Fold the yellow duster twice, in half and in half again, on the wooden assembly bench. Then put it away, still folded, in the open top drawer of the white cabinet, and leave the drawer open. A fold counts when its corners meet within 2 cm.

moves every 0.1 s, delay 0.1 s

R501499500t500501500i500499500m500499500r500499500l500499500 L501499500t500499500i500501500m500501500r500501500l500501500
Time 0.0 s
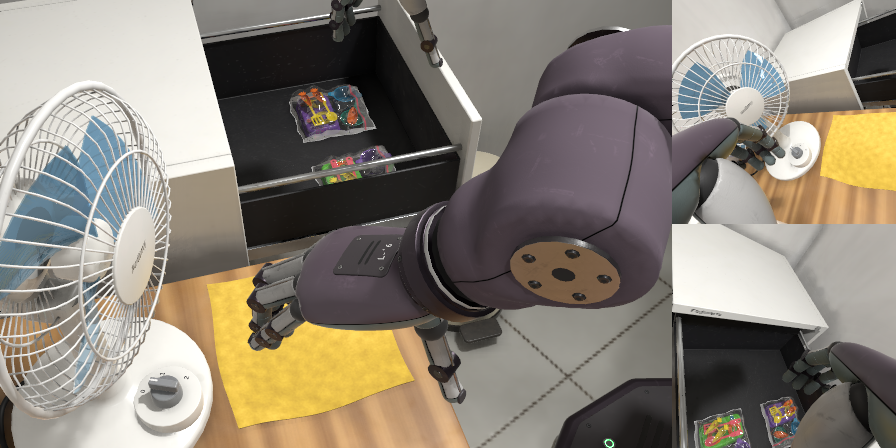C547 R513634453500600500413500550114t515476637i521609641m504609641r487610636l472611618e623543429 L503616329500600500587500450114t515524637i521391641m504391640r487390636l472389618e611535297

R500502491500495500500t500511502i500488500m500488500r500488500l501490503 L501505504500497500500t500489502i500512500m500512500r500512500l501510503
R498507478500488500500t500512502l501489502 L501515511500493500500t500488502l501511502
R496512466500482500500t500516501i500489500m500488500r500488500l500486501 L501524517500490500500t500484501i500511500m500512500r500512500l500514501
R495514460500479499500t500513500i500488500m500488500r500488500l500488500 L500528520500488500500t500486500i500512500m500512500r500512500l500512500
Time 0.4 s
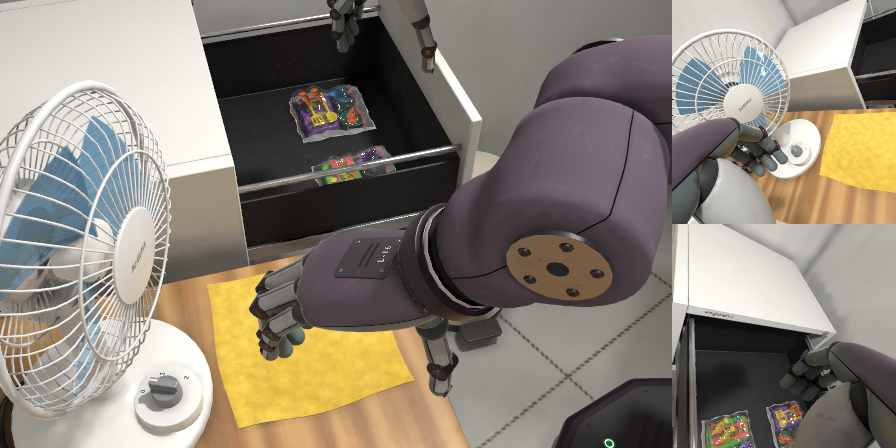C547 R513635448500600500410500543096t515487639i521598641m504598641r487599636l473600621e623543429 L503619331501600500589500455096t515513639i521402641m504402640r487401636l473400621e611535297

R494514458500478499500t500512500i500488500m500488500r500488500l500489500 L500529521499487500500t500488500i500512500m500512500r500512500l500512500
R494514458499477499500t500512500i500488500m500488500r500488500l500488500 L501530522500487500500t500488500i500512500m500512500r500512500l500512500
R495514458499477500500t500511500i500488500m500488500r500488500l500488500 L501530522500487500500t500489500i500512500m500512500r500512500l500512500
R495514459499478500500t500510500i500488500m500488500r500488500l500490500 L501530522500487500500t500490500i500512500m500512500r500512500l500510500
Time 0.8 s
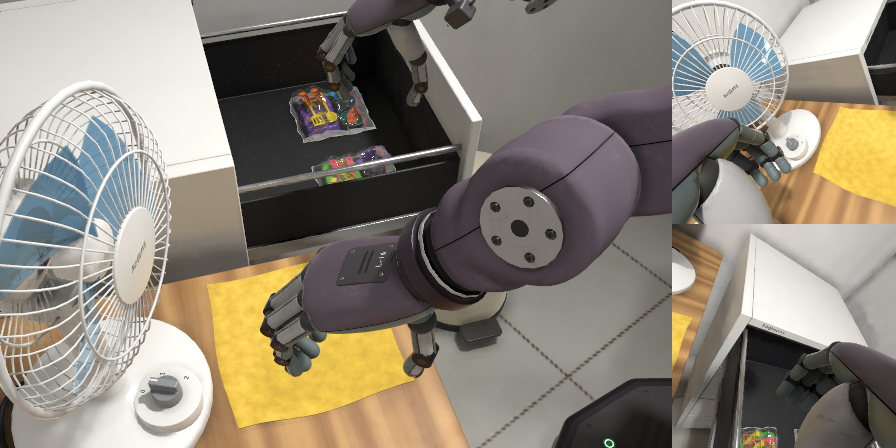C547 R510640434502600500402502518064t515504640i521583641m504583641r488583636l473583621e621545430 L503629337501600499595498468064t515496640i521417641m504417641r488417636l473417621e607534301

R495514458499478500500t500498500i500499500m500500499r500495500l500498500 L501529522500488499500t500501500i500501500m500500499r500505500l500502500
R494514458499478500500t500502500i500499499m500501499r500497500l500498500 L501529523501488500500t500497500i500501499m500499499r500503500l500501500
R494514459500478500500t500499500i500497500m500496500r500498500l500498500 L501529522501488500500t500502500i500503500m500504500r500502500l500501500
R493514460500479500500t500502500m500496501 L501528521501487500500t500498500m500504501
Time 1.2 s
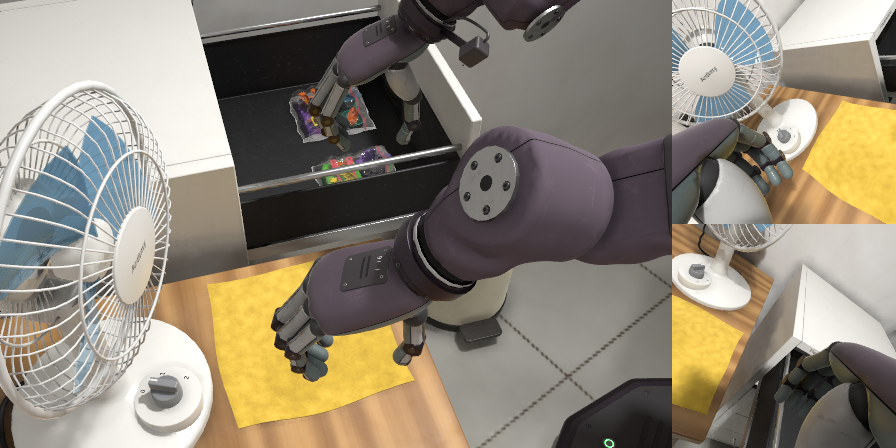C547 R508645420502600500400502492054t515508640i521576640m504578640r488575636l473577621e617548433 L503639345503600499598497482053t515491640i521424640m504422640r488425636l473423621e600535303

R492514464500481500500t500503500m500496500 L500526519500489500500t500498500m500504501
R490514470499484500500t500504500m500500499 L500522517500490501500t500496500m500499500l500501500
R488514478499488500500t500509499i500496499m500498499 L500519515500493501500t500492499i500504499m500502499
R486513483499491500500t500500499i500498500m500500501 L501517513500494501500t500500499i500502500
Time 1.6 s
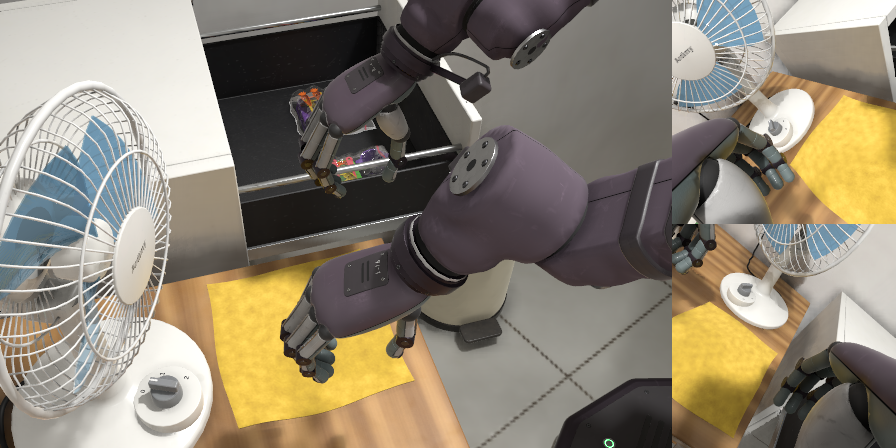C547 R505650408502600501405502470046t515512640i521572641m504573640r488573636l473575621e611554436 L503648351503600499600497495046t515488640i521428641m504426641r488427636l473424621e590538302

R485513485500492500500t500504499i500496499m500497500 L501516512500495500500t500496500i500504500m500504500
R484513487500493500500t500497501i500502501m500499501 L501516512500495500500t500503501i500498501m500500501
R484514487500493500500i500502500 L500516512500496500500i500498500
R484514487499493500500m500501500 L500515511500496500500m500499500
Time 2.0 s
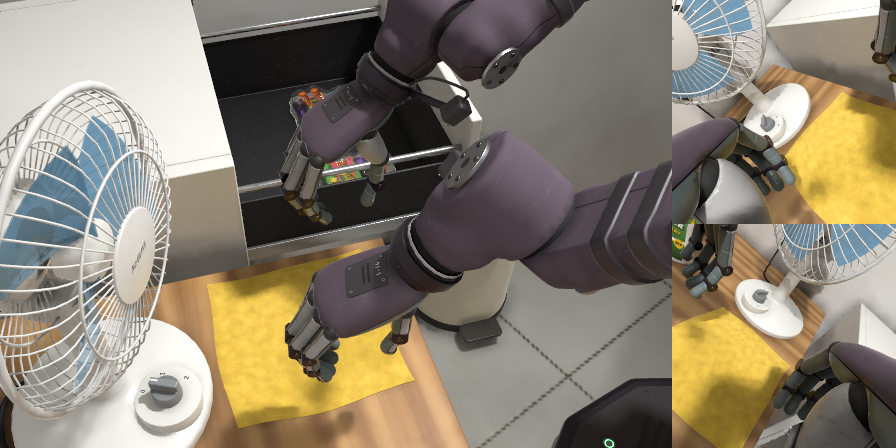C547 R499655403503600501408503461042t515514639i521570641m504571641r488573636l473575621e604561437 L503654355503600500600497502042t515486640i521430641m504429641r488427636l473425621e583540303

R484514487499493500500t500499500i500501500 L501515511500496500500
R484513488500493501500 L501515511500495500500
R488510490500495501500 L501512509
L501507506
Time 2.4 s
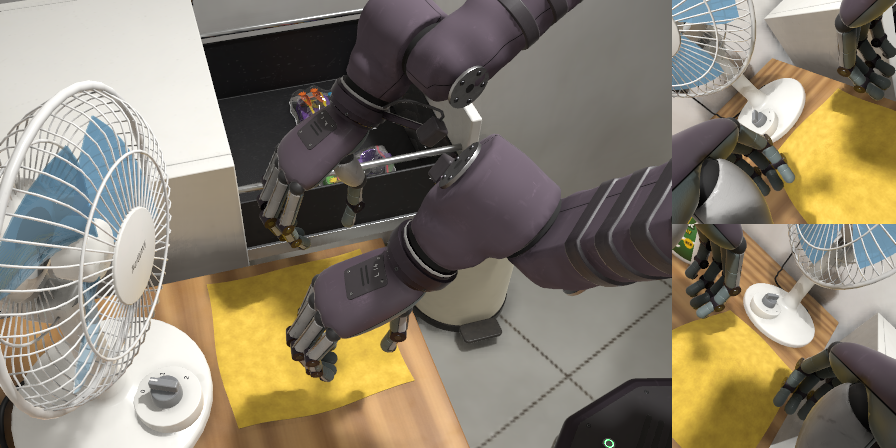C547 R493660399503600501411503454045t515512640i521572641m504572640r488573636l473575621e598570437 L503660359503600500600497507044t515488640i521428641m504428640r488427636l473425621e576544304

hold
hold
R501499500
hold
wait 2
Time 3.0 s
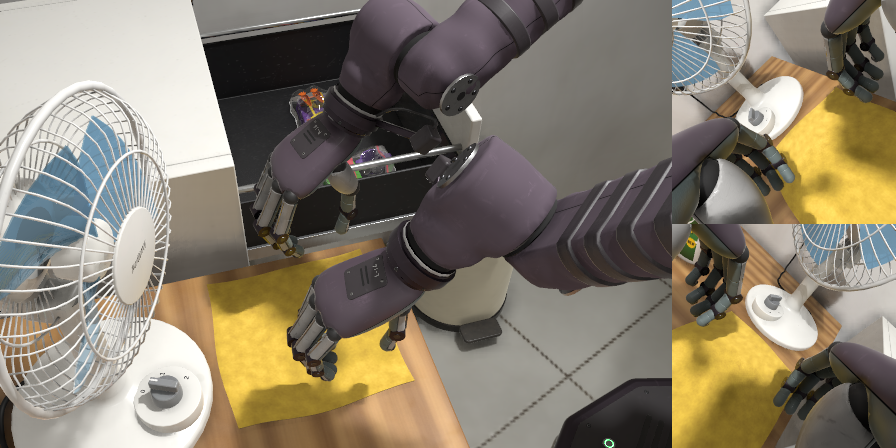C547 R492661398502600501412502453045t515512640i521572641m504572640r488573636l473575621e596572437 L503661360503600500600497508044t515488640i521428641m504428640r488427636l473425621e573545304

R502498500 L502498500
hold
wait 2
R500500500 L500500500
R493508497 L492508499
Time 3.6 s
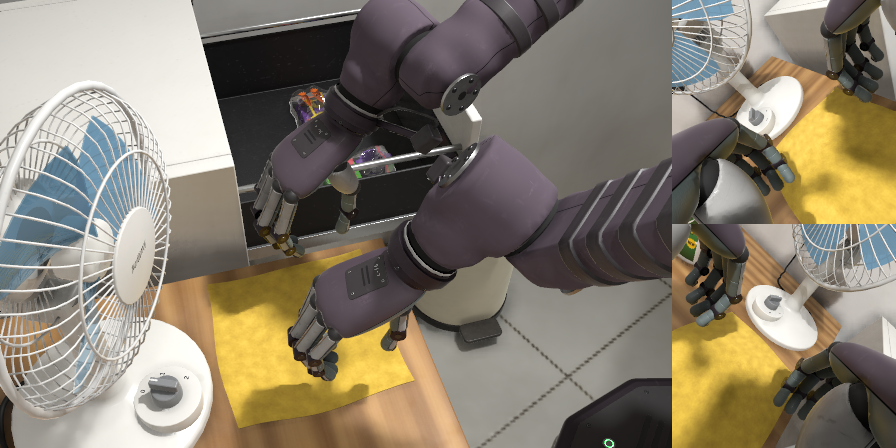C547 R492661398502600501412502453045t515512640i521572641m504572640r488573636l473575621e596572437 L503661360503600500600497508044t515488640i521428641m504428640r488427636l473425621e573545304

R484516493500499500500 L483517498
R479523490 L478523497500499500500
R479524490 L478524497
R486521492 L484521498
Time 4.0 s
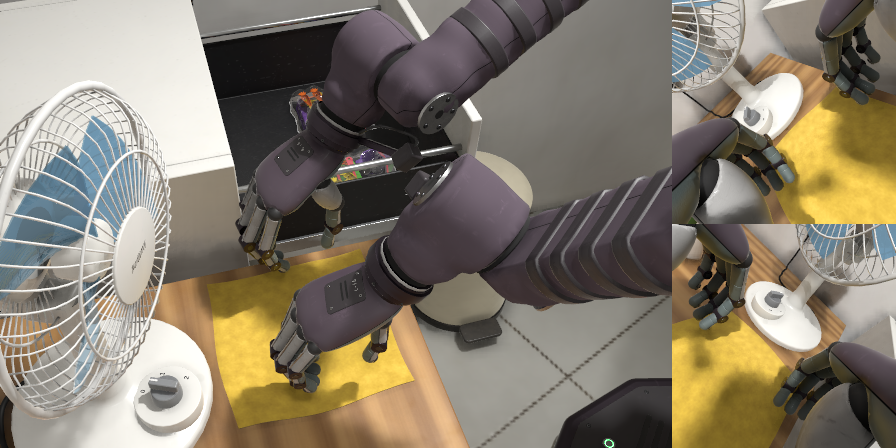C547 R487667395503600501412503452045t515512640i521572641m504572640r488573636l473575621e592578435 L497667359503600500600497508044t515488640i521428641m504428640r488427636l473425621e568549304

R491518495 L491518498
R496516498 L496515499
R499514500 L500513500
R501509500 L501509501
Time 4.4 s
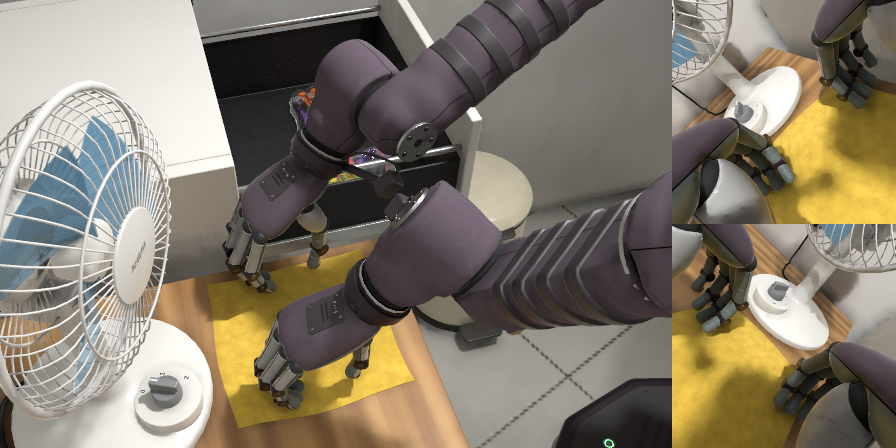C547 R483674393503600501412503452045t515512640i521572641m504572640r488573636l473575621e588584432 L493673358503600500600497508044t515488640i521428641m504428640r488427636l473425621e561554304

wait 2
L501499500
Li500499500
hold
R501501501 L501501500
R501503501 L501503500
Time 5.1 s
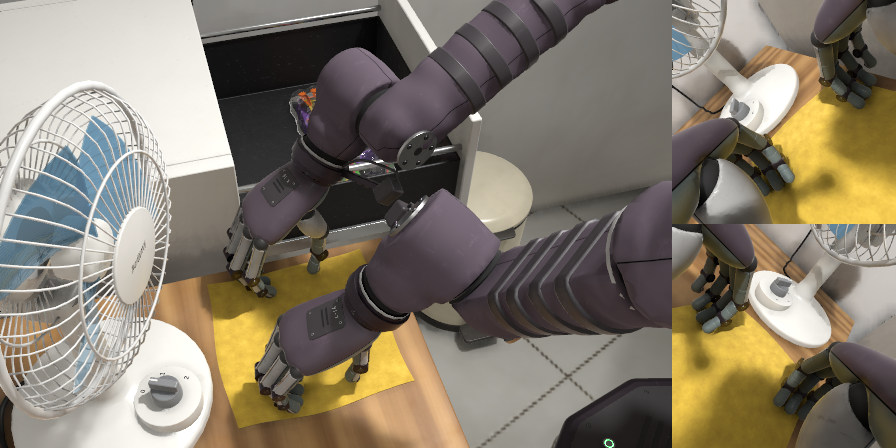C547 R483675393502600501412502452045t515512640i521572641m504572640r488573636l473575621e587585431 L493675359503600500600497508045t515488640i521428640m504428640r488427636l473425621e560556304

R501504501 L501504500
hold
hold
Lm500499501
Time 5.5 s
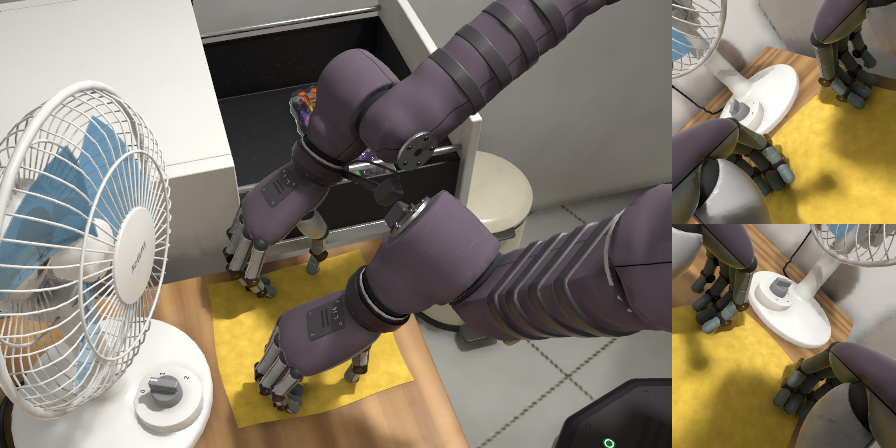C547 R483675393501600501412502452045t515512640i521571640m504572640r488573636l473575621e587586431 L493675359502600500600498508044t515488640i521429640m504429640r488427636l473425621e559556303

Rm500501501 Li501497502m500498501
Ri500502501
Rt500505500i500496501m500496501r500495500l500495500 Lt500495500i500503502m500504501r500505500l500505500
Li500504501
Rt500505500i500495500m500495500r500495500l500495500 Lt500495500i500505500m500505500r500505500l500505500
Rt500504500i500494500m500495500r500495500l500495500 L503504500t500495500i500506500m500506500r500505500l500505500
Rt500504500m500495500r500495500l500495500 Li500505500m500506500r500505500l500505500
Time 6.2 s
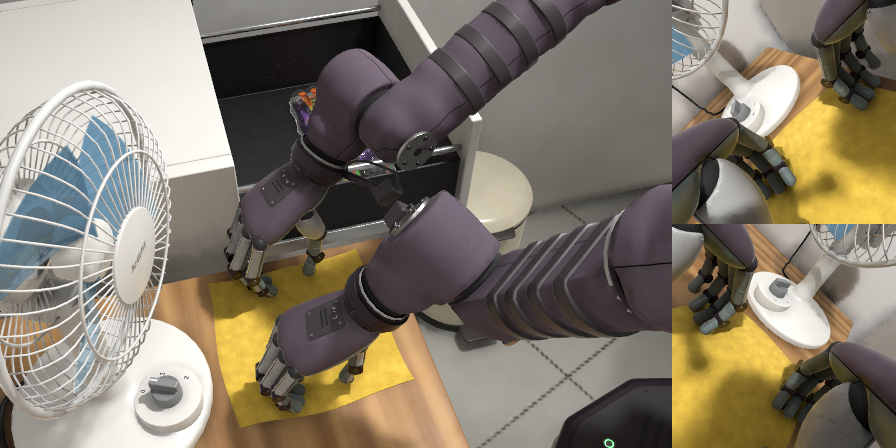C547 R483675393501600500412501452036t515516640i521568641m504567641r488568636l473570621e587586431 L493675359502600500600499508036t515483640i521433641m504433641r488432636l473430621e559556303

R503504502t500504500i500495500m500495500r500495500l500495500 L503504499t500496500i500505500m500505500r500505500l500505500
Rt500504500i500495500m500495500r500495500l500495500 Lt500495500i500505500m500505500r500505500l500505500
R502505502t500505500i500495500m500495500r500495500l500495500 Li500504500m500505500r500505500l500505500
Rt500505500i500495500m500495500r500495500l500495500 Lt500494499i500504500m500505500r500505500l500505500
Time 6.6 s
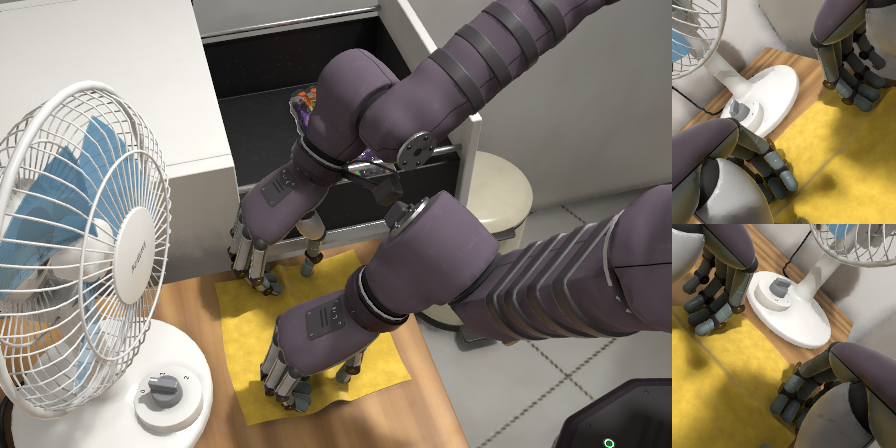C547 R483675393501600501412502452027t515520640i521562640m504561640r488562636l473564621e587586431 L493675359502600500600498508025t515479640i521439640m504440640r488438636l473436621e559556303

Rt500505500i500495500m500495500r500495500l500495500 Lt500494499i500504500m500505500r500505500l500505500
Rt500505500i500495500m500495500r500495500l500495500 L503504498t500495500i500504501m500505500r500505500l500505500
R502505503t500506500i499495500m500495500r500496500l500496500 L503504498t500496500i500504500r500504500l500504500
Rt500506500i499495500 Lt500496500i500504500
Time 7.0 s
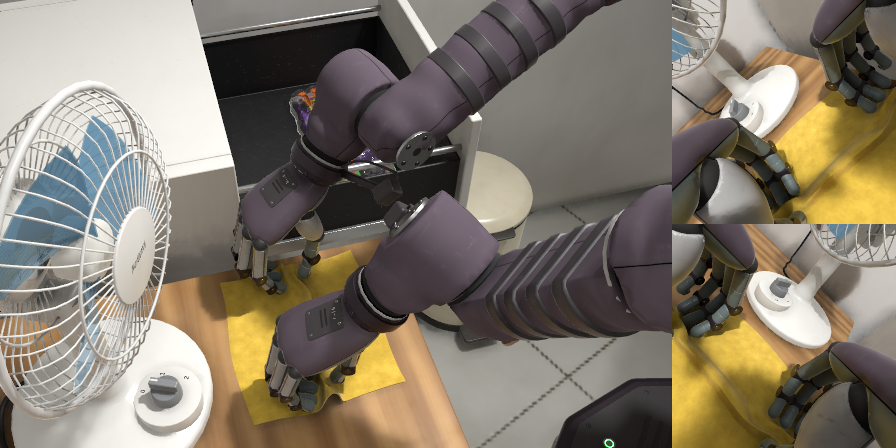C547 R483675393502600501412502452017t515524640i522556641m504555640r488555636l473557621e587586431 L493675359502600500600498508013t515473639i521444640m504446640r488445636l473443621e559556303

Rt500506500 Lt500499500i499500500r500504500l500503500
Rt500503499i500499500r500498500l500499500 Lt500491498i499504499m500503499r500505500l500504500
Rt500511497i500495498m500497499r500494500l500494500 Lt501481494i499509496m500505497l500504500
Rt501519494i499490496m500494498r500494500 Lt502476491i499513495m500507497
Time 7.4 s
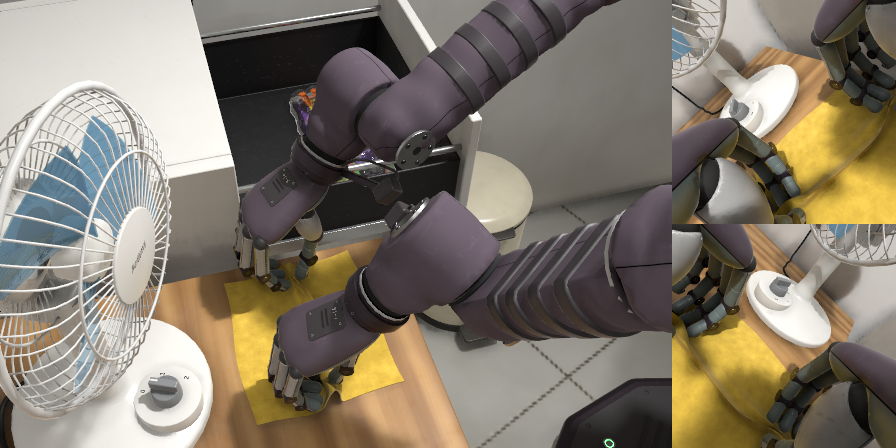C547 R483675394502600501412502452008t515528640i521552641m504551640r488552636l473555621e587586431 L493676359502600500600498508007t515469639i521447640m504449640r487450636l473447621e559556303

Rt502521493i499489495m500494497 Lt502481493r500502500l500502500
Rt502516494i499491496m500496498r500498500l500498500 Lt502483494i499510496r500501500
Rt502514496i499492497 Lt501484494r500501500
R502503502t501511497i499493498m500497499 Lt501486495i498509497m500505498r500501500l500501500
R502502502t501509497i499494498 L502502498t501489497i499508498m500505499
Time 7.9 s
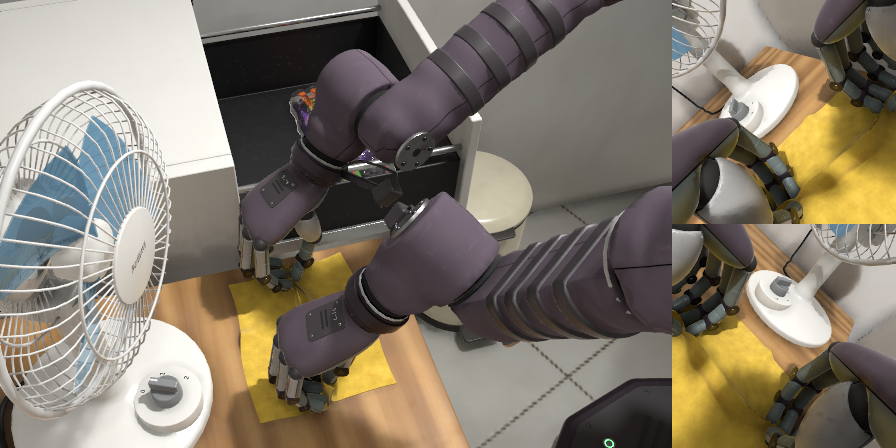C547 R483676393502600501412502452000t515534638i521550639m504549639r487546636l473548621e587586431 L493676359502600500600498508000t516464638i522448639m504450640r487453636l473451621e559556303

R502497502i499494498r500499500l500499500 L502496498t501491497i499507498m500504499
R502490502t501508498e502498504 L502489498t501491498
R500482502m500497499e502497504 L501482498t501491498r500501500l500501500
R498476501i499495498 L499477499t500492498i499505498
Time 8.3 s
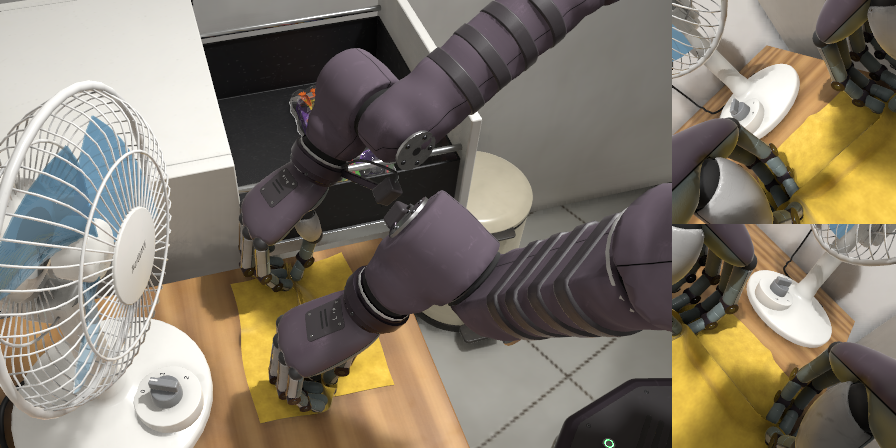C547 R483675393502600501412502452000t515534638i521550640m504548639r487545636l473547621e587586432 L493675358503600500600497508000t516465638i521449640m504450640r487454636l473451621e560555303

R494472499 L495473498
R490470497 L490471497m500504499
R486468496 L486468495
R484467496t501507498 L484467495
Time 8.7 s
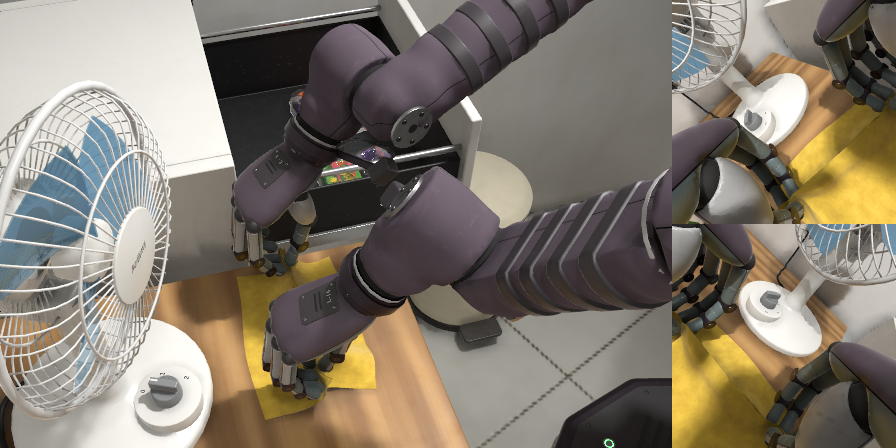C547 R481667393502600501412502452000t515534638i521550640m504548640r487545636l473547621e588584431 L491667358503600500600497508000t516465639i521449640m504450640r487455636l473452621e565551304

R483466496 L483466494r500501500l500501500
R484468495 L484467495
R489476497 L489476496
R495488499 Lt500493498
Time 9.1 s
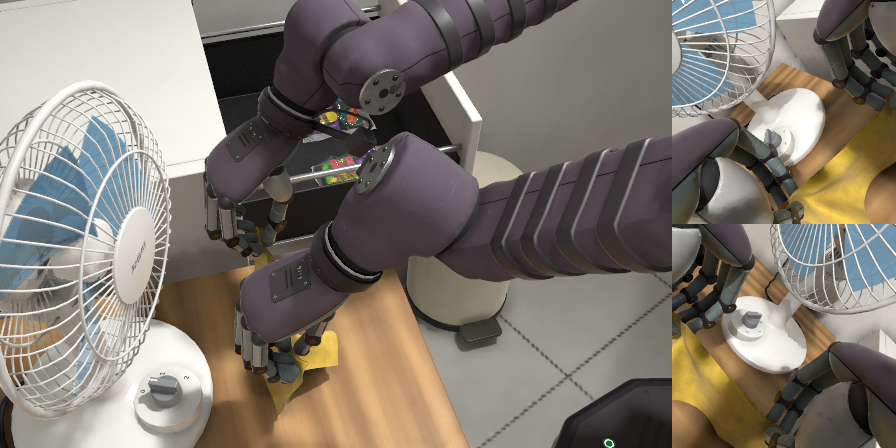C547 R475655391502600501412502452000t515534638i521550640m504548640r487545636l473547621e585587426 L485656356503600500600497508000t516465639i521449640m504451641r487455636l473453621e569547305

hold
hold
hold
hold
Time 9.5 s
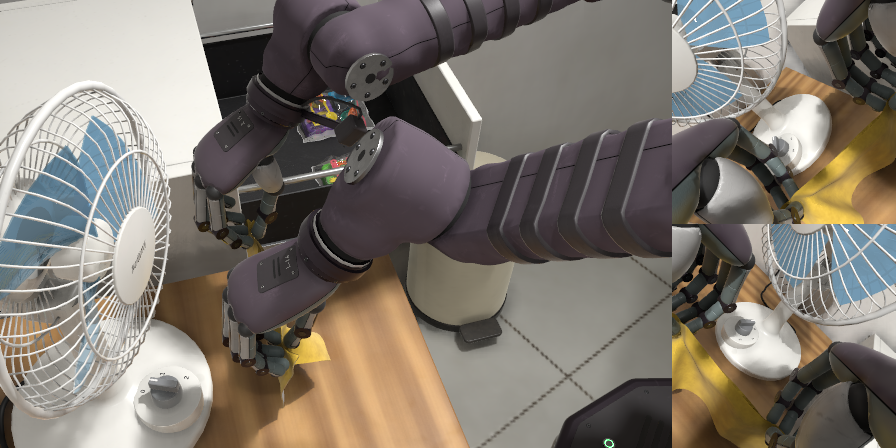C547 R473653391502600501412503452000t515534638i521550640m504548640r487545636l473547621e584588424 L484653355503600500600497508000t516465639i521449640m504451641r487456636l473453621e570547305

hold
hold
L501499500
hold
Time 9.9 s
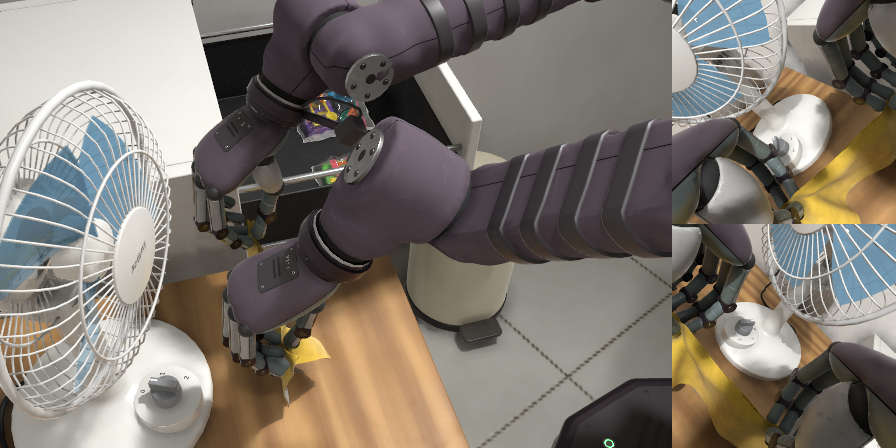C547 R473653391502600501412502452000t515534638i521550640m504548640r487545636l473547621e584588424 L484653355503600500600497508000t516465639i521449640m504451641r487456636l473453621e570547305

hold
hold
hold
hold
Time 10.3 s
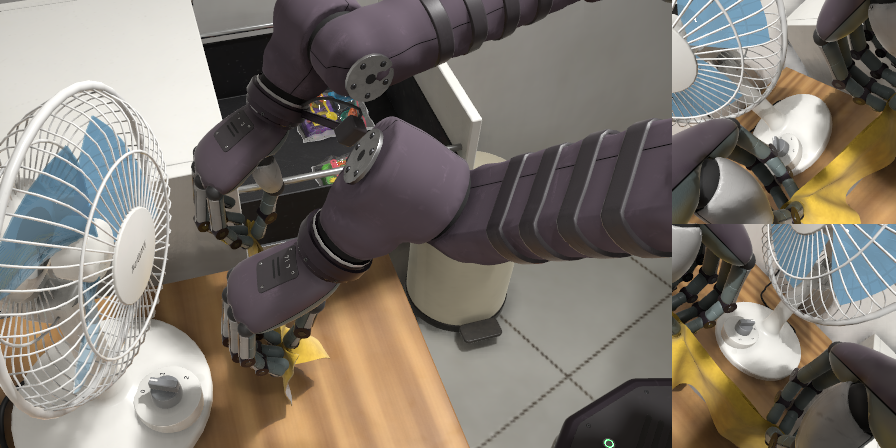C547 R473653391502600501412502452000t515534638i521550640m504548640r487545636l473547621e584588424 L484653355503600500600497508000t516465639i521449640m504451640r487456636l473453621e570547305

hold
hold
hold
hold
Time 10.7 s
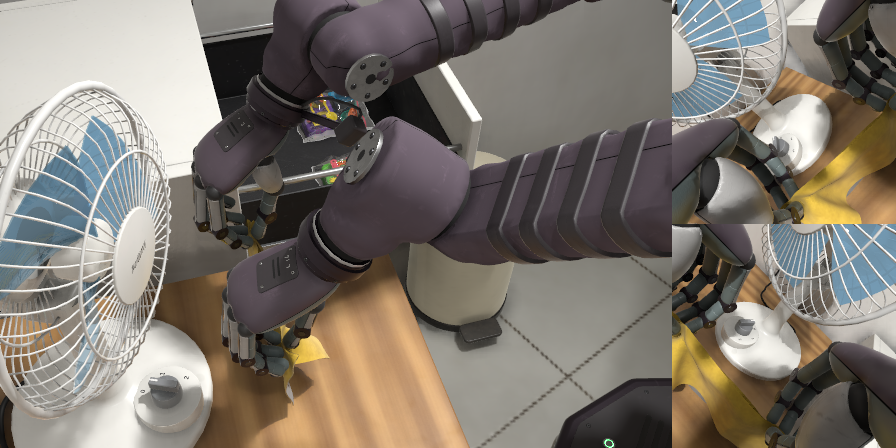C547 R473653391502600501412502452000t515534638i521550640m504548640r487545636l473547621e584588424 L484653355503600500600497508000t516465639i521449640m504451640r487456636l473453621e570547305

hold
R503501502497500507500 L504501499499500508500
R506503503493500514500 L507504500499500515500
R510506505490500519500 L510507501498500521500
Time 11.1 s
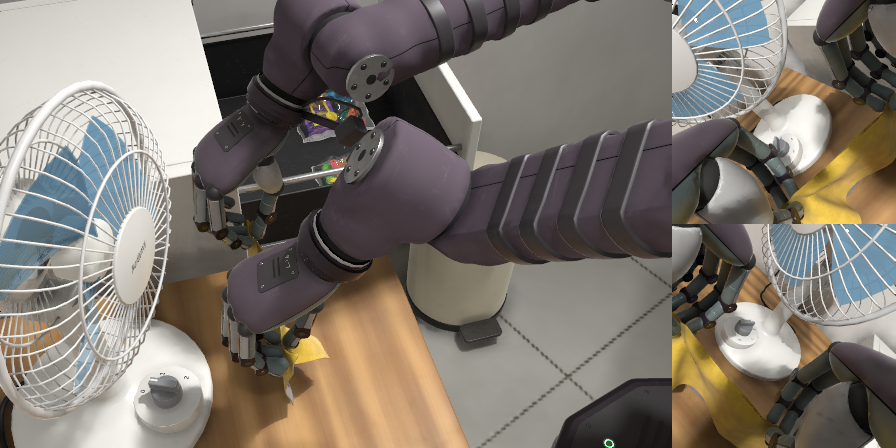C547 R473653391501600500412501452000t515534638i521550640m504548640r487545636l473547621e585587425 L484653355501600499600499508000t516465639i521449640m504451641r487456636l473453621e571547305

R511507505488500520500m500498499 L511507502498500523500
R511509504488500520500 L511508502499500524500
R511509504488500520500 L511508502499500524500i500506498
R511508504488500520500 L511509503499501524500
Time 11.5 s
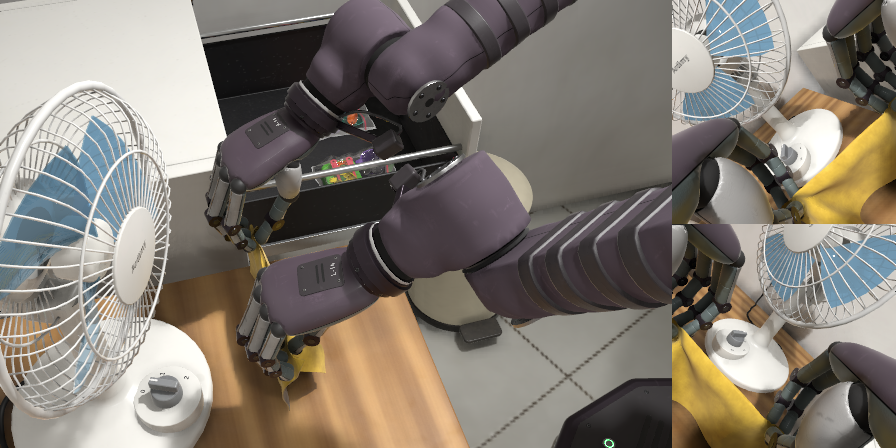C547 R474655391478597489415476453000t515534638i521550640m504548640r487545636l473547621e592577435 L485655355476597496597524508000t517464639i521449640m504451640r487456636l473453621e570547303

R511507505488500519500 L510508503499501522500
R508505505491500514500 L508505503500501516500m500504499
hold
Lt499492498
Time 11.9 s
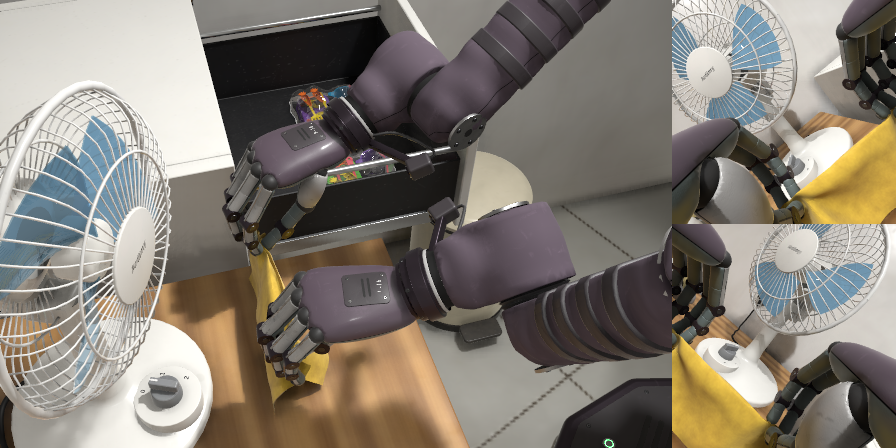C547 R476657392458588477423452458000t515535638i521550640m504549640r487545636l473547621e595572434 L487658356453588496588547507000t517464639i521449640m504451641r487456636l473453621e563553302

hold
Li499506498r500501500l500501500
L501499500
Li499507498m501504498
R506500502 L506500502
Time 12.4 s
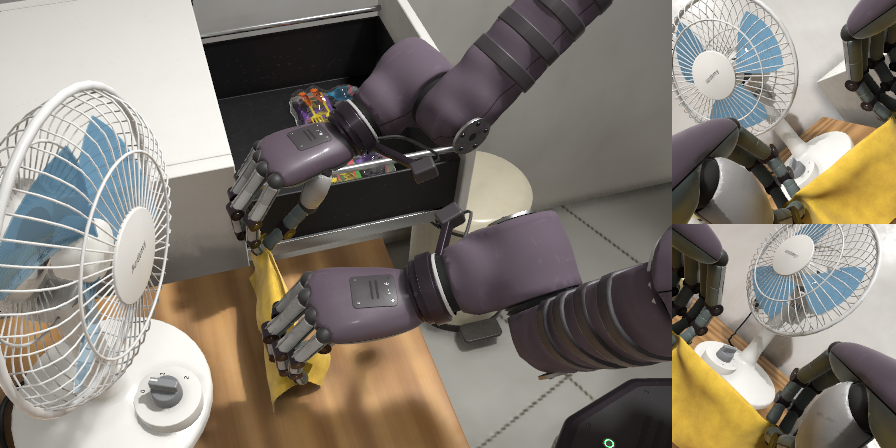C547 R477658392456587475424450459000t515535638i521550640m504549640r487545636l473547621e595572434 L487658356450587496586550507000t517465639i521449641m503452641r487457636l473454621e562554301

R515501505 L515501505
R523501508 L524501507t499491497
R528501509e512484501 L528501508r500501500
R526501508e511486501 L528508512498502499500e487515494
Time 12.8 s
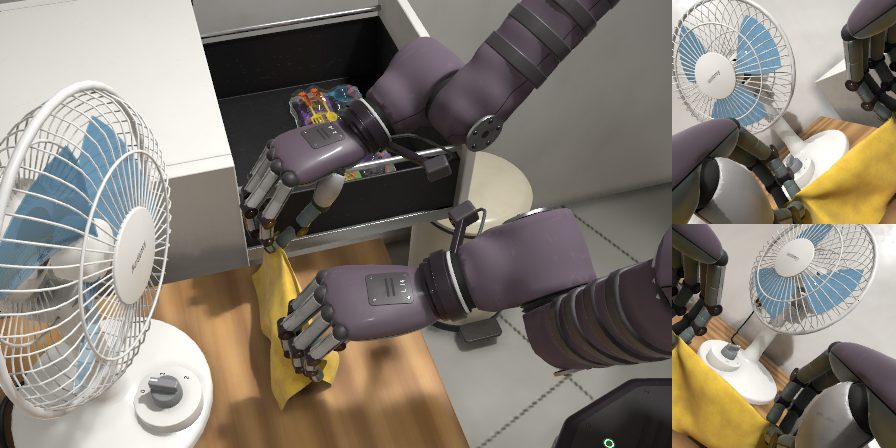C547 R481658393456586475424450459000t515535638i521550640m504549640r487545636l473547621e597570435 L492658358451587496587550507000t517465639i521450641m504452641r487457636l473454621e562554302

R519501506e508490501 L525514514497503498500e472541473
R513501504e505494502 L518510511498502499500e465566448
R510501502e504496502 L508497502501499501500e472582432
R510501502e504497502 L505491499502499502500e479590435
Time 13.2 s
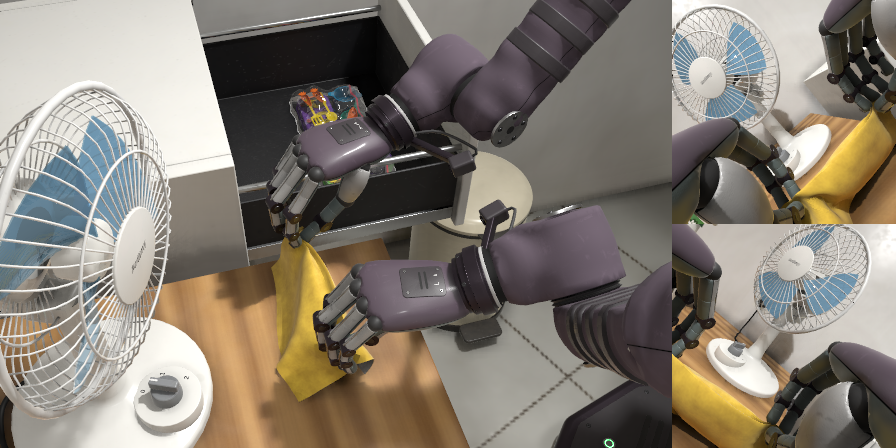C547 R487659396456586476424450459000t515535638i521550640m504549640r487545636l473547621e600566435 L500662362452588495588548504000t517465639i521450641m504452641r487458636l473454621e555564295

R510499502e504497503 L505492500e484595447
R510500503e503497503 L506494499501499502500e488599460
Re502498502 L504495497501498501500e493579474
L502497497501498501500e498548485
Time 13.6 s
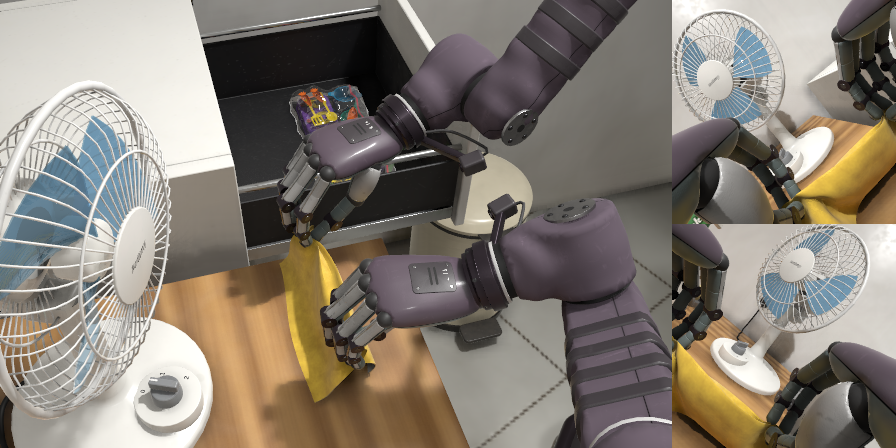C547 R490659396456586476424450459000t515535638i521550640m504549640r487545636l473547621e601564436 L501660361451587496587549506000t517465639i521450641m504452641r487458636l473454621e549594276

L501498499
R502499501
hold
hold
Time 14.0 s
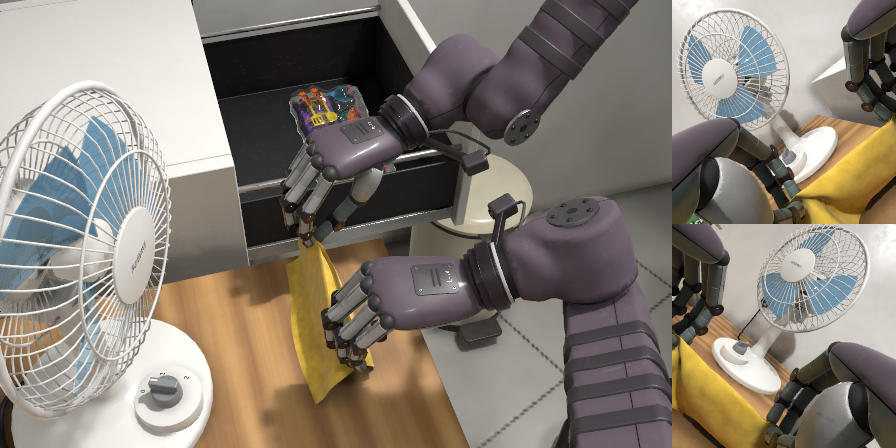C547 R491660396456587475424450458000t515535638i521550640m504549640r487545636l473547621e602564436 L501659361450587496586550507000t517465639i521450641m504452641r487458636l473454621e548606272

R504495501503500495500 L505496502500500495500e499540493
R506492501505500490500 L507492502501500489500e502563492
R508487501507499486500 L509489501502500484500e503563494
R511487502508499483500 L509486501503500482500e501526499
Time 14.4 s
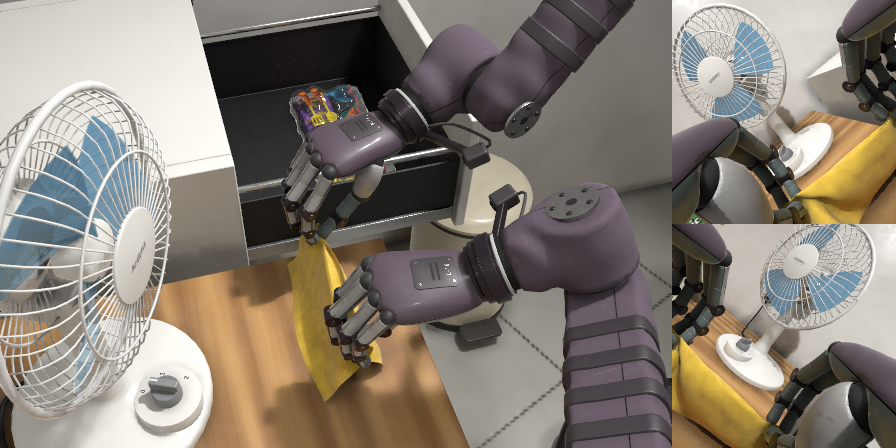C547 R492658397462590478421457457000t515535638i521550640m504549640r487545636l473547621e603563436 L503658361457590497590543508000t517465639i521450641m504452641r487458636l473454621e548616271

R513486504510500481500e507498512 L511486504503500480500e500495500
R514489505511500479500e505507521 L514489505503500478500e499478500
R516490503510499479500e500510521 L516492505503501477500e500473500
R516495506510500479500e495514517 L517495505504501476500e502472499
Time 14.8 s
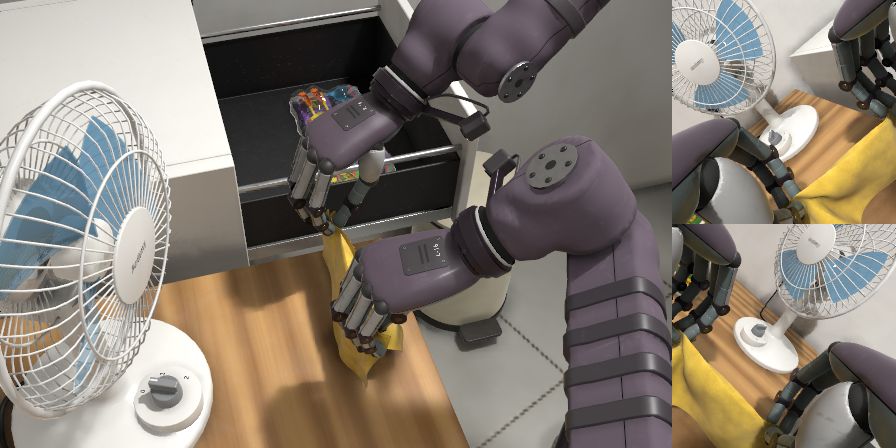C547 R497655398484598489414481453000t515535638i521550640m504548640r487545636l473547621e606561439 L507655362480598500598520509000t517465639i521450641m504452641r487458636l473454621e549620271

R516498506510500479500e492513507 L516498506504500476500e502473500
R517500505510500478500e488513499 L517499506504500476500e502478501
R516500504509500480500e487512494 L516499505503500479500e499487502
R512499503506500487500 L512499503502500486500
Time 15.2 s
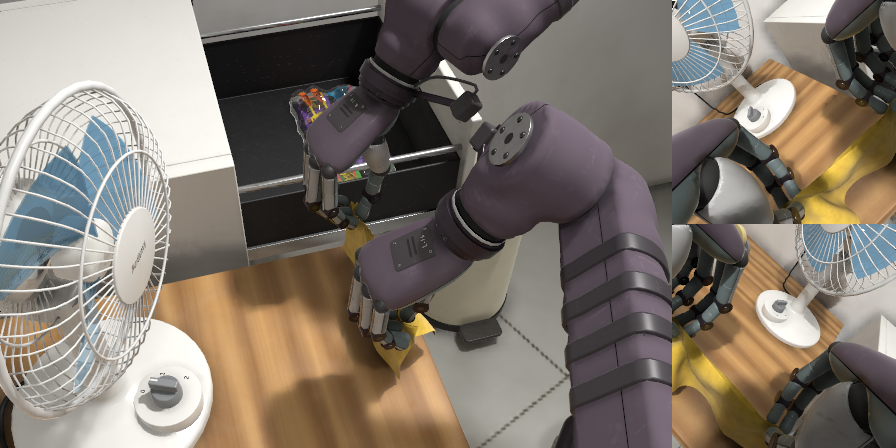C547 R504655400509600500413508452000t515534638i521550640m504548640r487545636l473547621e604565443 L514655364508600504599492508000t517465639i521450641m504452641r487458636l473454621e549611270

L506499502
hold
R502500501501500499500
R501500501
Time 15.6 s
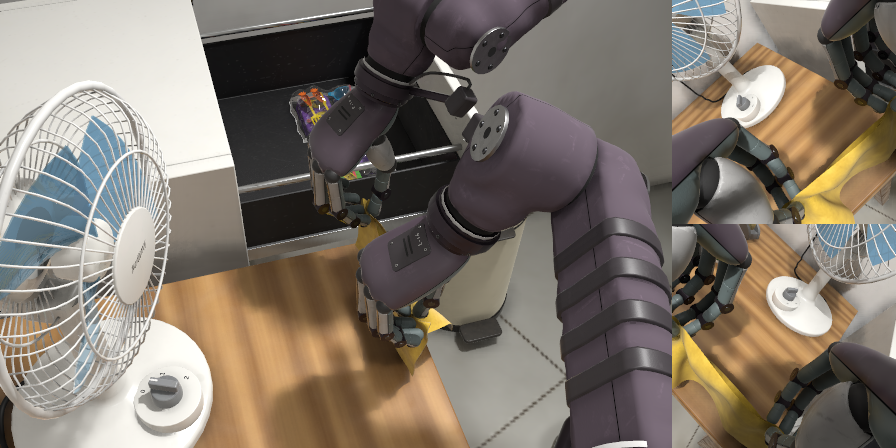C547 R506655401517598504414517453000t515534638i521550640m504548640r487545636l473547621e602567442 L517655365517598506598483508000t517465639i521450641m504452641r487458636l473454621e549610271

hold
hold
hold
hold
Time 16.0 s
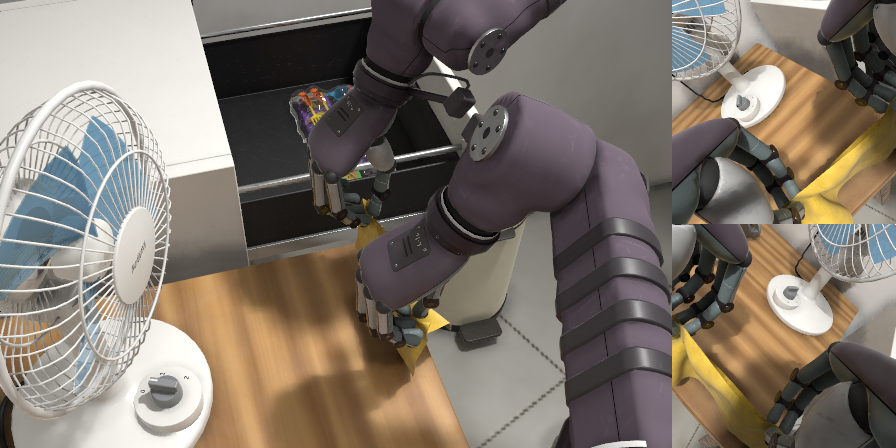C547 R506655401518598504414518453000t515534638i521550640m504548640r487545636l473547621e601567442 L516655365517598505598483508000t517465639i521450641m504452641r487458636l473454621e549610271

hold
hold
hold
hold
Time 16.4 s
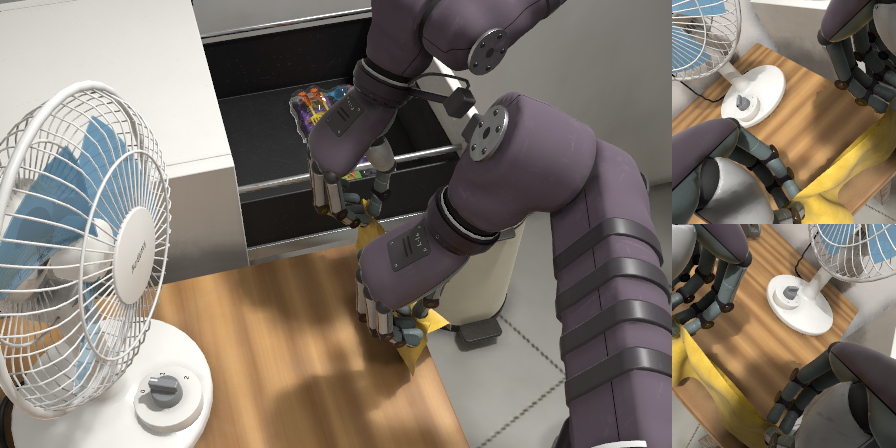C547 R506655401518598504414518453000t515534638i521550640m504548640r487545636l473547621e601567442 L516655365517598505598483508000t517465639i521450641m504452641r487458636l473454621e549610271

hold
hold
hold
hold
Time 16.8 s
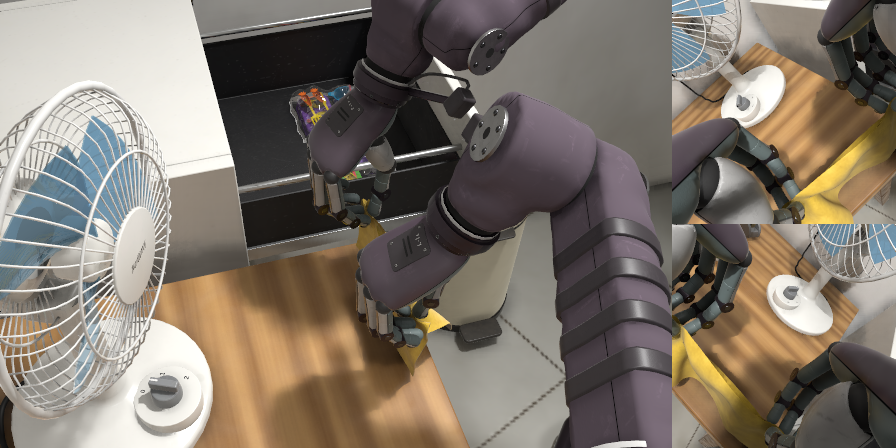C547 R506655401518598504414518453000t515534638i521550640m504548640r487545636l473547621e601567442 L516655365517598505598483508000t517465639i521450641m504452641r487458636l473454621e549610271

hold
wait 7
R492504498 L493505497
R483510495 L484510494
R476514492 L476514492
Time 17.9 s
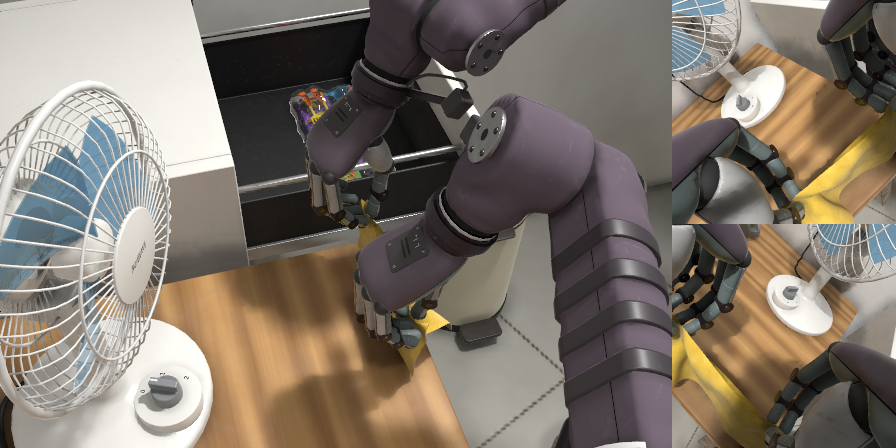C547 R505656400518598504414518453000t515534638i521550640m504548640r487545636l473547621e601568441 L515656365517598505598483508000t517465639i521450641m504452641r487458636l473454621e549610271

R474515492 L473515491
R474514492500500501500 L473515491
R474515492500500502500 L473515491500500501500
R474516492500500503500 L474516491499500502500e500511498
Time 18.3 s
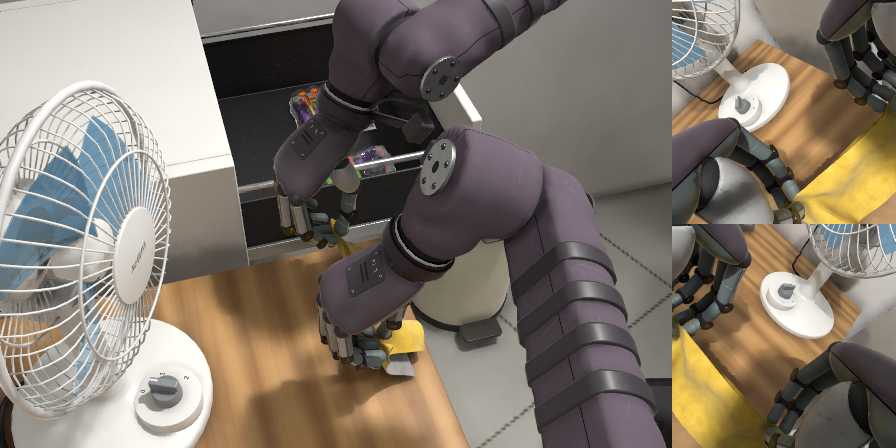C547 R496661398518598504414518453000t515534638i521550640m504548640r487545636l473547621e594576437 L506661362517598505598482508000t517465639i521450641m504452641r487458636l473454621e549612270

R475517492500500504500 L474517491499500503500e500512499
R475518493499500504500 L475518492498500504500e498513501
R476518493499499504500 L475518492498500504500e498511501
R476517493499499504500 L476518493498500504500
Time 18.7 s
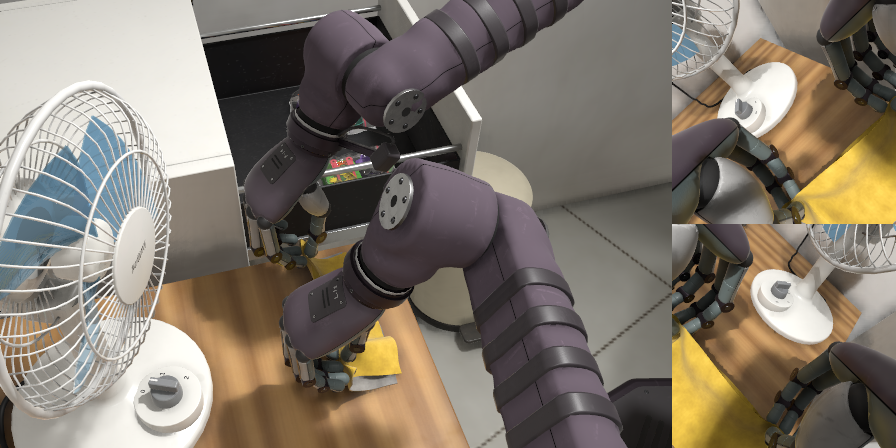C547 R486667395515599504413515453000t515534638i521550640m504548640r487545636l473547621e588585432 L497667359514599504599485508000t517465639i521450641m504452641r487458636l473454621e549616270

R478518493500500504500 L477519492499500504500
R485512495 L484513494
R492505498500500502500
hold
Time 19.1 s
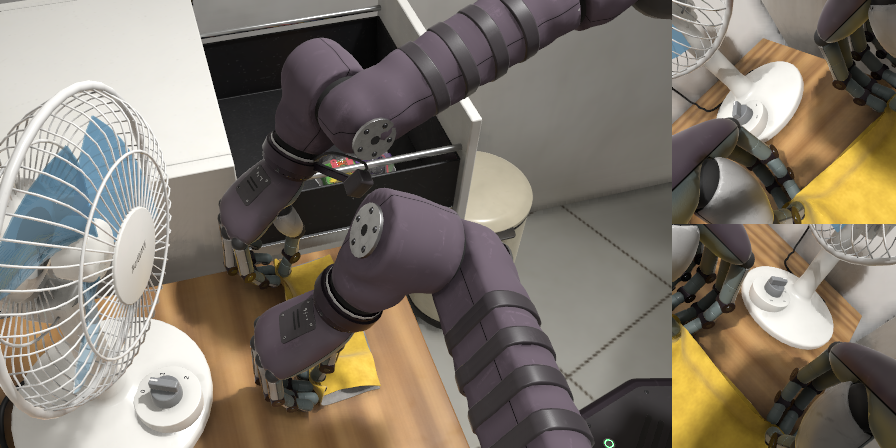C547 R479673393511599504413512452000t515534638i521550640m504548640r487545636l473547621e583594427 L489673357511599503599489508000t517465639i521450641m504452641r487458636l473454621e549619270

R501499500
hold
hold
R500499500500500501500t501505499i500496499m500499500r500501500l500502500 L500499500t499494498i499503498m500501499r499496500l499497501
R499498500t501497500i500504500m500506500r499509500l500507500 L498498499t498509501i500490500m500488501r499486501l499485502
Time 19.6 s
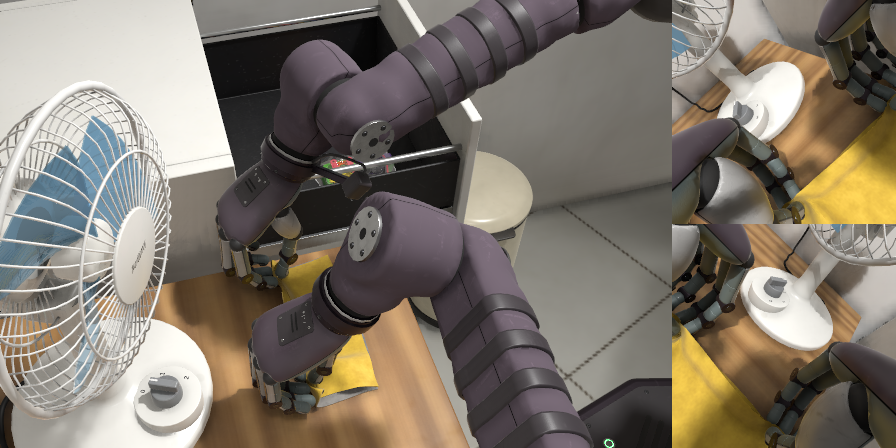C547 R479673392511599503413511452000t515534638i521550640m504548640r487545636l473547621e583595426 L489673357511599503599489508000t517465639i521450641m504452641r487457636l473454621e549619270

R497498499t500488501i500512501m500513501r500512500l500517500 L497498499t498525501i500477500m500475500r498474502l499474501
R497497499t500485501i500514501m500515501r500517500l500514500 L496497499t499530501i500473500m500472500r500468500l500473499
R497498498r501512500 L497497499m500481499r501478499l501483499
R497497499l500506500 L497497499t500509499l501490499
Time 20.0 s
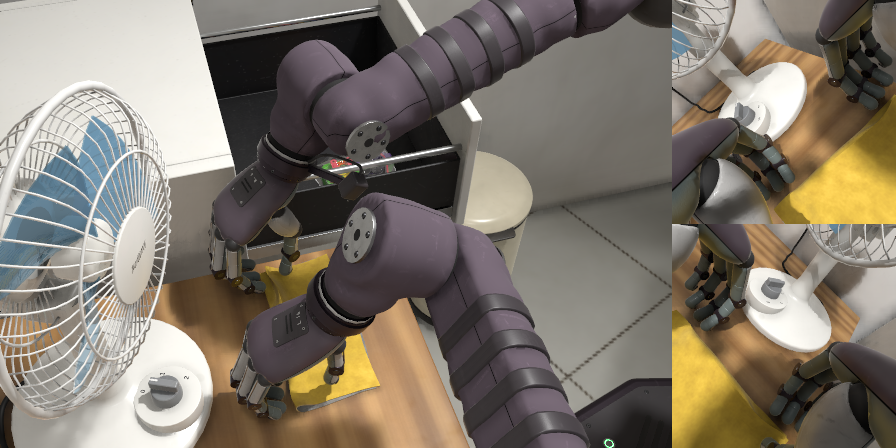C547 R477673392510599503413510452026t515522640i521563641m504563641r487561636l473563621e582595425 L488673356511599503599489508051t515490640i521425641m504425641r486426637l472426622e549619270

R497497499 L497497499i500498500r501497499l500494499
R498496499r500501500 L497496499l500496499
R498488499 L496488499
R500479500 L497480499500501500500
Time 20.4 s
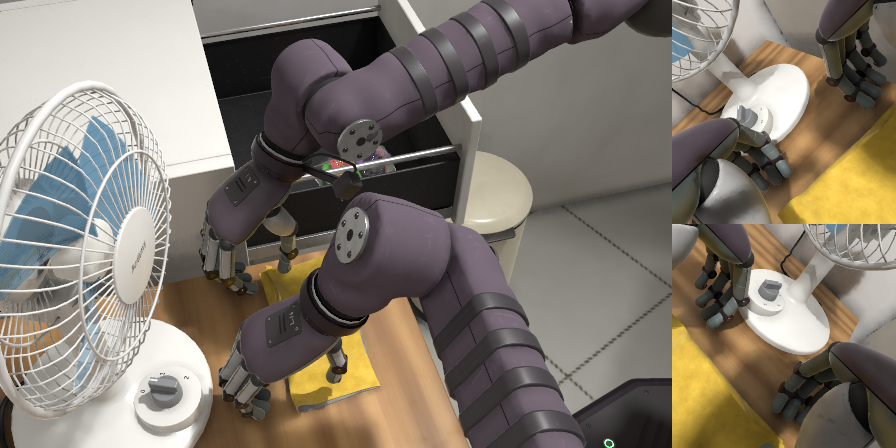C547 R476672392510599503413510452031t515519640i521564641m504565641r488565636l473568621e582597423 L486672356511599503599489508060t515495639i521421641m504421640r487420636l472418621e549618271

R506470503499500501500 L498476500500503501500
R515467508499500502500 L500479502500507501500e501494499
R528465515498501504500 L502485505500512501500
R539464520498501505500 L504490507500516501500
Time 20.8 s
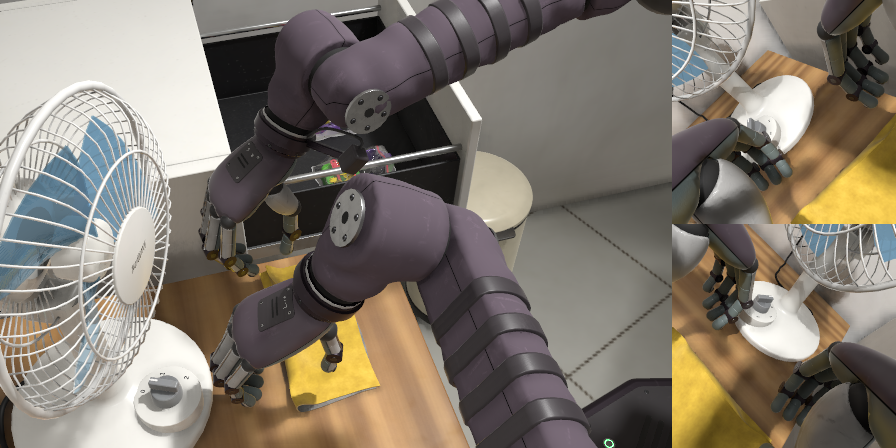C547 R478663393508600503413509452031t515519640i521564641m504565641r488565636l473568621e583592425 L485665356510599502599490503060t515495639i521421641m504421640r487420636l472418621e549615270

R548464525498501505500e543442545 L506494508500520501500
R552464526497501505500 L507496508501521502500
R553465527497501505500 L507497509501522502500
R553465527497500506500 L507497509501522502500e505507493
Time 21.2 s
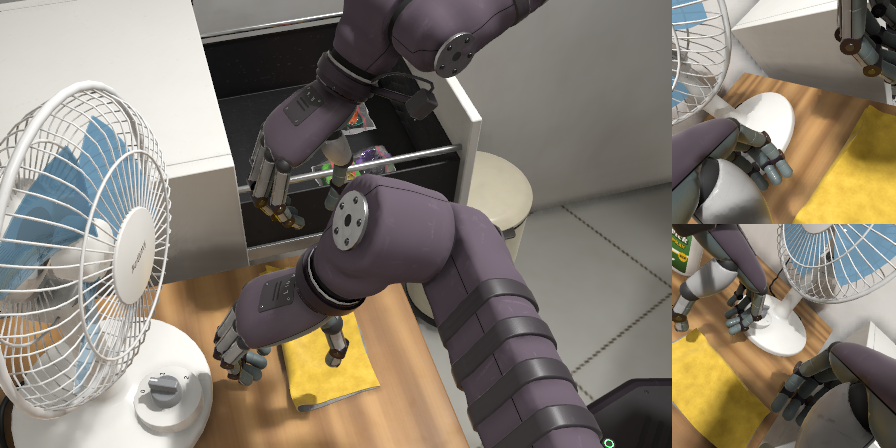C547 R493651401502600500412501453031t515519640i521564641m504565641r488565636l473568621e597572440 L487663359509600500598491481060t515495639i521421641m504421640r487420636l472418621e550615269

R552466528497500505500 L507497509501522502500
R552468529497500505500 L507497509501522501500
R553475531498501504500 L507497509500522501500
R553482535498501504500 L507497508500522501500
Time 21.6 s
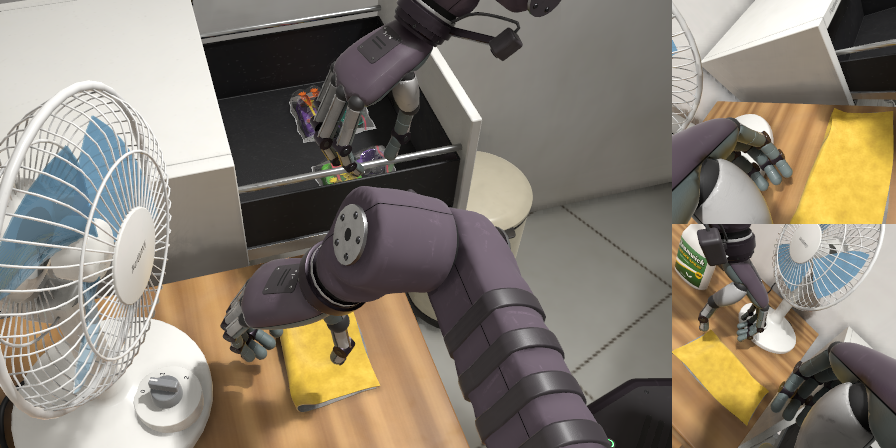C547 R510639410494600497412494453031t515519640i521564641m504565641r488565636l473568621e617556449 L489663361507600499589493456060t515495639i521421641m504421640r487420636l472418621e552616267

R553488538498500503500e536486512 L507497508501522502500e502505498
R553491540498500503500e556488523 L507497508501522502500e501507499
R553492540498500503500 L507497509501522501500
R555493541498501503500 L507497509501522501500
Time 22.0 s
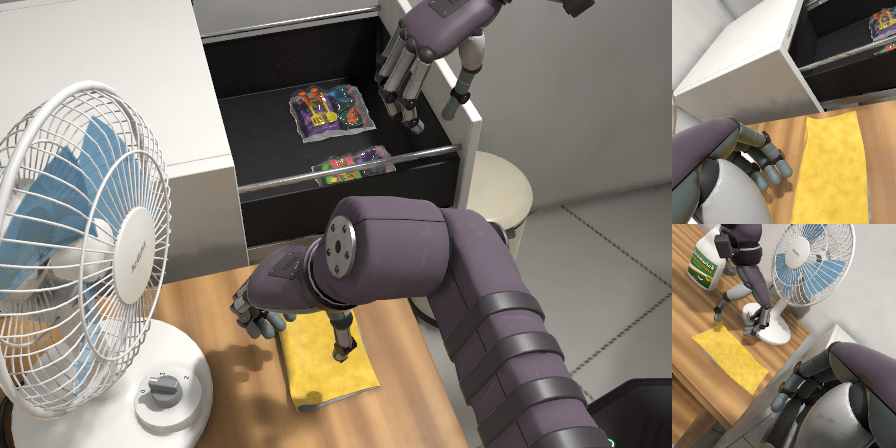C547 R527635422490599495412489454031t515519640i521564641m504565641r488565636l473568621e636548455 L491662364505600498575494434060t515495639i521421641m504421640r487420636l472418621e552617266

R553493541498500503500 L507497509501522501500
R552493540498500503500e554495507 L507497508501521502500
R551493540498500503500e551493498 L507497508501521502500
R552493541498500503500e547489487 L507497508501521501500
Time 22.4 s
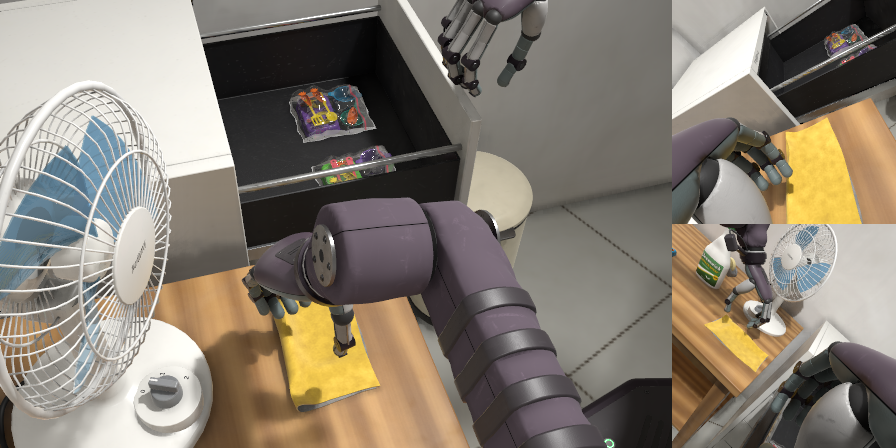C547 R545633436486599493412484455031t515519640i521564641m504565641r488565636l473568621e656546460 L493661367503600497556496417060t515495639i521421641m504421640r487420636l472418621e552618267

R553493541498500502500e541486477 L507497508500522501500
R551492539498500502500e531482468 L507497508500521501500
R536493527498499502500e517486473 L505498506500516501500
R519494514498499502500 L503498504
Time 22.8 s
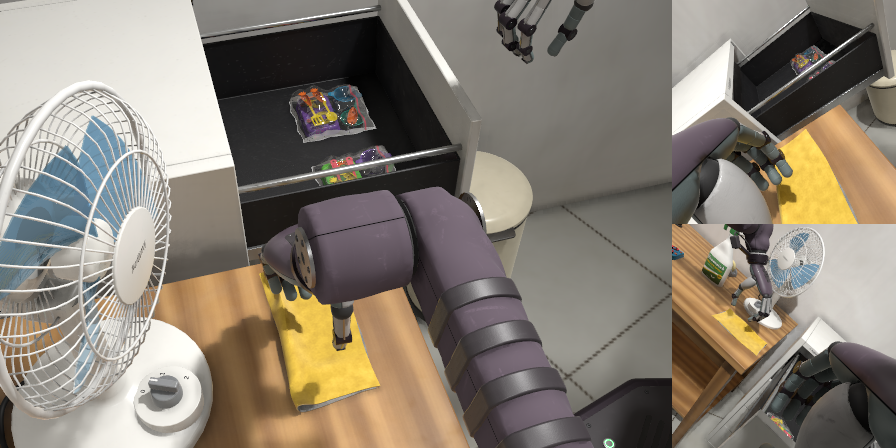C547 R563632449483598492412481457031t515519640i521564641m504565641r488565636l473568621e671541453 L495661370501600497533497406060t515495639i521421641m504421640r487420636l472418621e550619268

hold
hold
L502499500
hold
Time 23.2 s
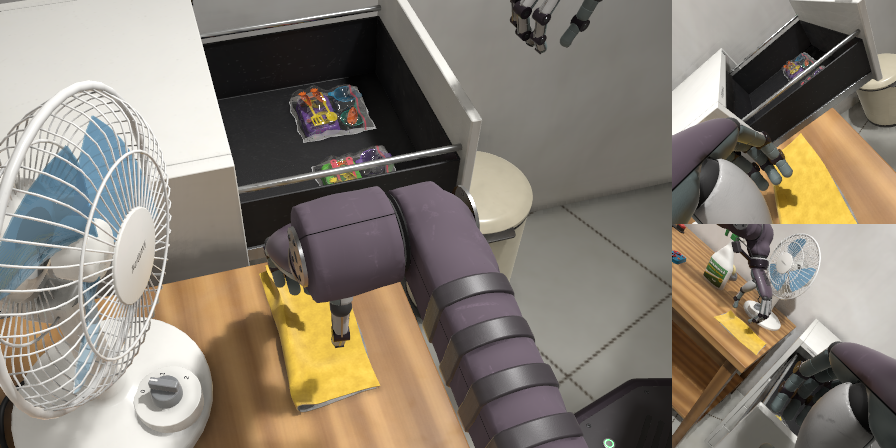C547 R565631451481598490413479456031t515519640i521564641m504565641r488565636l473568621e673539449 L495661370501600497529497404060t515495639i521421641m504421640r487420636l472418621e550620269

L500504503
L496513511500499500500
L493522518501498500500e489513515
L492526522e488516517
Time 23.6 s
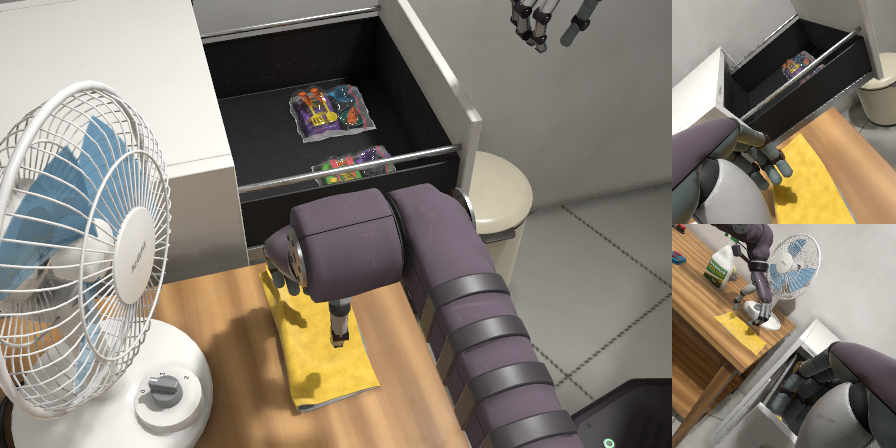C547 R565631451481598490413479456031t515519640i521564641m504565641r488565636l473568621e673539449 L494663372501600497529497404060t515495639i521421641m504421640r487420636l472418621e549620270

L493525519e490516515
L496522513500499501500
R502499500 L498518508
L499516503
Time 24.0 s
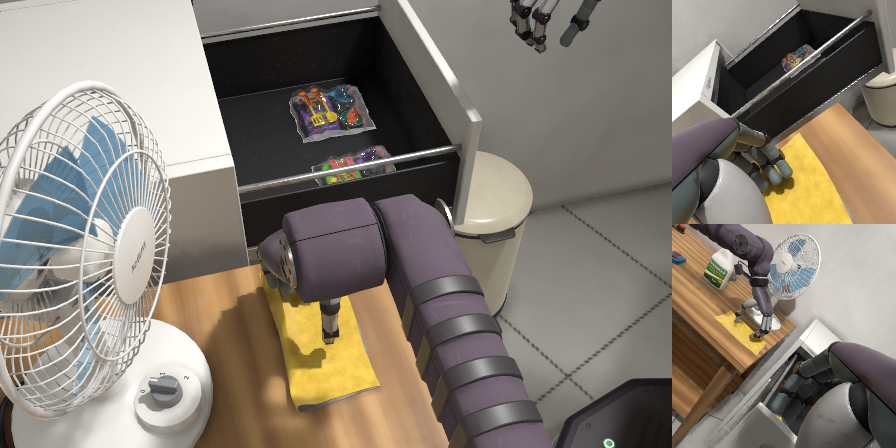C547 R565631451481598490413479456031t515519640i521564641m504565641r488565636l473568621e673539449 L492672378501600498531498405060t515495639i521421641m504421640r487420636l472418621e546625275

L500513501
hold
hold
hold
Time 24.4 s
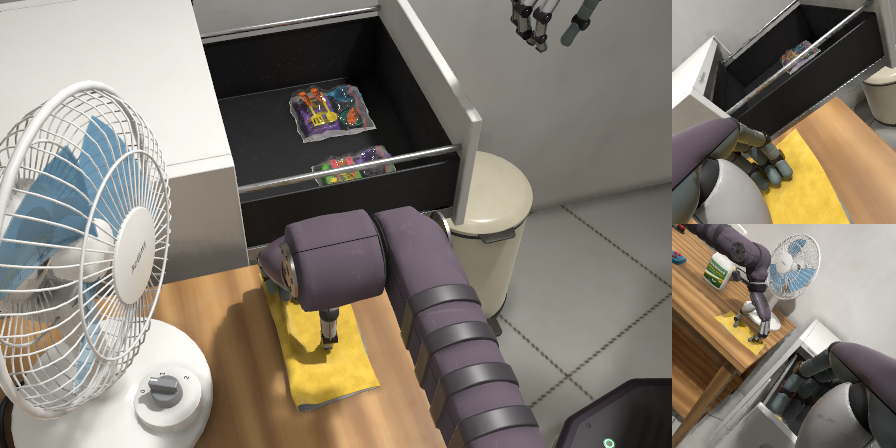C547 R565631452481598490413479456031t515519640i521564641m504565641r488565636l473568621e673539448 L491675379500600498531498405059t515495639i521422640m504421640r487420636l472418621e545627276

Lt500496500i500504500m500504500r500505500l500505500
hold
L501502499i500504500m500504500r500505500l500505500
Lt500498500i500504500m500504500r500505500l500505500
Lt500498500m500504500r500505500l500505500
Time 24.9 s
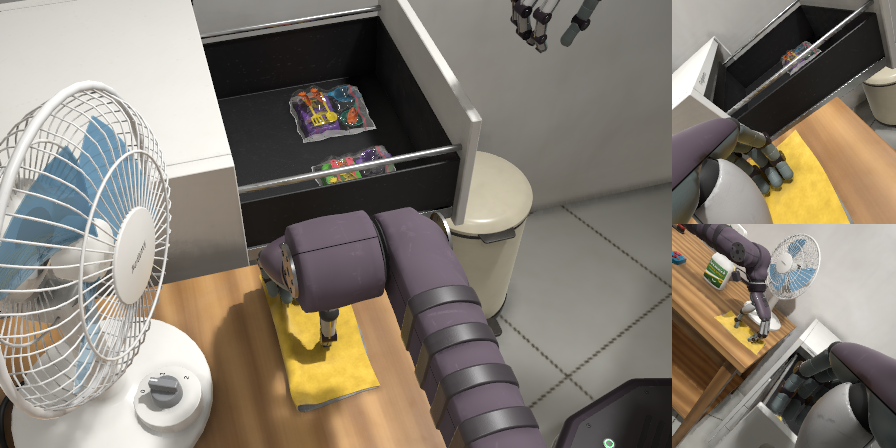C547 R565631452481598490413479456031t515519640i521564641m504565641r488565636l473568621e673539449 L491675379500600499531499405052t515492639i521425640m504425640r487425636l473423621e546627276

L501503499t500497500i500504500m500504500r500505500l500505500
Lt500497500i500504501m500504501r500505500l500505500
Lt500496500m500504501r500505500l500505500
Lt500496500i500504500m500504500r500505500l500505500
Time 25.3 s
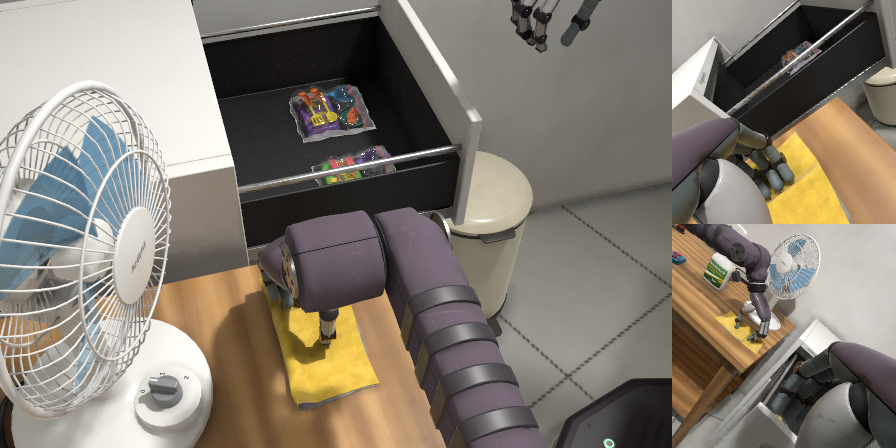C547 R565631452481598490413479456031t515519640i521564641m504565641r488565636l473568621e673539449 L491675379500600499531499405045t515489639i521429640m504429640r488432636l473429621e545627276

Lt500496500i500504500m500505500r500505500l500505500
Lt500495500i500504500m500505500r500505500l500505500
Lt500495500i500504501m500505500r500505500l500505500
Lt500495500i500503501m500505500r500505500l500505500
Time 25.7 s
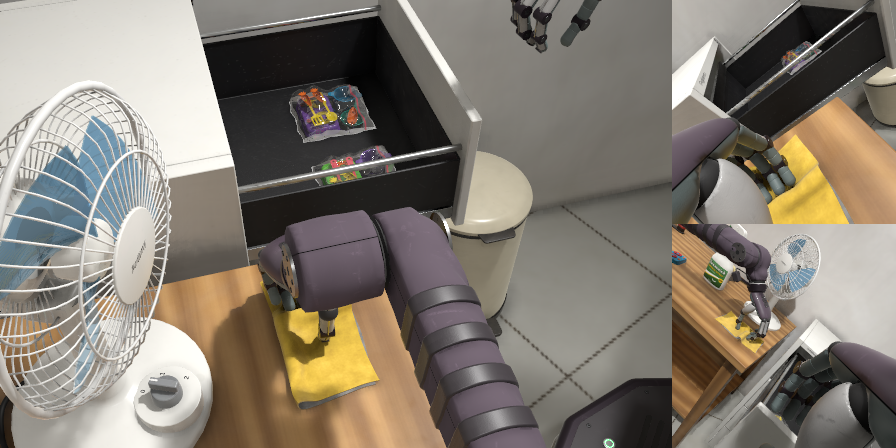C547 R565631452481598490413479456031t515519640i521564641m504565641r488565636l473568621e673539449 L491675379500600499531499405036t515485640i521433640m504435640r488438636l473436621e545627276

Lt500495500i500504500m500505500r500505500l500505500
Lt500495500i500504500m500505500r500505500l500505500
Lt500495500i500504500m500505500r500505500l500505500
Lt500495500i500503501m500504500
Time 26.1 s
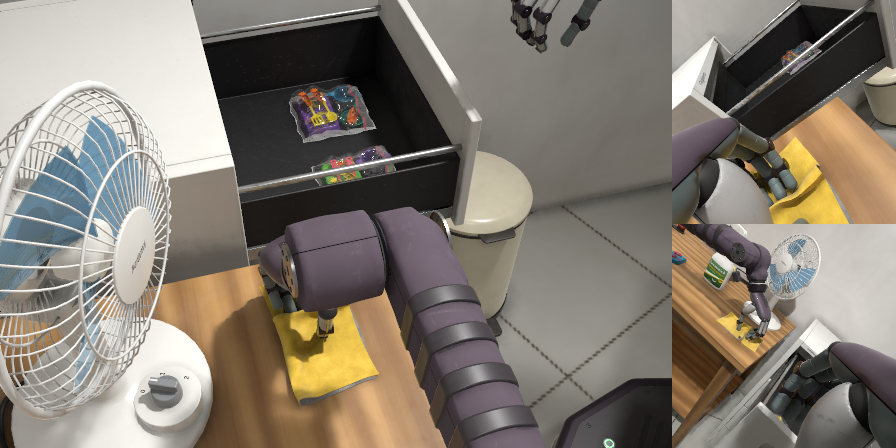C547 R565631452481598490413479456031t515519640i521564641m504565641r488565636l473568621e673539449 L491675379500600499531499405025t515480640i521438640m504441640r488445636l473442621e545627276

Lt500495500i500503501m500505500
Lt500494500i500504500m500504500
Lt500494500i500504500
Lt500494500i500504500
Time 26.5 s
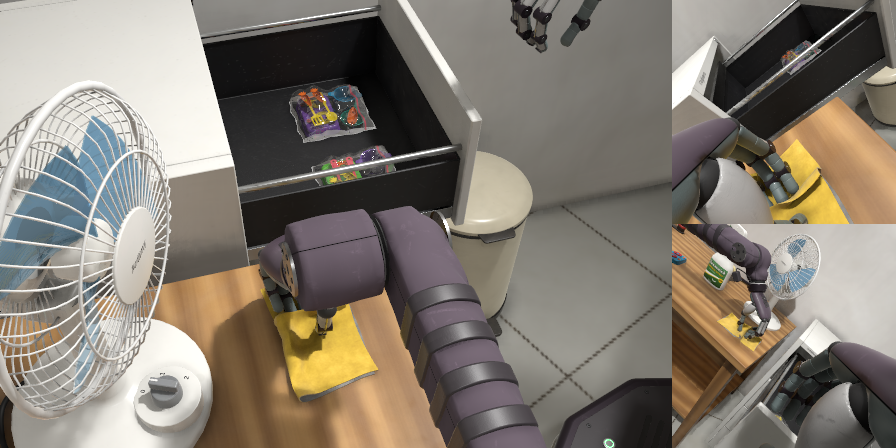C547 R565631452481598490413479456031t515519640i521564641m504565641r488565636l473568621e673539449 L491675379500600498531498405015t515475640i521443640m504447640r488448636l473446621e545627276

Lt500494499i500504500
Li500501500m500501500r500503500l500503500
Lt501486496i500505498m500504499r500504500l500504500
Lt502479493i499509496m500506497
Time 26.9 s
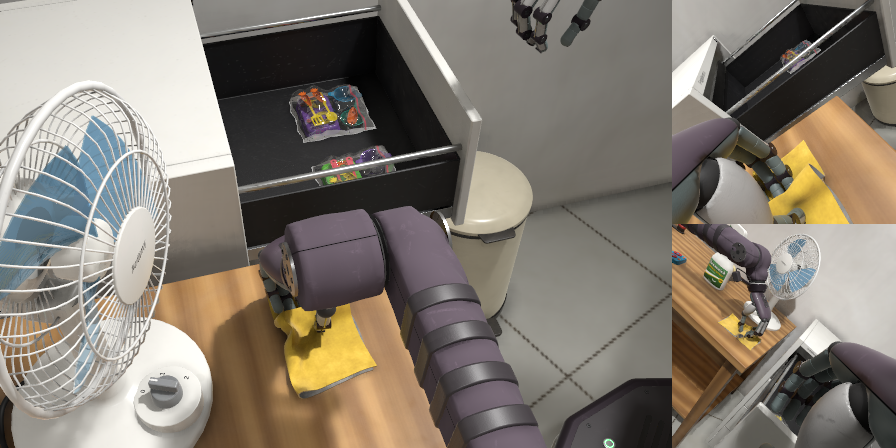C547 R565631452481598490413479456031t515519640i521564641m504565641r488565636l473568621e673539449 L491675379500600498531498405007t515470639i521447640m504448640r487449636l473446621e545627276

Lt502478492i499510496m500506497
Lt502482494r500501500l500501500
Lt502483494i500509497m500505498
Lt502484494i500508497r500501500
L501501498t502487496i499507498m500505499r500501500l500501500
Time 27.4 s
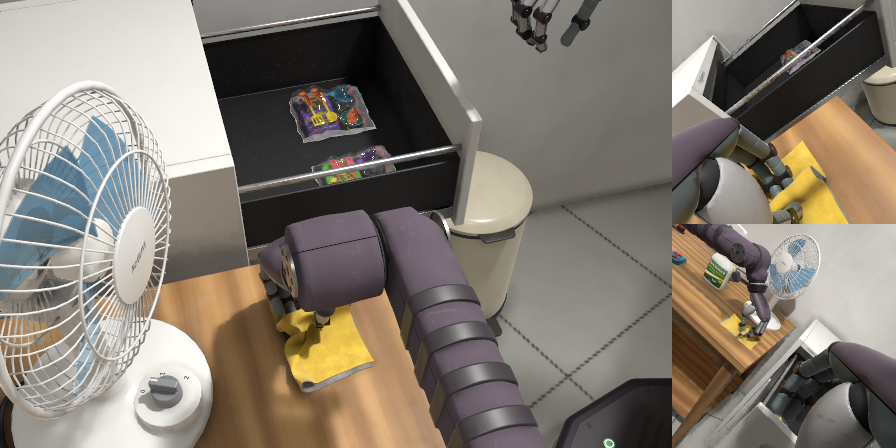C547 R565631452481598490413479456031t515519640i521564641m504565641r488565636l473568621e673539448 L491676379500600498531498405000t515465638i521449639m504450640r487452636l473450621e545627276

L502495499t501489497i499506498
L502488499m500504499e499497501
L501481501t501489497r500501500l500501500
L500476504m501504498
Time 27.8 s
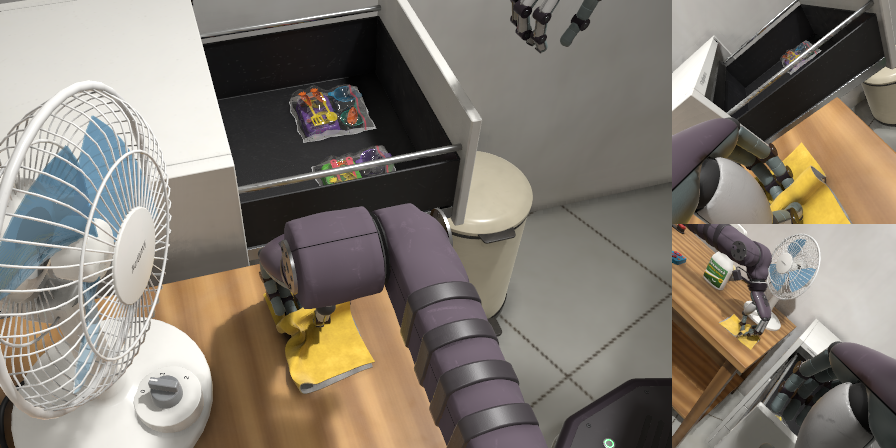C547 R565631452481598490413479456031t515519640i521564641m504565641r488565636l473568621e673539448 L491674379501600498531498405000t515465639i521449640m504450640r487453636l473451621e545627276

L498472508t501490497i500505498r500501500
L496470512
L495467517e489484516
L495466519e488485519
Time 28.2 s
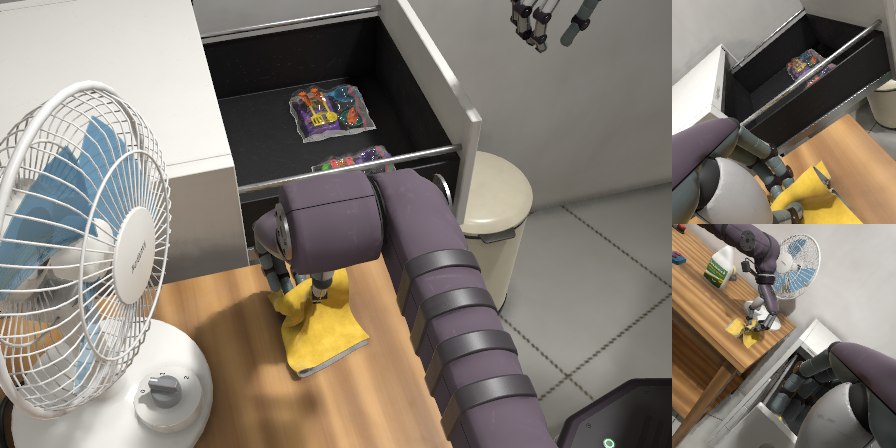C547 R565631452481598490413479456031t515519640i521564641m504565641r488565636l473568621e673539448 L490665382500600498531498405000t515465639i521449640m504450640r487454636l473452621e544622278

L495465520e488485521
L495467519t501491497
L497477514
hold
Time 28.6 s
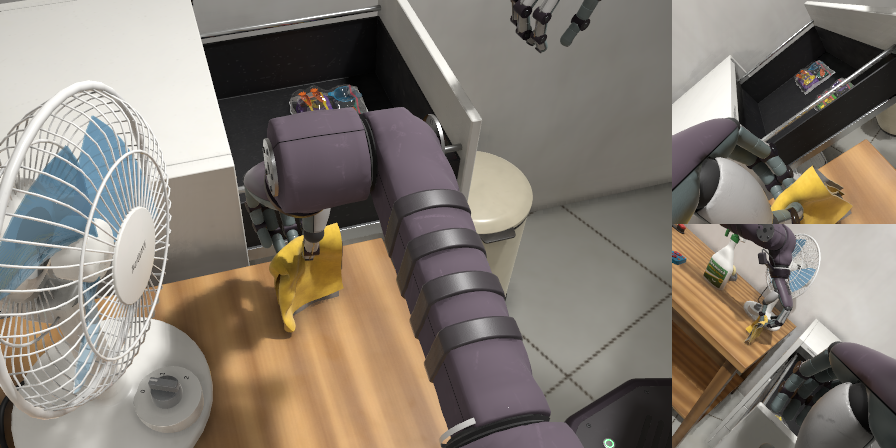C547 R565631452481598490413479456031t515519640i521564641m504565641r488565636l473568621e673539448 L488654388501600498531498405000t515465639i521449640m505450640r487454636l473452621e540617284

hold
hold
hold
hold
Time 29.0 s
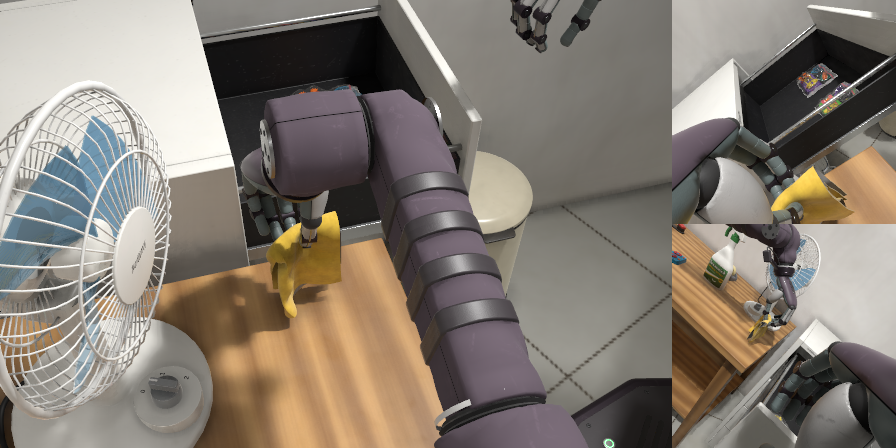C547 R565631452481598490413479456031t515519640i521564641m504565641r488565636l473568621e673539448 L488652390501600498531498405000t515465639i521449640m505450640r487454636l473452621e539615286

hold
hold
hold
hold
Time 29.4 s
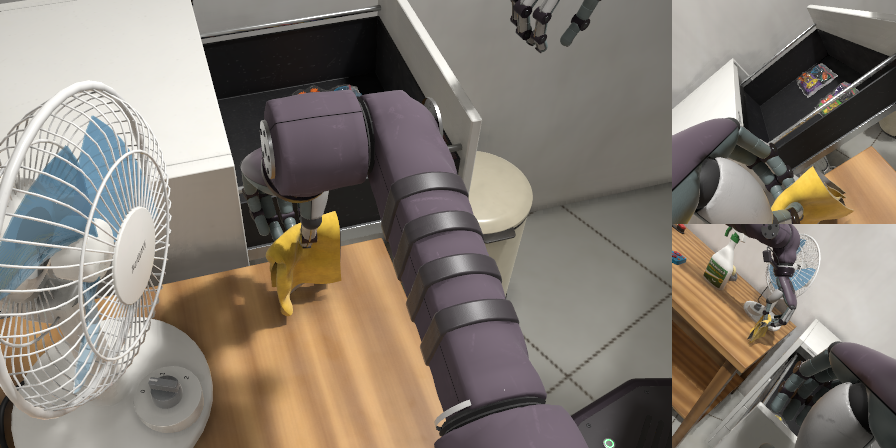C547 R565631452481598490413479456031t515519640i521564641m504565641r488565636l473568621e673539448 L488652390501600498531498405000t515465639i521449640m505450640r487454636l473452621e539615286

hold
hold
hold
hold
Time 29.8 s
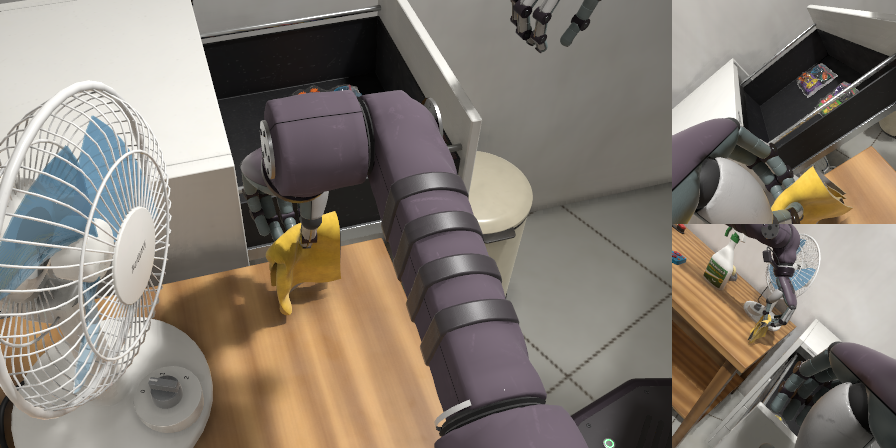C547 R565631452481598490413479456031t515519640i521564641m504565641r488565636l473568621e673539448 L488652390501600498531498405000t515465639i521449640m505450640r487454636l473452621e539615286

hold
hold
hold
hold
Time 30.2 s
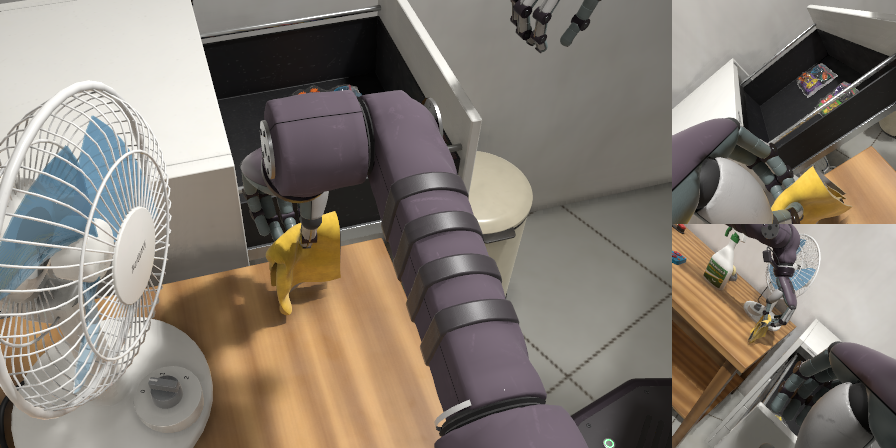C547 R565631452481598490413479456031t515519640i521564641m504565641r488565636l473568621e673539448 L488652390501600498531498405000t515465639i521449640m505450640r487454636l473452621e539615286

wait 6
L501500498507500502500
L502501495513500504500
L503502493519500506500
L503501493520500507500e521539470
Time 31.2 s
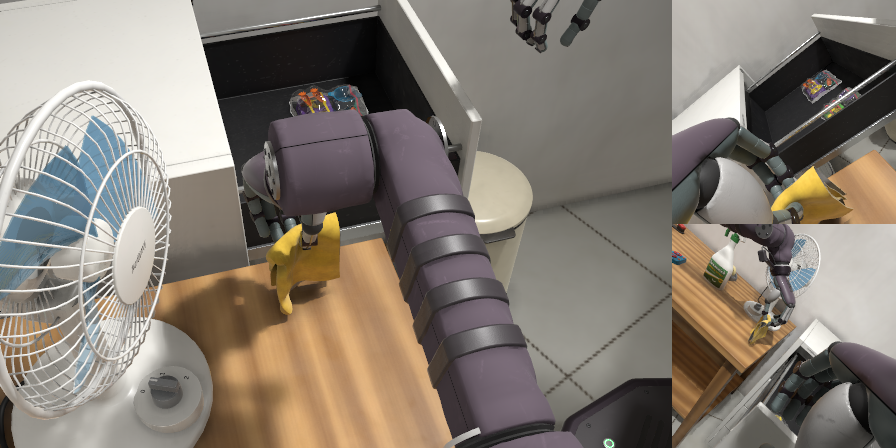C547 R565631452481598490413479456031t515519640i521564641m504565641r488565636l473568621e673539448 L488652389498600507531507405000t515465639i521449640m505450640r487454636l473452621e540618283

L503502494521500507500
L503502494520500507500
L503503493521500507500
L503503493520500507500
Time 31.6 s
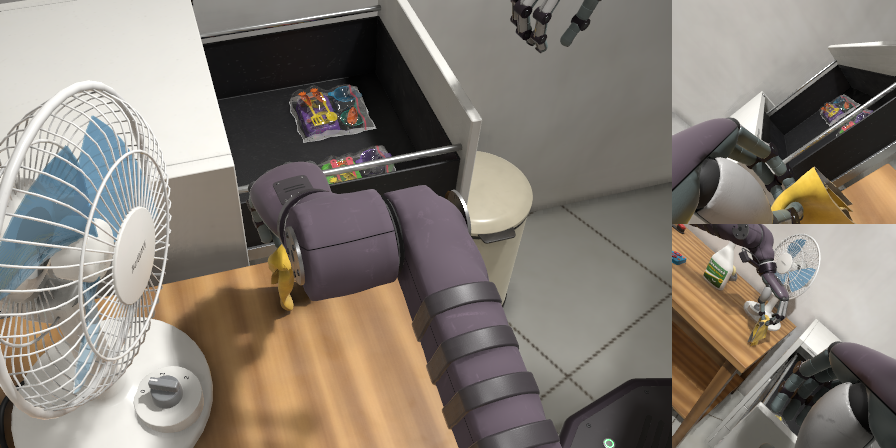C547 R565631452481598490413479456031t515519640i521564641m504565641r488565636l473568621e673539448 L488653389490595530529532410000t515465639i521449640m505450640r487454636l473452621e548631273

L503504493521500506500
L503503495519500506500
L502502496514500504500e519533496
hold
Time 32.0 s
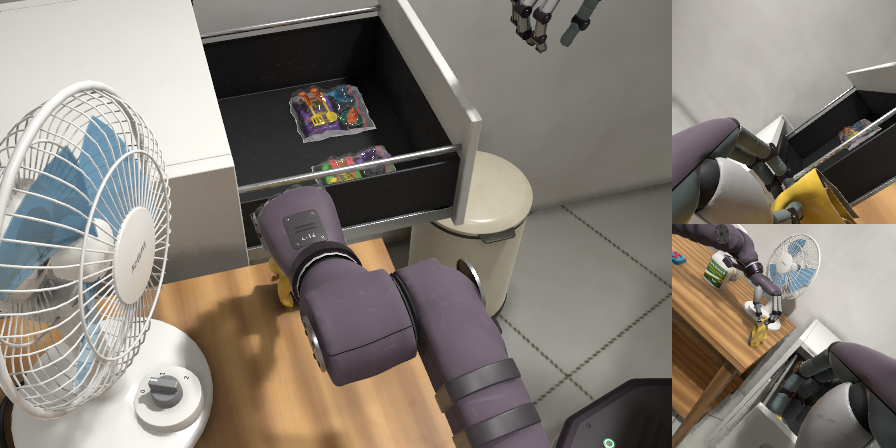C547 R565631451481598490413479456031t515519640i521564641m504565641r488565636l473568621e673539448 L489654387483584551526554420000t515465639i521449640m505450640r487454636l473452621e557646268

hold
hold
hold
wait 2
L503503492
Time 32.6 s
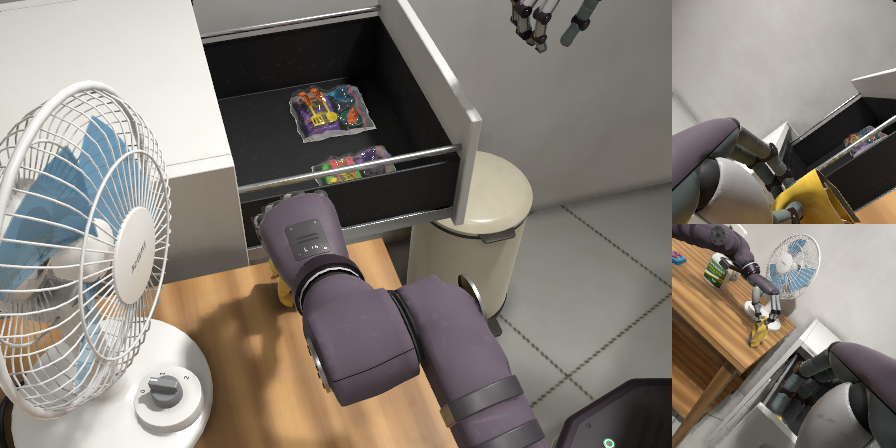C547 R565631451481598490413479456031t515519640i521564641m504565641r488565636l473568621e673539449 L489654387483582555525557422000t515465639i521449640m505450640r487454636l473452621e559650268

L506506485
L508509478
L509508476499500500500
L509508476498500500500
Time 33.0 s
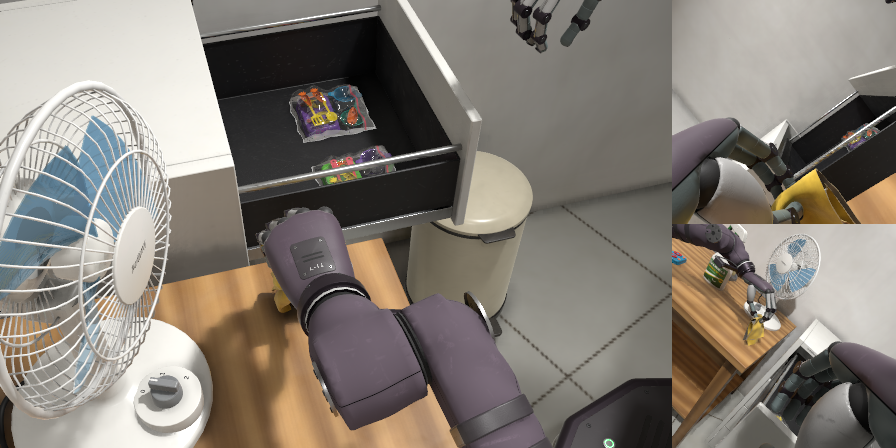C547 R565631451481598490413479456031t515519640i521564641m504565641r488565636l473568621e673539449 L490656382483582555525557422000t515465639i521449640m505450640r487454636l473452621e562651265

L508508477496500499500
L508509477494500498500e513497488
L508509479493500498500
L506506486
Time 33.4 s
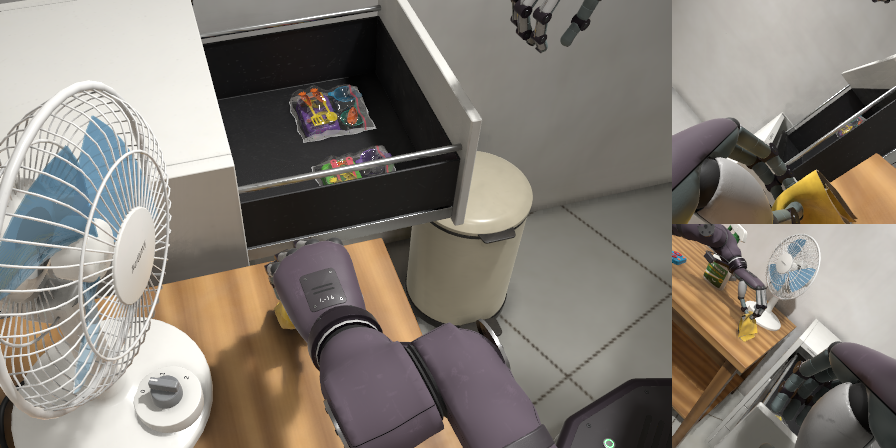C547 R565631451481598490413479456031t515519640i521564641m504565641r488565636l473568621e673539449 L493660374483585551526553419000t515465639i521449640m505450640r487454636l473452621e568651260

L504503492497500499500
hold
hold
hold
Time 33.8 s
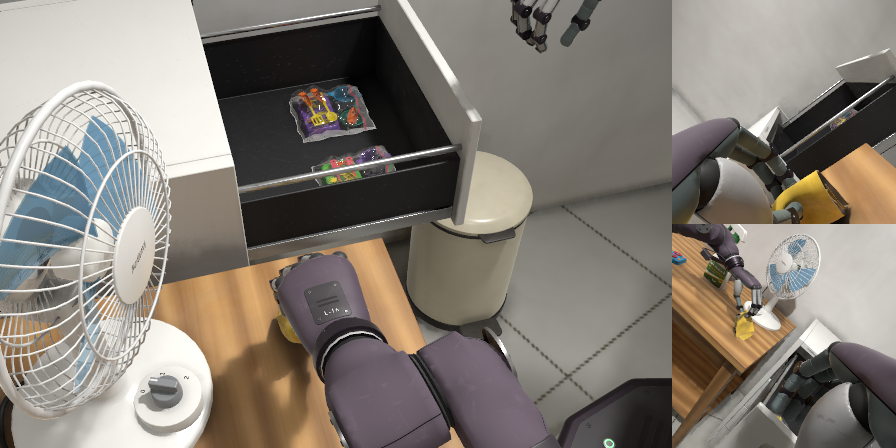C547 R565631451481598490413479456031t515519640i521564641m504565641r488565636l473568621e673539449 L494661371484587547527550418000t515465639i521449640m505450640r487454636l473452621e570650258

hold
L502504495493500498500
L504509490485500495500
L505512487480500493500
L506513486478500493500
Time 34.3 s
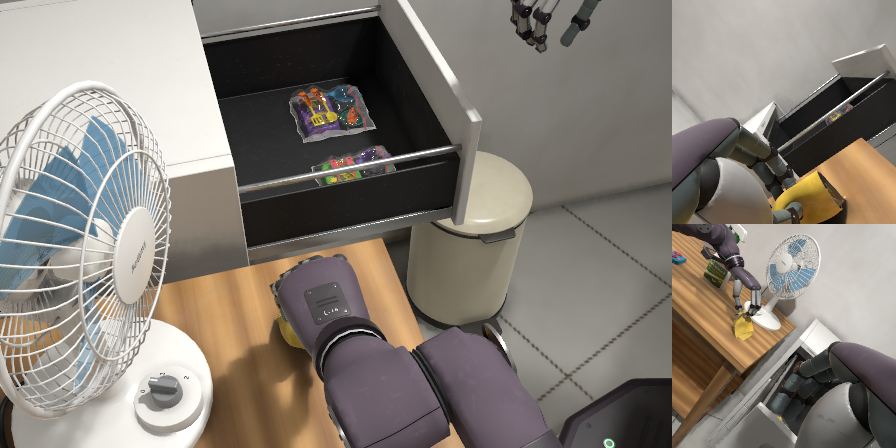C547 R565631451481598490413479456031t515519640i521564641m504565641r488565636l473568621e673539449 L494663369486590541528544414000t515465639i521449640m505450640r487454636l473452621e568646258

L505513487478500493500
L505514489477500493500e480464507
L504514491477500493500e477468513
L504513493478500493500
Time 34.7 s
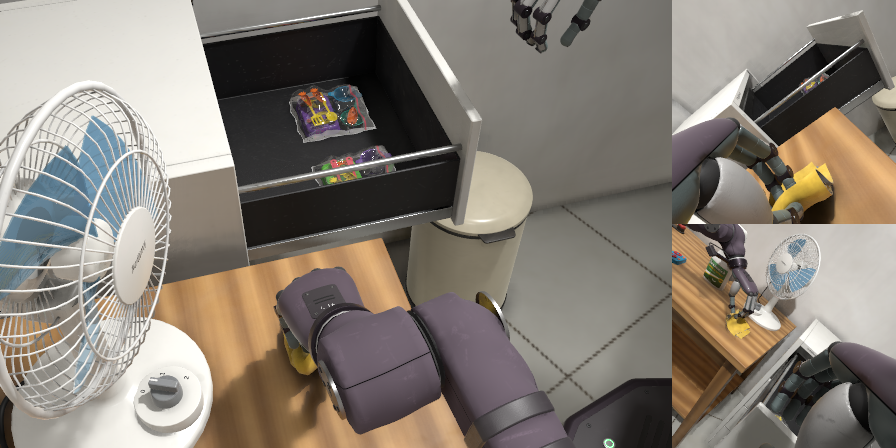C547 R565631451481598490413479456031t515519640i521564641m504565641r488565636l473568621e673539449 L496668364495598517530518406000t515465639i521449640m505450640r487454636l473452621e563633258

L502508495485500495500
hold
Lm500504499
L501499499499500500500
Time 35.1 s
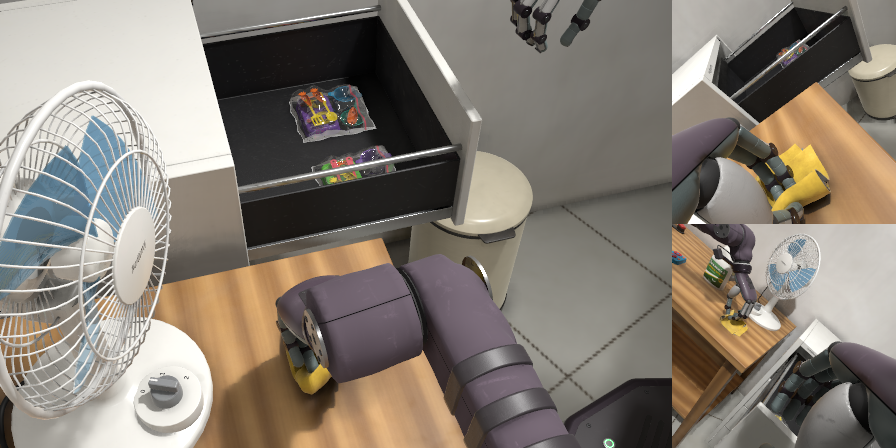C547 R565631452481598490413479456031t515519640i521564641m504565641r488565636l473568621e673539449 L497672361501600497531497405000t515465639i521449640m505450640r487454636l473452621e557625262

hold
hold
Li499505499
L500499502
L498500503
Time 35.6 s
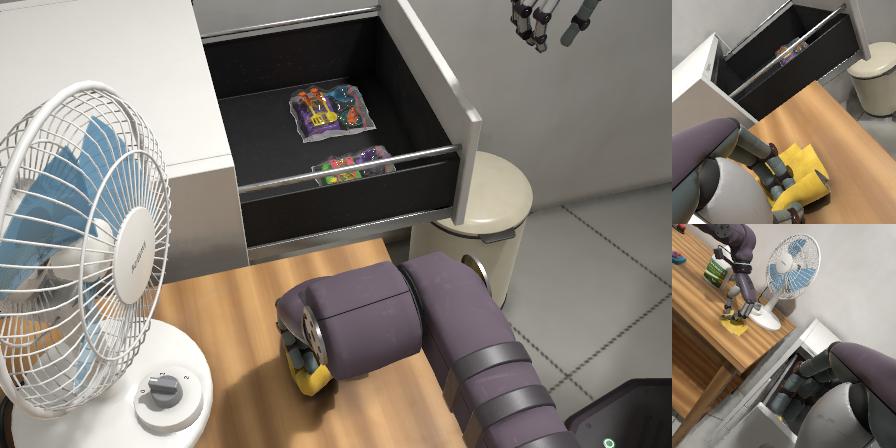C547 R565631451481598490413479456031t515519640i521564641m504565641r488565636l473568621e673539449 L497672360501600497531496405000t515465639i521449640m504451641r487454636l473452621e557625262

L496500505t501490497m500504498r500501500l500501500
L495500506
L495499506
L495499506
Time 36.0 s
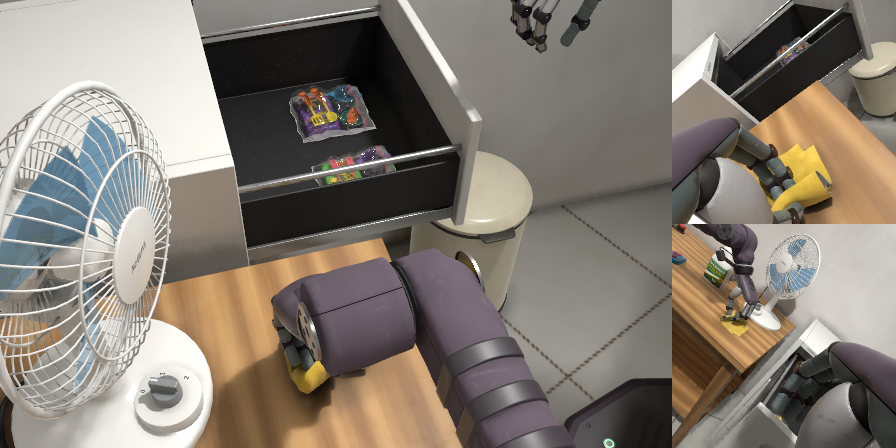C547 R565631451481598490413479456031t515519640i521564641m504565641r488565636l473568621e673539449 L496672362501600497531496405000t515465639i521449640m504451641r487455636l473452621e555625263

L496499505
hold
hold
hold
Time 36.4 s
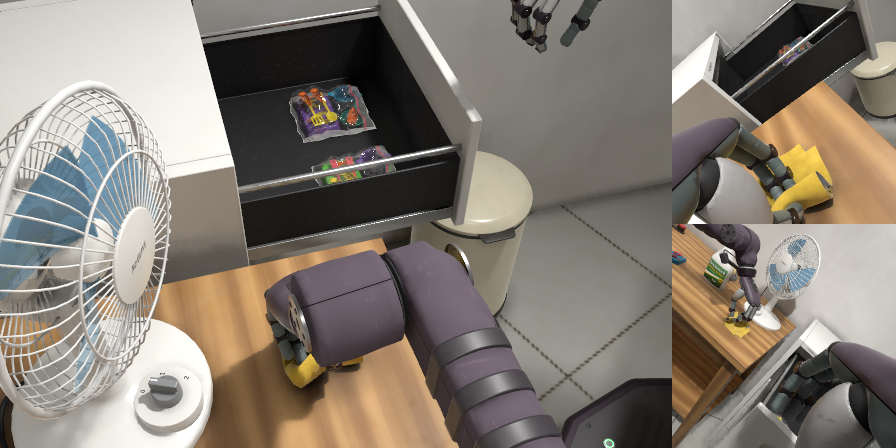C547 R565631451481598490413479456031t515519640i521564641m504565641r488565636l473568621e673539449 L494672364501600497531496405000t515465639i521449640m504451641r488455636l473453621e554625265

R487504487498502500500
R472509474496504499500
R460513462494506499500
R456514459494507500500
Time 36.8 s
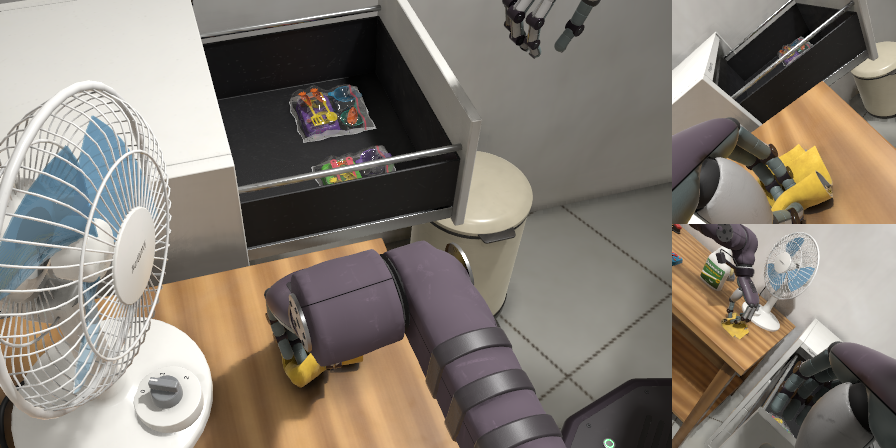C547 R562632448482598489412479458031t515519640i521564641m504565641r488565636l473568621e671541452 L494672364501600497531496405000t515465639i521449640m504451641r488455636l473453621e554625265

R455514458493507500500
R456514458493506500500
R456514458493506500500
R456514458494507500500
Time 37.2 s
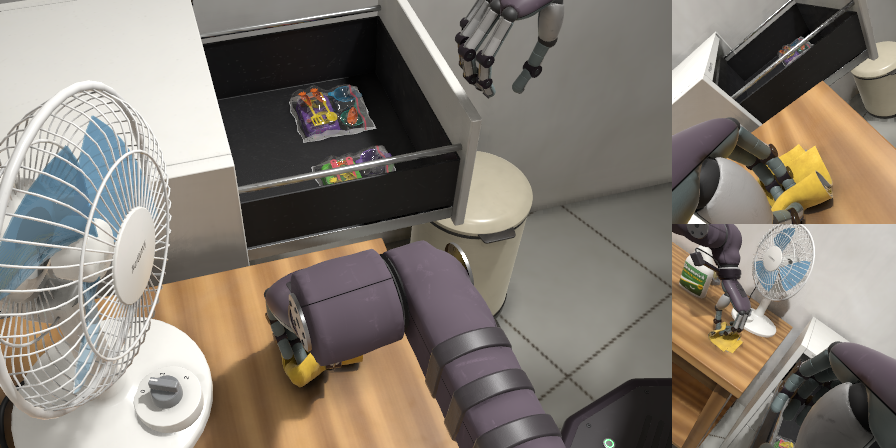C547 R546637434482597482408477467031t515519640i521564641m504565641r488565636l473568621e658544458 L494672364501600497531496405000t515465639i521449640m504451641r488455636l473453621e554625265

R456514459494507501500
R456513459494507501500
R456514460494507500500
R456514459494507500500
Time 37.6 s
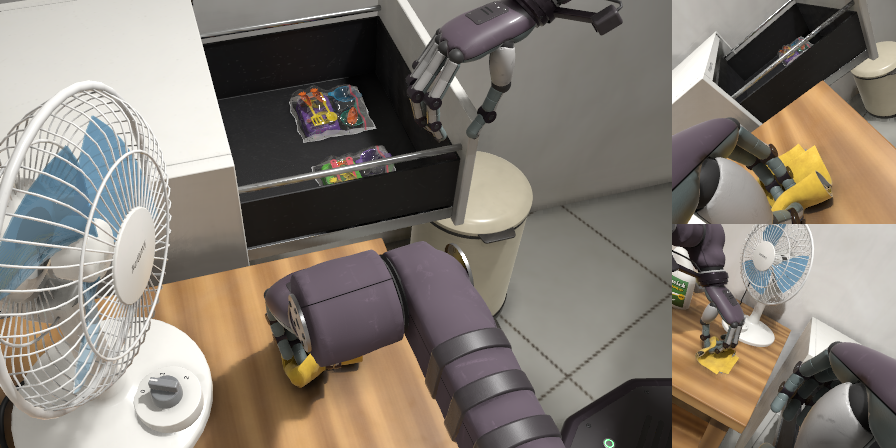C547 R531642420481595476406475476031t515519640i521564641m504565641r488565636l473568621e640546454 L494672364501600497531496405000t515465639i521449640m504451641r488455636l473453621e554625265

R456514460494507500500
R457514460494507500500
R459515462494507500500
R462517464495506501500
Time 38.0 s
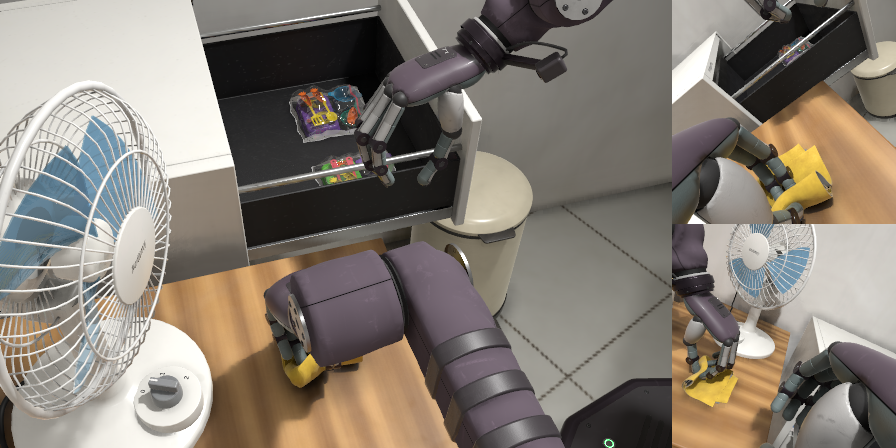C547 R516647406480593470404475485031t515519640i521564641m504565641r488565636l473568621e623548443 L494672364501600497531496405000t515465639i521449640m504451641r488455636l473453621e554625265

R467519469497504501500
R471522474
R475524477
R477525479
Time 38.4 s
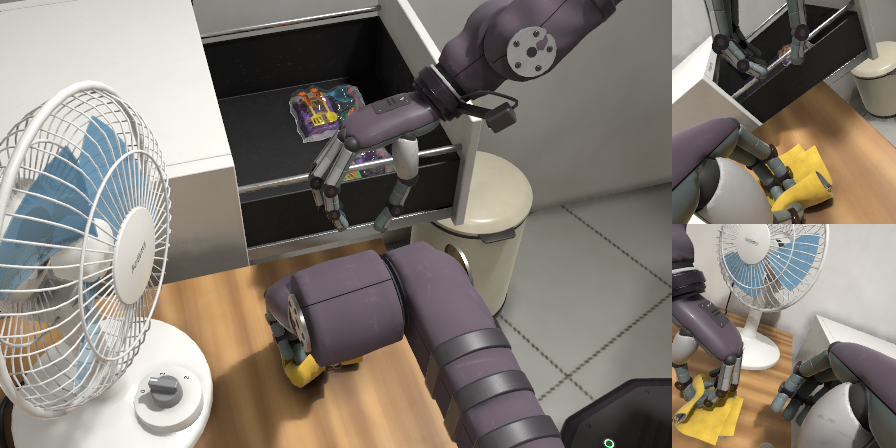C547 R503654395479592467404474491031t515519640i521564641m504565641r488565636l473568621e610554433 L494672364501600497531496405000t515465639i521449640m504451641r487455636l473453621e554625265

R478525479
R479526480
R479526480
R480524481
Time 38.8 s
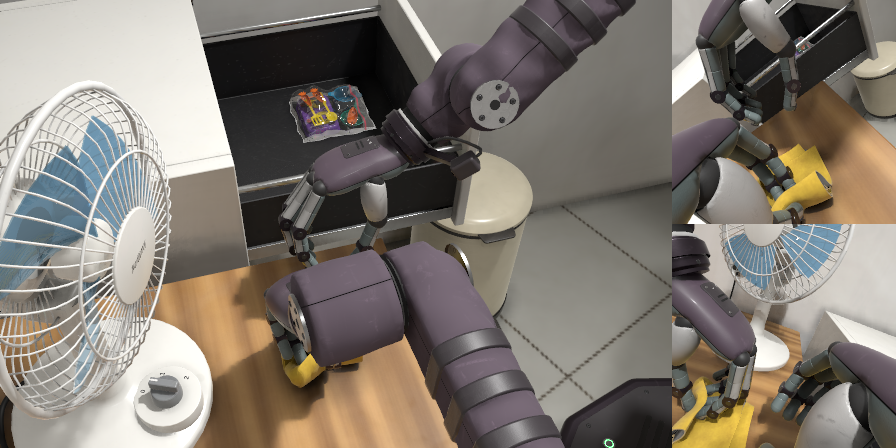C547 R495663388479592467404474491031t515519640i521564641m504565641r488565636l473568621e600561426 L494672364501600497531496405000t515465639i521449640m504451641r488455636l473453621e554625265

R486517486
hold
hold
hold
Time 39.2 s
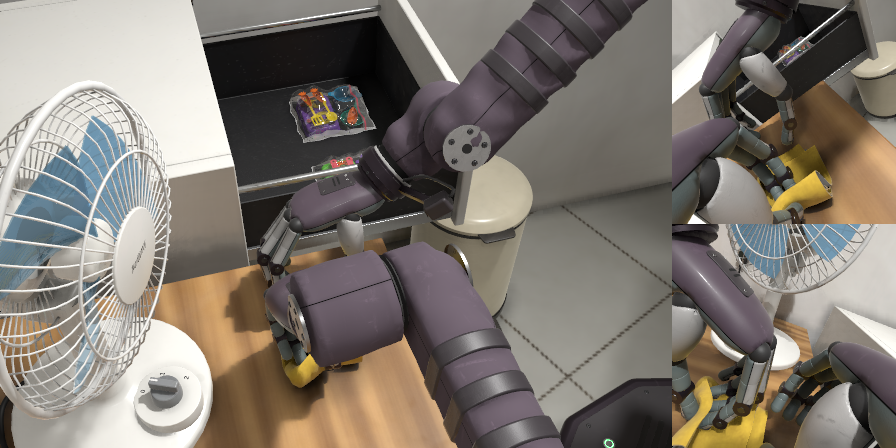C547 R489670382479592467404474491031t515519640i521564641m504565641r488565636l473568621e594568421 L494672364501600497531496405000t515465639i521449640m504451641r487455636l473453621e554625265

hold
R501505499
R502510499
R502514499
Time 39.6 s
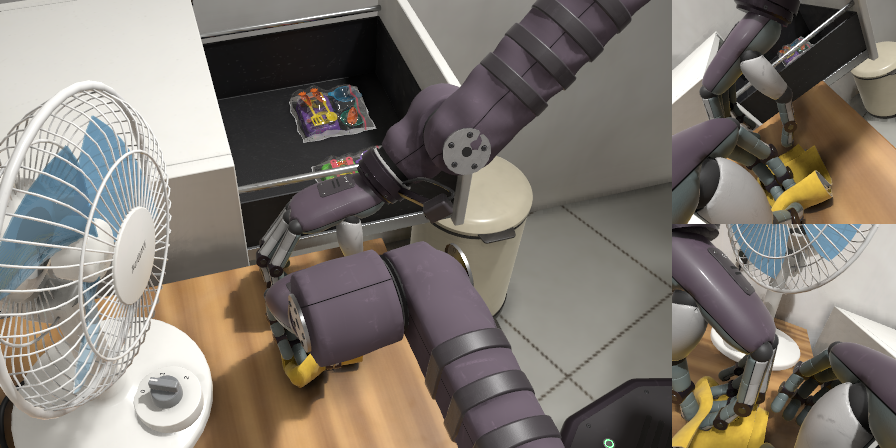C547 R489671382478592467404474491031t515519640i521564641m504565641r488565636l473568621e594568421 L494672364501600497531496405000t515465639i521449640m504451641r487455636l473453621e554625265

R501513500
R501509500
R501504500
Rt499500500
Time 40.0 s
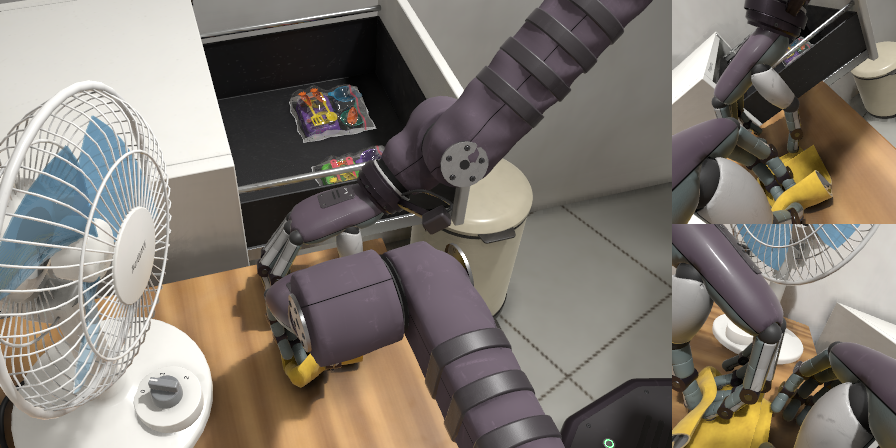C547 R489674382478592467404474491030t516520639i521564641m504565641r488565636l473568621e593571422 L494672364501600497531496405000t515465639i521449640m504451641r488455636l473453621e554625265

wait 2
Rt498499501 L501494501507500502500
L501489501514500505500
L500485501519500506500e522530484
L499484502520500507500
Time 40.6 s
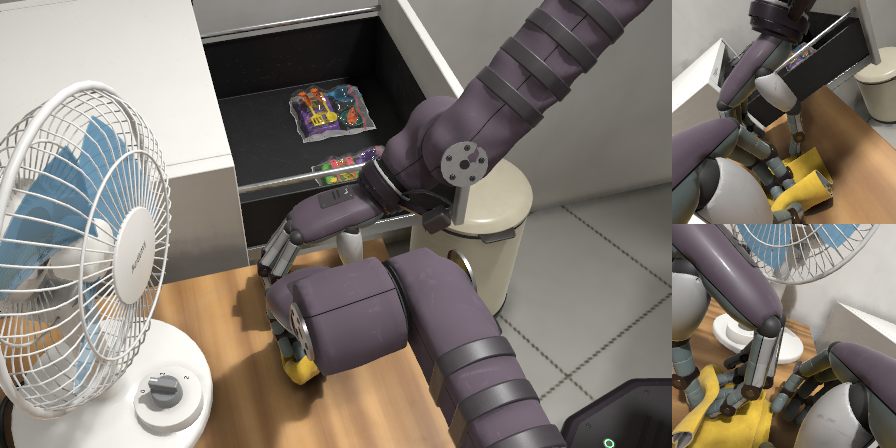C547 R489674382478592467404474491030t516520640i521564641m504565641r488565636l473568621e593571421 L494671364499600503531503405000t515465639i521449640m504451641r487455636l473453621e556627263

L499485504521500507500
Rt498499500 L498486505521500507500
L497487507521500507500
L496487509521500507500
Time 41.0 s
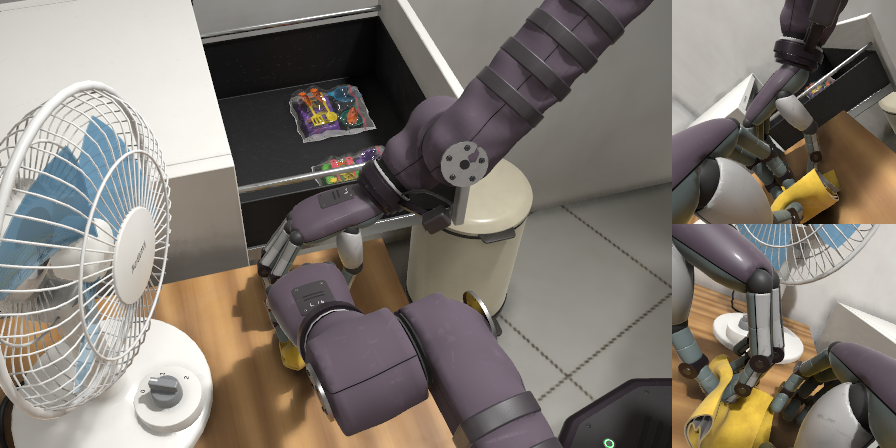C547 R489674382478592467404474491030t516520640i521564641m504565641r488565636l473568621e593571421 L493666366491596527529528409000t515465639i521449640m504451641r488455636l473453621e563638259

L496489511521500507500
L496490512520500506500
Rt498498501 L497493509514499505500e509529507
hold
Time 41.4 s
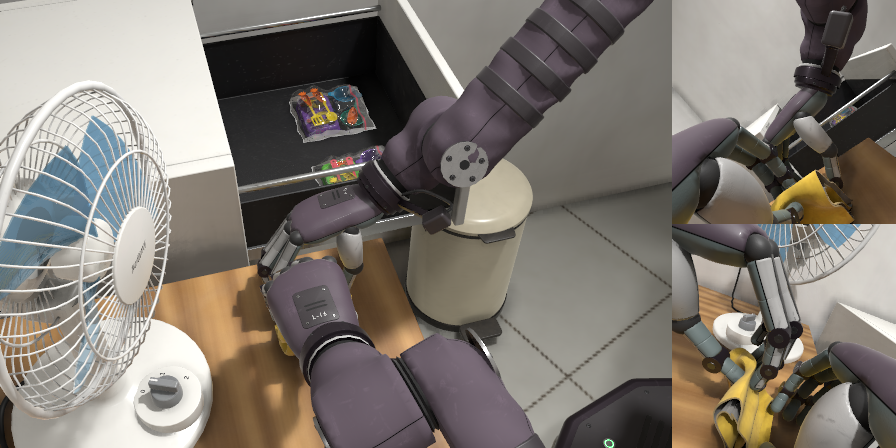C547 R489674382478592467404474491030t515520639i521564641m504565641r488565636l473568621e593571421 L491662371484586549526552419000t515465639i521449640m504451641r487455636l473453621e569650259

L501498502502500501500
Rt497498500
hold
hold
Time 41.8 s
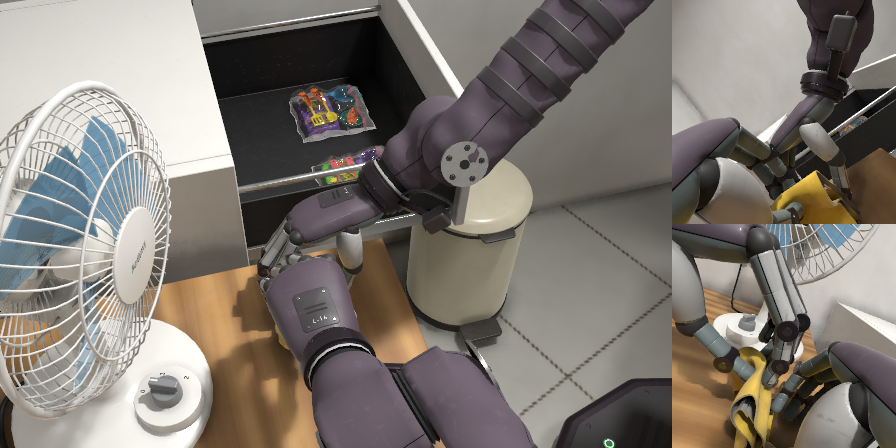C547 R489674382478592467404474491030t515520640i521564641m504565641r488565636l473568621e593571421 L491661372482582554525557422000t515465639i521449641m504451641r488455636l473453621e570654260

L502503495494500498500
L503507491488500496500
L503511488483500495500
L503513489481500494500
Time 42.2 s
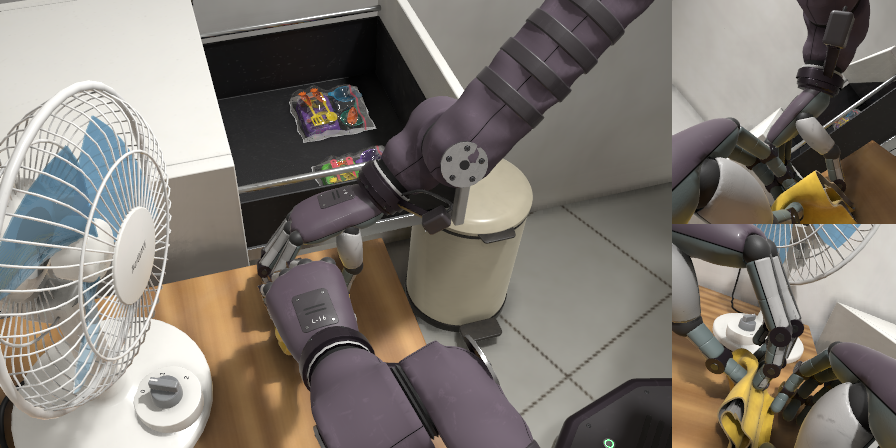C547 R489674382478592467404474491030t515520639i521564641m504565641r488565636l473568621e593571421 L491663370485586548527550418000t515465639i521449640m504451641r488455636l473453621e569651259

L502514491479500493500e482467501
L502514493479500493500
L502515496478500493500
L501515497479500494500
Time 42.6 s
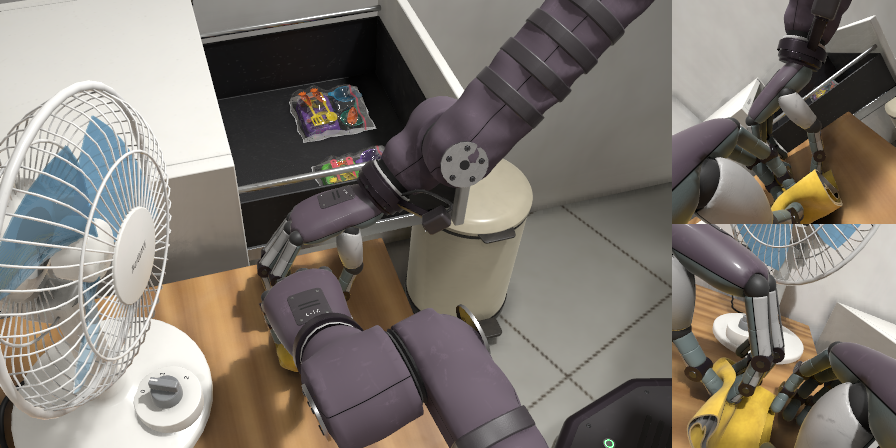C547 R489674382478592467404474491030t515520639i521564641m504565641r488565636l473568621e593571421 L492669366492596526530527408000t515465639i521449640m504451641r488455636l473453621e564640259

L501510499485500496500
hold
hold
hold
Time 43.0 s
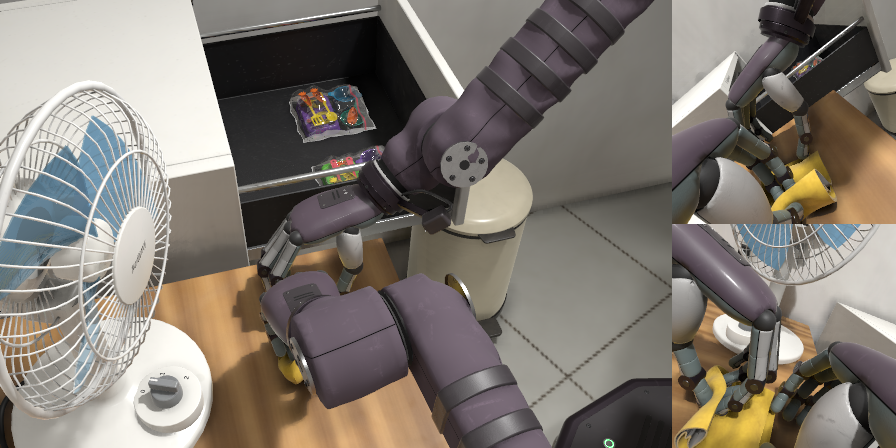C547 R489674382478592467404474491030t515520639i521564641m504565641r488565636l473568621e593571421 L492672365497599510531511405000t515465639i521449640m504451641r488455636l473453621e558631262

Rt497498501
hold
L500495501503500501500
L500488501509500503500
L499482502515500505500
L499479503518500506500e518528492
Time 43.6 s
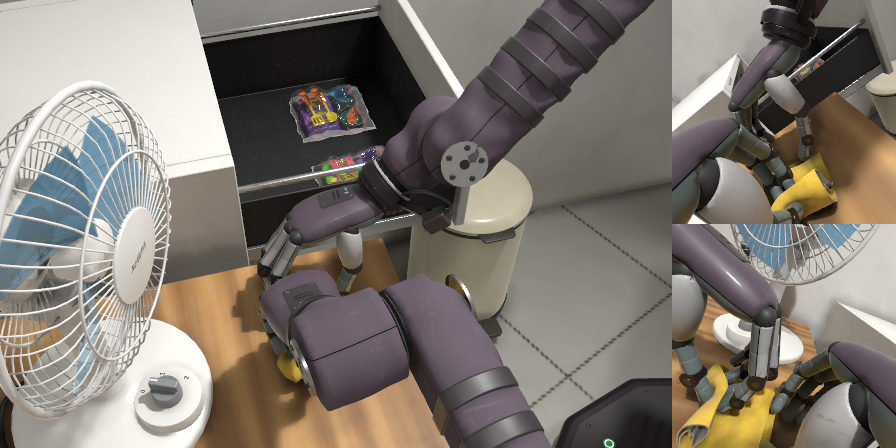C547 R489674382478592467404474491030t515520640i521564641m504565641r488565636l473568621e593571421 L492671365495599513530514406000t515465639i521449640m504451641r487455636l473453621e559632261

L499479505519500506500
L499480506519500506500
Rt497497500 L497482507519500506500
L496484510519500506500
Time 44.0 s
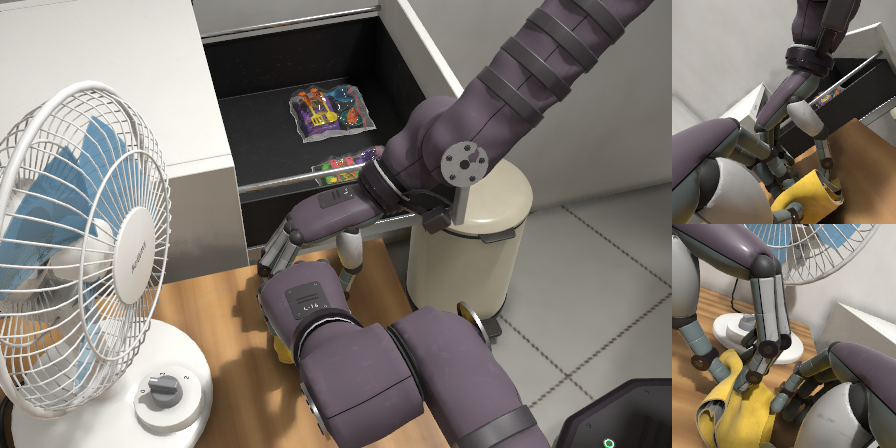C547 R489674382478592467404474491030t515520640i521564641m504565641r488565636l473568621e593571421 L491664367489593534529536411000t515465639i521449640m504451641r488455636l473453621e564641259

L495488512517500506500
L495493514514499505500
L496496512510499503500
hold
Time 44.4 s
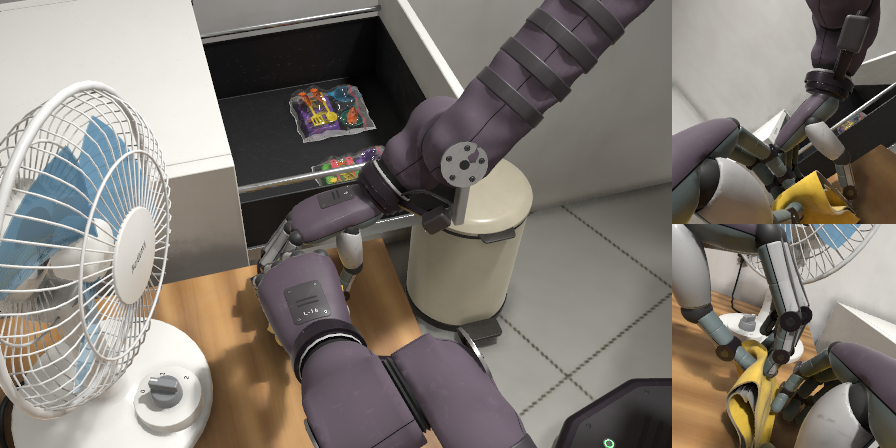C547 R489674382478592467404474491030t515519640i521564641m504565641r488565636l473568621e593571421 L489659372483584552526555420000t515465639i521449640m504451641r488455636l473453621e568651260

L499499504502500501500
hold
hold
L501499500
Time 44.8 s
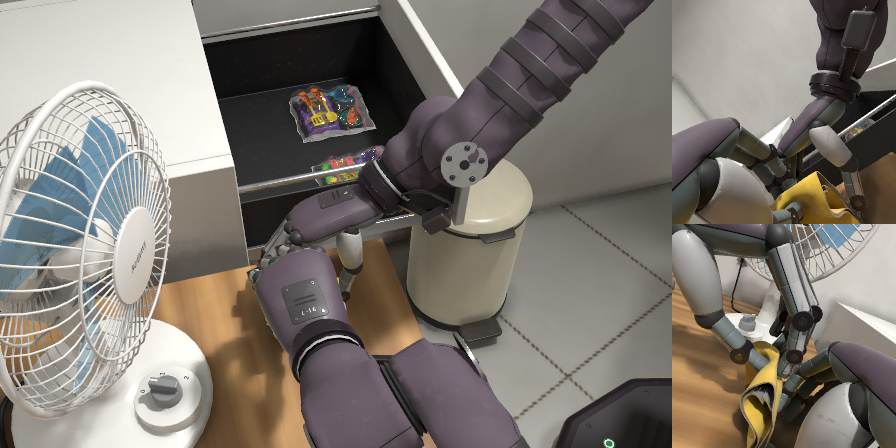C547 R489674382478592467404474491030t515519640i521564641m504565641r488565636l473568621e593571421 L488659374482581556525559423000t515465639i521449641m504451641r488455636l473453621e568653262

hold
L503502497498500499500
L504504493495500498500
L505507489491500497500
L506508488488500496500e496481494
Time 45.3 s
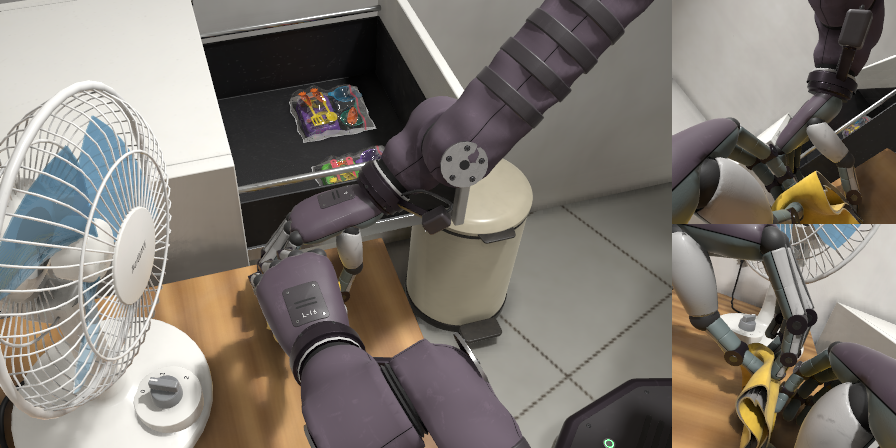C547 R489674382478592467404474491030t515519640i521564641m504565641r488565636l473568621e593571421 L489660373483583553526556421000t515465639i521449641m504451641r487455636l473453621e568652261

L506511488484500495500e492476495
L506513489481500494500e488471497
L505515491479500493500
Rt498497500 L503516494479500493500
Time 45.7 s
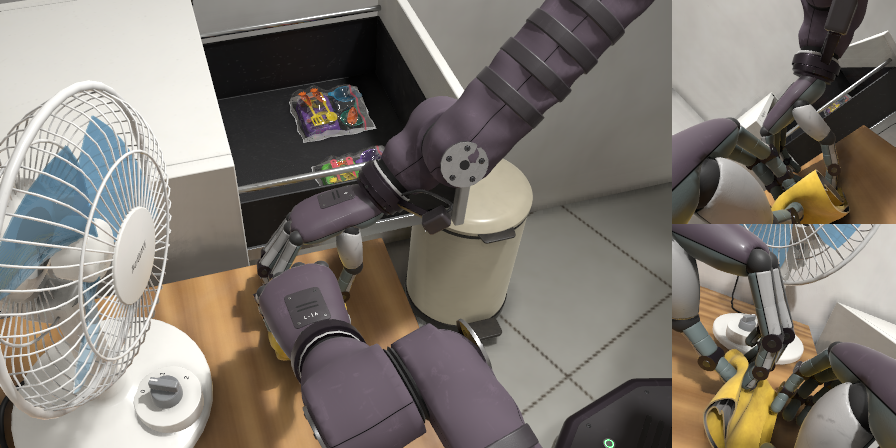C547 R489674382478592467404474491030t515519640i521564641m504565641r488565636l473568621e593571421 L490665368488592537529539412000t515465639i521449640m504451641r488455636l473453621e566645259

L502517497479500493500
L501517499480500494500
L501512500486500496500
hold
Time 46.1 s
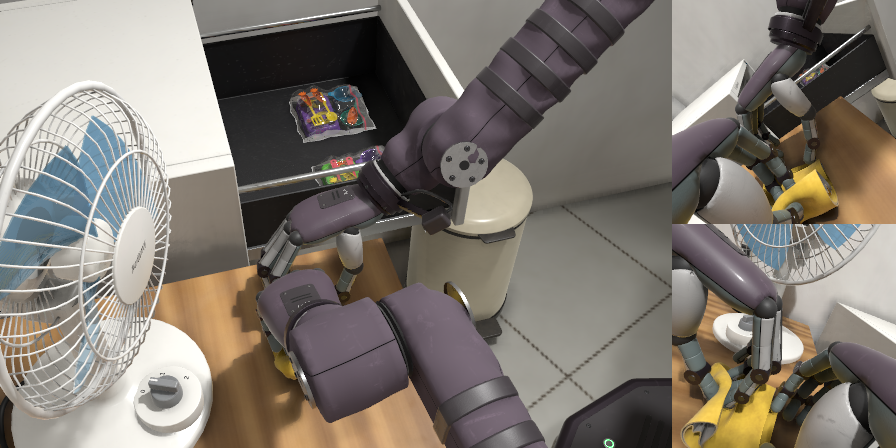C547 R489674382478592467404474491030t515519639i521564641m504565641r488565636l473568621e593571421 L491671365496599514531514406000t515465639i521449640m504451641r488455636l473453621e559633261

hold
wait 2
L502498499
Rt497498501 L502498497t500498499i500498499m500497499r499492501l499493501
L503498495t500514501i500486500m500486500r499483501l499482501
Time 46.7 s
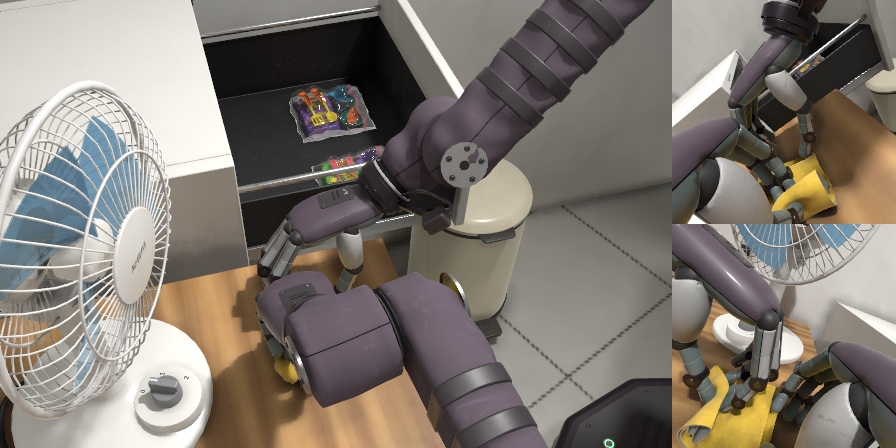C547 R489674382478592467404474491030t515519639i521564641m504565641r488565636l473568621e593571421 L491672365497599510531511406000t515465639i521449640m504451641r488455636l473453621e557631262

L503498494t500524501i500480500m500476500r499478501l500478500
L503498494t500523501i500481501r501478499l501478499
R501502501 L503498495m500489500
R501494503 L503498495e503503498
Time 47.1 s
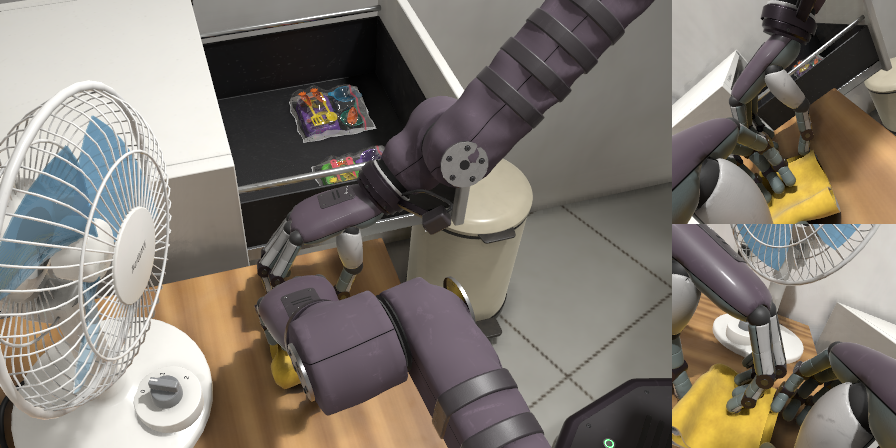C547 R489674382478592467404474491030t515520640i521564641m504565641r488565636l473568621e593571421 L492672363497599510531511406042t515486640i521430640m504429640r487432637l472429621e559630261

R501484506t497497501 L503497495499500500500r500498500
R506474511 L503492496498500499500
R512466516t501501500 L503487497497500499500
R522462523t502502499 L502484497496500499500
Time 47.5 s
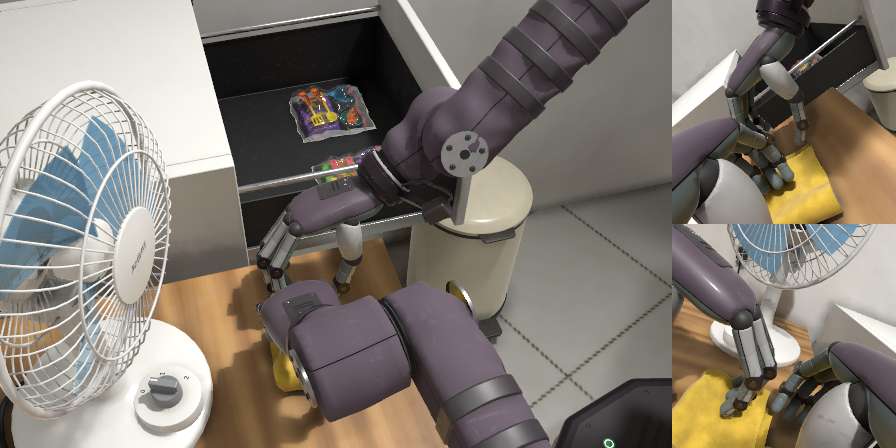C547 R489670383478592467404474491033t512517641i521564641m504565641r488565636l473568621e595568422 L493671361497600509531510405050t515490640i521426641m504426640r487425636l473423621e559630260

R531459528t502502499 L502483497495500499500
R538457532 L502483498495500499500
R542456533 L502484498495500499500
R544460537501499500500 L502488499
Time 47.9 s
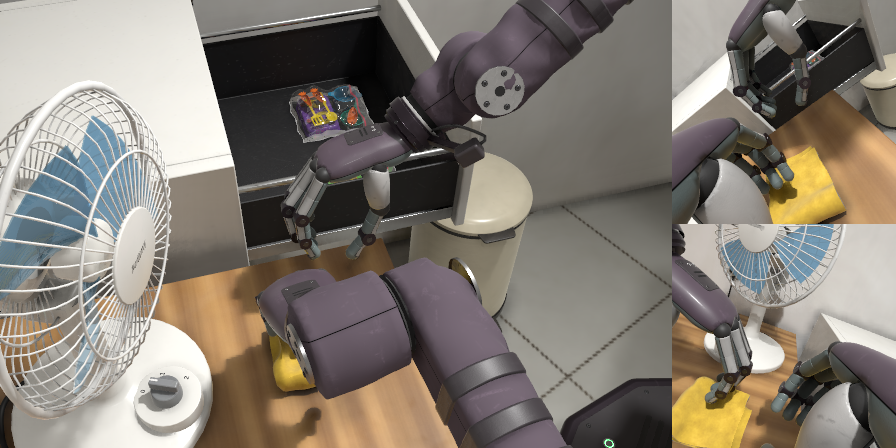C547 R498657392478592467404474491031t514519640i521564641m504565641r488565636l473568621e606557430 L493666360498600504531505405050t515490640i521426641m504426640r487425636l473423621e558625261

R546465538502497500500t501500500
R548473541504495500500
R550478543506493500500 L501499500
R551483545507493500500
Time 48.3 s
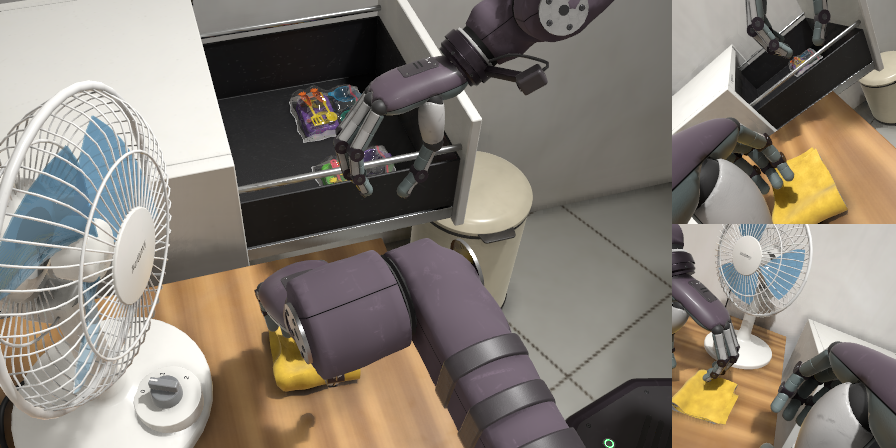C547 R513645404478592469404473488031t515519640i521564641m504565641r488565636l473568621e623548441 L493663359499600502531502405050t515490640i521426641m504426640r487425636l473423621e557622261

R551485546508492500500
R551486545508492500500
R551486545508492500500
R551487545508492500500e553497518
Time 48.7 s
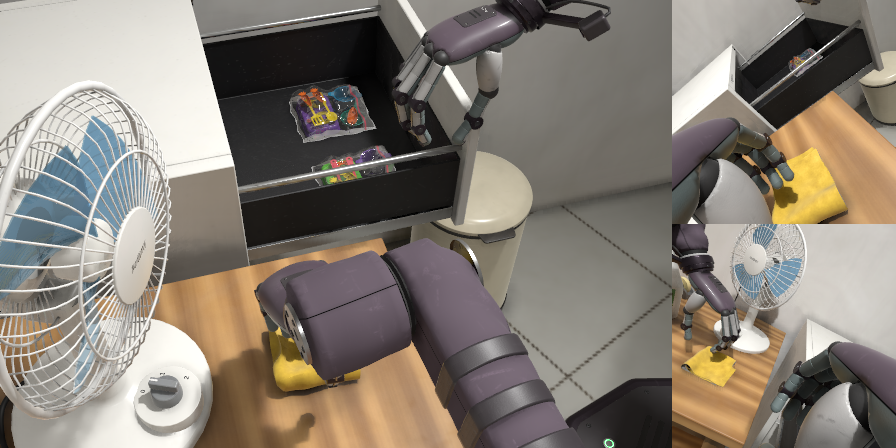C547 R530640420480595475406474478031t515519640i521564641m504565641r488565636l473568621e642545452 L493663359499600502531502405050t515490640i521426641m504426640r487425636l473423621e557622261

R551487546508492500500e552496510 Le499504501
R551486545508491501500e549494502
R552486546508491501500
R552486546508491500500
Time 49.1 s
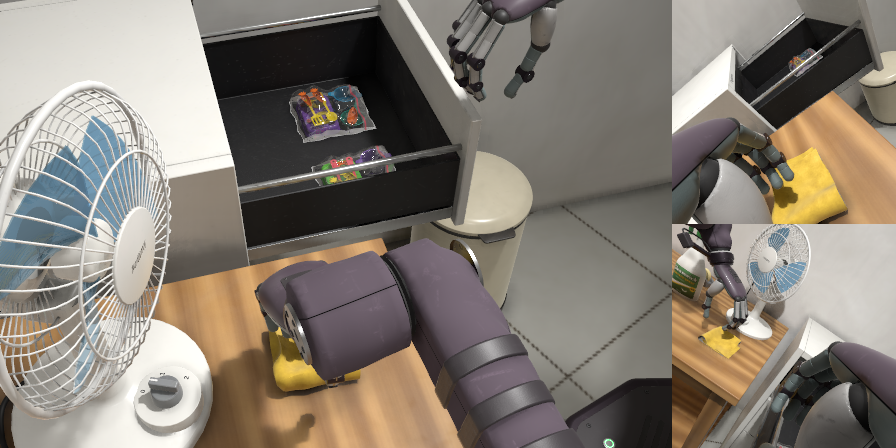C547 R547635435481597483409476468031t515519640i521564641m504565641r488565636l473568621e660543456 L493663359499600502531502405050t515490640i521426641m504426640r487425636l473423621e557623261

R550486544507492500500
R536489532505494500500
R520493517
hold
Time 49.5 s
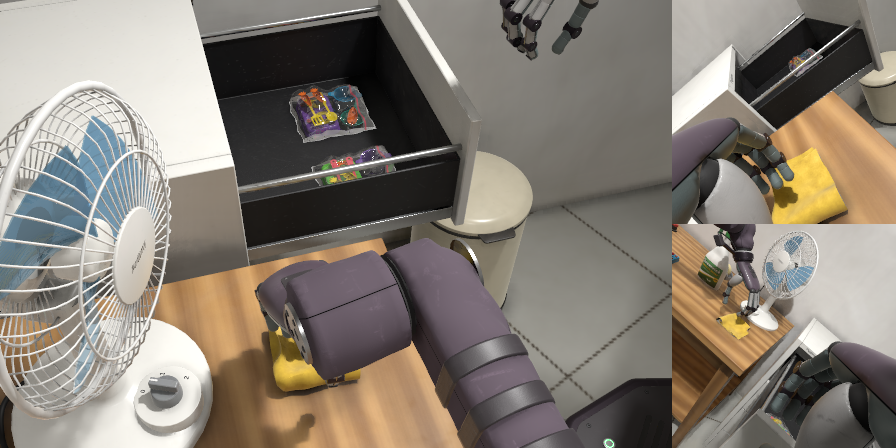C547 R564631450481598490412479458031t515519640i521564641m504565641r488565636l473568621e672539448 L493663359499600502531502405050t515490640i521426641m504426640r487425636l473423621e557623261

hold
R502499501
hold
hold
L501505507500501500500
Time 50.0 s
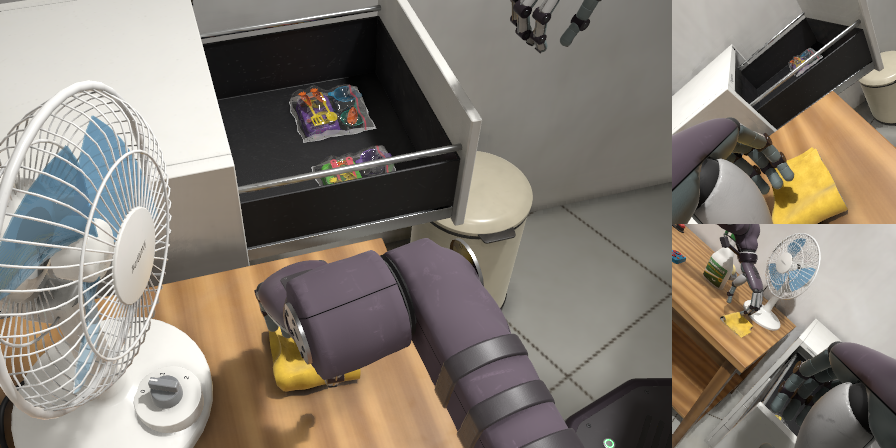C547 R565631452481598491413479456031t515519640i521564641m504565641r488565636l473568621e672538447 L493663359499600502531502405050t515490640i521426641m504426640r487425636l473423621e557623261

L501512513500502500500
L502516516500503500500
L502517514
L502516508500502500500
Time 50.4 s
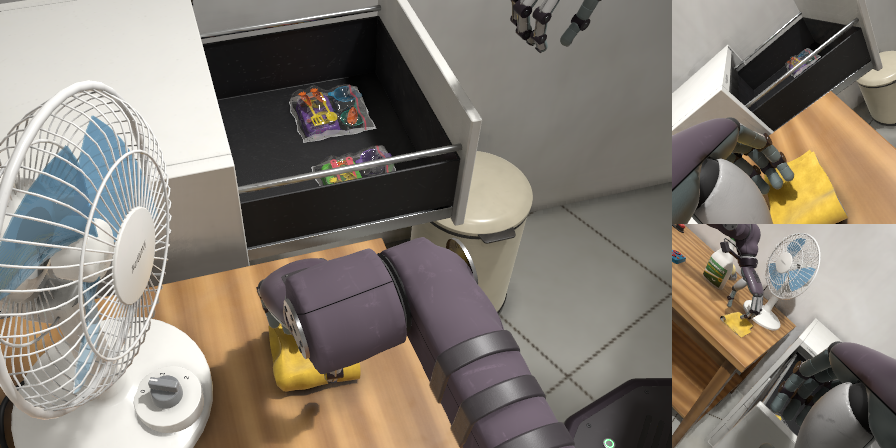C547 R565631452481598491413479456031t515519640i521564641m504565641r488565636l473568621e672538447 L493666363499600502529502404050t515490640i521426641m504426640r487425636l473423621e555624263

L501516504e499511502
L501515502e499512503
L501514501
L501510500
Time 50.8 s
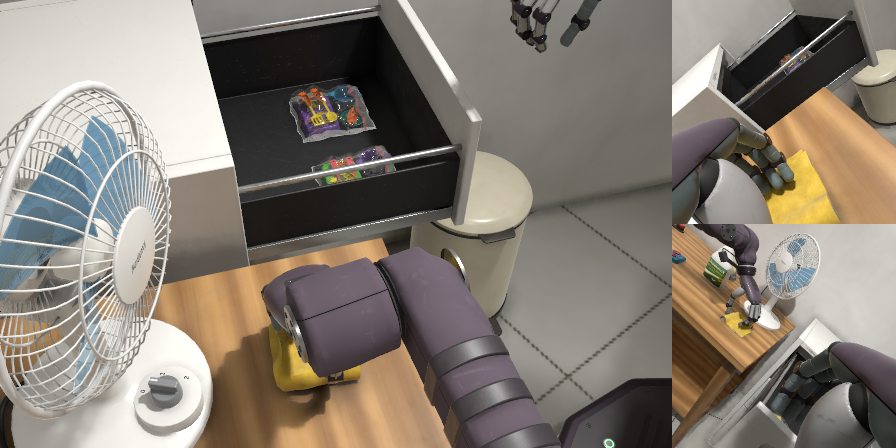C547 R565631452481598491413479456031t515519640i521564641m504565641r488565636l473568621e672538447 L494672365500600502528502404050t515490640i521426641m504426640r487425636l473423621e554627265

L501505500
hold
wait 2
L501501500t500494500i500505500m500505500r500505500l500505500
L501502501
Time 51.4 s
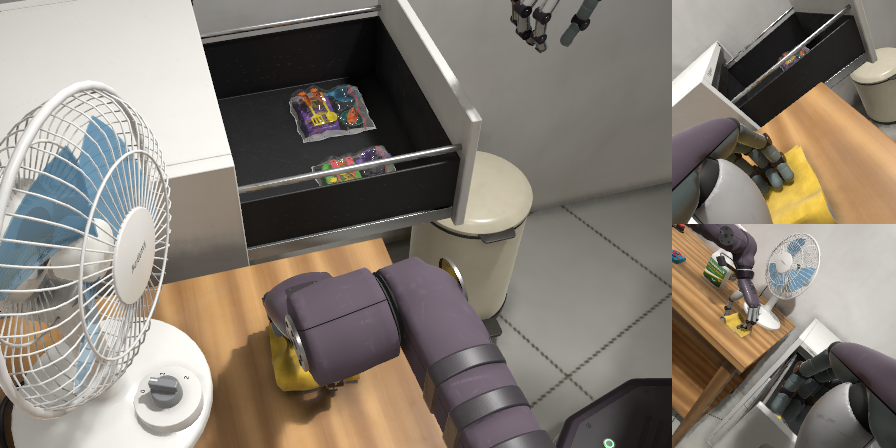C547 R565631452481598491413479456031t515519640i521564641m504565641r488565636l473568621e672538448 L493675365499600502528502404050t515490640i521426641m504426640r487425636l473423621e555629265

Li500505500m500505500r500505500l500505500
L500501501t500497500i500505500m500505500r500505500l500505500
Lt500497500i500505500m500505500r500505500l500505500
Lt500496500i500505500m500505500r500505500l500505500
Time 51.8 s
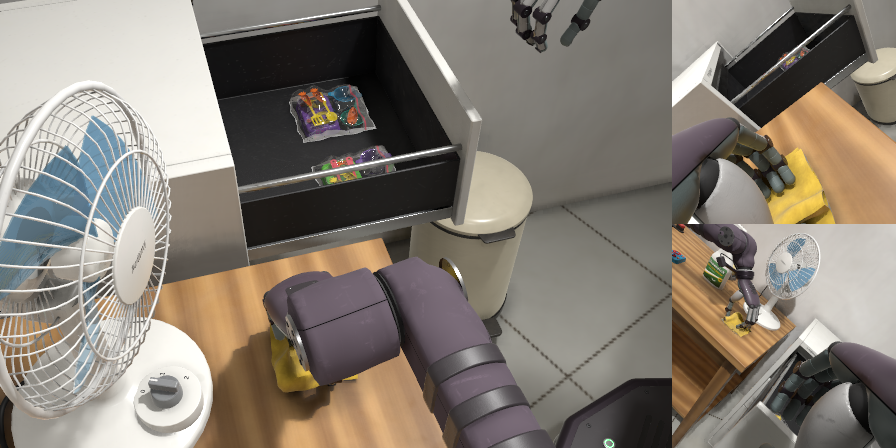C547 R565631452481598491413479456031t515519640i521564641m504565641r488565636l473568621e672538448 L493675365499600502528502404038t515485640i521431641m504432640r487431636l473429621e555629265

L501501500t500496500i500505500m500505500r500505500l500505500
L501501501t500495500i500505500m500505500r500505500l500505500
Lt500495500i500505500m500505500r500505500l500505500
Lt500495500i500505500m500505500r500505500l500505500
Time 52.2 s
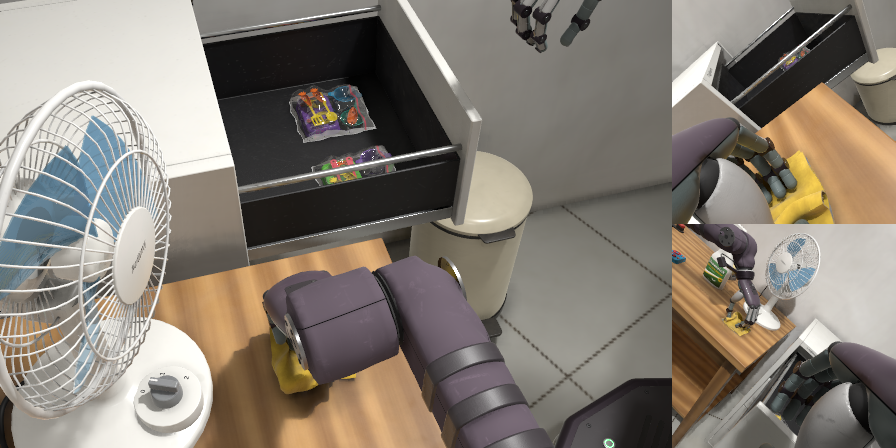C547 R565631452481598491413479456031t515519640i521564641m504565641r488565636l473568621e672538448 L493675366499600502528502404029t515481640i521437641m504438641r487438636l473436621e554629265

L500501500t500494500i500505500m500505500r500505500l500505500
L500501501t500494500i500505500m500505500r500505500l500505500
Lt500494500i500505500m500505500r500505500l500505500
Lt500493499i500506500m500505500r500505500l500505500
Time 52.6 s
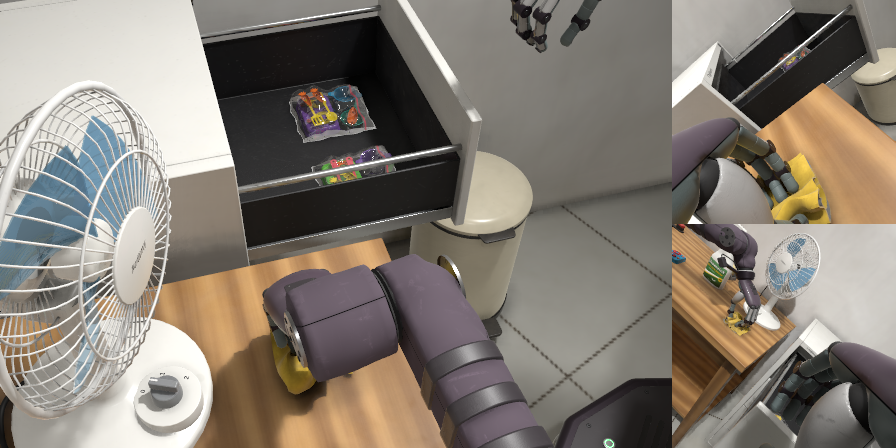C547 R565631452481598491413479456031t515519640i521564641m504565641r488565636l473568621e672538448 L493675366499600502528502404018t515476640i521442641m504444641r487445636l473442621e554629265

Lt500493500i500506500m500505500r500505500l500505500
Lt500493499i500506499m500506499r500505500l500505500
L501502499t500496499i500501499m500506499r500505500l500505500
Lt500498499m500506499r500505500l500505500
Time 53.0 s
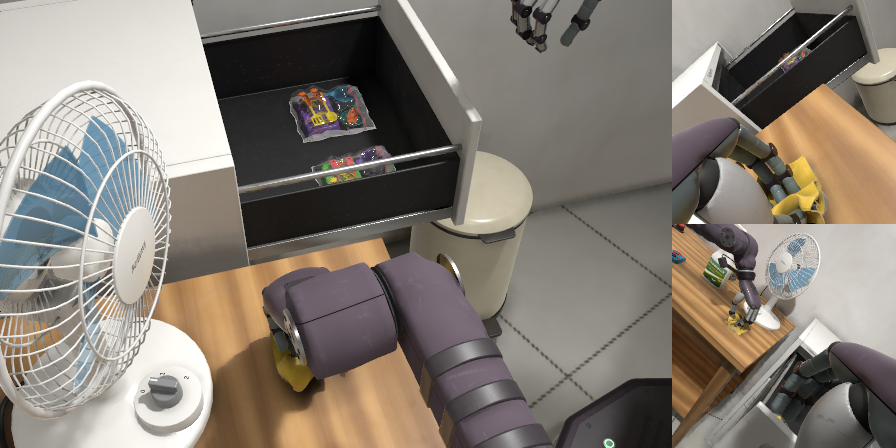C547 R565631452481598491413479456031t515519640i521564641m504565641r488565636l473568621e672538448 L493675366499600502528502404008t515471641i521446641m504450641r487451636l473449621e554629266

Lm500506499r500505500l500505500
Lt501496499m500501499r500501500l500499500
Lt501490498i500503499m500501499r500499500l500498500
Lt502484496i499506498m500503498l500498500
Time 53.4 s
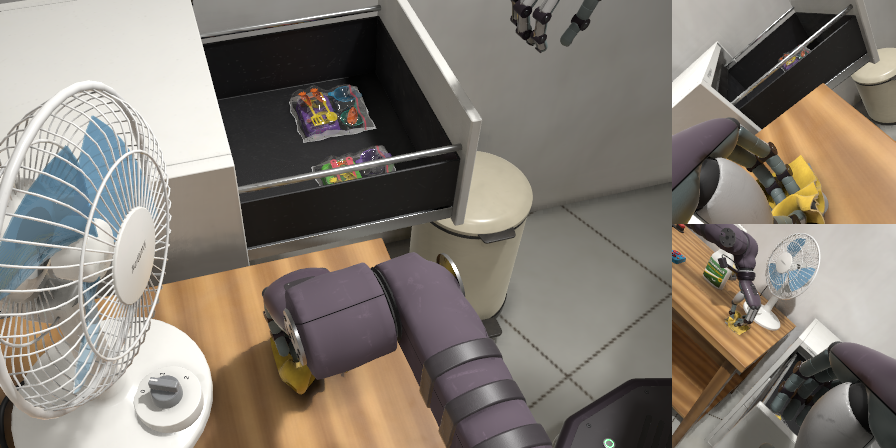C547 R565631452481598491413479456031t515519640i521564641m504565641r488565636l473568621e672538448 L493675366499600502528502404008t515472640i521446640m504453641r487457636l473454621e554629266

Lt502481495i499508497m500505498
Li499508497
Ll500501500
Li500508497m501506497
L501499501t502484495r500501500
L501492503i499507498
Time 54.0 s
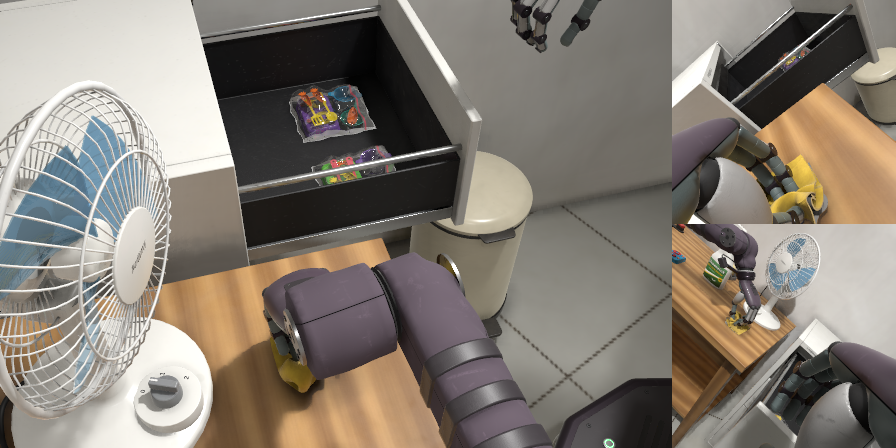C547 R565631452481598491413479456031t515519640i521564641m504565641r488565636l473568621e672538448 L493675366499600502528502404003t514468640i521448640m504452641r487455636l473453621e554628266

L501483507t502485496i499506498
L501474512t502486496m500505498e491488508
L501468516e488486512
L501464522m500506498l500501500e485484516
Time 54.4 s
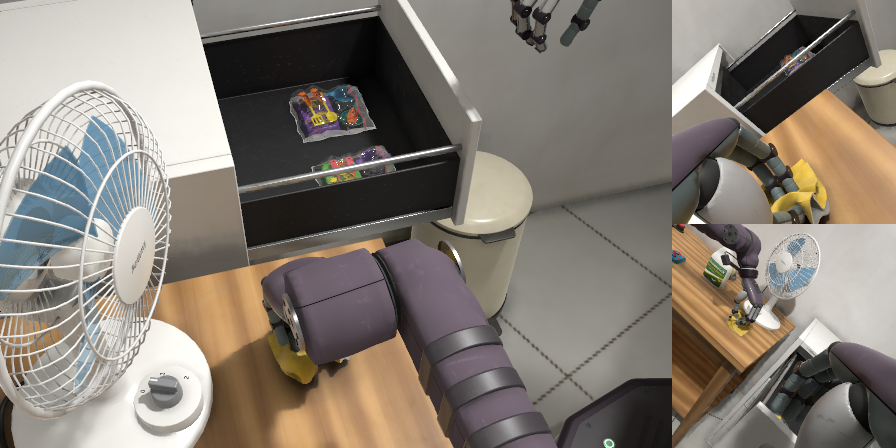C547 R565631452481598491413479456031t515519640i521564641m504565641r488565636l473568621e672538447 L493671368499600502528502404003t515468640i521448640m504452641r487456636l473453621e552626267

L501461526e484482518
L501460529
L501462528
L501473519
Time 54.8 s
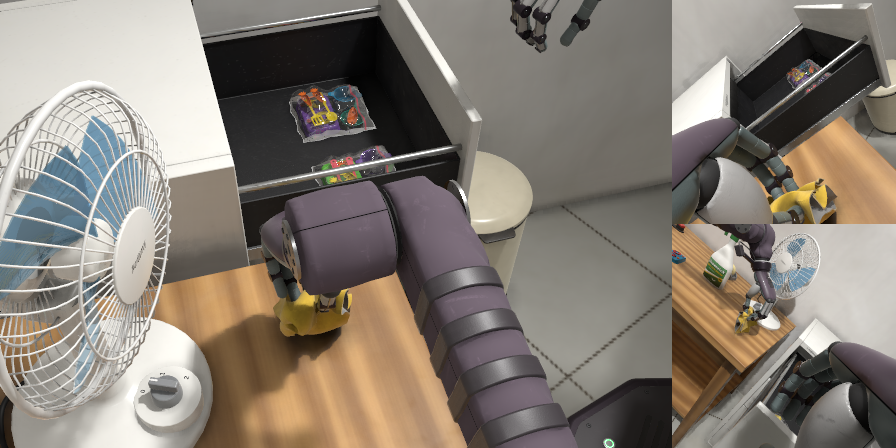C547 R565631452481598491413479456031t515519640i521564641m504565641r488565636l473568621e672538447 L493659376499600502528502404003t515468640i521448640m504452642r487456636l473454621e547620272

L501486510
hold
hold
hold
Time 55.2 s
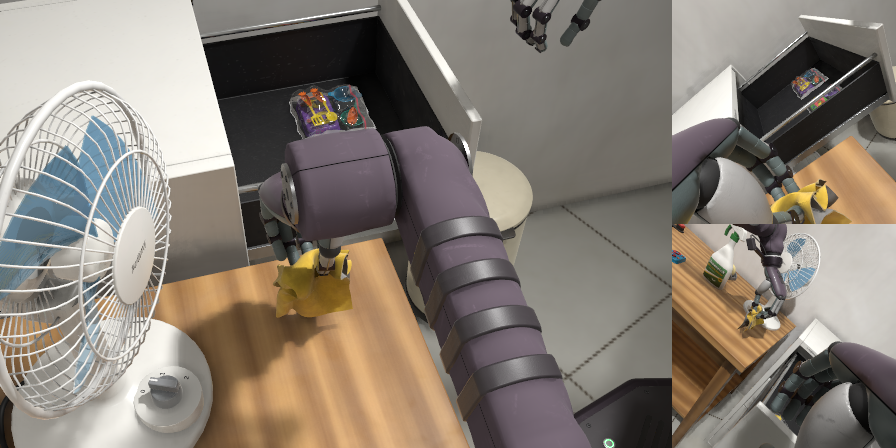C547 R565631452481598491413479456031t515519640i521564641m504565641r488565636l473568621e672538447 L493652381499600501528501404003t515468640i521448640m504452642r487456636l473454621e545616276

hold
hold
hold
hold
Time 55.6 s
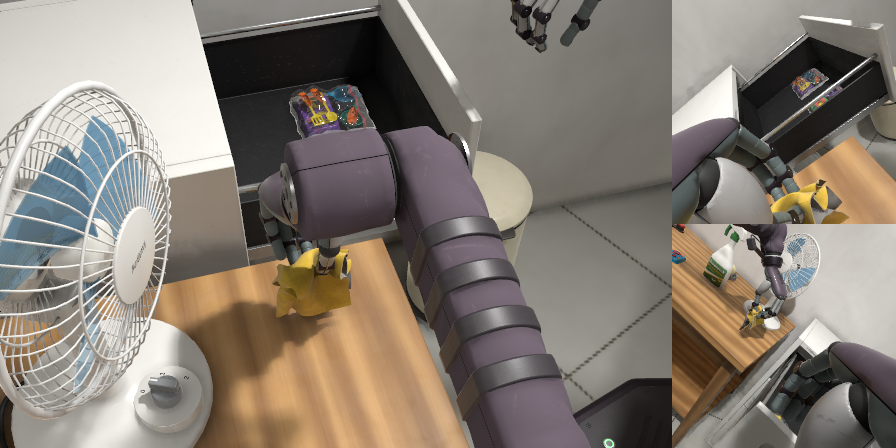C547 R565631452481598491413479456031t515519640i521564641m504565641r488565636l473568621e672538447 L493652381499600502528502404003t515468640i521448640m504452642r487456636l473454621e544616276

hold
hold
hold
hold
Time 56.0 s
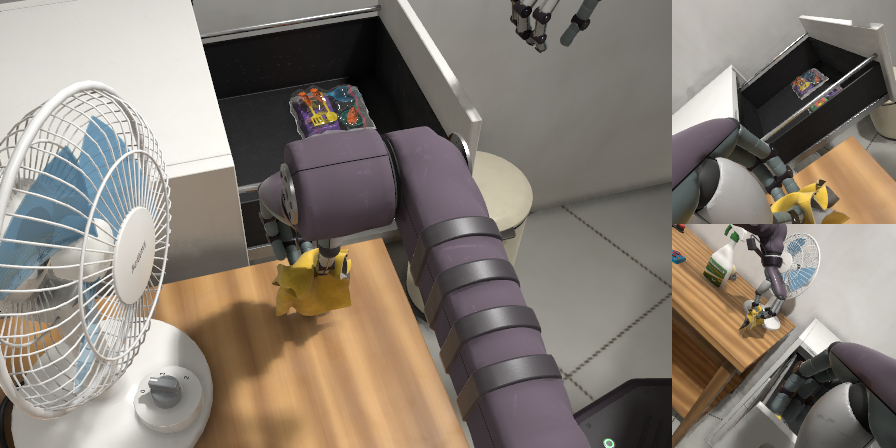C547 R565631452481598491413479456031t515519640i521564641m504565641r488565636l473568621e672538447 L493652381499600502528502404003t515468640i521448640m504452642r487456636l473454621e545616276

hold
hold
hold
hold
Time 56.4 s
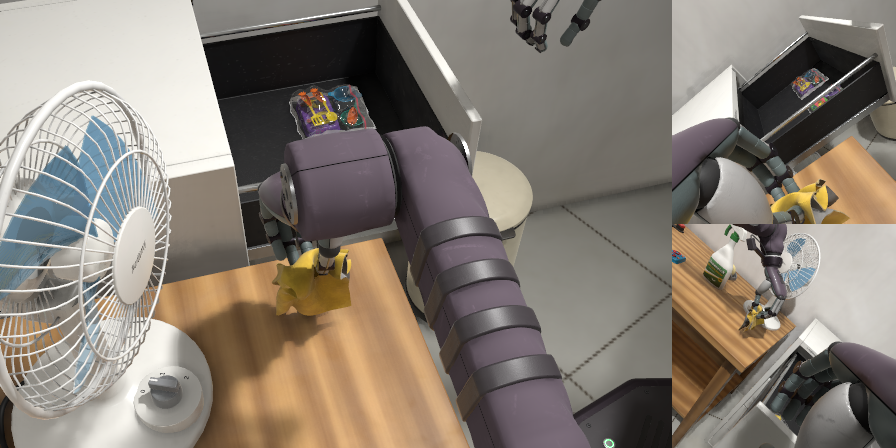C547 R565631452481598491413479456031t515519640i521564641m504565641r488565636l473568621e672538447 L493652381499600502528502404003t515468640i521448640m504452642r487456636l473454621e545616276

hold
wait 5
L501492520501500500500
L500485540502500500500e482493530
L500479556502501501500e477491541
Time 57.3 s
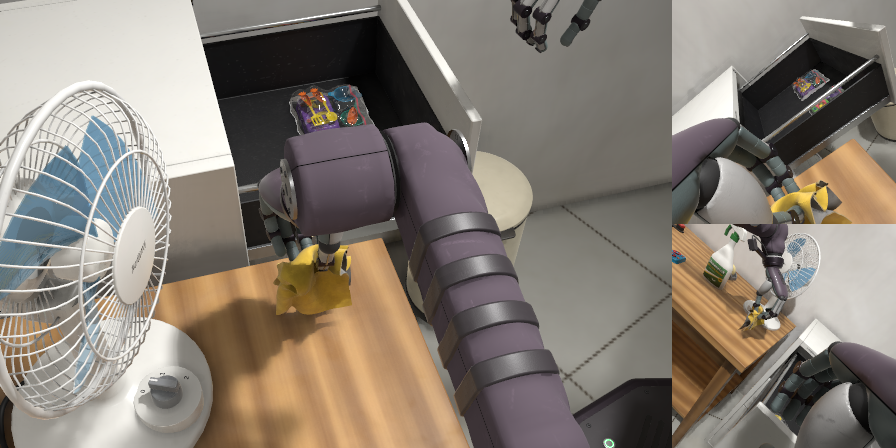C547 R565631452481598491413479456031t515519640i521564641m504565641r488565636l473568621e672538447 L493651384500600502528502404003t515468640i521448640m504452642r487456636l473454621e544616277

L500478560502501501500e477490546
L500477561503501501500e479490548
L499478561503501501500e481492550
L497482560504501502500e484494549
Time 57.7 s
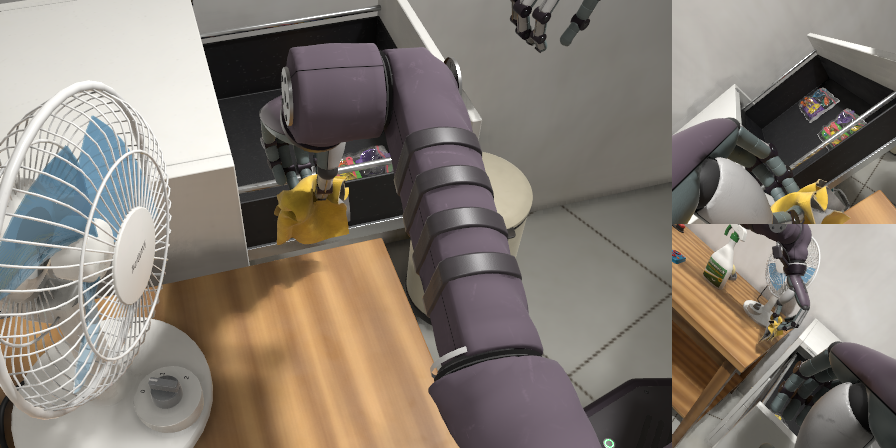C547 R565631452481598491413479456031t515519640i521564641m504565641r488565636l473568621e672538447 L492644405499600505527505404003t515468640i521448640m504452642r487456636l473454621e536612292

L494486560505500502500e486498550
L491491560506500502500
L488496560507500502500
L485502559508500503500
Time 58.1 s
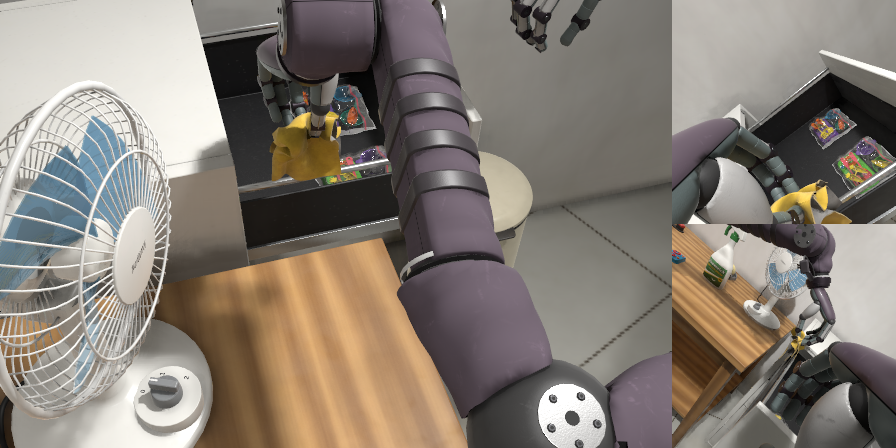C547 R565631452481598491413479456031t515519640i521564641m504565641r488565636l473568621e672538447 L490640426498599510526510404003t515468640i521448640m504452642r487456636l473454621e531611309

L484509557508500503500e496513546
L484517555509500503500e498519543
L484525552509500503500e499525542
L484531550510500504500e502528538
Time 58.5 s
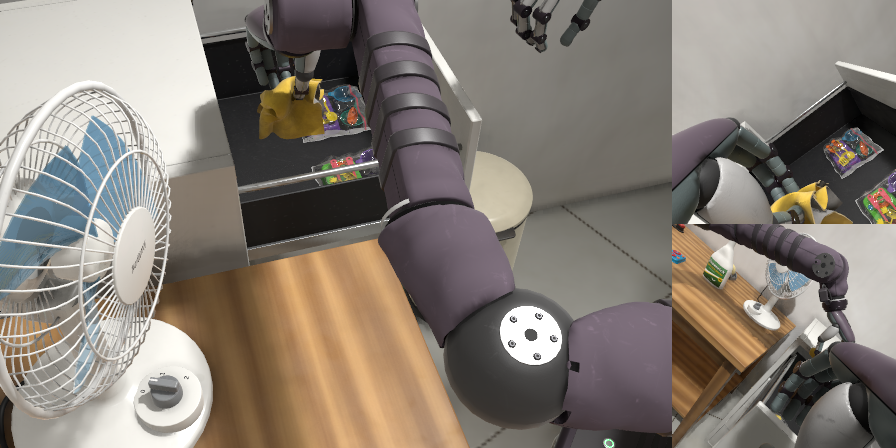C547 R565631452481598491413479456031t515519640i521564641m504565641r488565636l473568621e672538447 L484643446496598519525520405003t515468640i521448640m504452642r487456636l473454621e530614326

L484536548510499504500e503529539
L484539546509499503500e507530539
L484542543509499503500
L484544541508500503500
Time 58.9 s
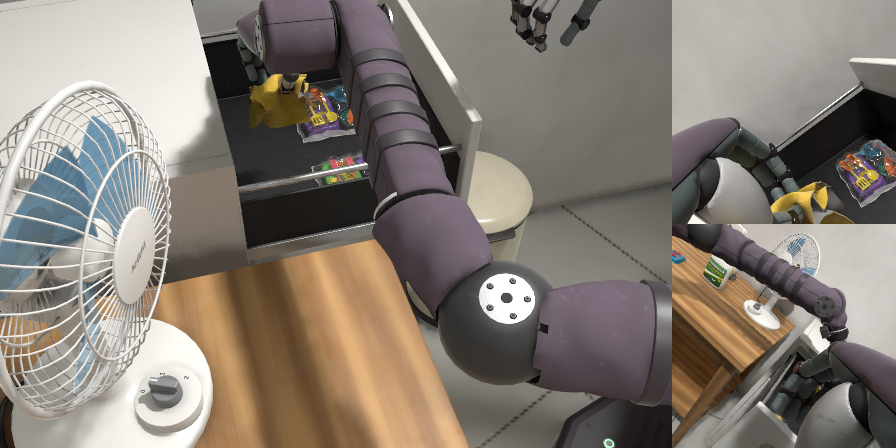C547 R565631452481598491413479456031t515519640i521564641m504565641r488565636l473568621e672538447 L479655463493595529525530408003t515468640i521448640m504452642r487456636l473454621e531623339

L484546538508500503500
L486545533507500503500
L488543526
L492537515e515519529
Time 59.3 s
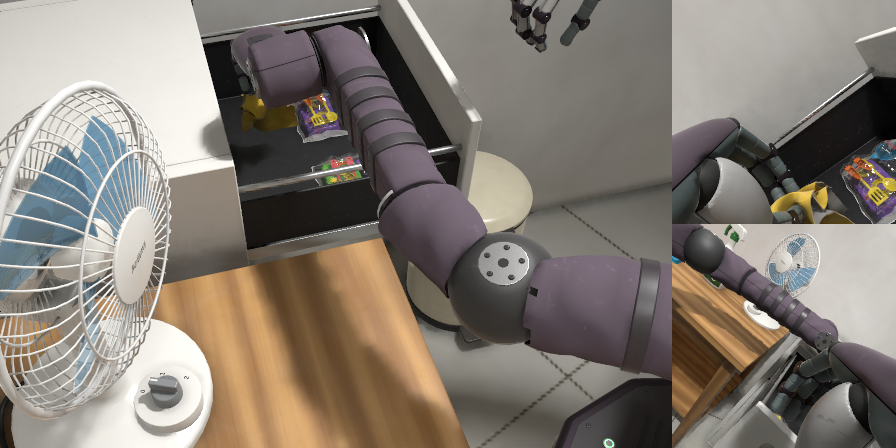C547 R565631452481598491413479456031t515519640i521564641m504565641r488565636l473568621e672538447 L474670476491593537524538411003t515468640i521448640m504452642r487456636l473454621e535630354

L497531504e509517514
L501525492498499500500
L503519483496499499500
L505514478493500498500
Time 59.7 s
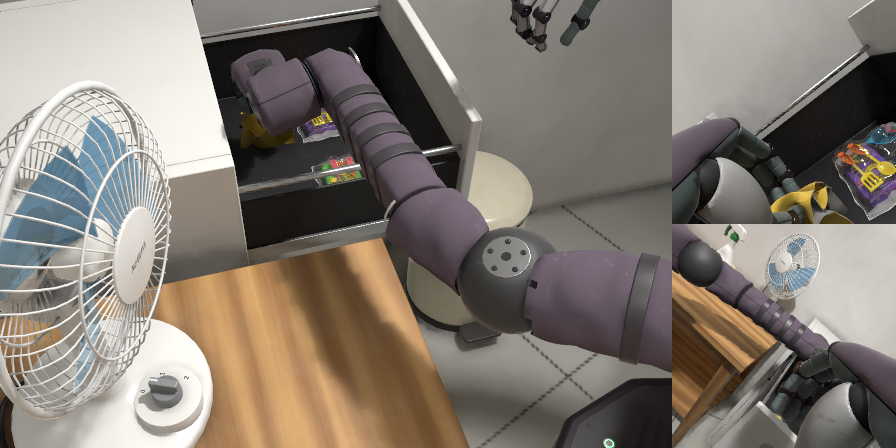C547 R565631452481598491413479456031t515519640i521564641m504565641r488565636l473568621e672538447 L473681478490593536524538411003t515468640i521448640m504452642r487456636l473454621e538636360

L507511477492500498500
L505507483493500498500
hold
hold
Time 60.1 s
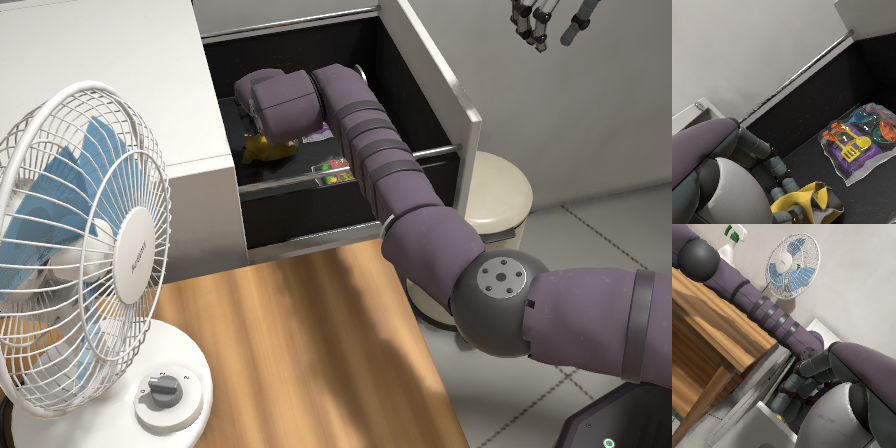C547 R565631452481598491413479456031t515519640i521564641m504565641r488565636l473568621e672538447 L474685471492595529525530408003t515468640i521448640m504452642r487456636l473454621e536636354

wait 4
L501498499
hold
hold
hold
L503501493
L504504487
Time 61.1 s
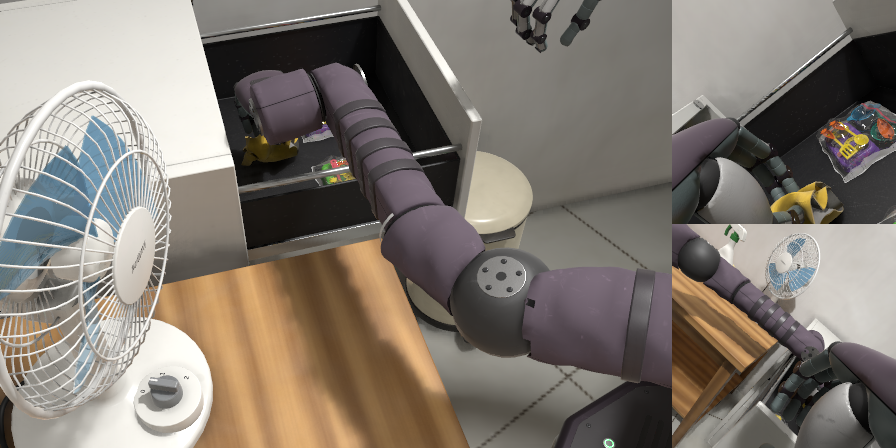C547 R565631452481598491413479456031t515519640i521564641m504565641r488565636l473568621e672538447 L474685471492596528525529408003t515468640i521448640m504452642r487456636l473454621e536636354

L504508486498500500500
L503511489497500499500
L502513495495500498500
L501515497494500498500
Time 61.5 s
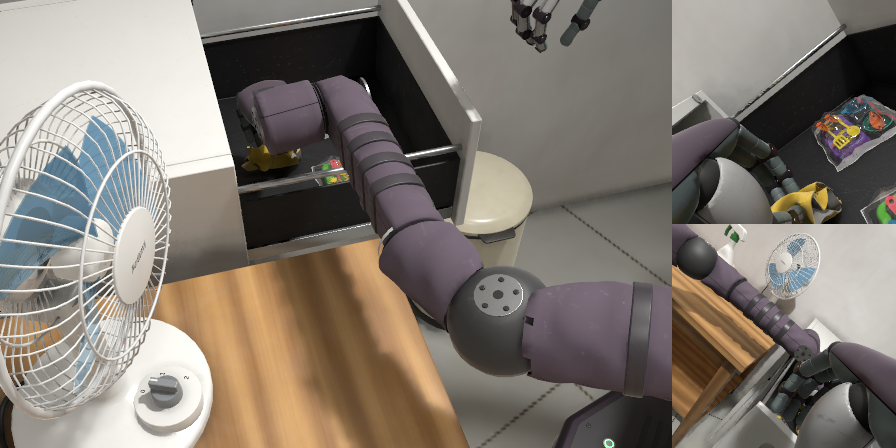C547 R565631452481598491413479456031t515519640i521564641m504565641r488565636l473568621e672538447 L475687467492596527525528407003t515468640i521448640m504452642r487456636l473454621e535637350

L502515497492500498500
L502514496490500498500
L502513494488500497500
L502511494488500497500
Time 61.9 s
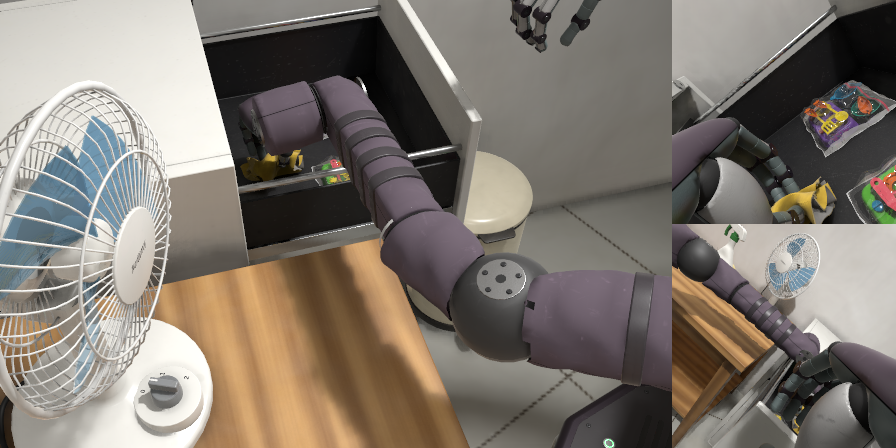C547 R565631452481598491413479456031t515519640i521564641m504565641r488565636l473568621e672538447 L476693465495598518526519405003t515468640i521448640m504452642r487456636l473454621e536636354

L502507495491500498500
L502503497495500499500
hold
hold
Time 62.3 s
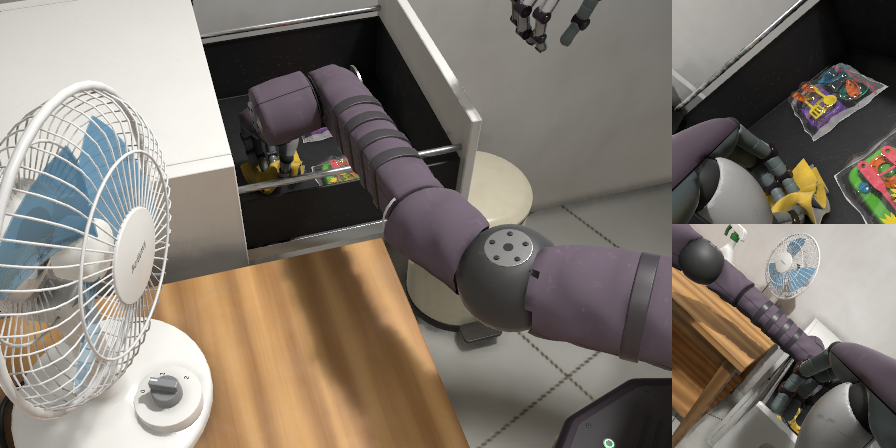C547 R565631452481598491413479456031t515519640i521564641m504565641r488565636l473568621e672538447 L476696463498600507526507404003t515468640i521448640m504452642r487456636l473454621e538634360

hold
L501498497t501490497i500504499m500503498r500498500l500497500e500504498
L501498495t501502499i500494500m500492499r500490500l499489501
L502498494t500515500i500484501m500480500r499477501l500478501
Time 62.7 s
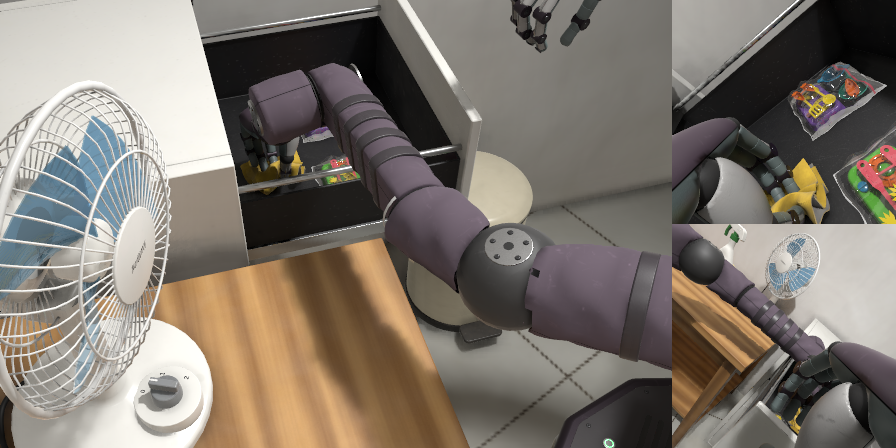C547 R565631452481598491413479456031t515519640i521564641m504565641r488565636l473568621e672538447 L476696463498600507526507404004t515468640i521448640m504451641r487455636l473452621e538634360

L502498494t500520500i500481500m500483499r499474500l500476500
L503497494t500517500m500485499r501483499
L502498493t500508500r501493499l500492499
L502498493t500502500m500496500
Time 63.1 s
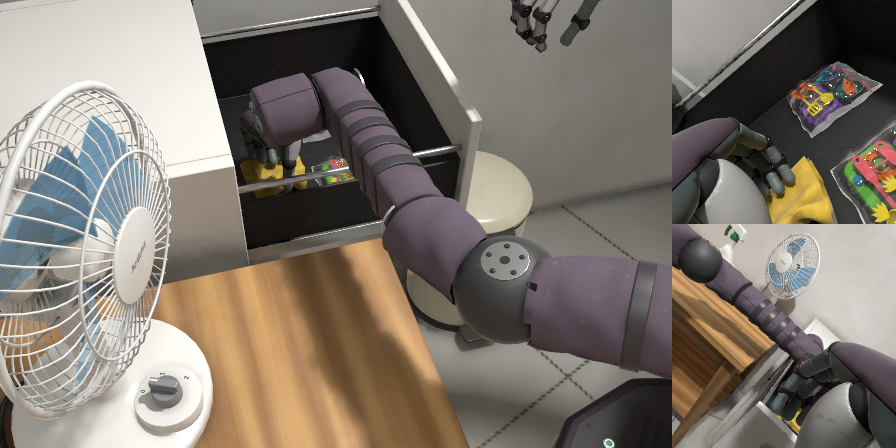C547 R565631452481598491413479456031t515519640i521564641m504565641r488565636l473568621e672538447 L477696461498600507526507404043t515487639i521429640m504430640r487428636l472426621e537635357

L502497494
L503492495
L503487496
L503484497
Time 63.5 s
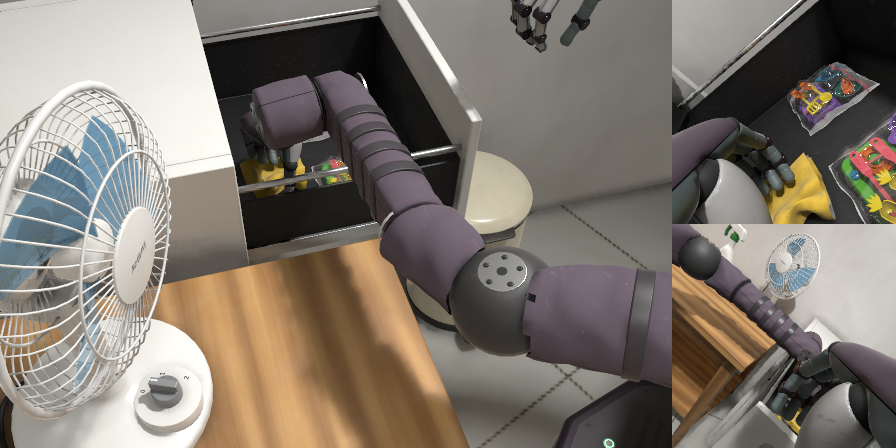C547 R565631452481598491413479456031t515519640i521564641m504565641r488565636l473568621e672538447 L477694459498600507526507404045t515488640i521428640m504428640r487427636l472425621e536635354

L504483498499500499500
L504482498
L504482499
L503482498499500500500e499495499
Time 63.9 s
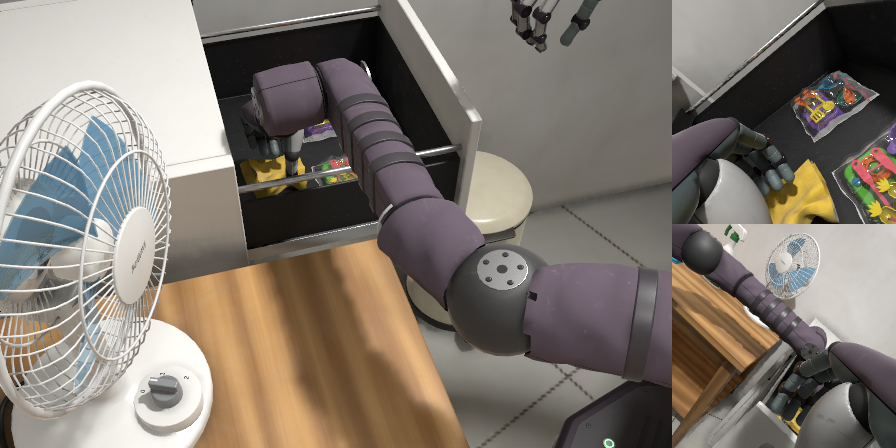C547 R565631452481598491413479456031t515519640i521564641m504565641r488565636l473568621e672538447 L478689459499600506526506404045t515488640i521428640m504428640r487427636l472425621e535632352

L503483498
L502487498
hold
hold
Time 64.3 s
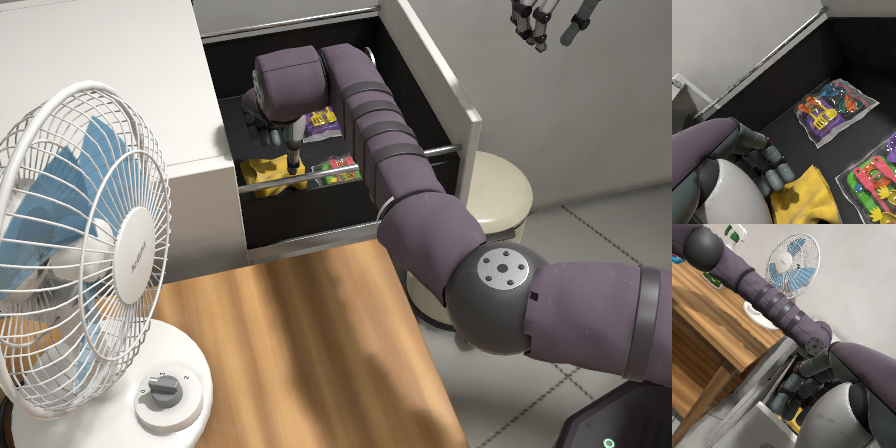C547 R565631452481598491413479456031t515519640i521564641m504565641r488565636l473568621e672538447 L479684458498600505526505404045t515488640i521428640m504428640r487427636l472425621e534630351

hold
L503506506498500499500t500494500i500504500m500504500r500505500l500505500
L505512513496500499500
L507517518495500499500i500504500m500504500r500505500l500505500
L506518517495500499500i500501500m501500500
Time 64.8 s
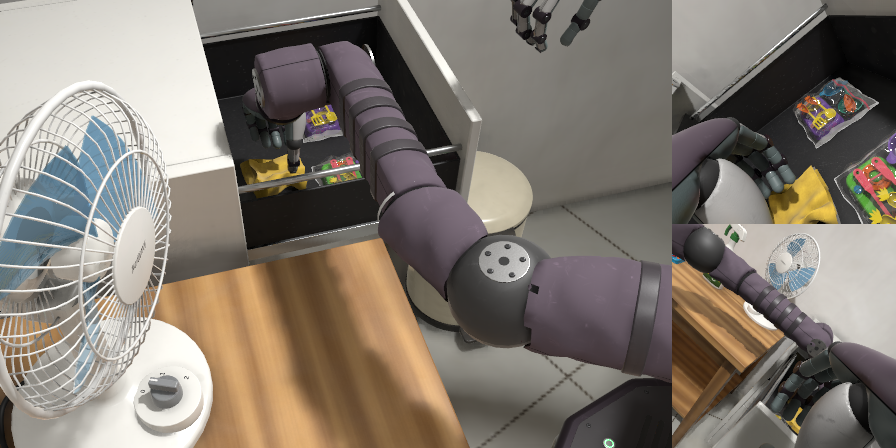C547 R565631452481598491413479456031t515519640i521564641m504565641r488565636l473568621e672538447 L480686460499600503526503404038t515484640i521431640m504431640r487431636l472428621e535630354

L505517513496500499500t501495499i500503500m500501500
L504517509t500499500i500501500
L502515504t500495499i500503499m500502499
L502515501499500500500t500502500i500500501m500501500
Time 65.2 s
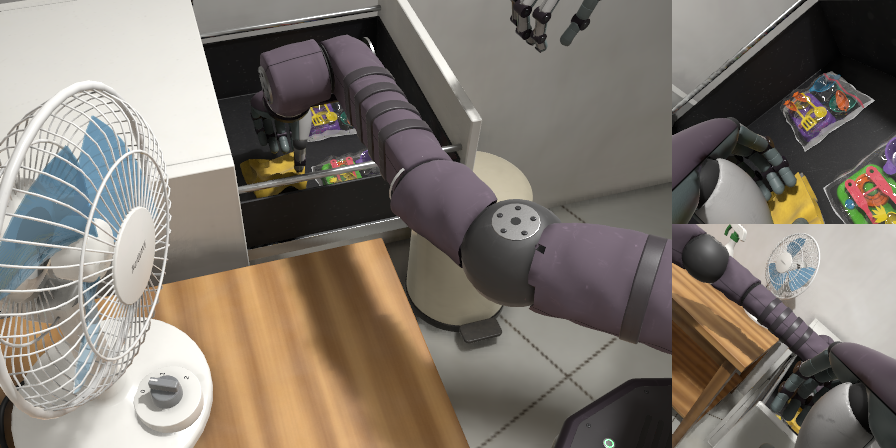C547 R565631452481598491413479456031t515519640i521564641m504565641r488565636l473568621e672538447 L481692465501600498526498404032t515480639i521434640m504433640r487433636l472431621e539630365

L501514500i500500501
L501513500
L501509499
L501505499t500501501
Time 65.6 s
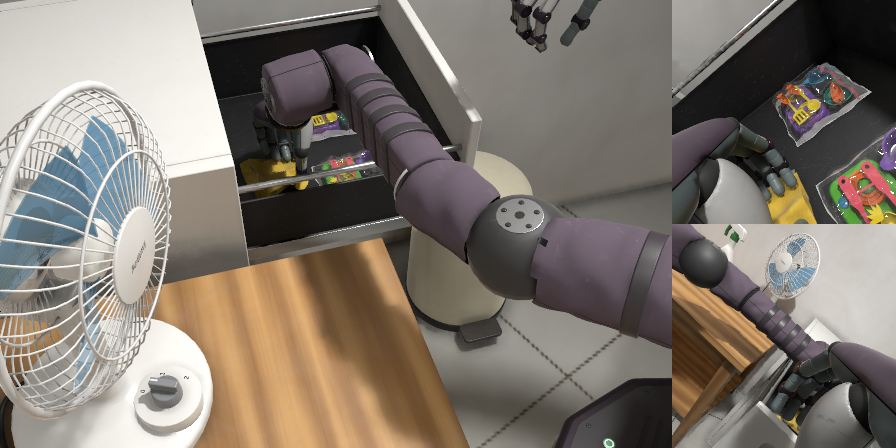C547 R565631452481598491413479456031t515519640i521564641m504565641r488565636l473568621e672538447 L482697466501600497526497404032t515481639i521434641m504434640r487433636l472431621e541632367

hold
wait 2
Lm500500501
hold
L500501499
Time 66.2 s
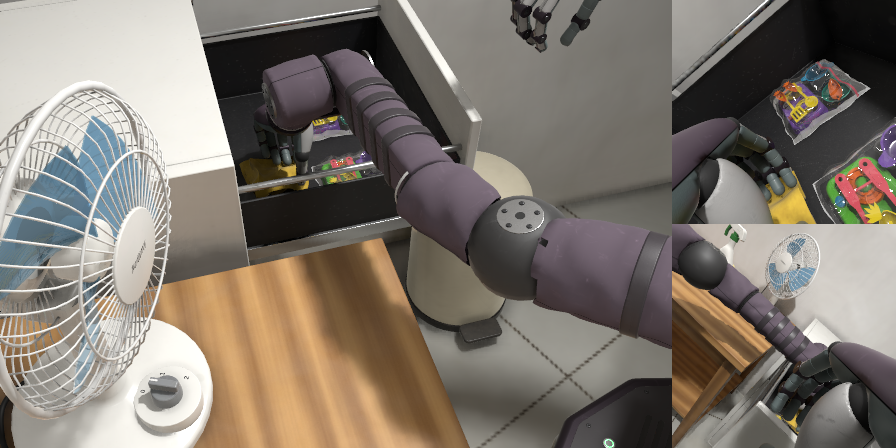C547 R565631452481598491413479456031t515519640i521564641m504565641r488565636l473568621e672538447 L482699466501600497526497404034t515483640i521434641m504434641r487433636l472431621e541633368

L500503499i500500499
hold
Lt500499499
Li500499500
hold
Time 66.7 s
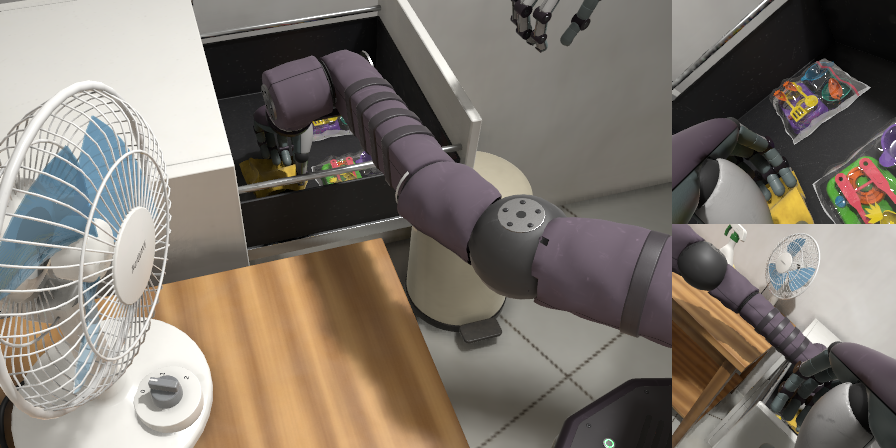C547 R565631452481598491413479456031t515519640i521564641m504565641r488565636l473568621e672538447 L481699466501600497526497404033t515482639i521435640m504435640r487433636l472431621e542633368

Li500499501
hold
L501501498500500500500t500506501i500492501m500492501r500494500l500495500
L502501496t500507500i500491500m500491500
L502501495t500507500i500491500m500491500
L502501495t500505500i500494501m500494501r500499500
L502501496t500502500i500497501r500504500l500503500
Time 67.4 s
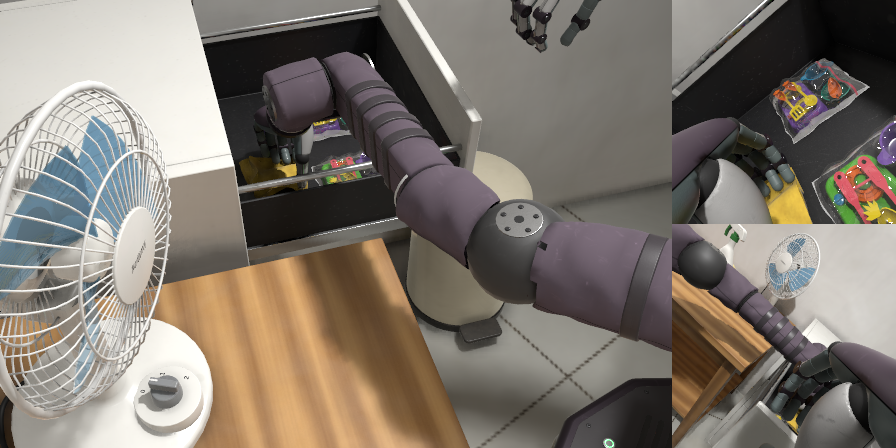C547 R565631452481598491413479456031t515519640i521564641m504565641r488565636l473568621e672538447 L482699465501600498526498404045t515487639i521428640m504428640r487428636l472426621e541633366

Lt500496500i500502500m500501500l500504500
Lt500490499i500506499m500504500
Lt501488499i500507499
Lt500491499i500506499m500504500r500502500l500502500
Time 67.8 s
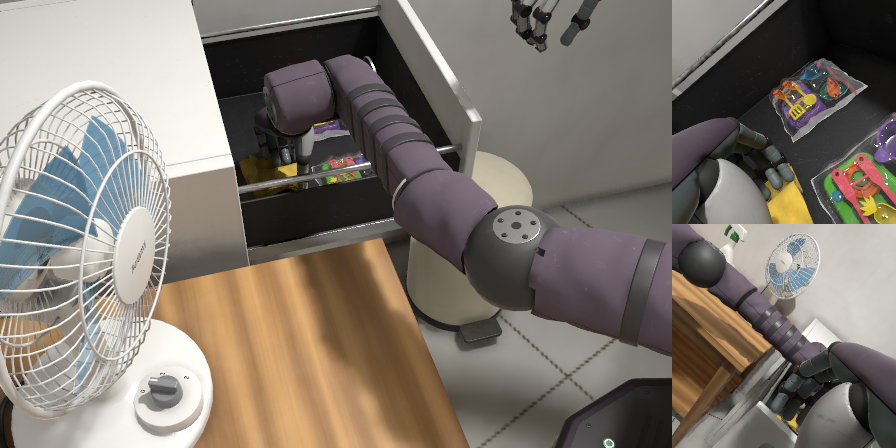C547 R565631452481598491413479456031t515519640i521564641m504565641r488565636l473568621e672538447 L482699465501600498526498404041t515484639i521429640m504428640r487432636l472429621e540633365

Lt500496500m500503500r500504500l500504500
Lt499500500i500502500m500503500r500505500l500504500
Lt500502501i500501501r500504500l500504500
Lm500502501r500503500
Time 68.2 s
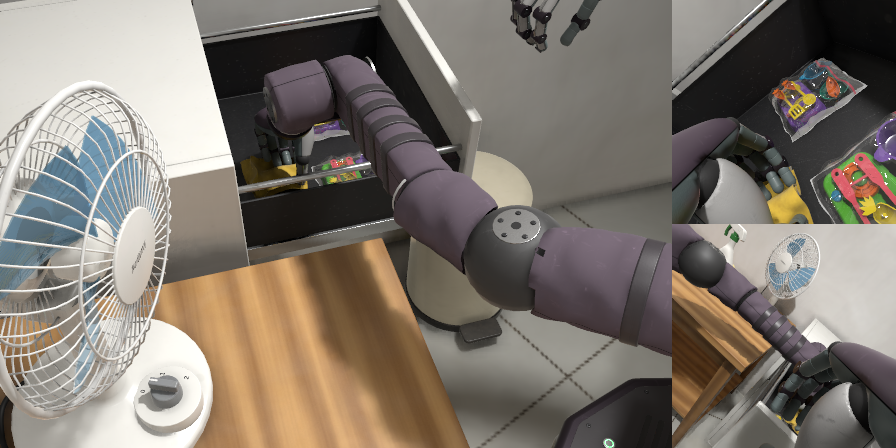C547 R565631452481598491413479456031t515519640i521564641m504565641r488565636l473568621e672538447 L482699465501600498526498404029t515477639i521435639m504432639r487435636l472433621e540633365

Ll500502500
Lr500502500l500502500
Lm500502500
Lt500501500m500501500
L501501497t500504500i500497500m500498500r500496500l500496500
L501501496t500509501i500492501m500493501r500489500l500490500
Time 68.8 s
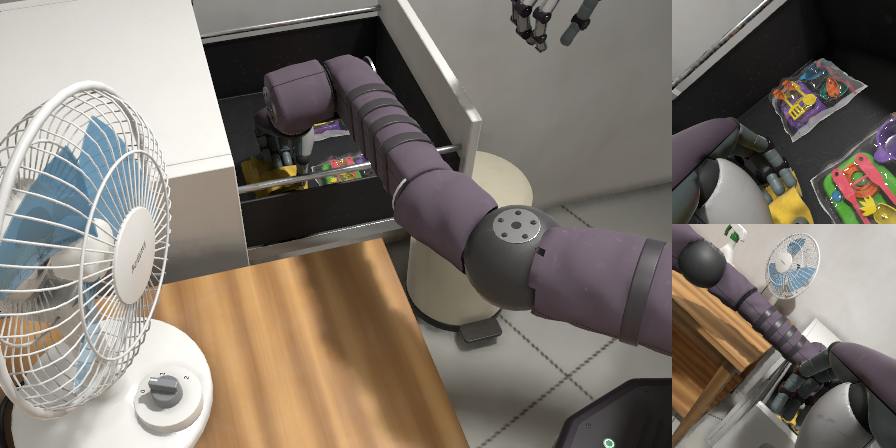C547 R565631452481598491413479456031t515519640i521564641m504565641r488565636l473568621e672538447 L482699465501600498526498404030t515479639i521435640m504434640r487439636l472437621e540633365

L501500495t500511500i500490501m500491501r500488500l500486500
L501500496i500491501m500492501r500490500
L502500496i500493501m500494501
Li500494500e500505498
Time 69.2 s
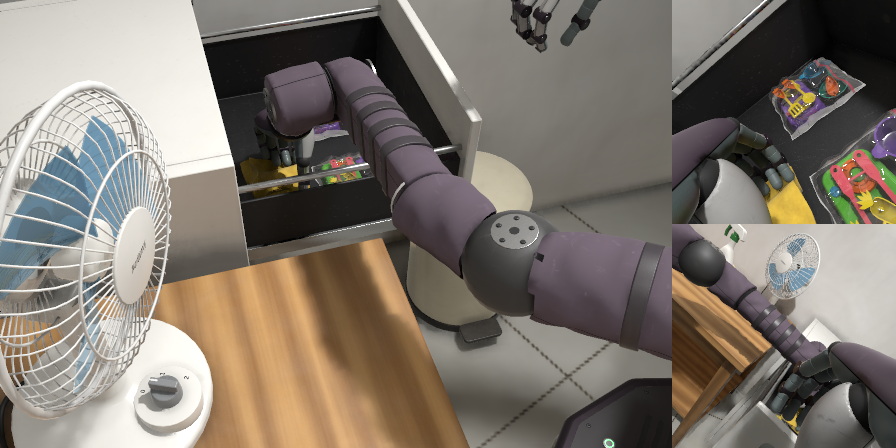C547 R565631452481598491413479456031t515519640i521564641m504565641r488565636l473568621e672538447 L482699464501600498526498404049t515490639i521427640m504426640r487426636l472423621e539633363

Lm500497500
L501501498m500498500
Lt500499500i500499500m500499500r500505500l500504500
Lt500494500i500503500m500502500
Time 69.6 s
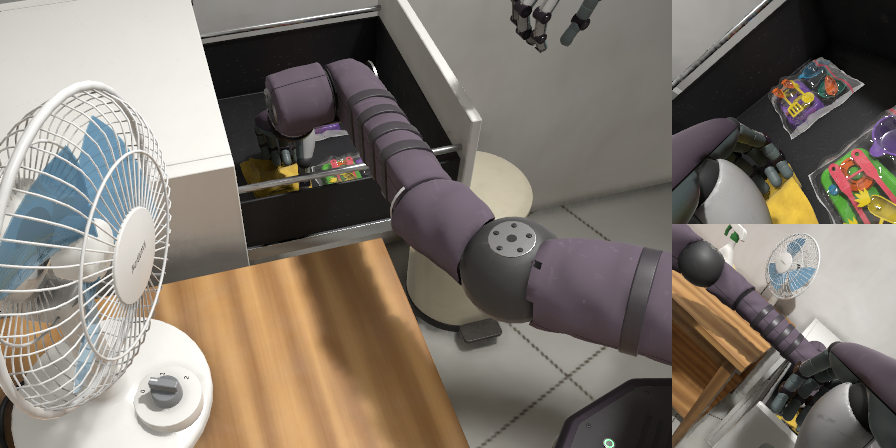C547 R565631452481598491413479456031t515519640i521564641m504565641r488565636l473568621e672538447 L482699463501600498526498404053t515491639i521423640m504423640r487425636l472422621e539634362

Lt500490500i500506500m500504500
Lt500490499i500506499
Lt500494499i500504499m500503500r500501500l500502500
Lt500496499i500505500m500504500r500504500l500505500
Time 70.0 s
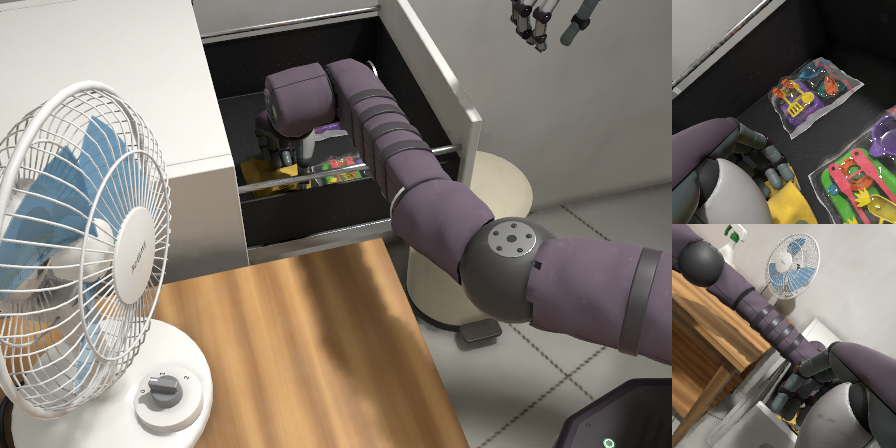C547 R565631452481598491413479456031t515519640i521564641m504565641r488565636l473568621e672538447 L482699463501600498526498403038t515481639i521429639m504427640r487429636l472426621e539635362

L501500499t500500501r500505500l500505500
Lt500501501i500502501m500503501r500504500l500504500
Li500501501m500502501r500504500l500504500
Lt500501500m500502501r500503500l500504500
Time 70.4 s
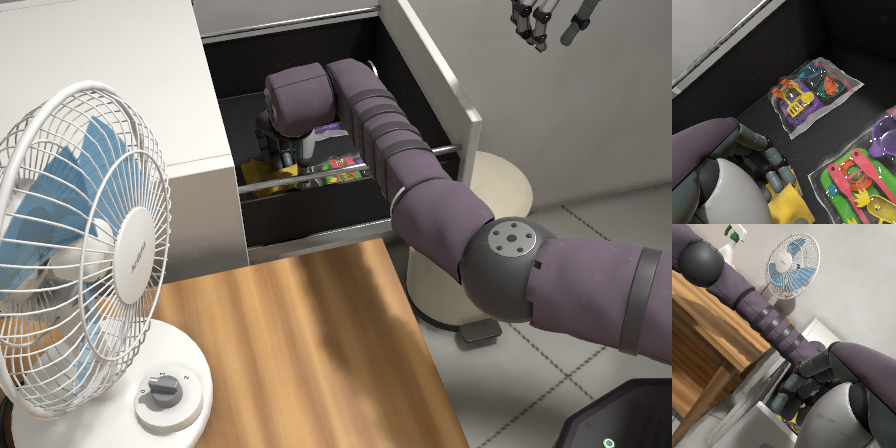C547 R565631452481598491413479456031t515519640i521564641m504565641r488565636l473568621e672538447 L482699463501600498526498404033t515480639i521433640m504431640r487435636l472432621e539635362

Li500501500m500502500r500503500
Lm500502500r500502500l500502500
L500496498
L500488498500500500500
L501481498
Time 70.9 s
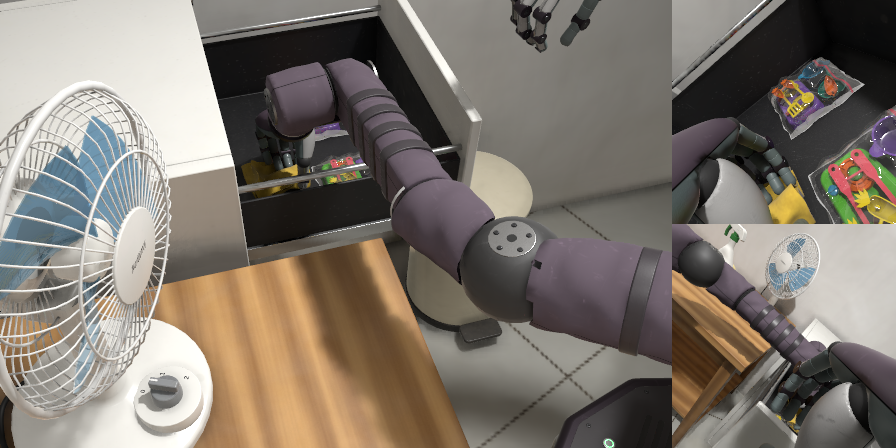C547 R565631452481598491413479456031t515519640i521564641m504565641r488565636l473568621e672538447 L482699463501600498526497404032t515481639i521434640m504433640r487438636l472436621e539634362

L503477499501500501500
L507474498502500501500t500503500i500499500m500499500r500497500l500497500
L513472497503500501500t500510500i500491500m500491500r500486500l501490500
L518468495504500501500e489494472
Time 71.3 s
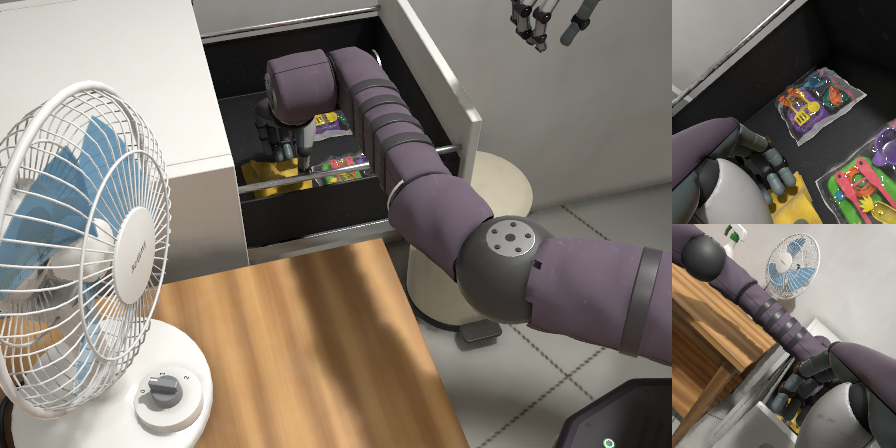C547 R565631452481598491413479456031t515519640i521564641m504565641r488565636l473568621e672538447 L483693463500600498526498404033t515481639i521434640m504434640r487438636l472435621e537631359

L522467494504500501500l500490500
L519474495
L512484497502500500500
hold
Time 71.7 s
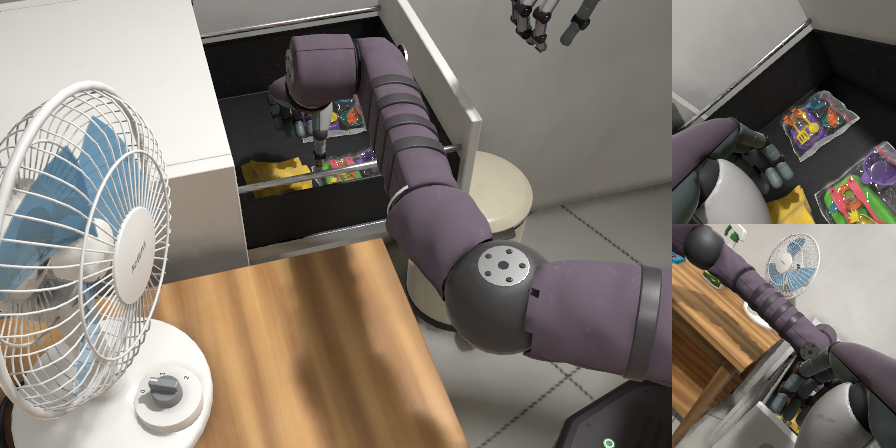C547 R565631452481598491413479456031t515519640i521564641m504565641r488565636l473568621e672538447 L489682462498600503526503404051t515491639i521425640m504425640r487425636l473423621e533629350

hold
hold
L502478495
L504457491e496480491
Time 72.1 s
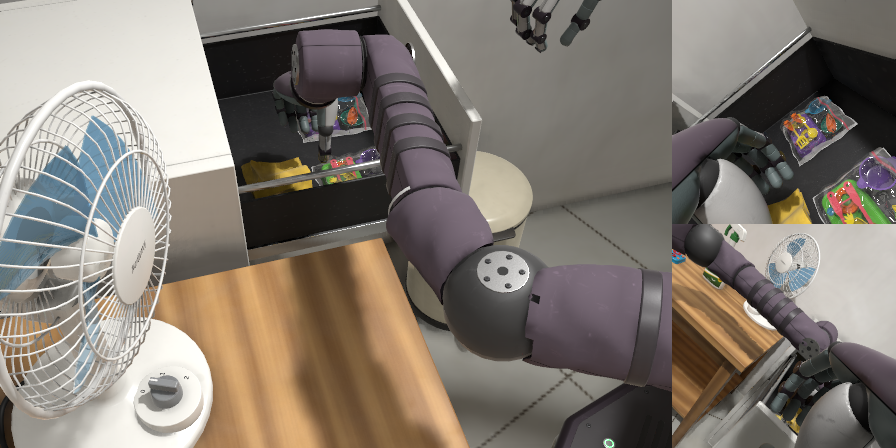C547 R565631452481598491413479456031t515519640i521564641m504565641r488565636l473568621e672538447 L490681462499600503526504404051t515491639i521425640m504425640r487424636l473422621e533628348

L505439487e495473487
L506435486e496471488
L505434486e498469489
L506434486e499467491
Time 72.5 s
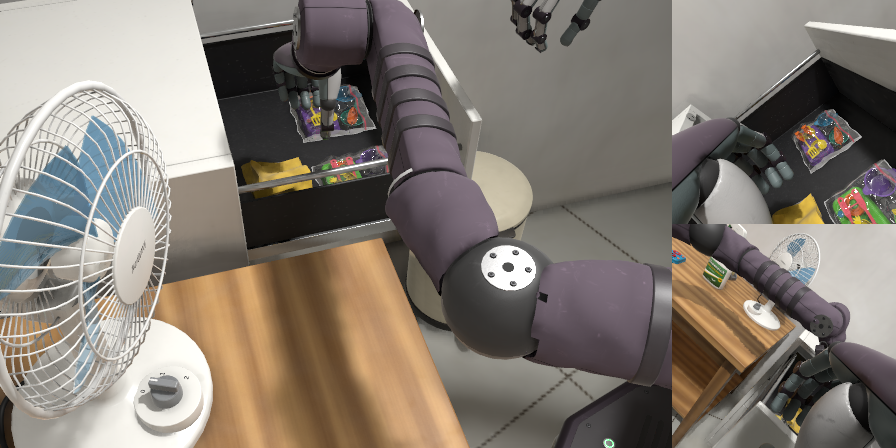C547 R565631452481598491413479456031t515519640i521564641m504565641r488565636l473568621e672538447 L491665458499600504526504404051t515491639i521425640m504425640r487424636l473422621e532621344

L506434486e500467495
L506437487e502467495
L505456491e502477498
L503477495e501489501
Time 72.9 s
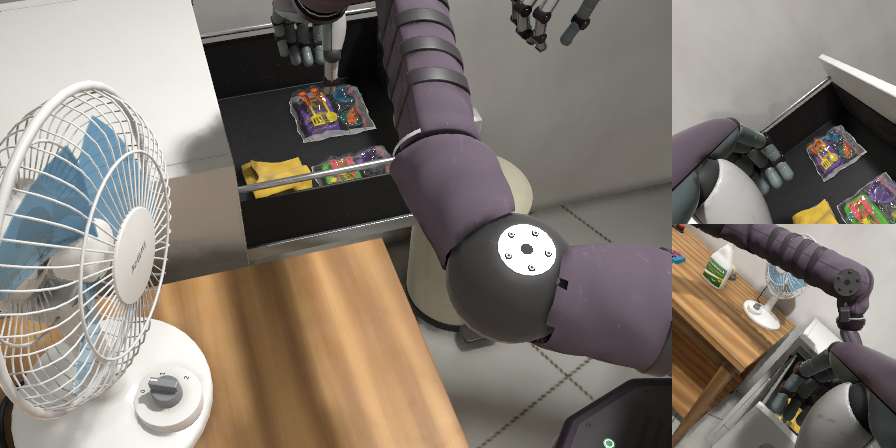C547 R565631452481598491413479456031t515519640i521564641m504565641r488565636l473568621e672538447 L493643454499600504526504404051t515491639i521425640m504425640r487424636l473422621e531609341

hold
hold
hold
hold
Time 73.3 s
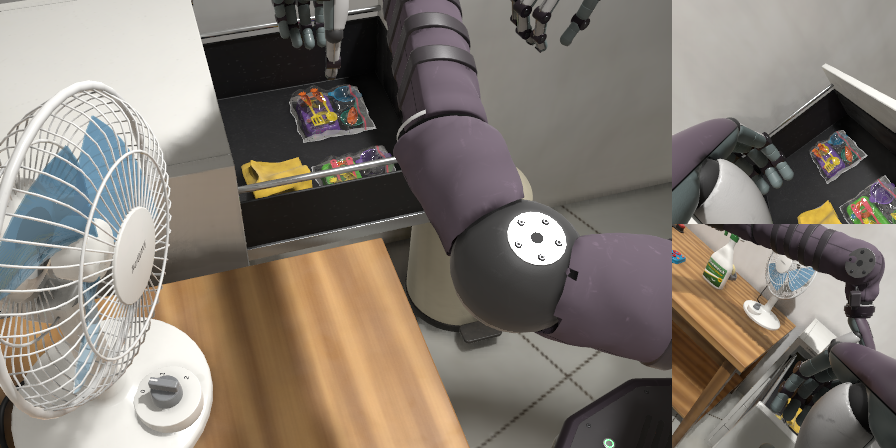C547 R565631452481598491413479456031t515519640i521564641m504565641r488565636l473568621e672538447 L494637453499600503526504404051t515491639i521425640m504425640r487424636l473422621e532607341

hold
hold
hold
hold
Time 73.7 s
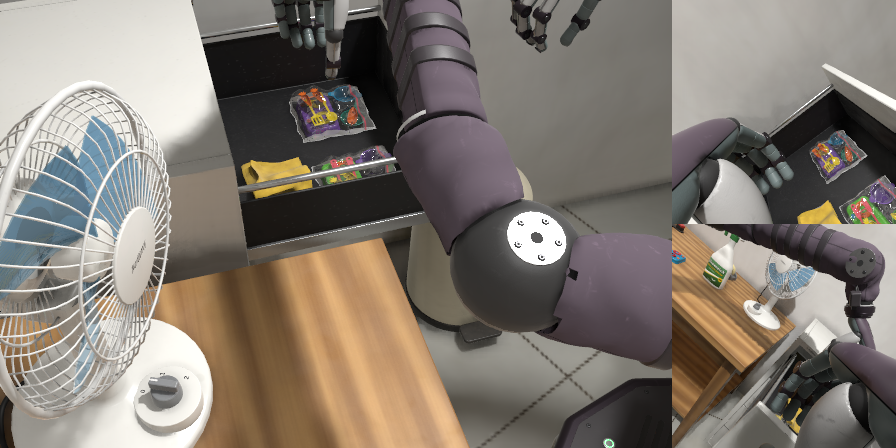C547 R565631452481598491413479456031t515519640i521564641m504565641r488565636l473568621e672538447 L494637453499600503526504404051t515491639i521425640m504425640r487424636l473422621e532607341

hold
hold
hold
hold
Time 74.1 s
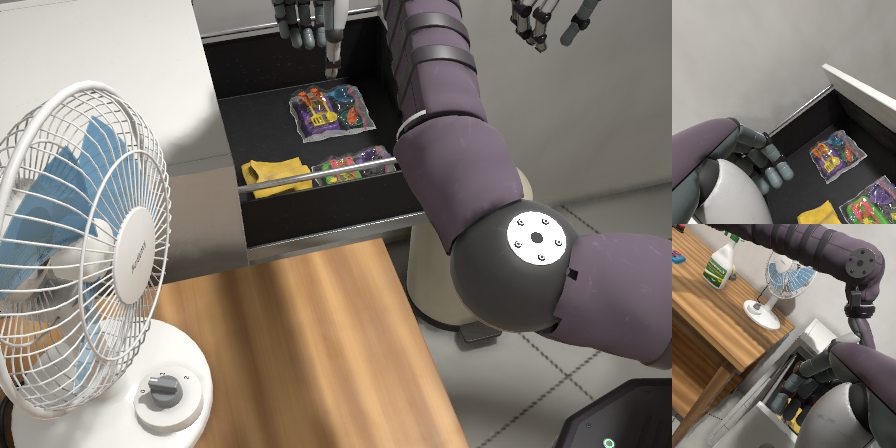C547 R565631452481598491413479456031t515519640i521564641m504565641r488565636l473568621e672538447 L494637453499600503526504404051t515491639i521425640m504425640r487424636l473422621e532607341

done
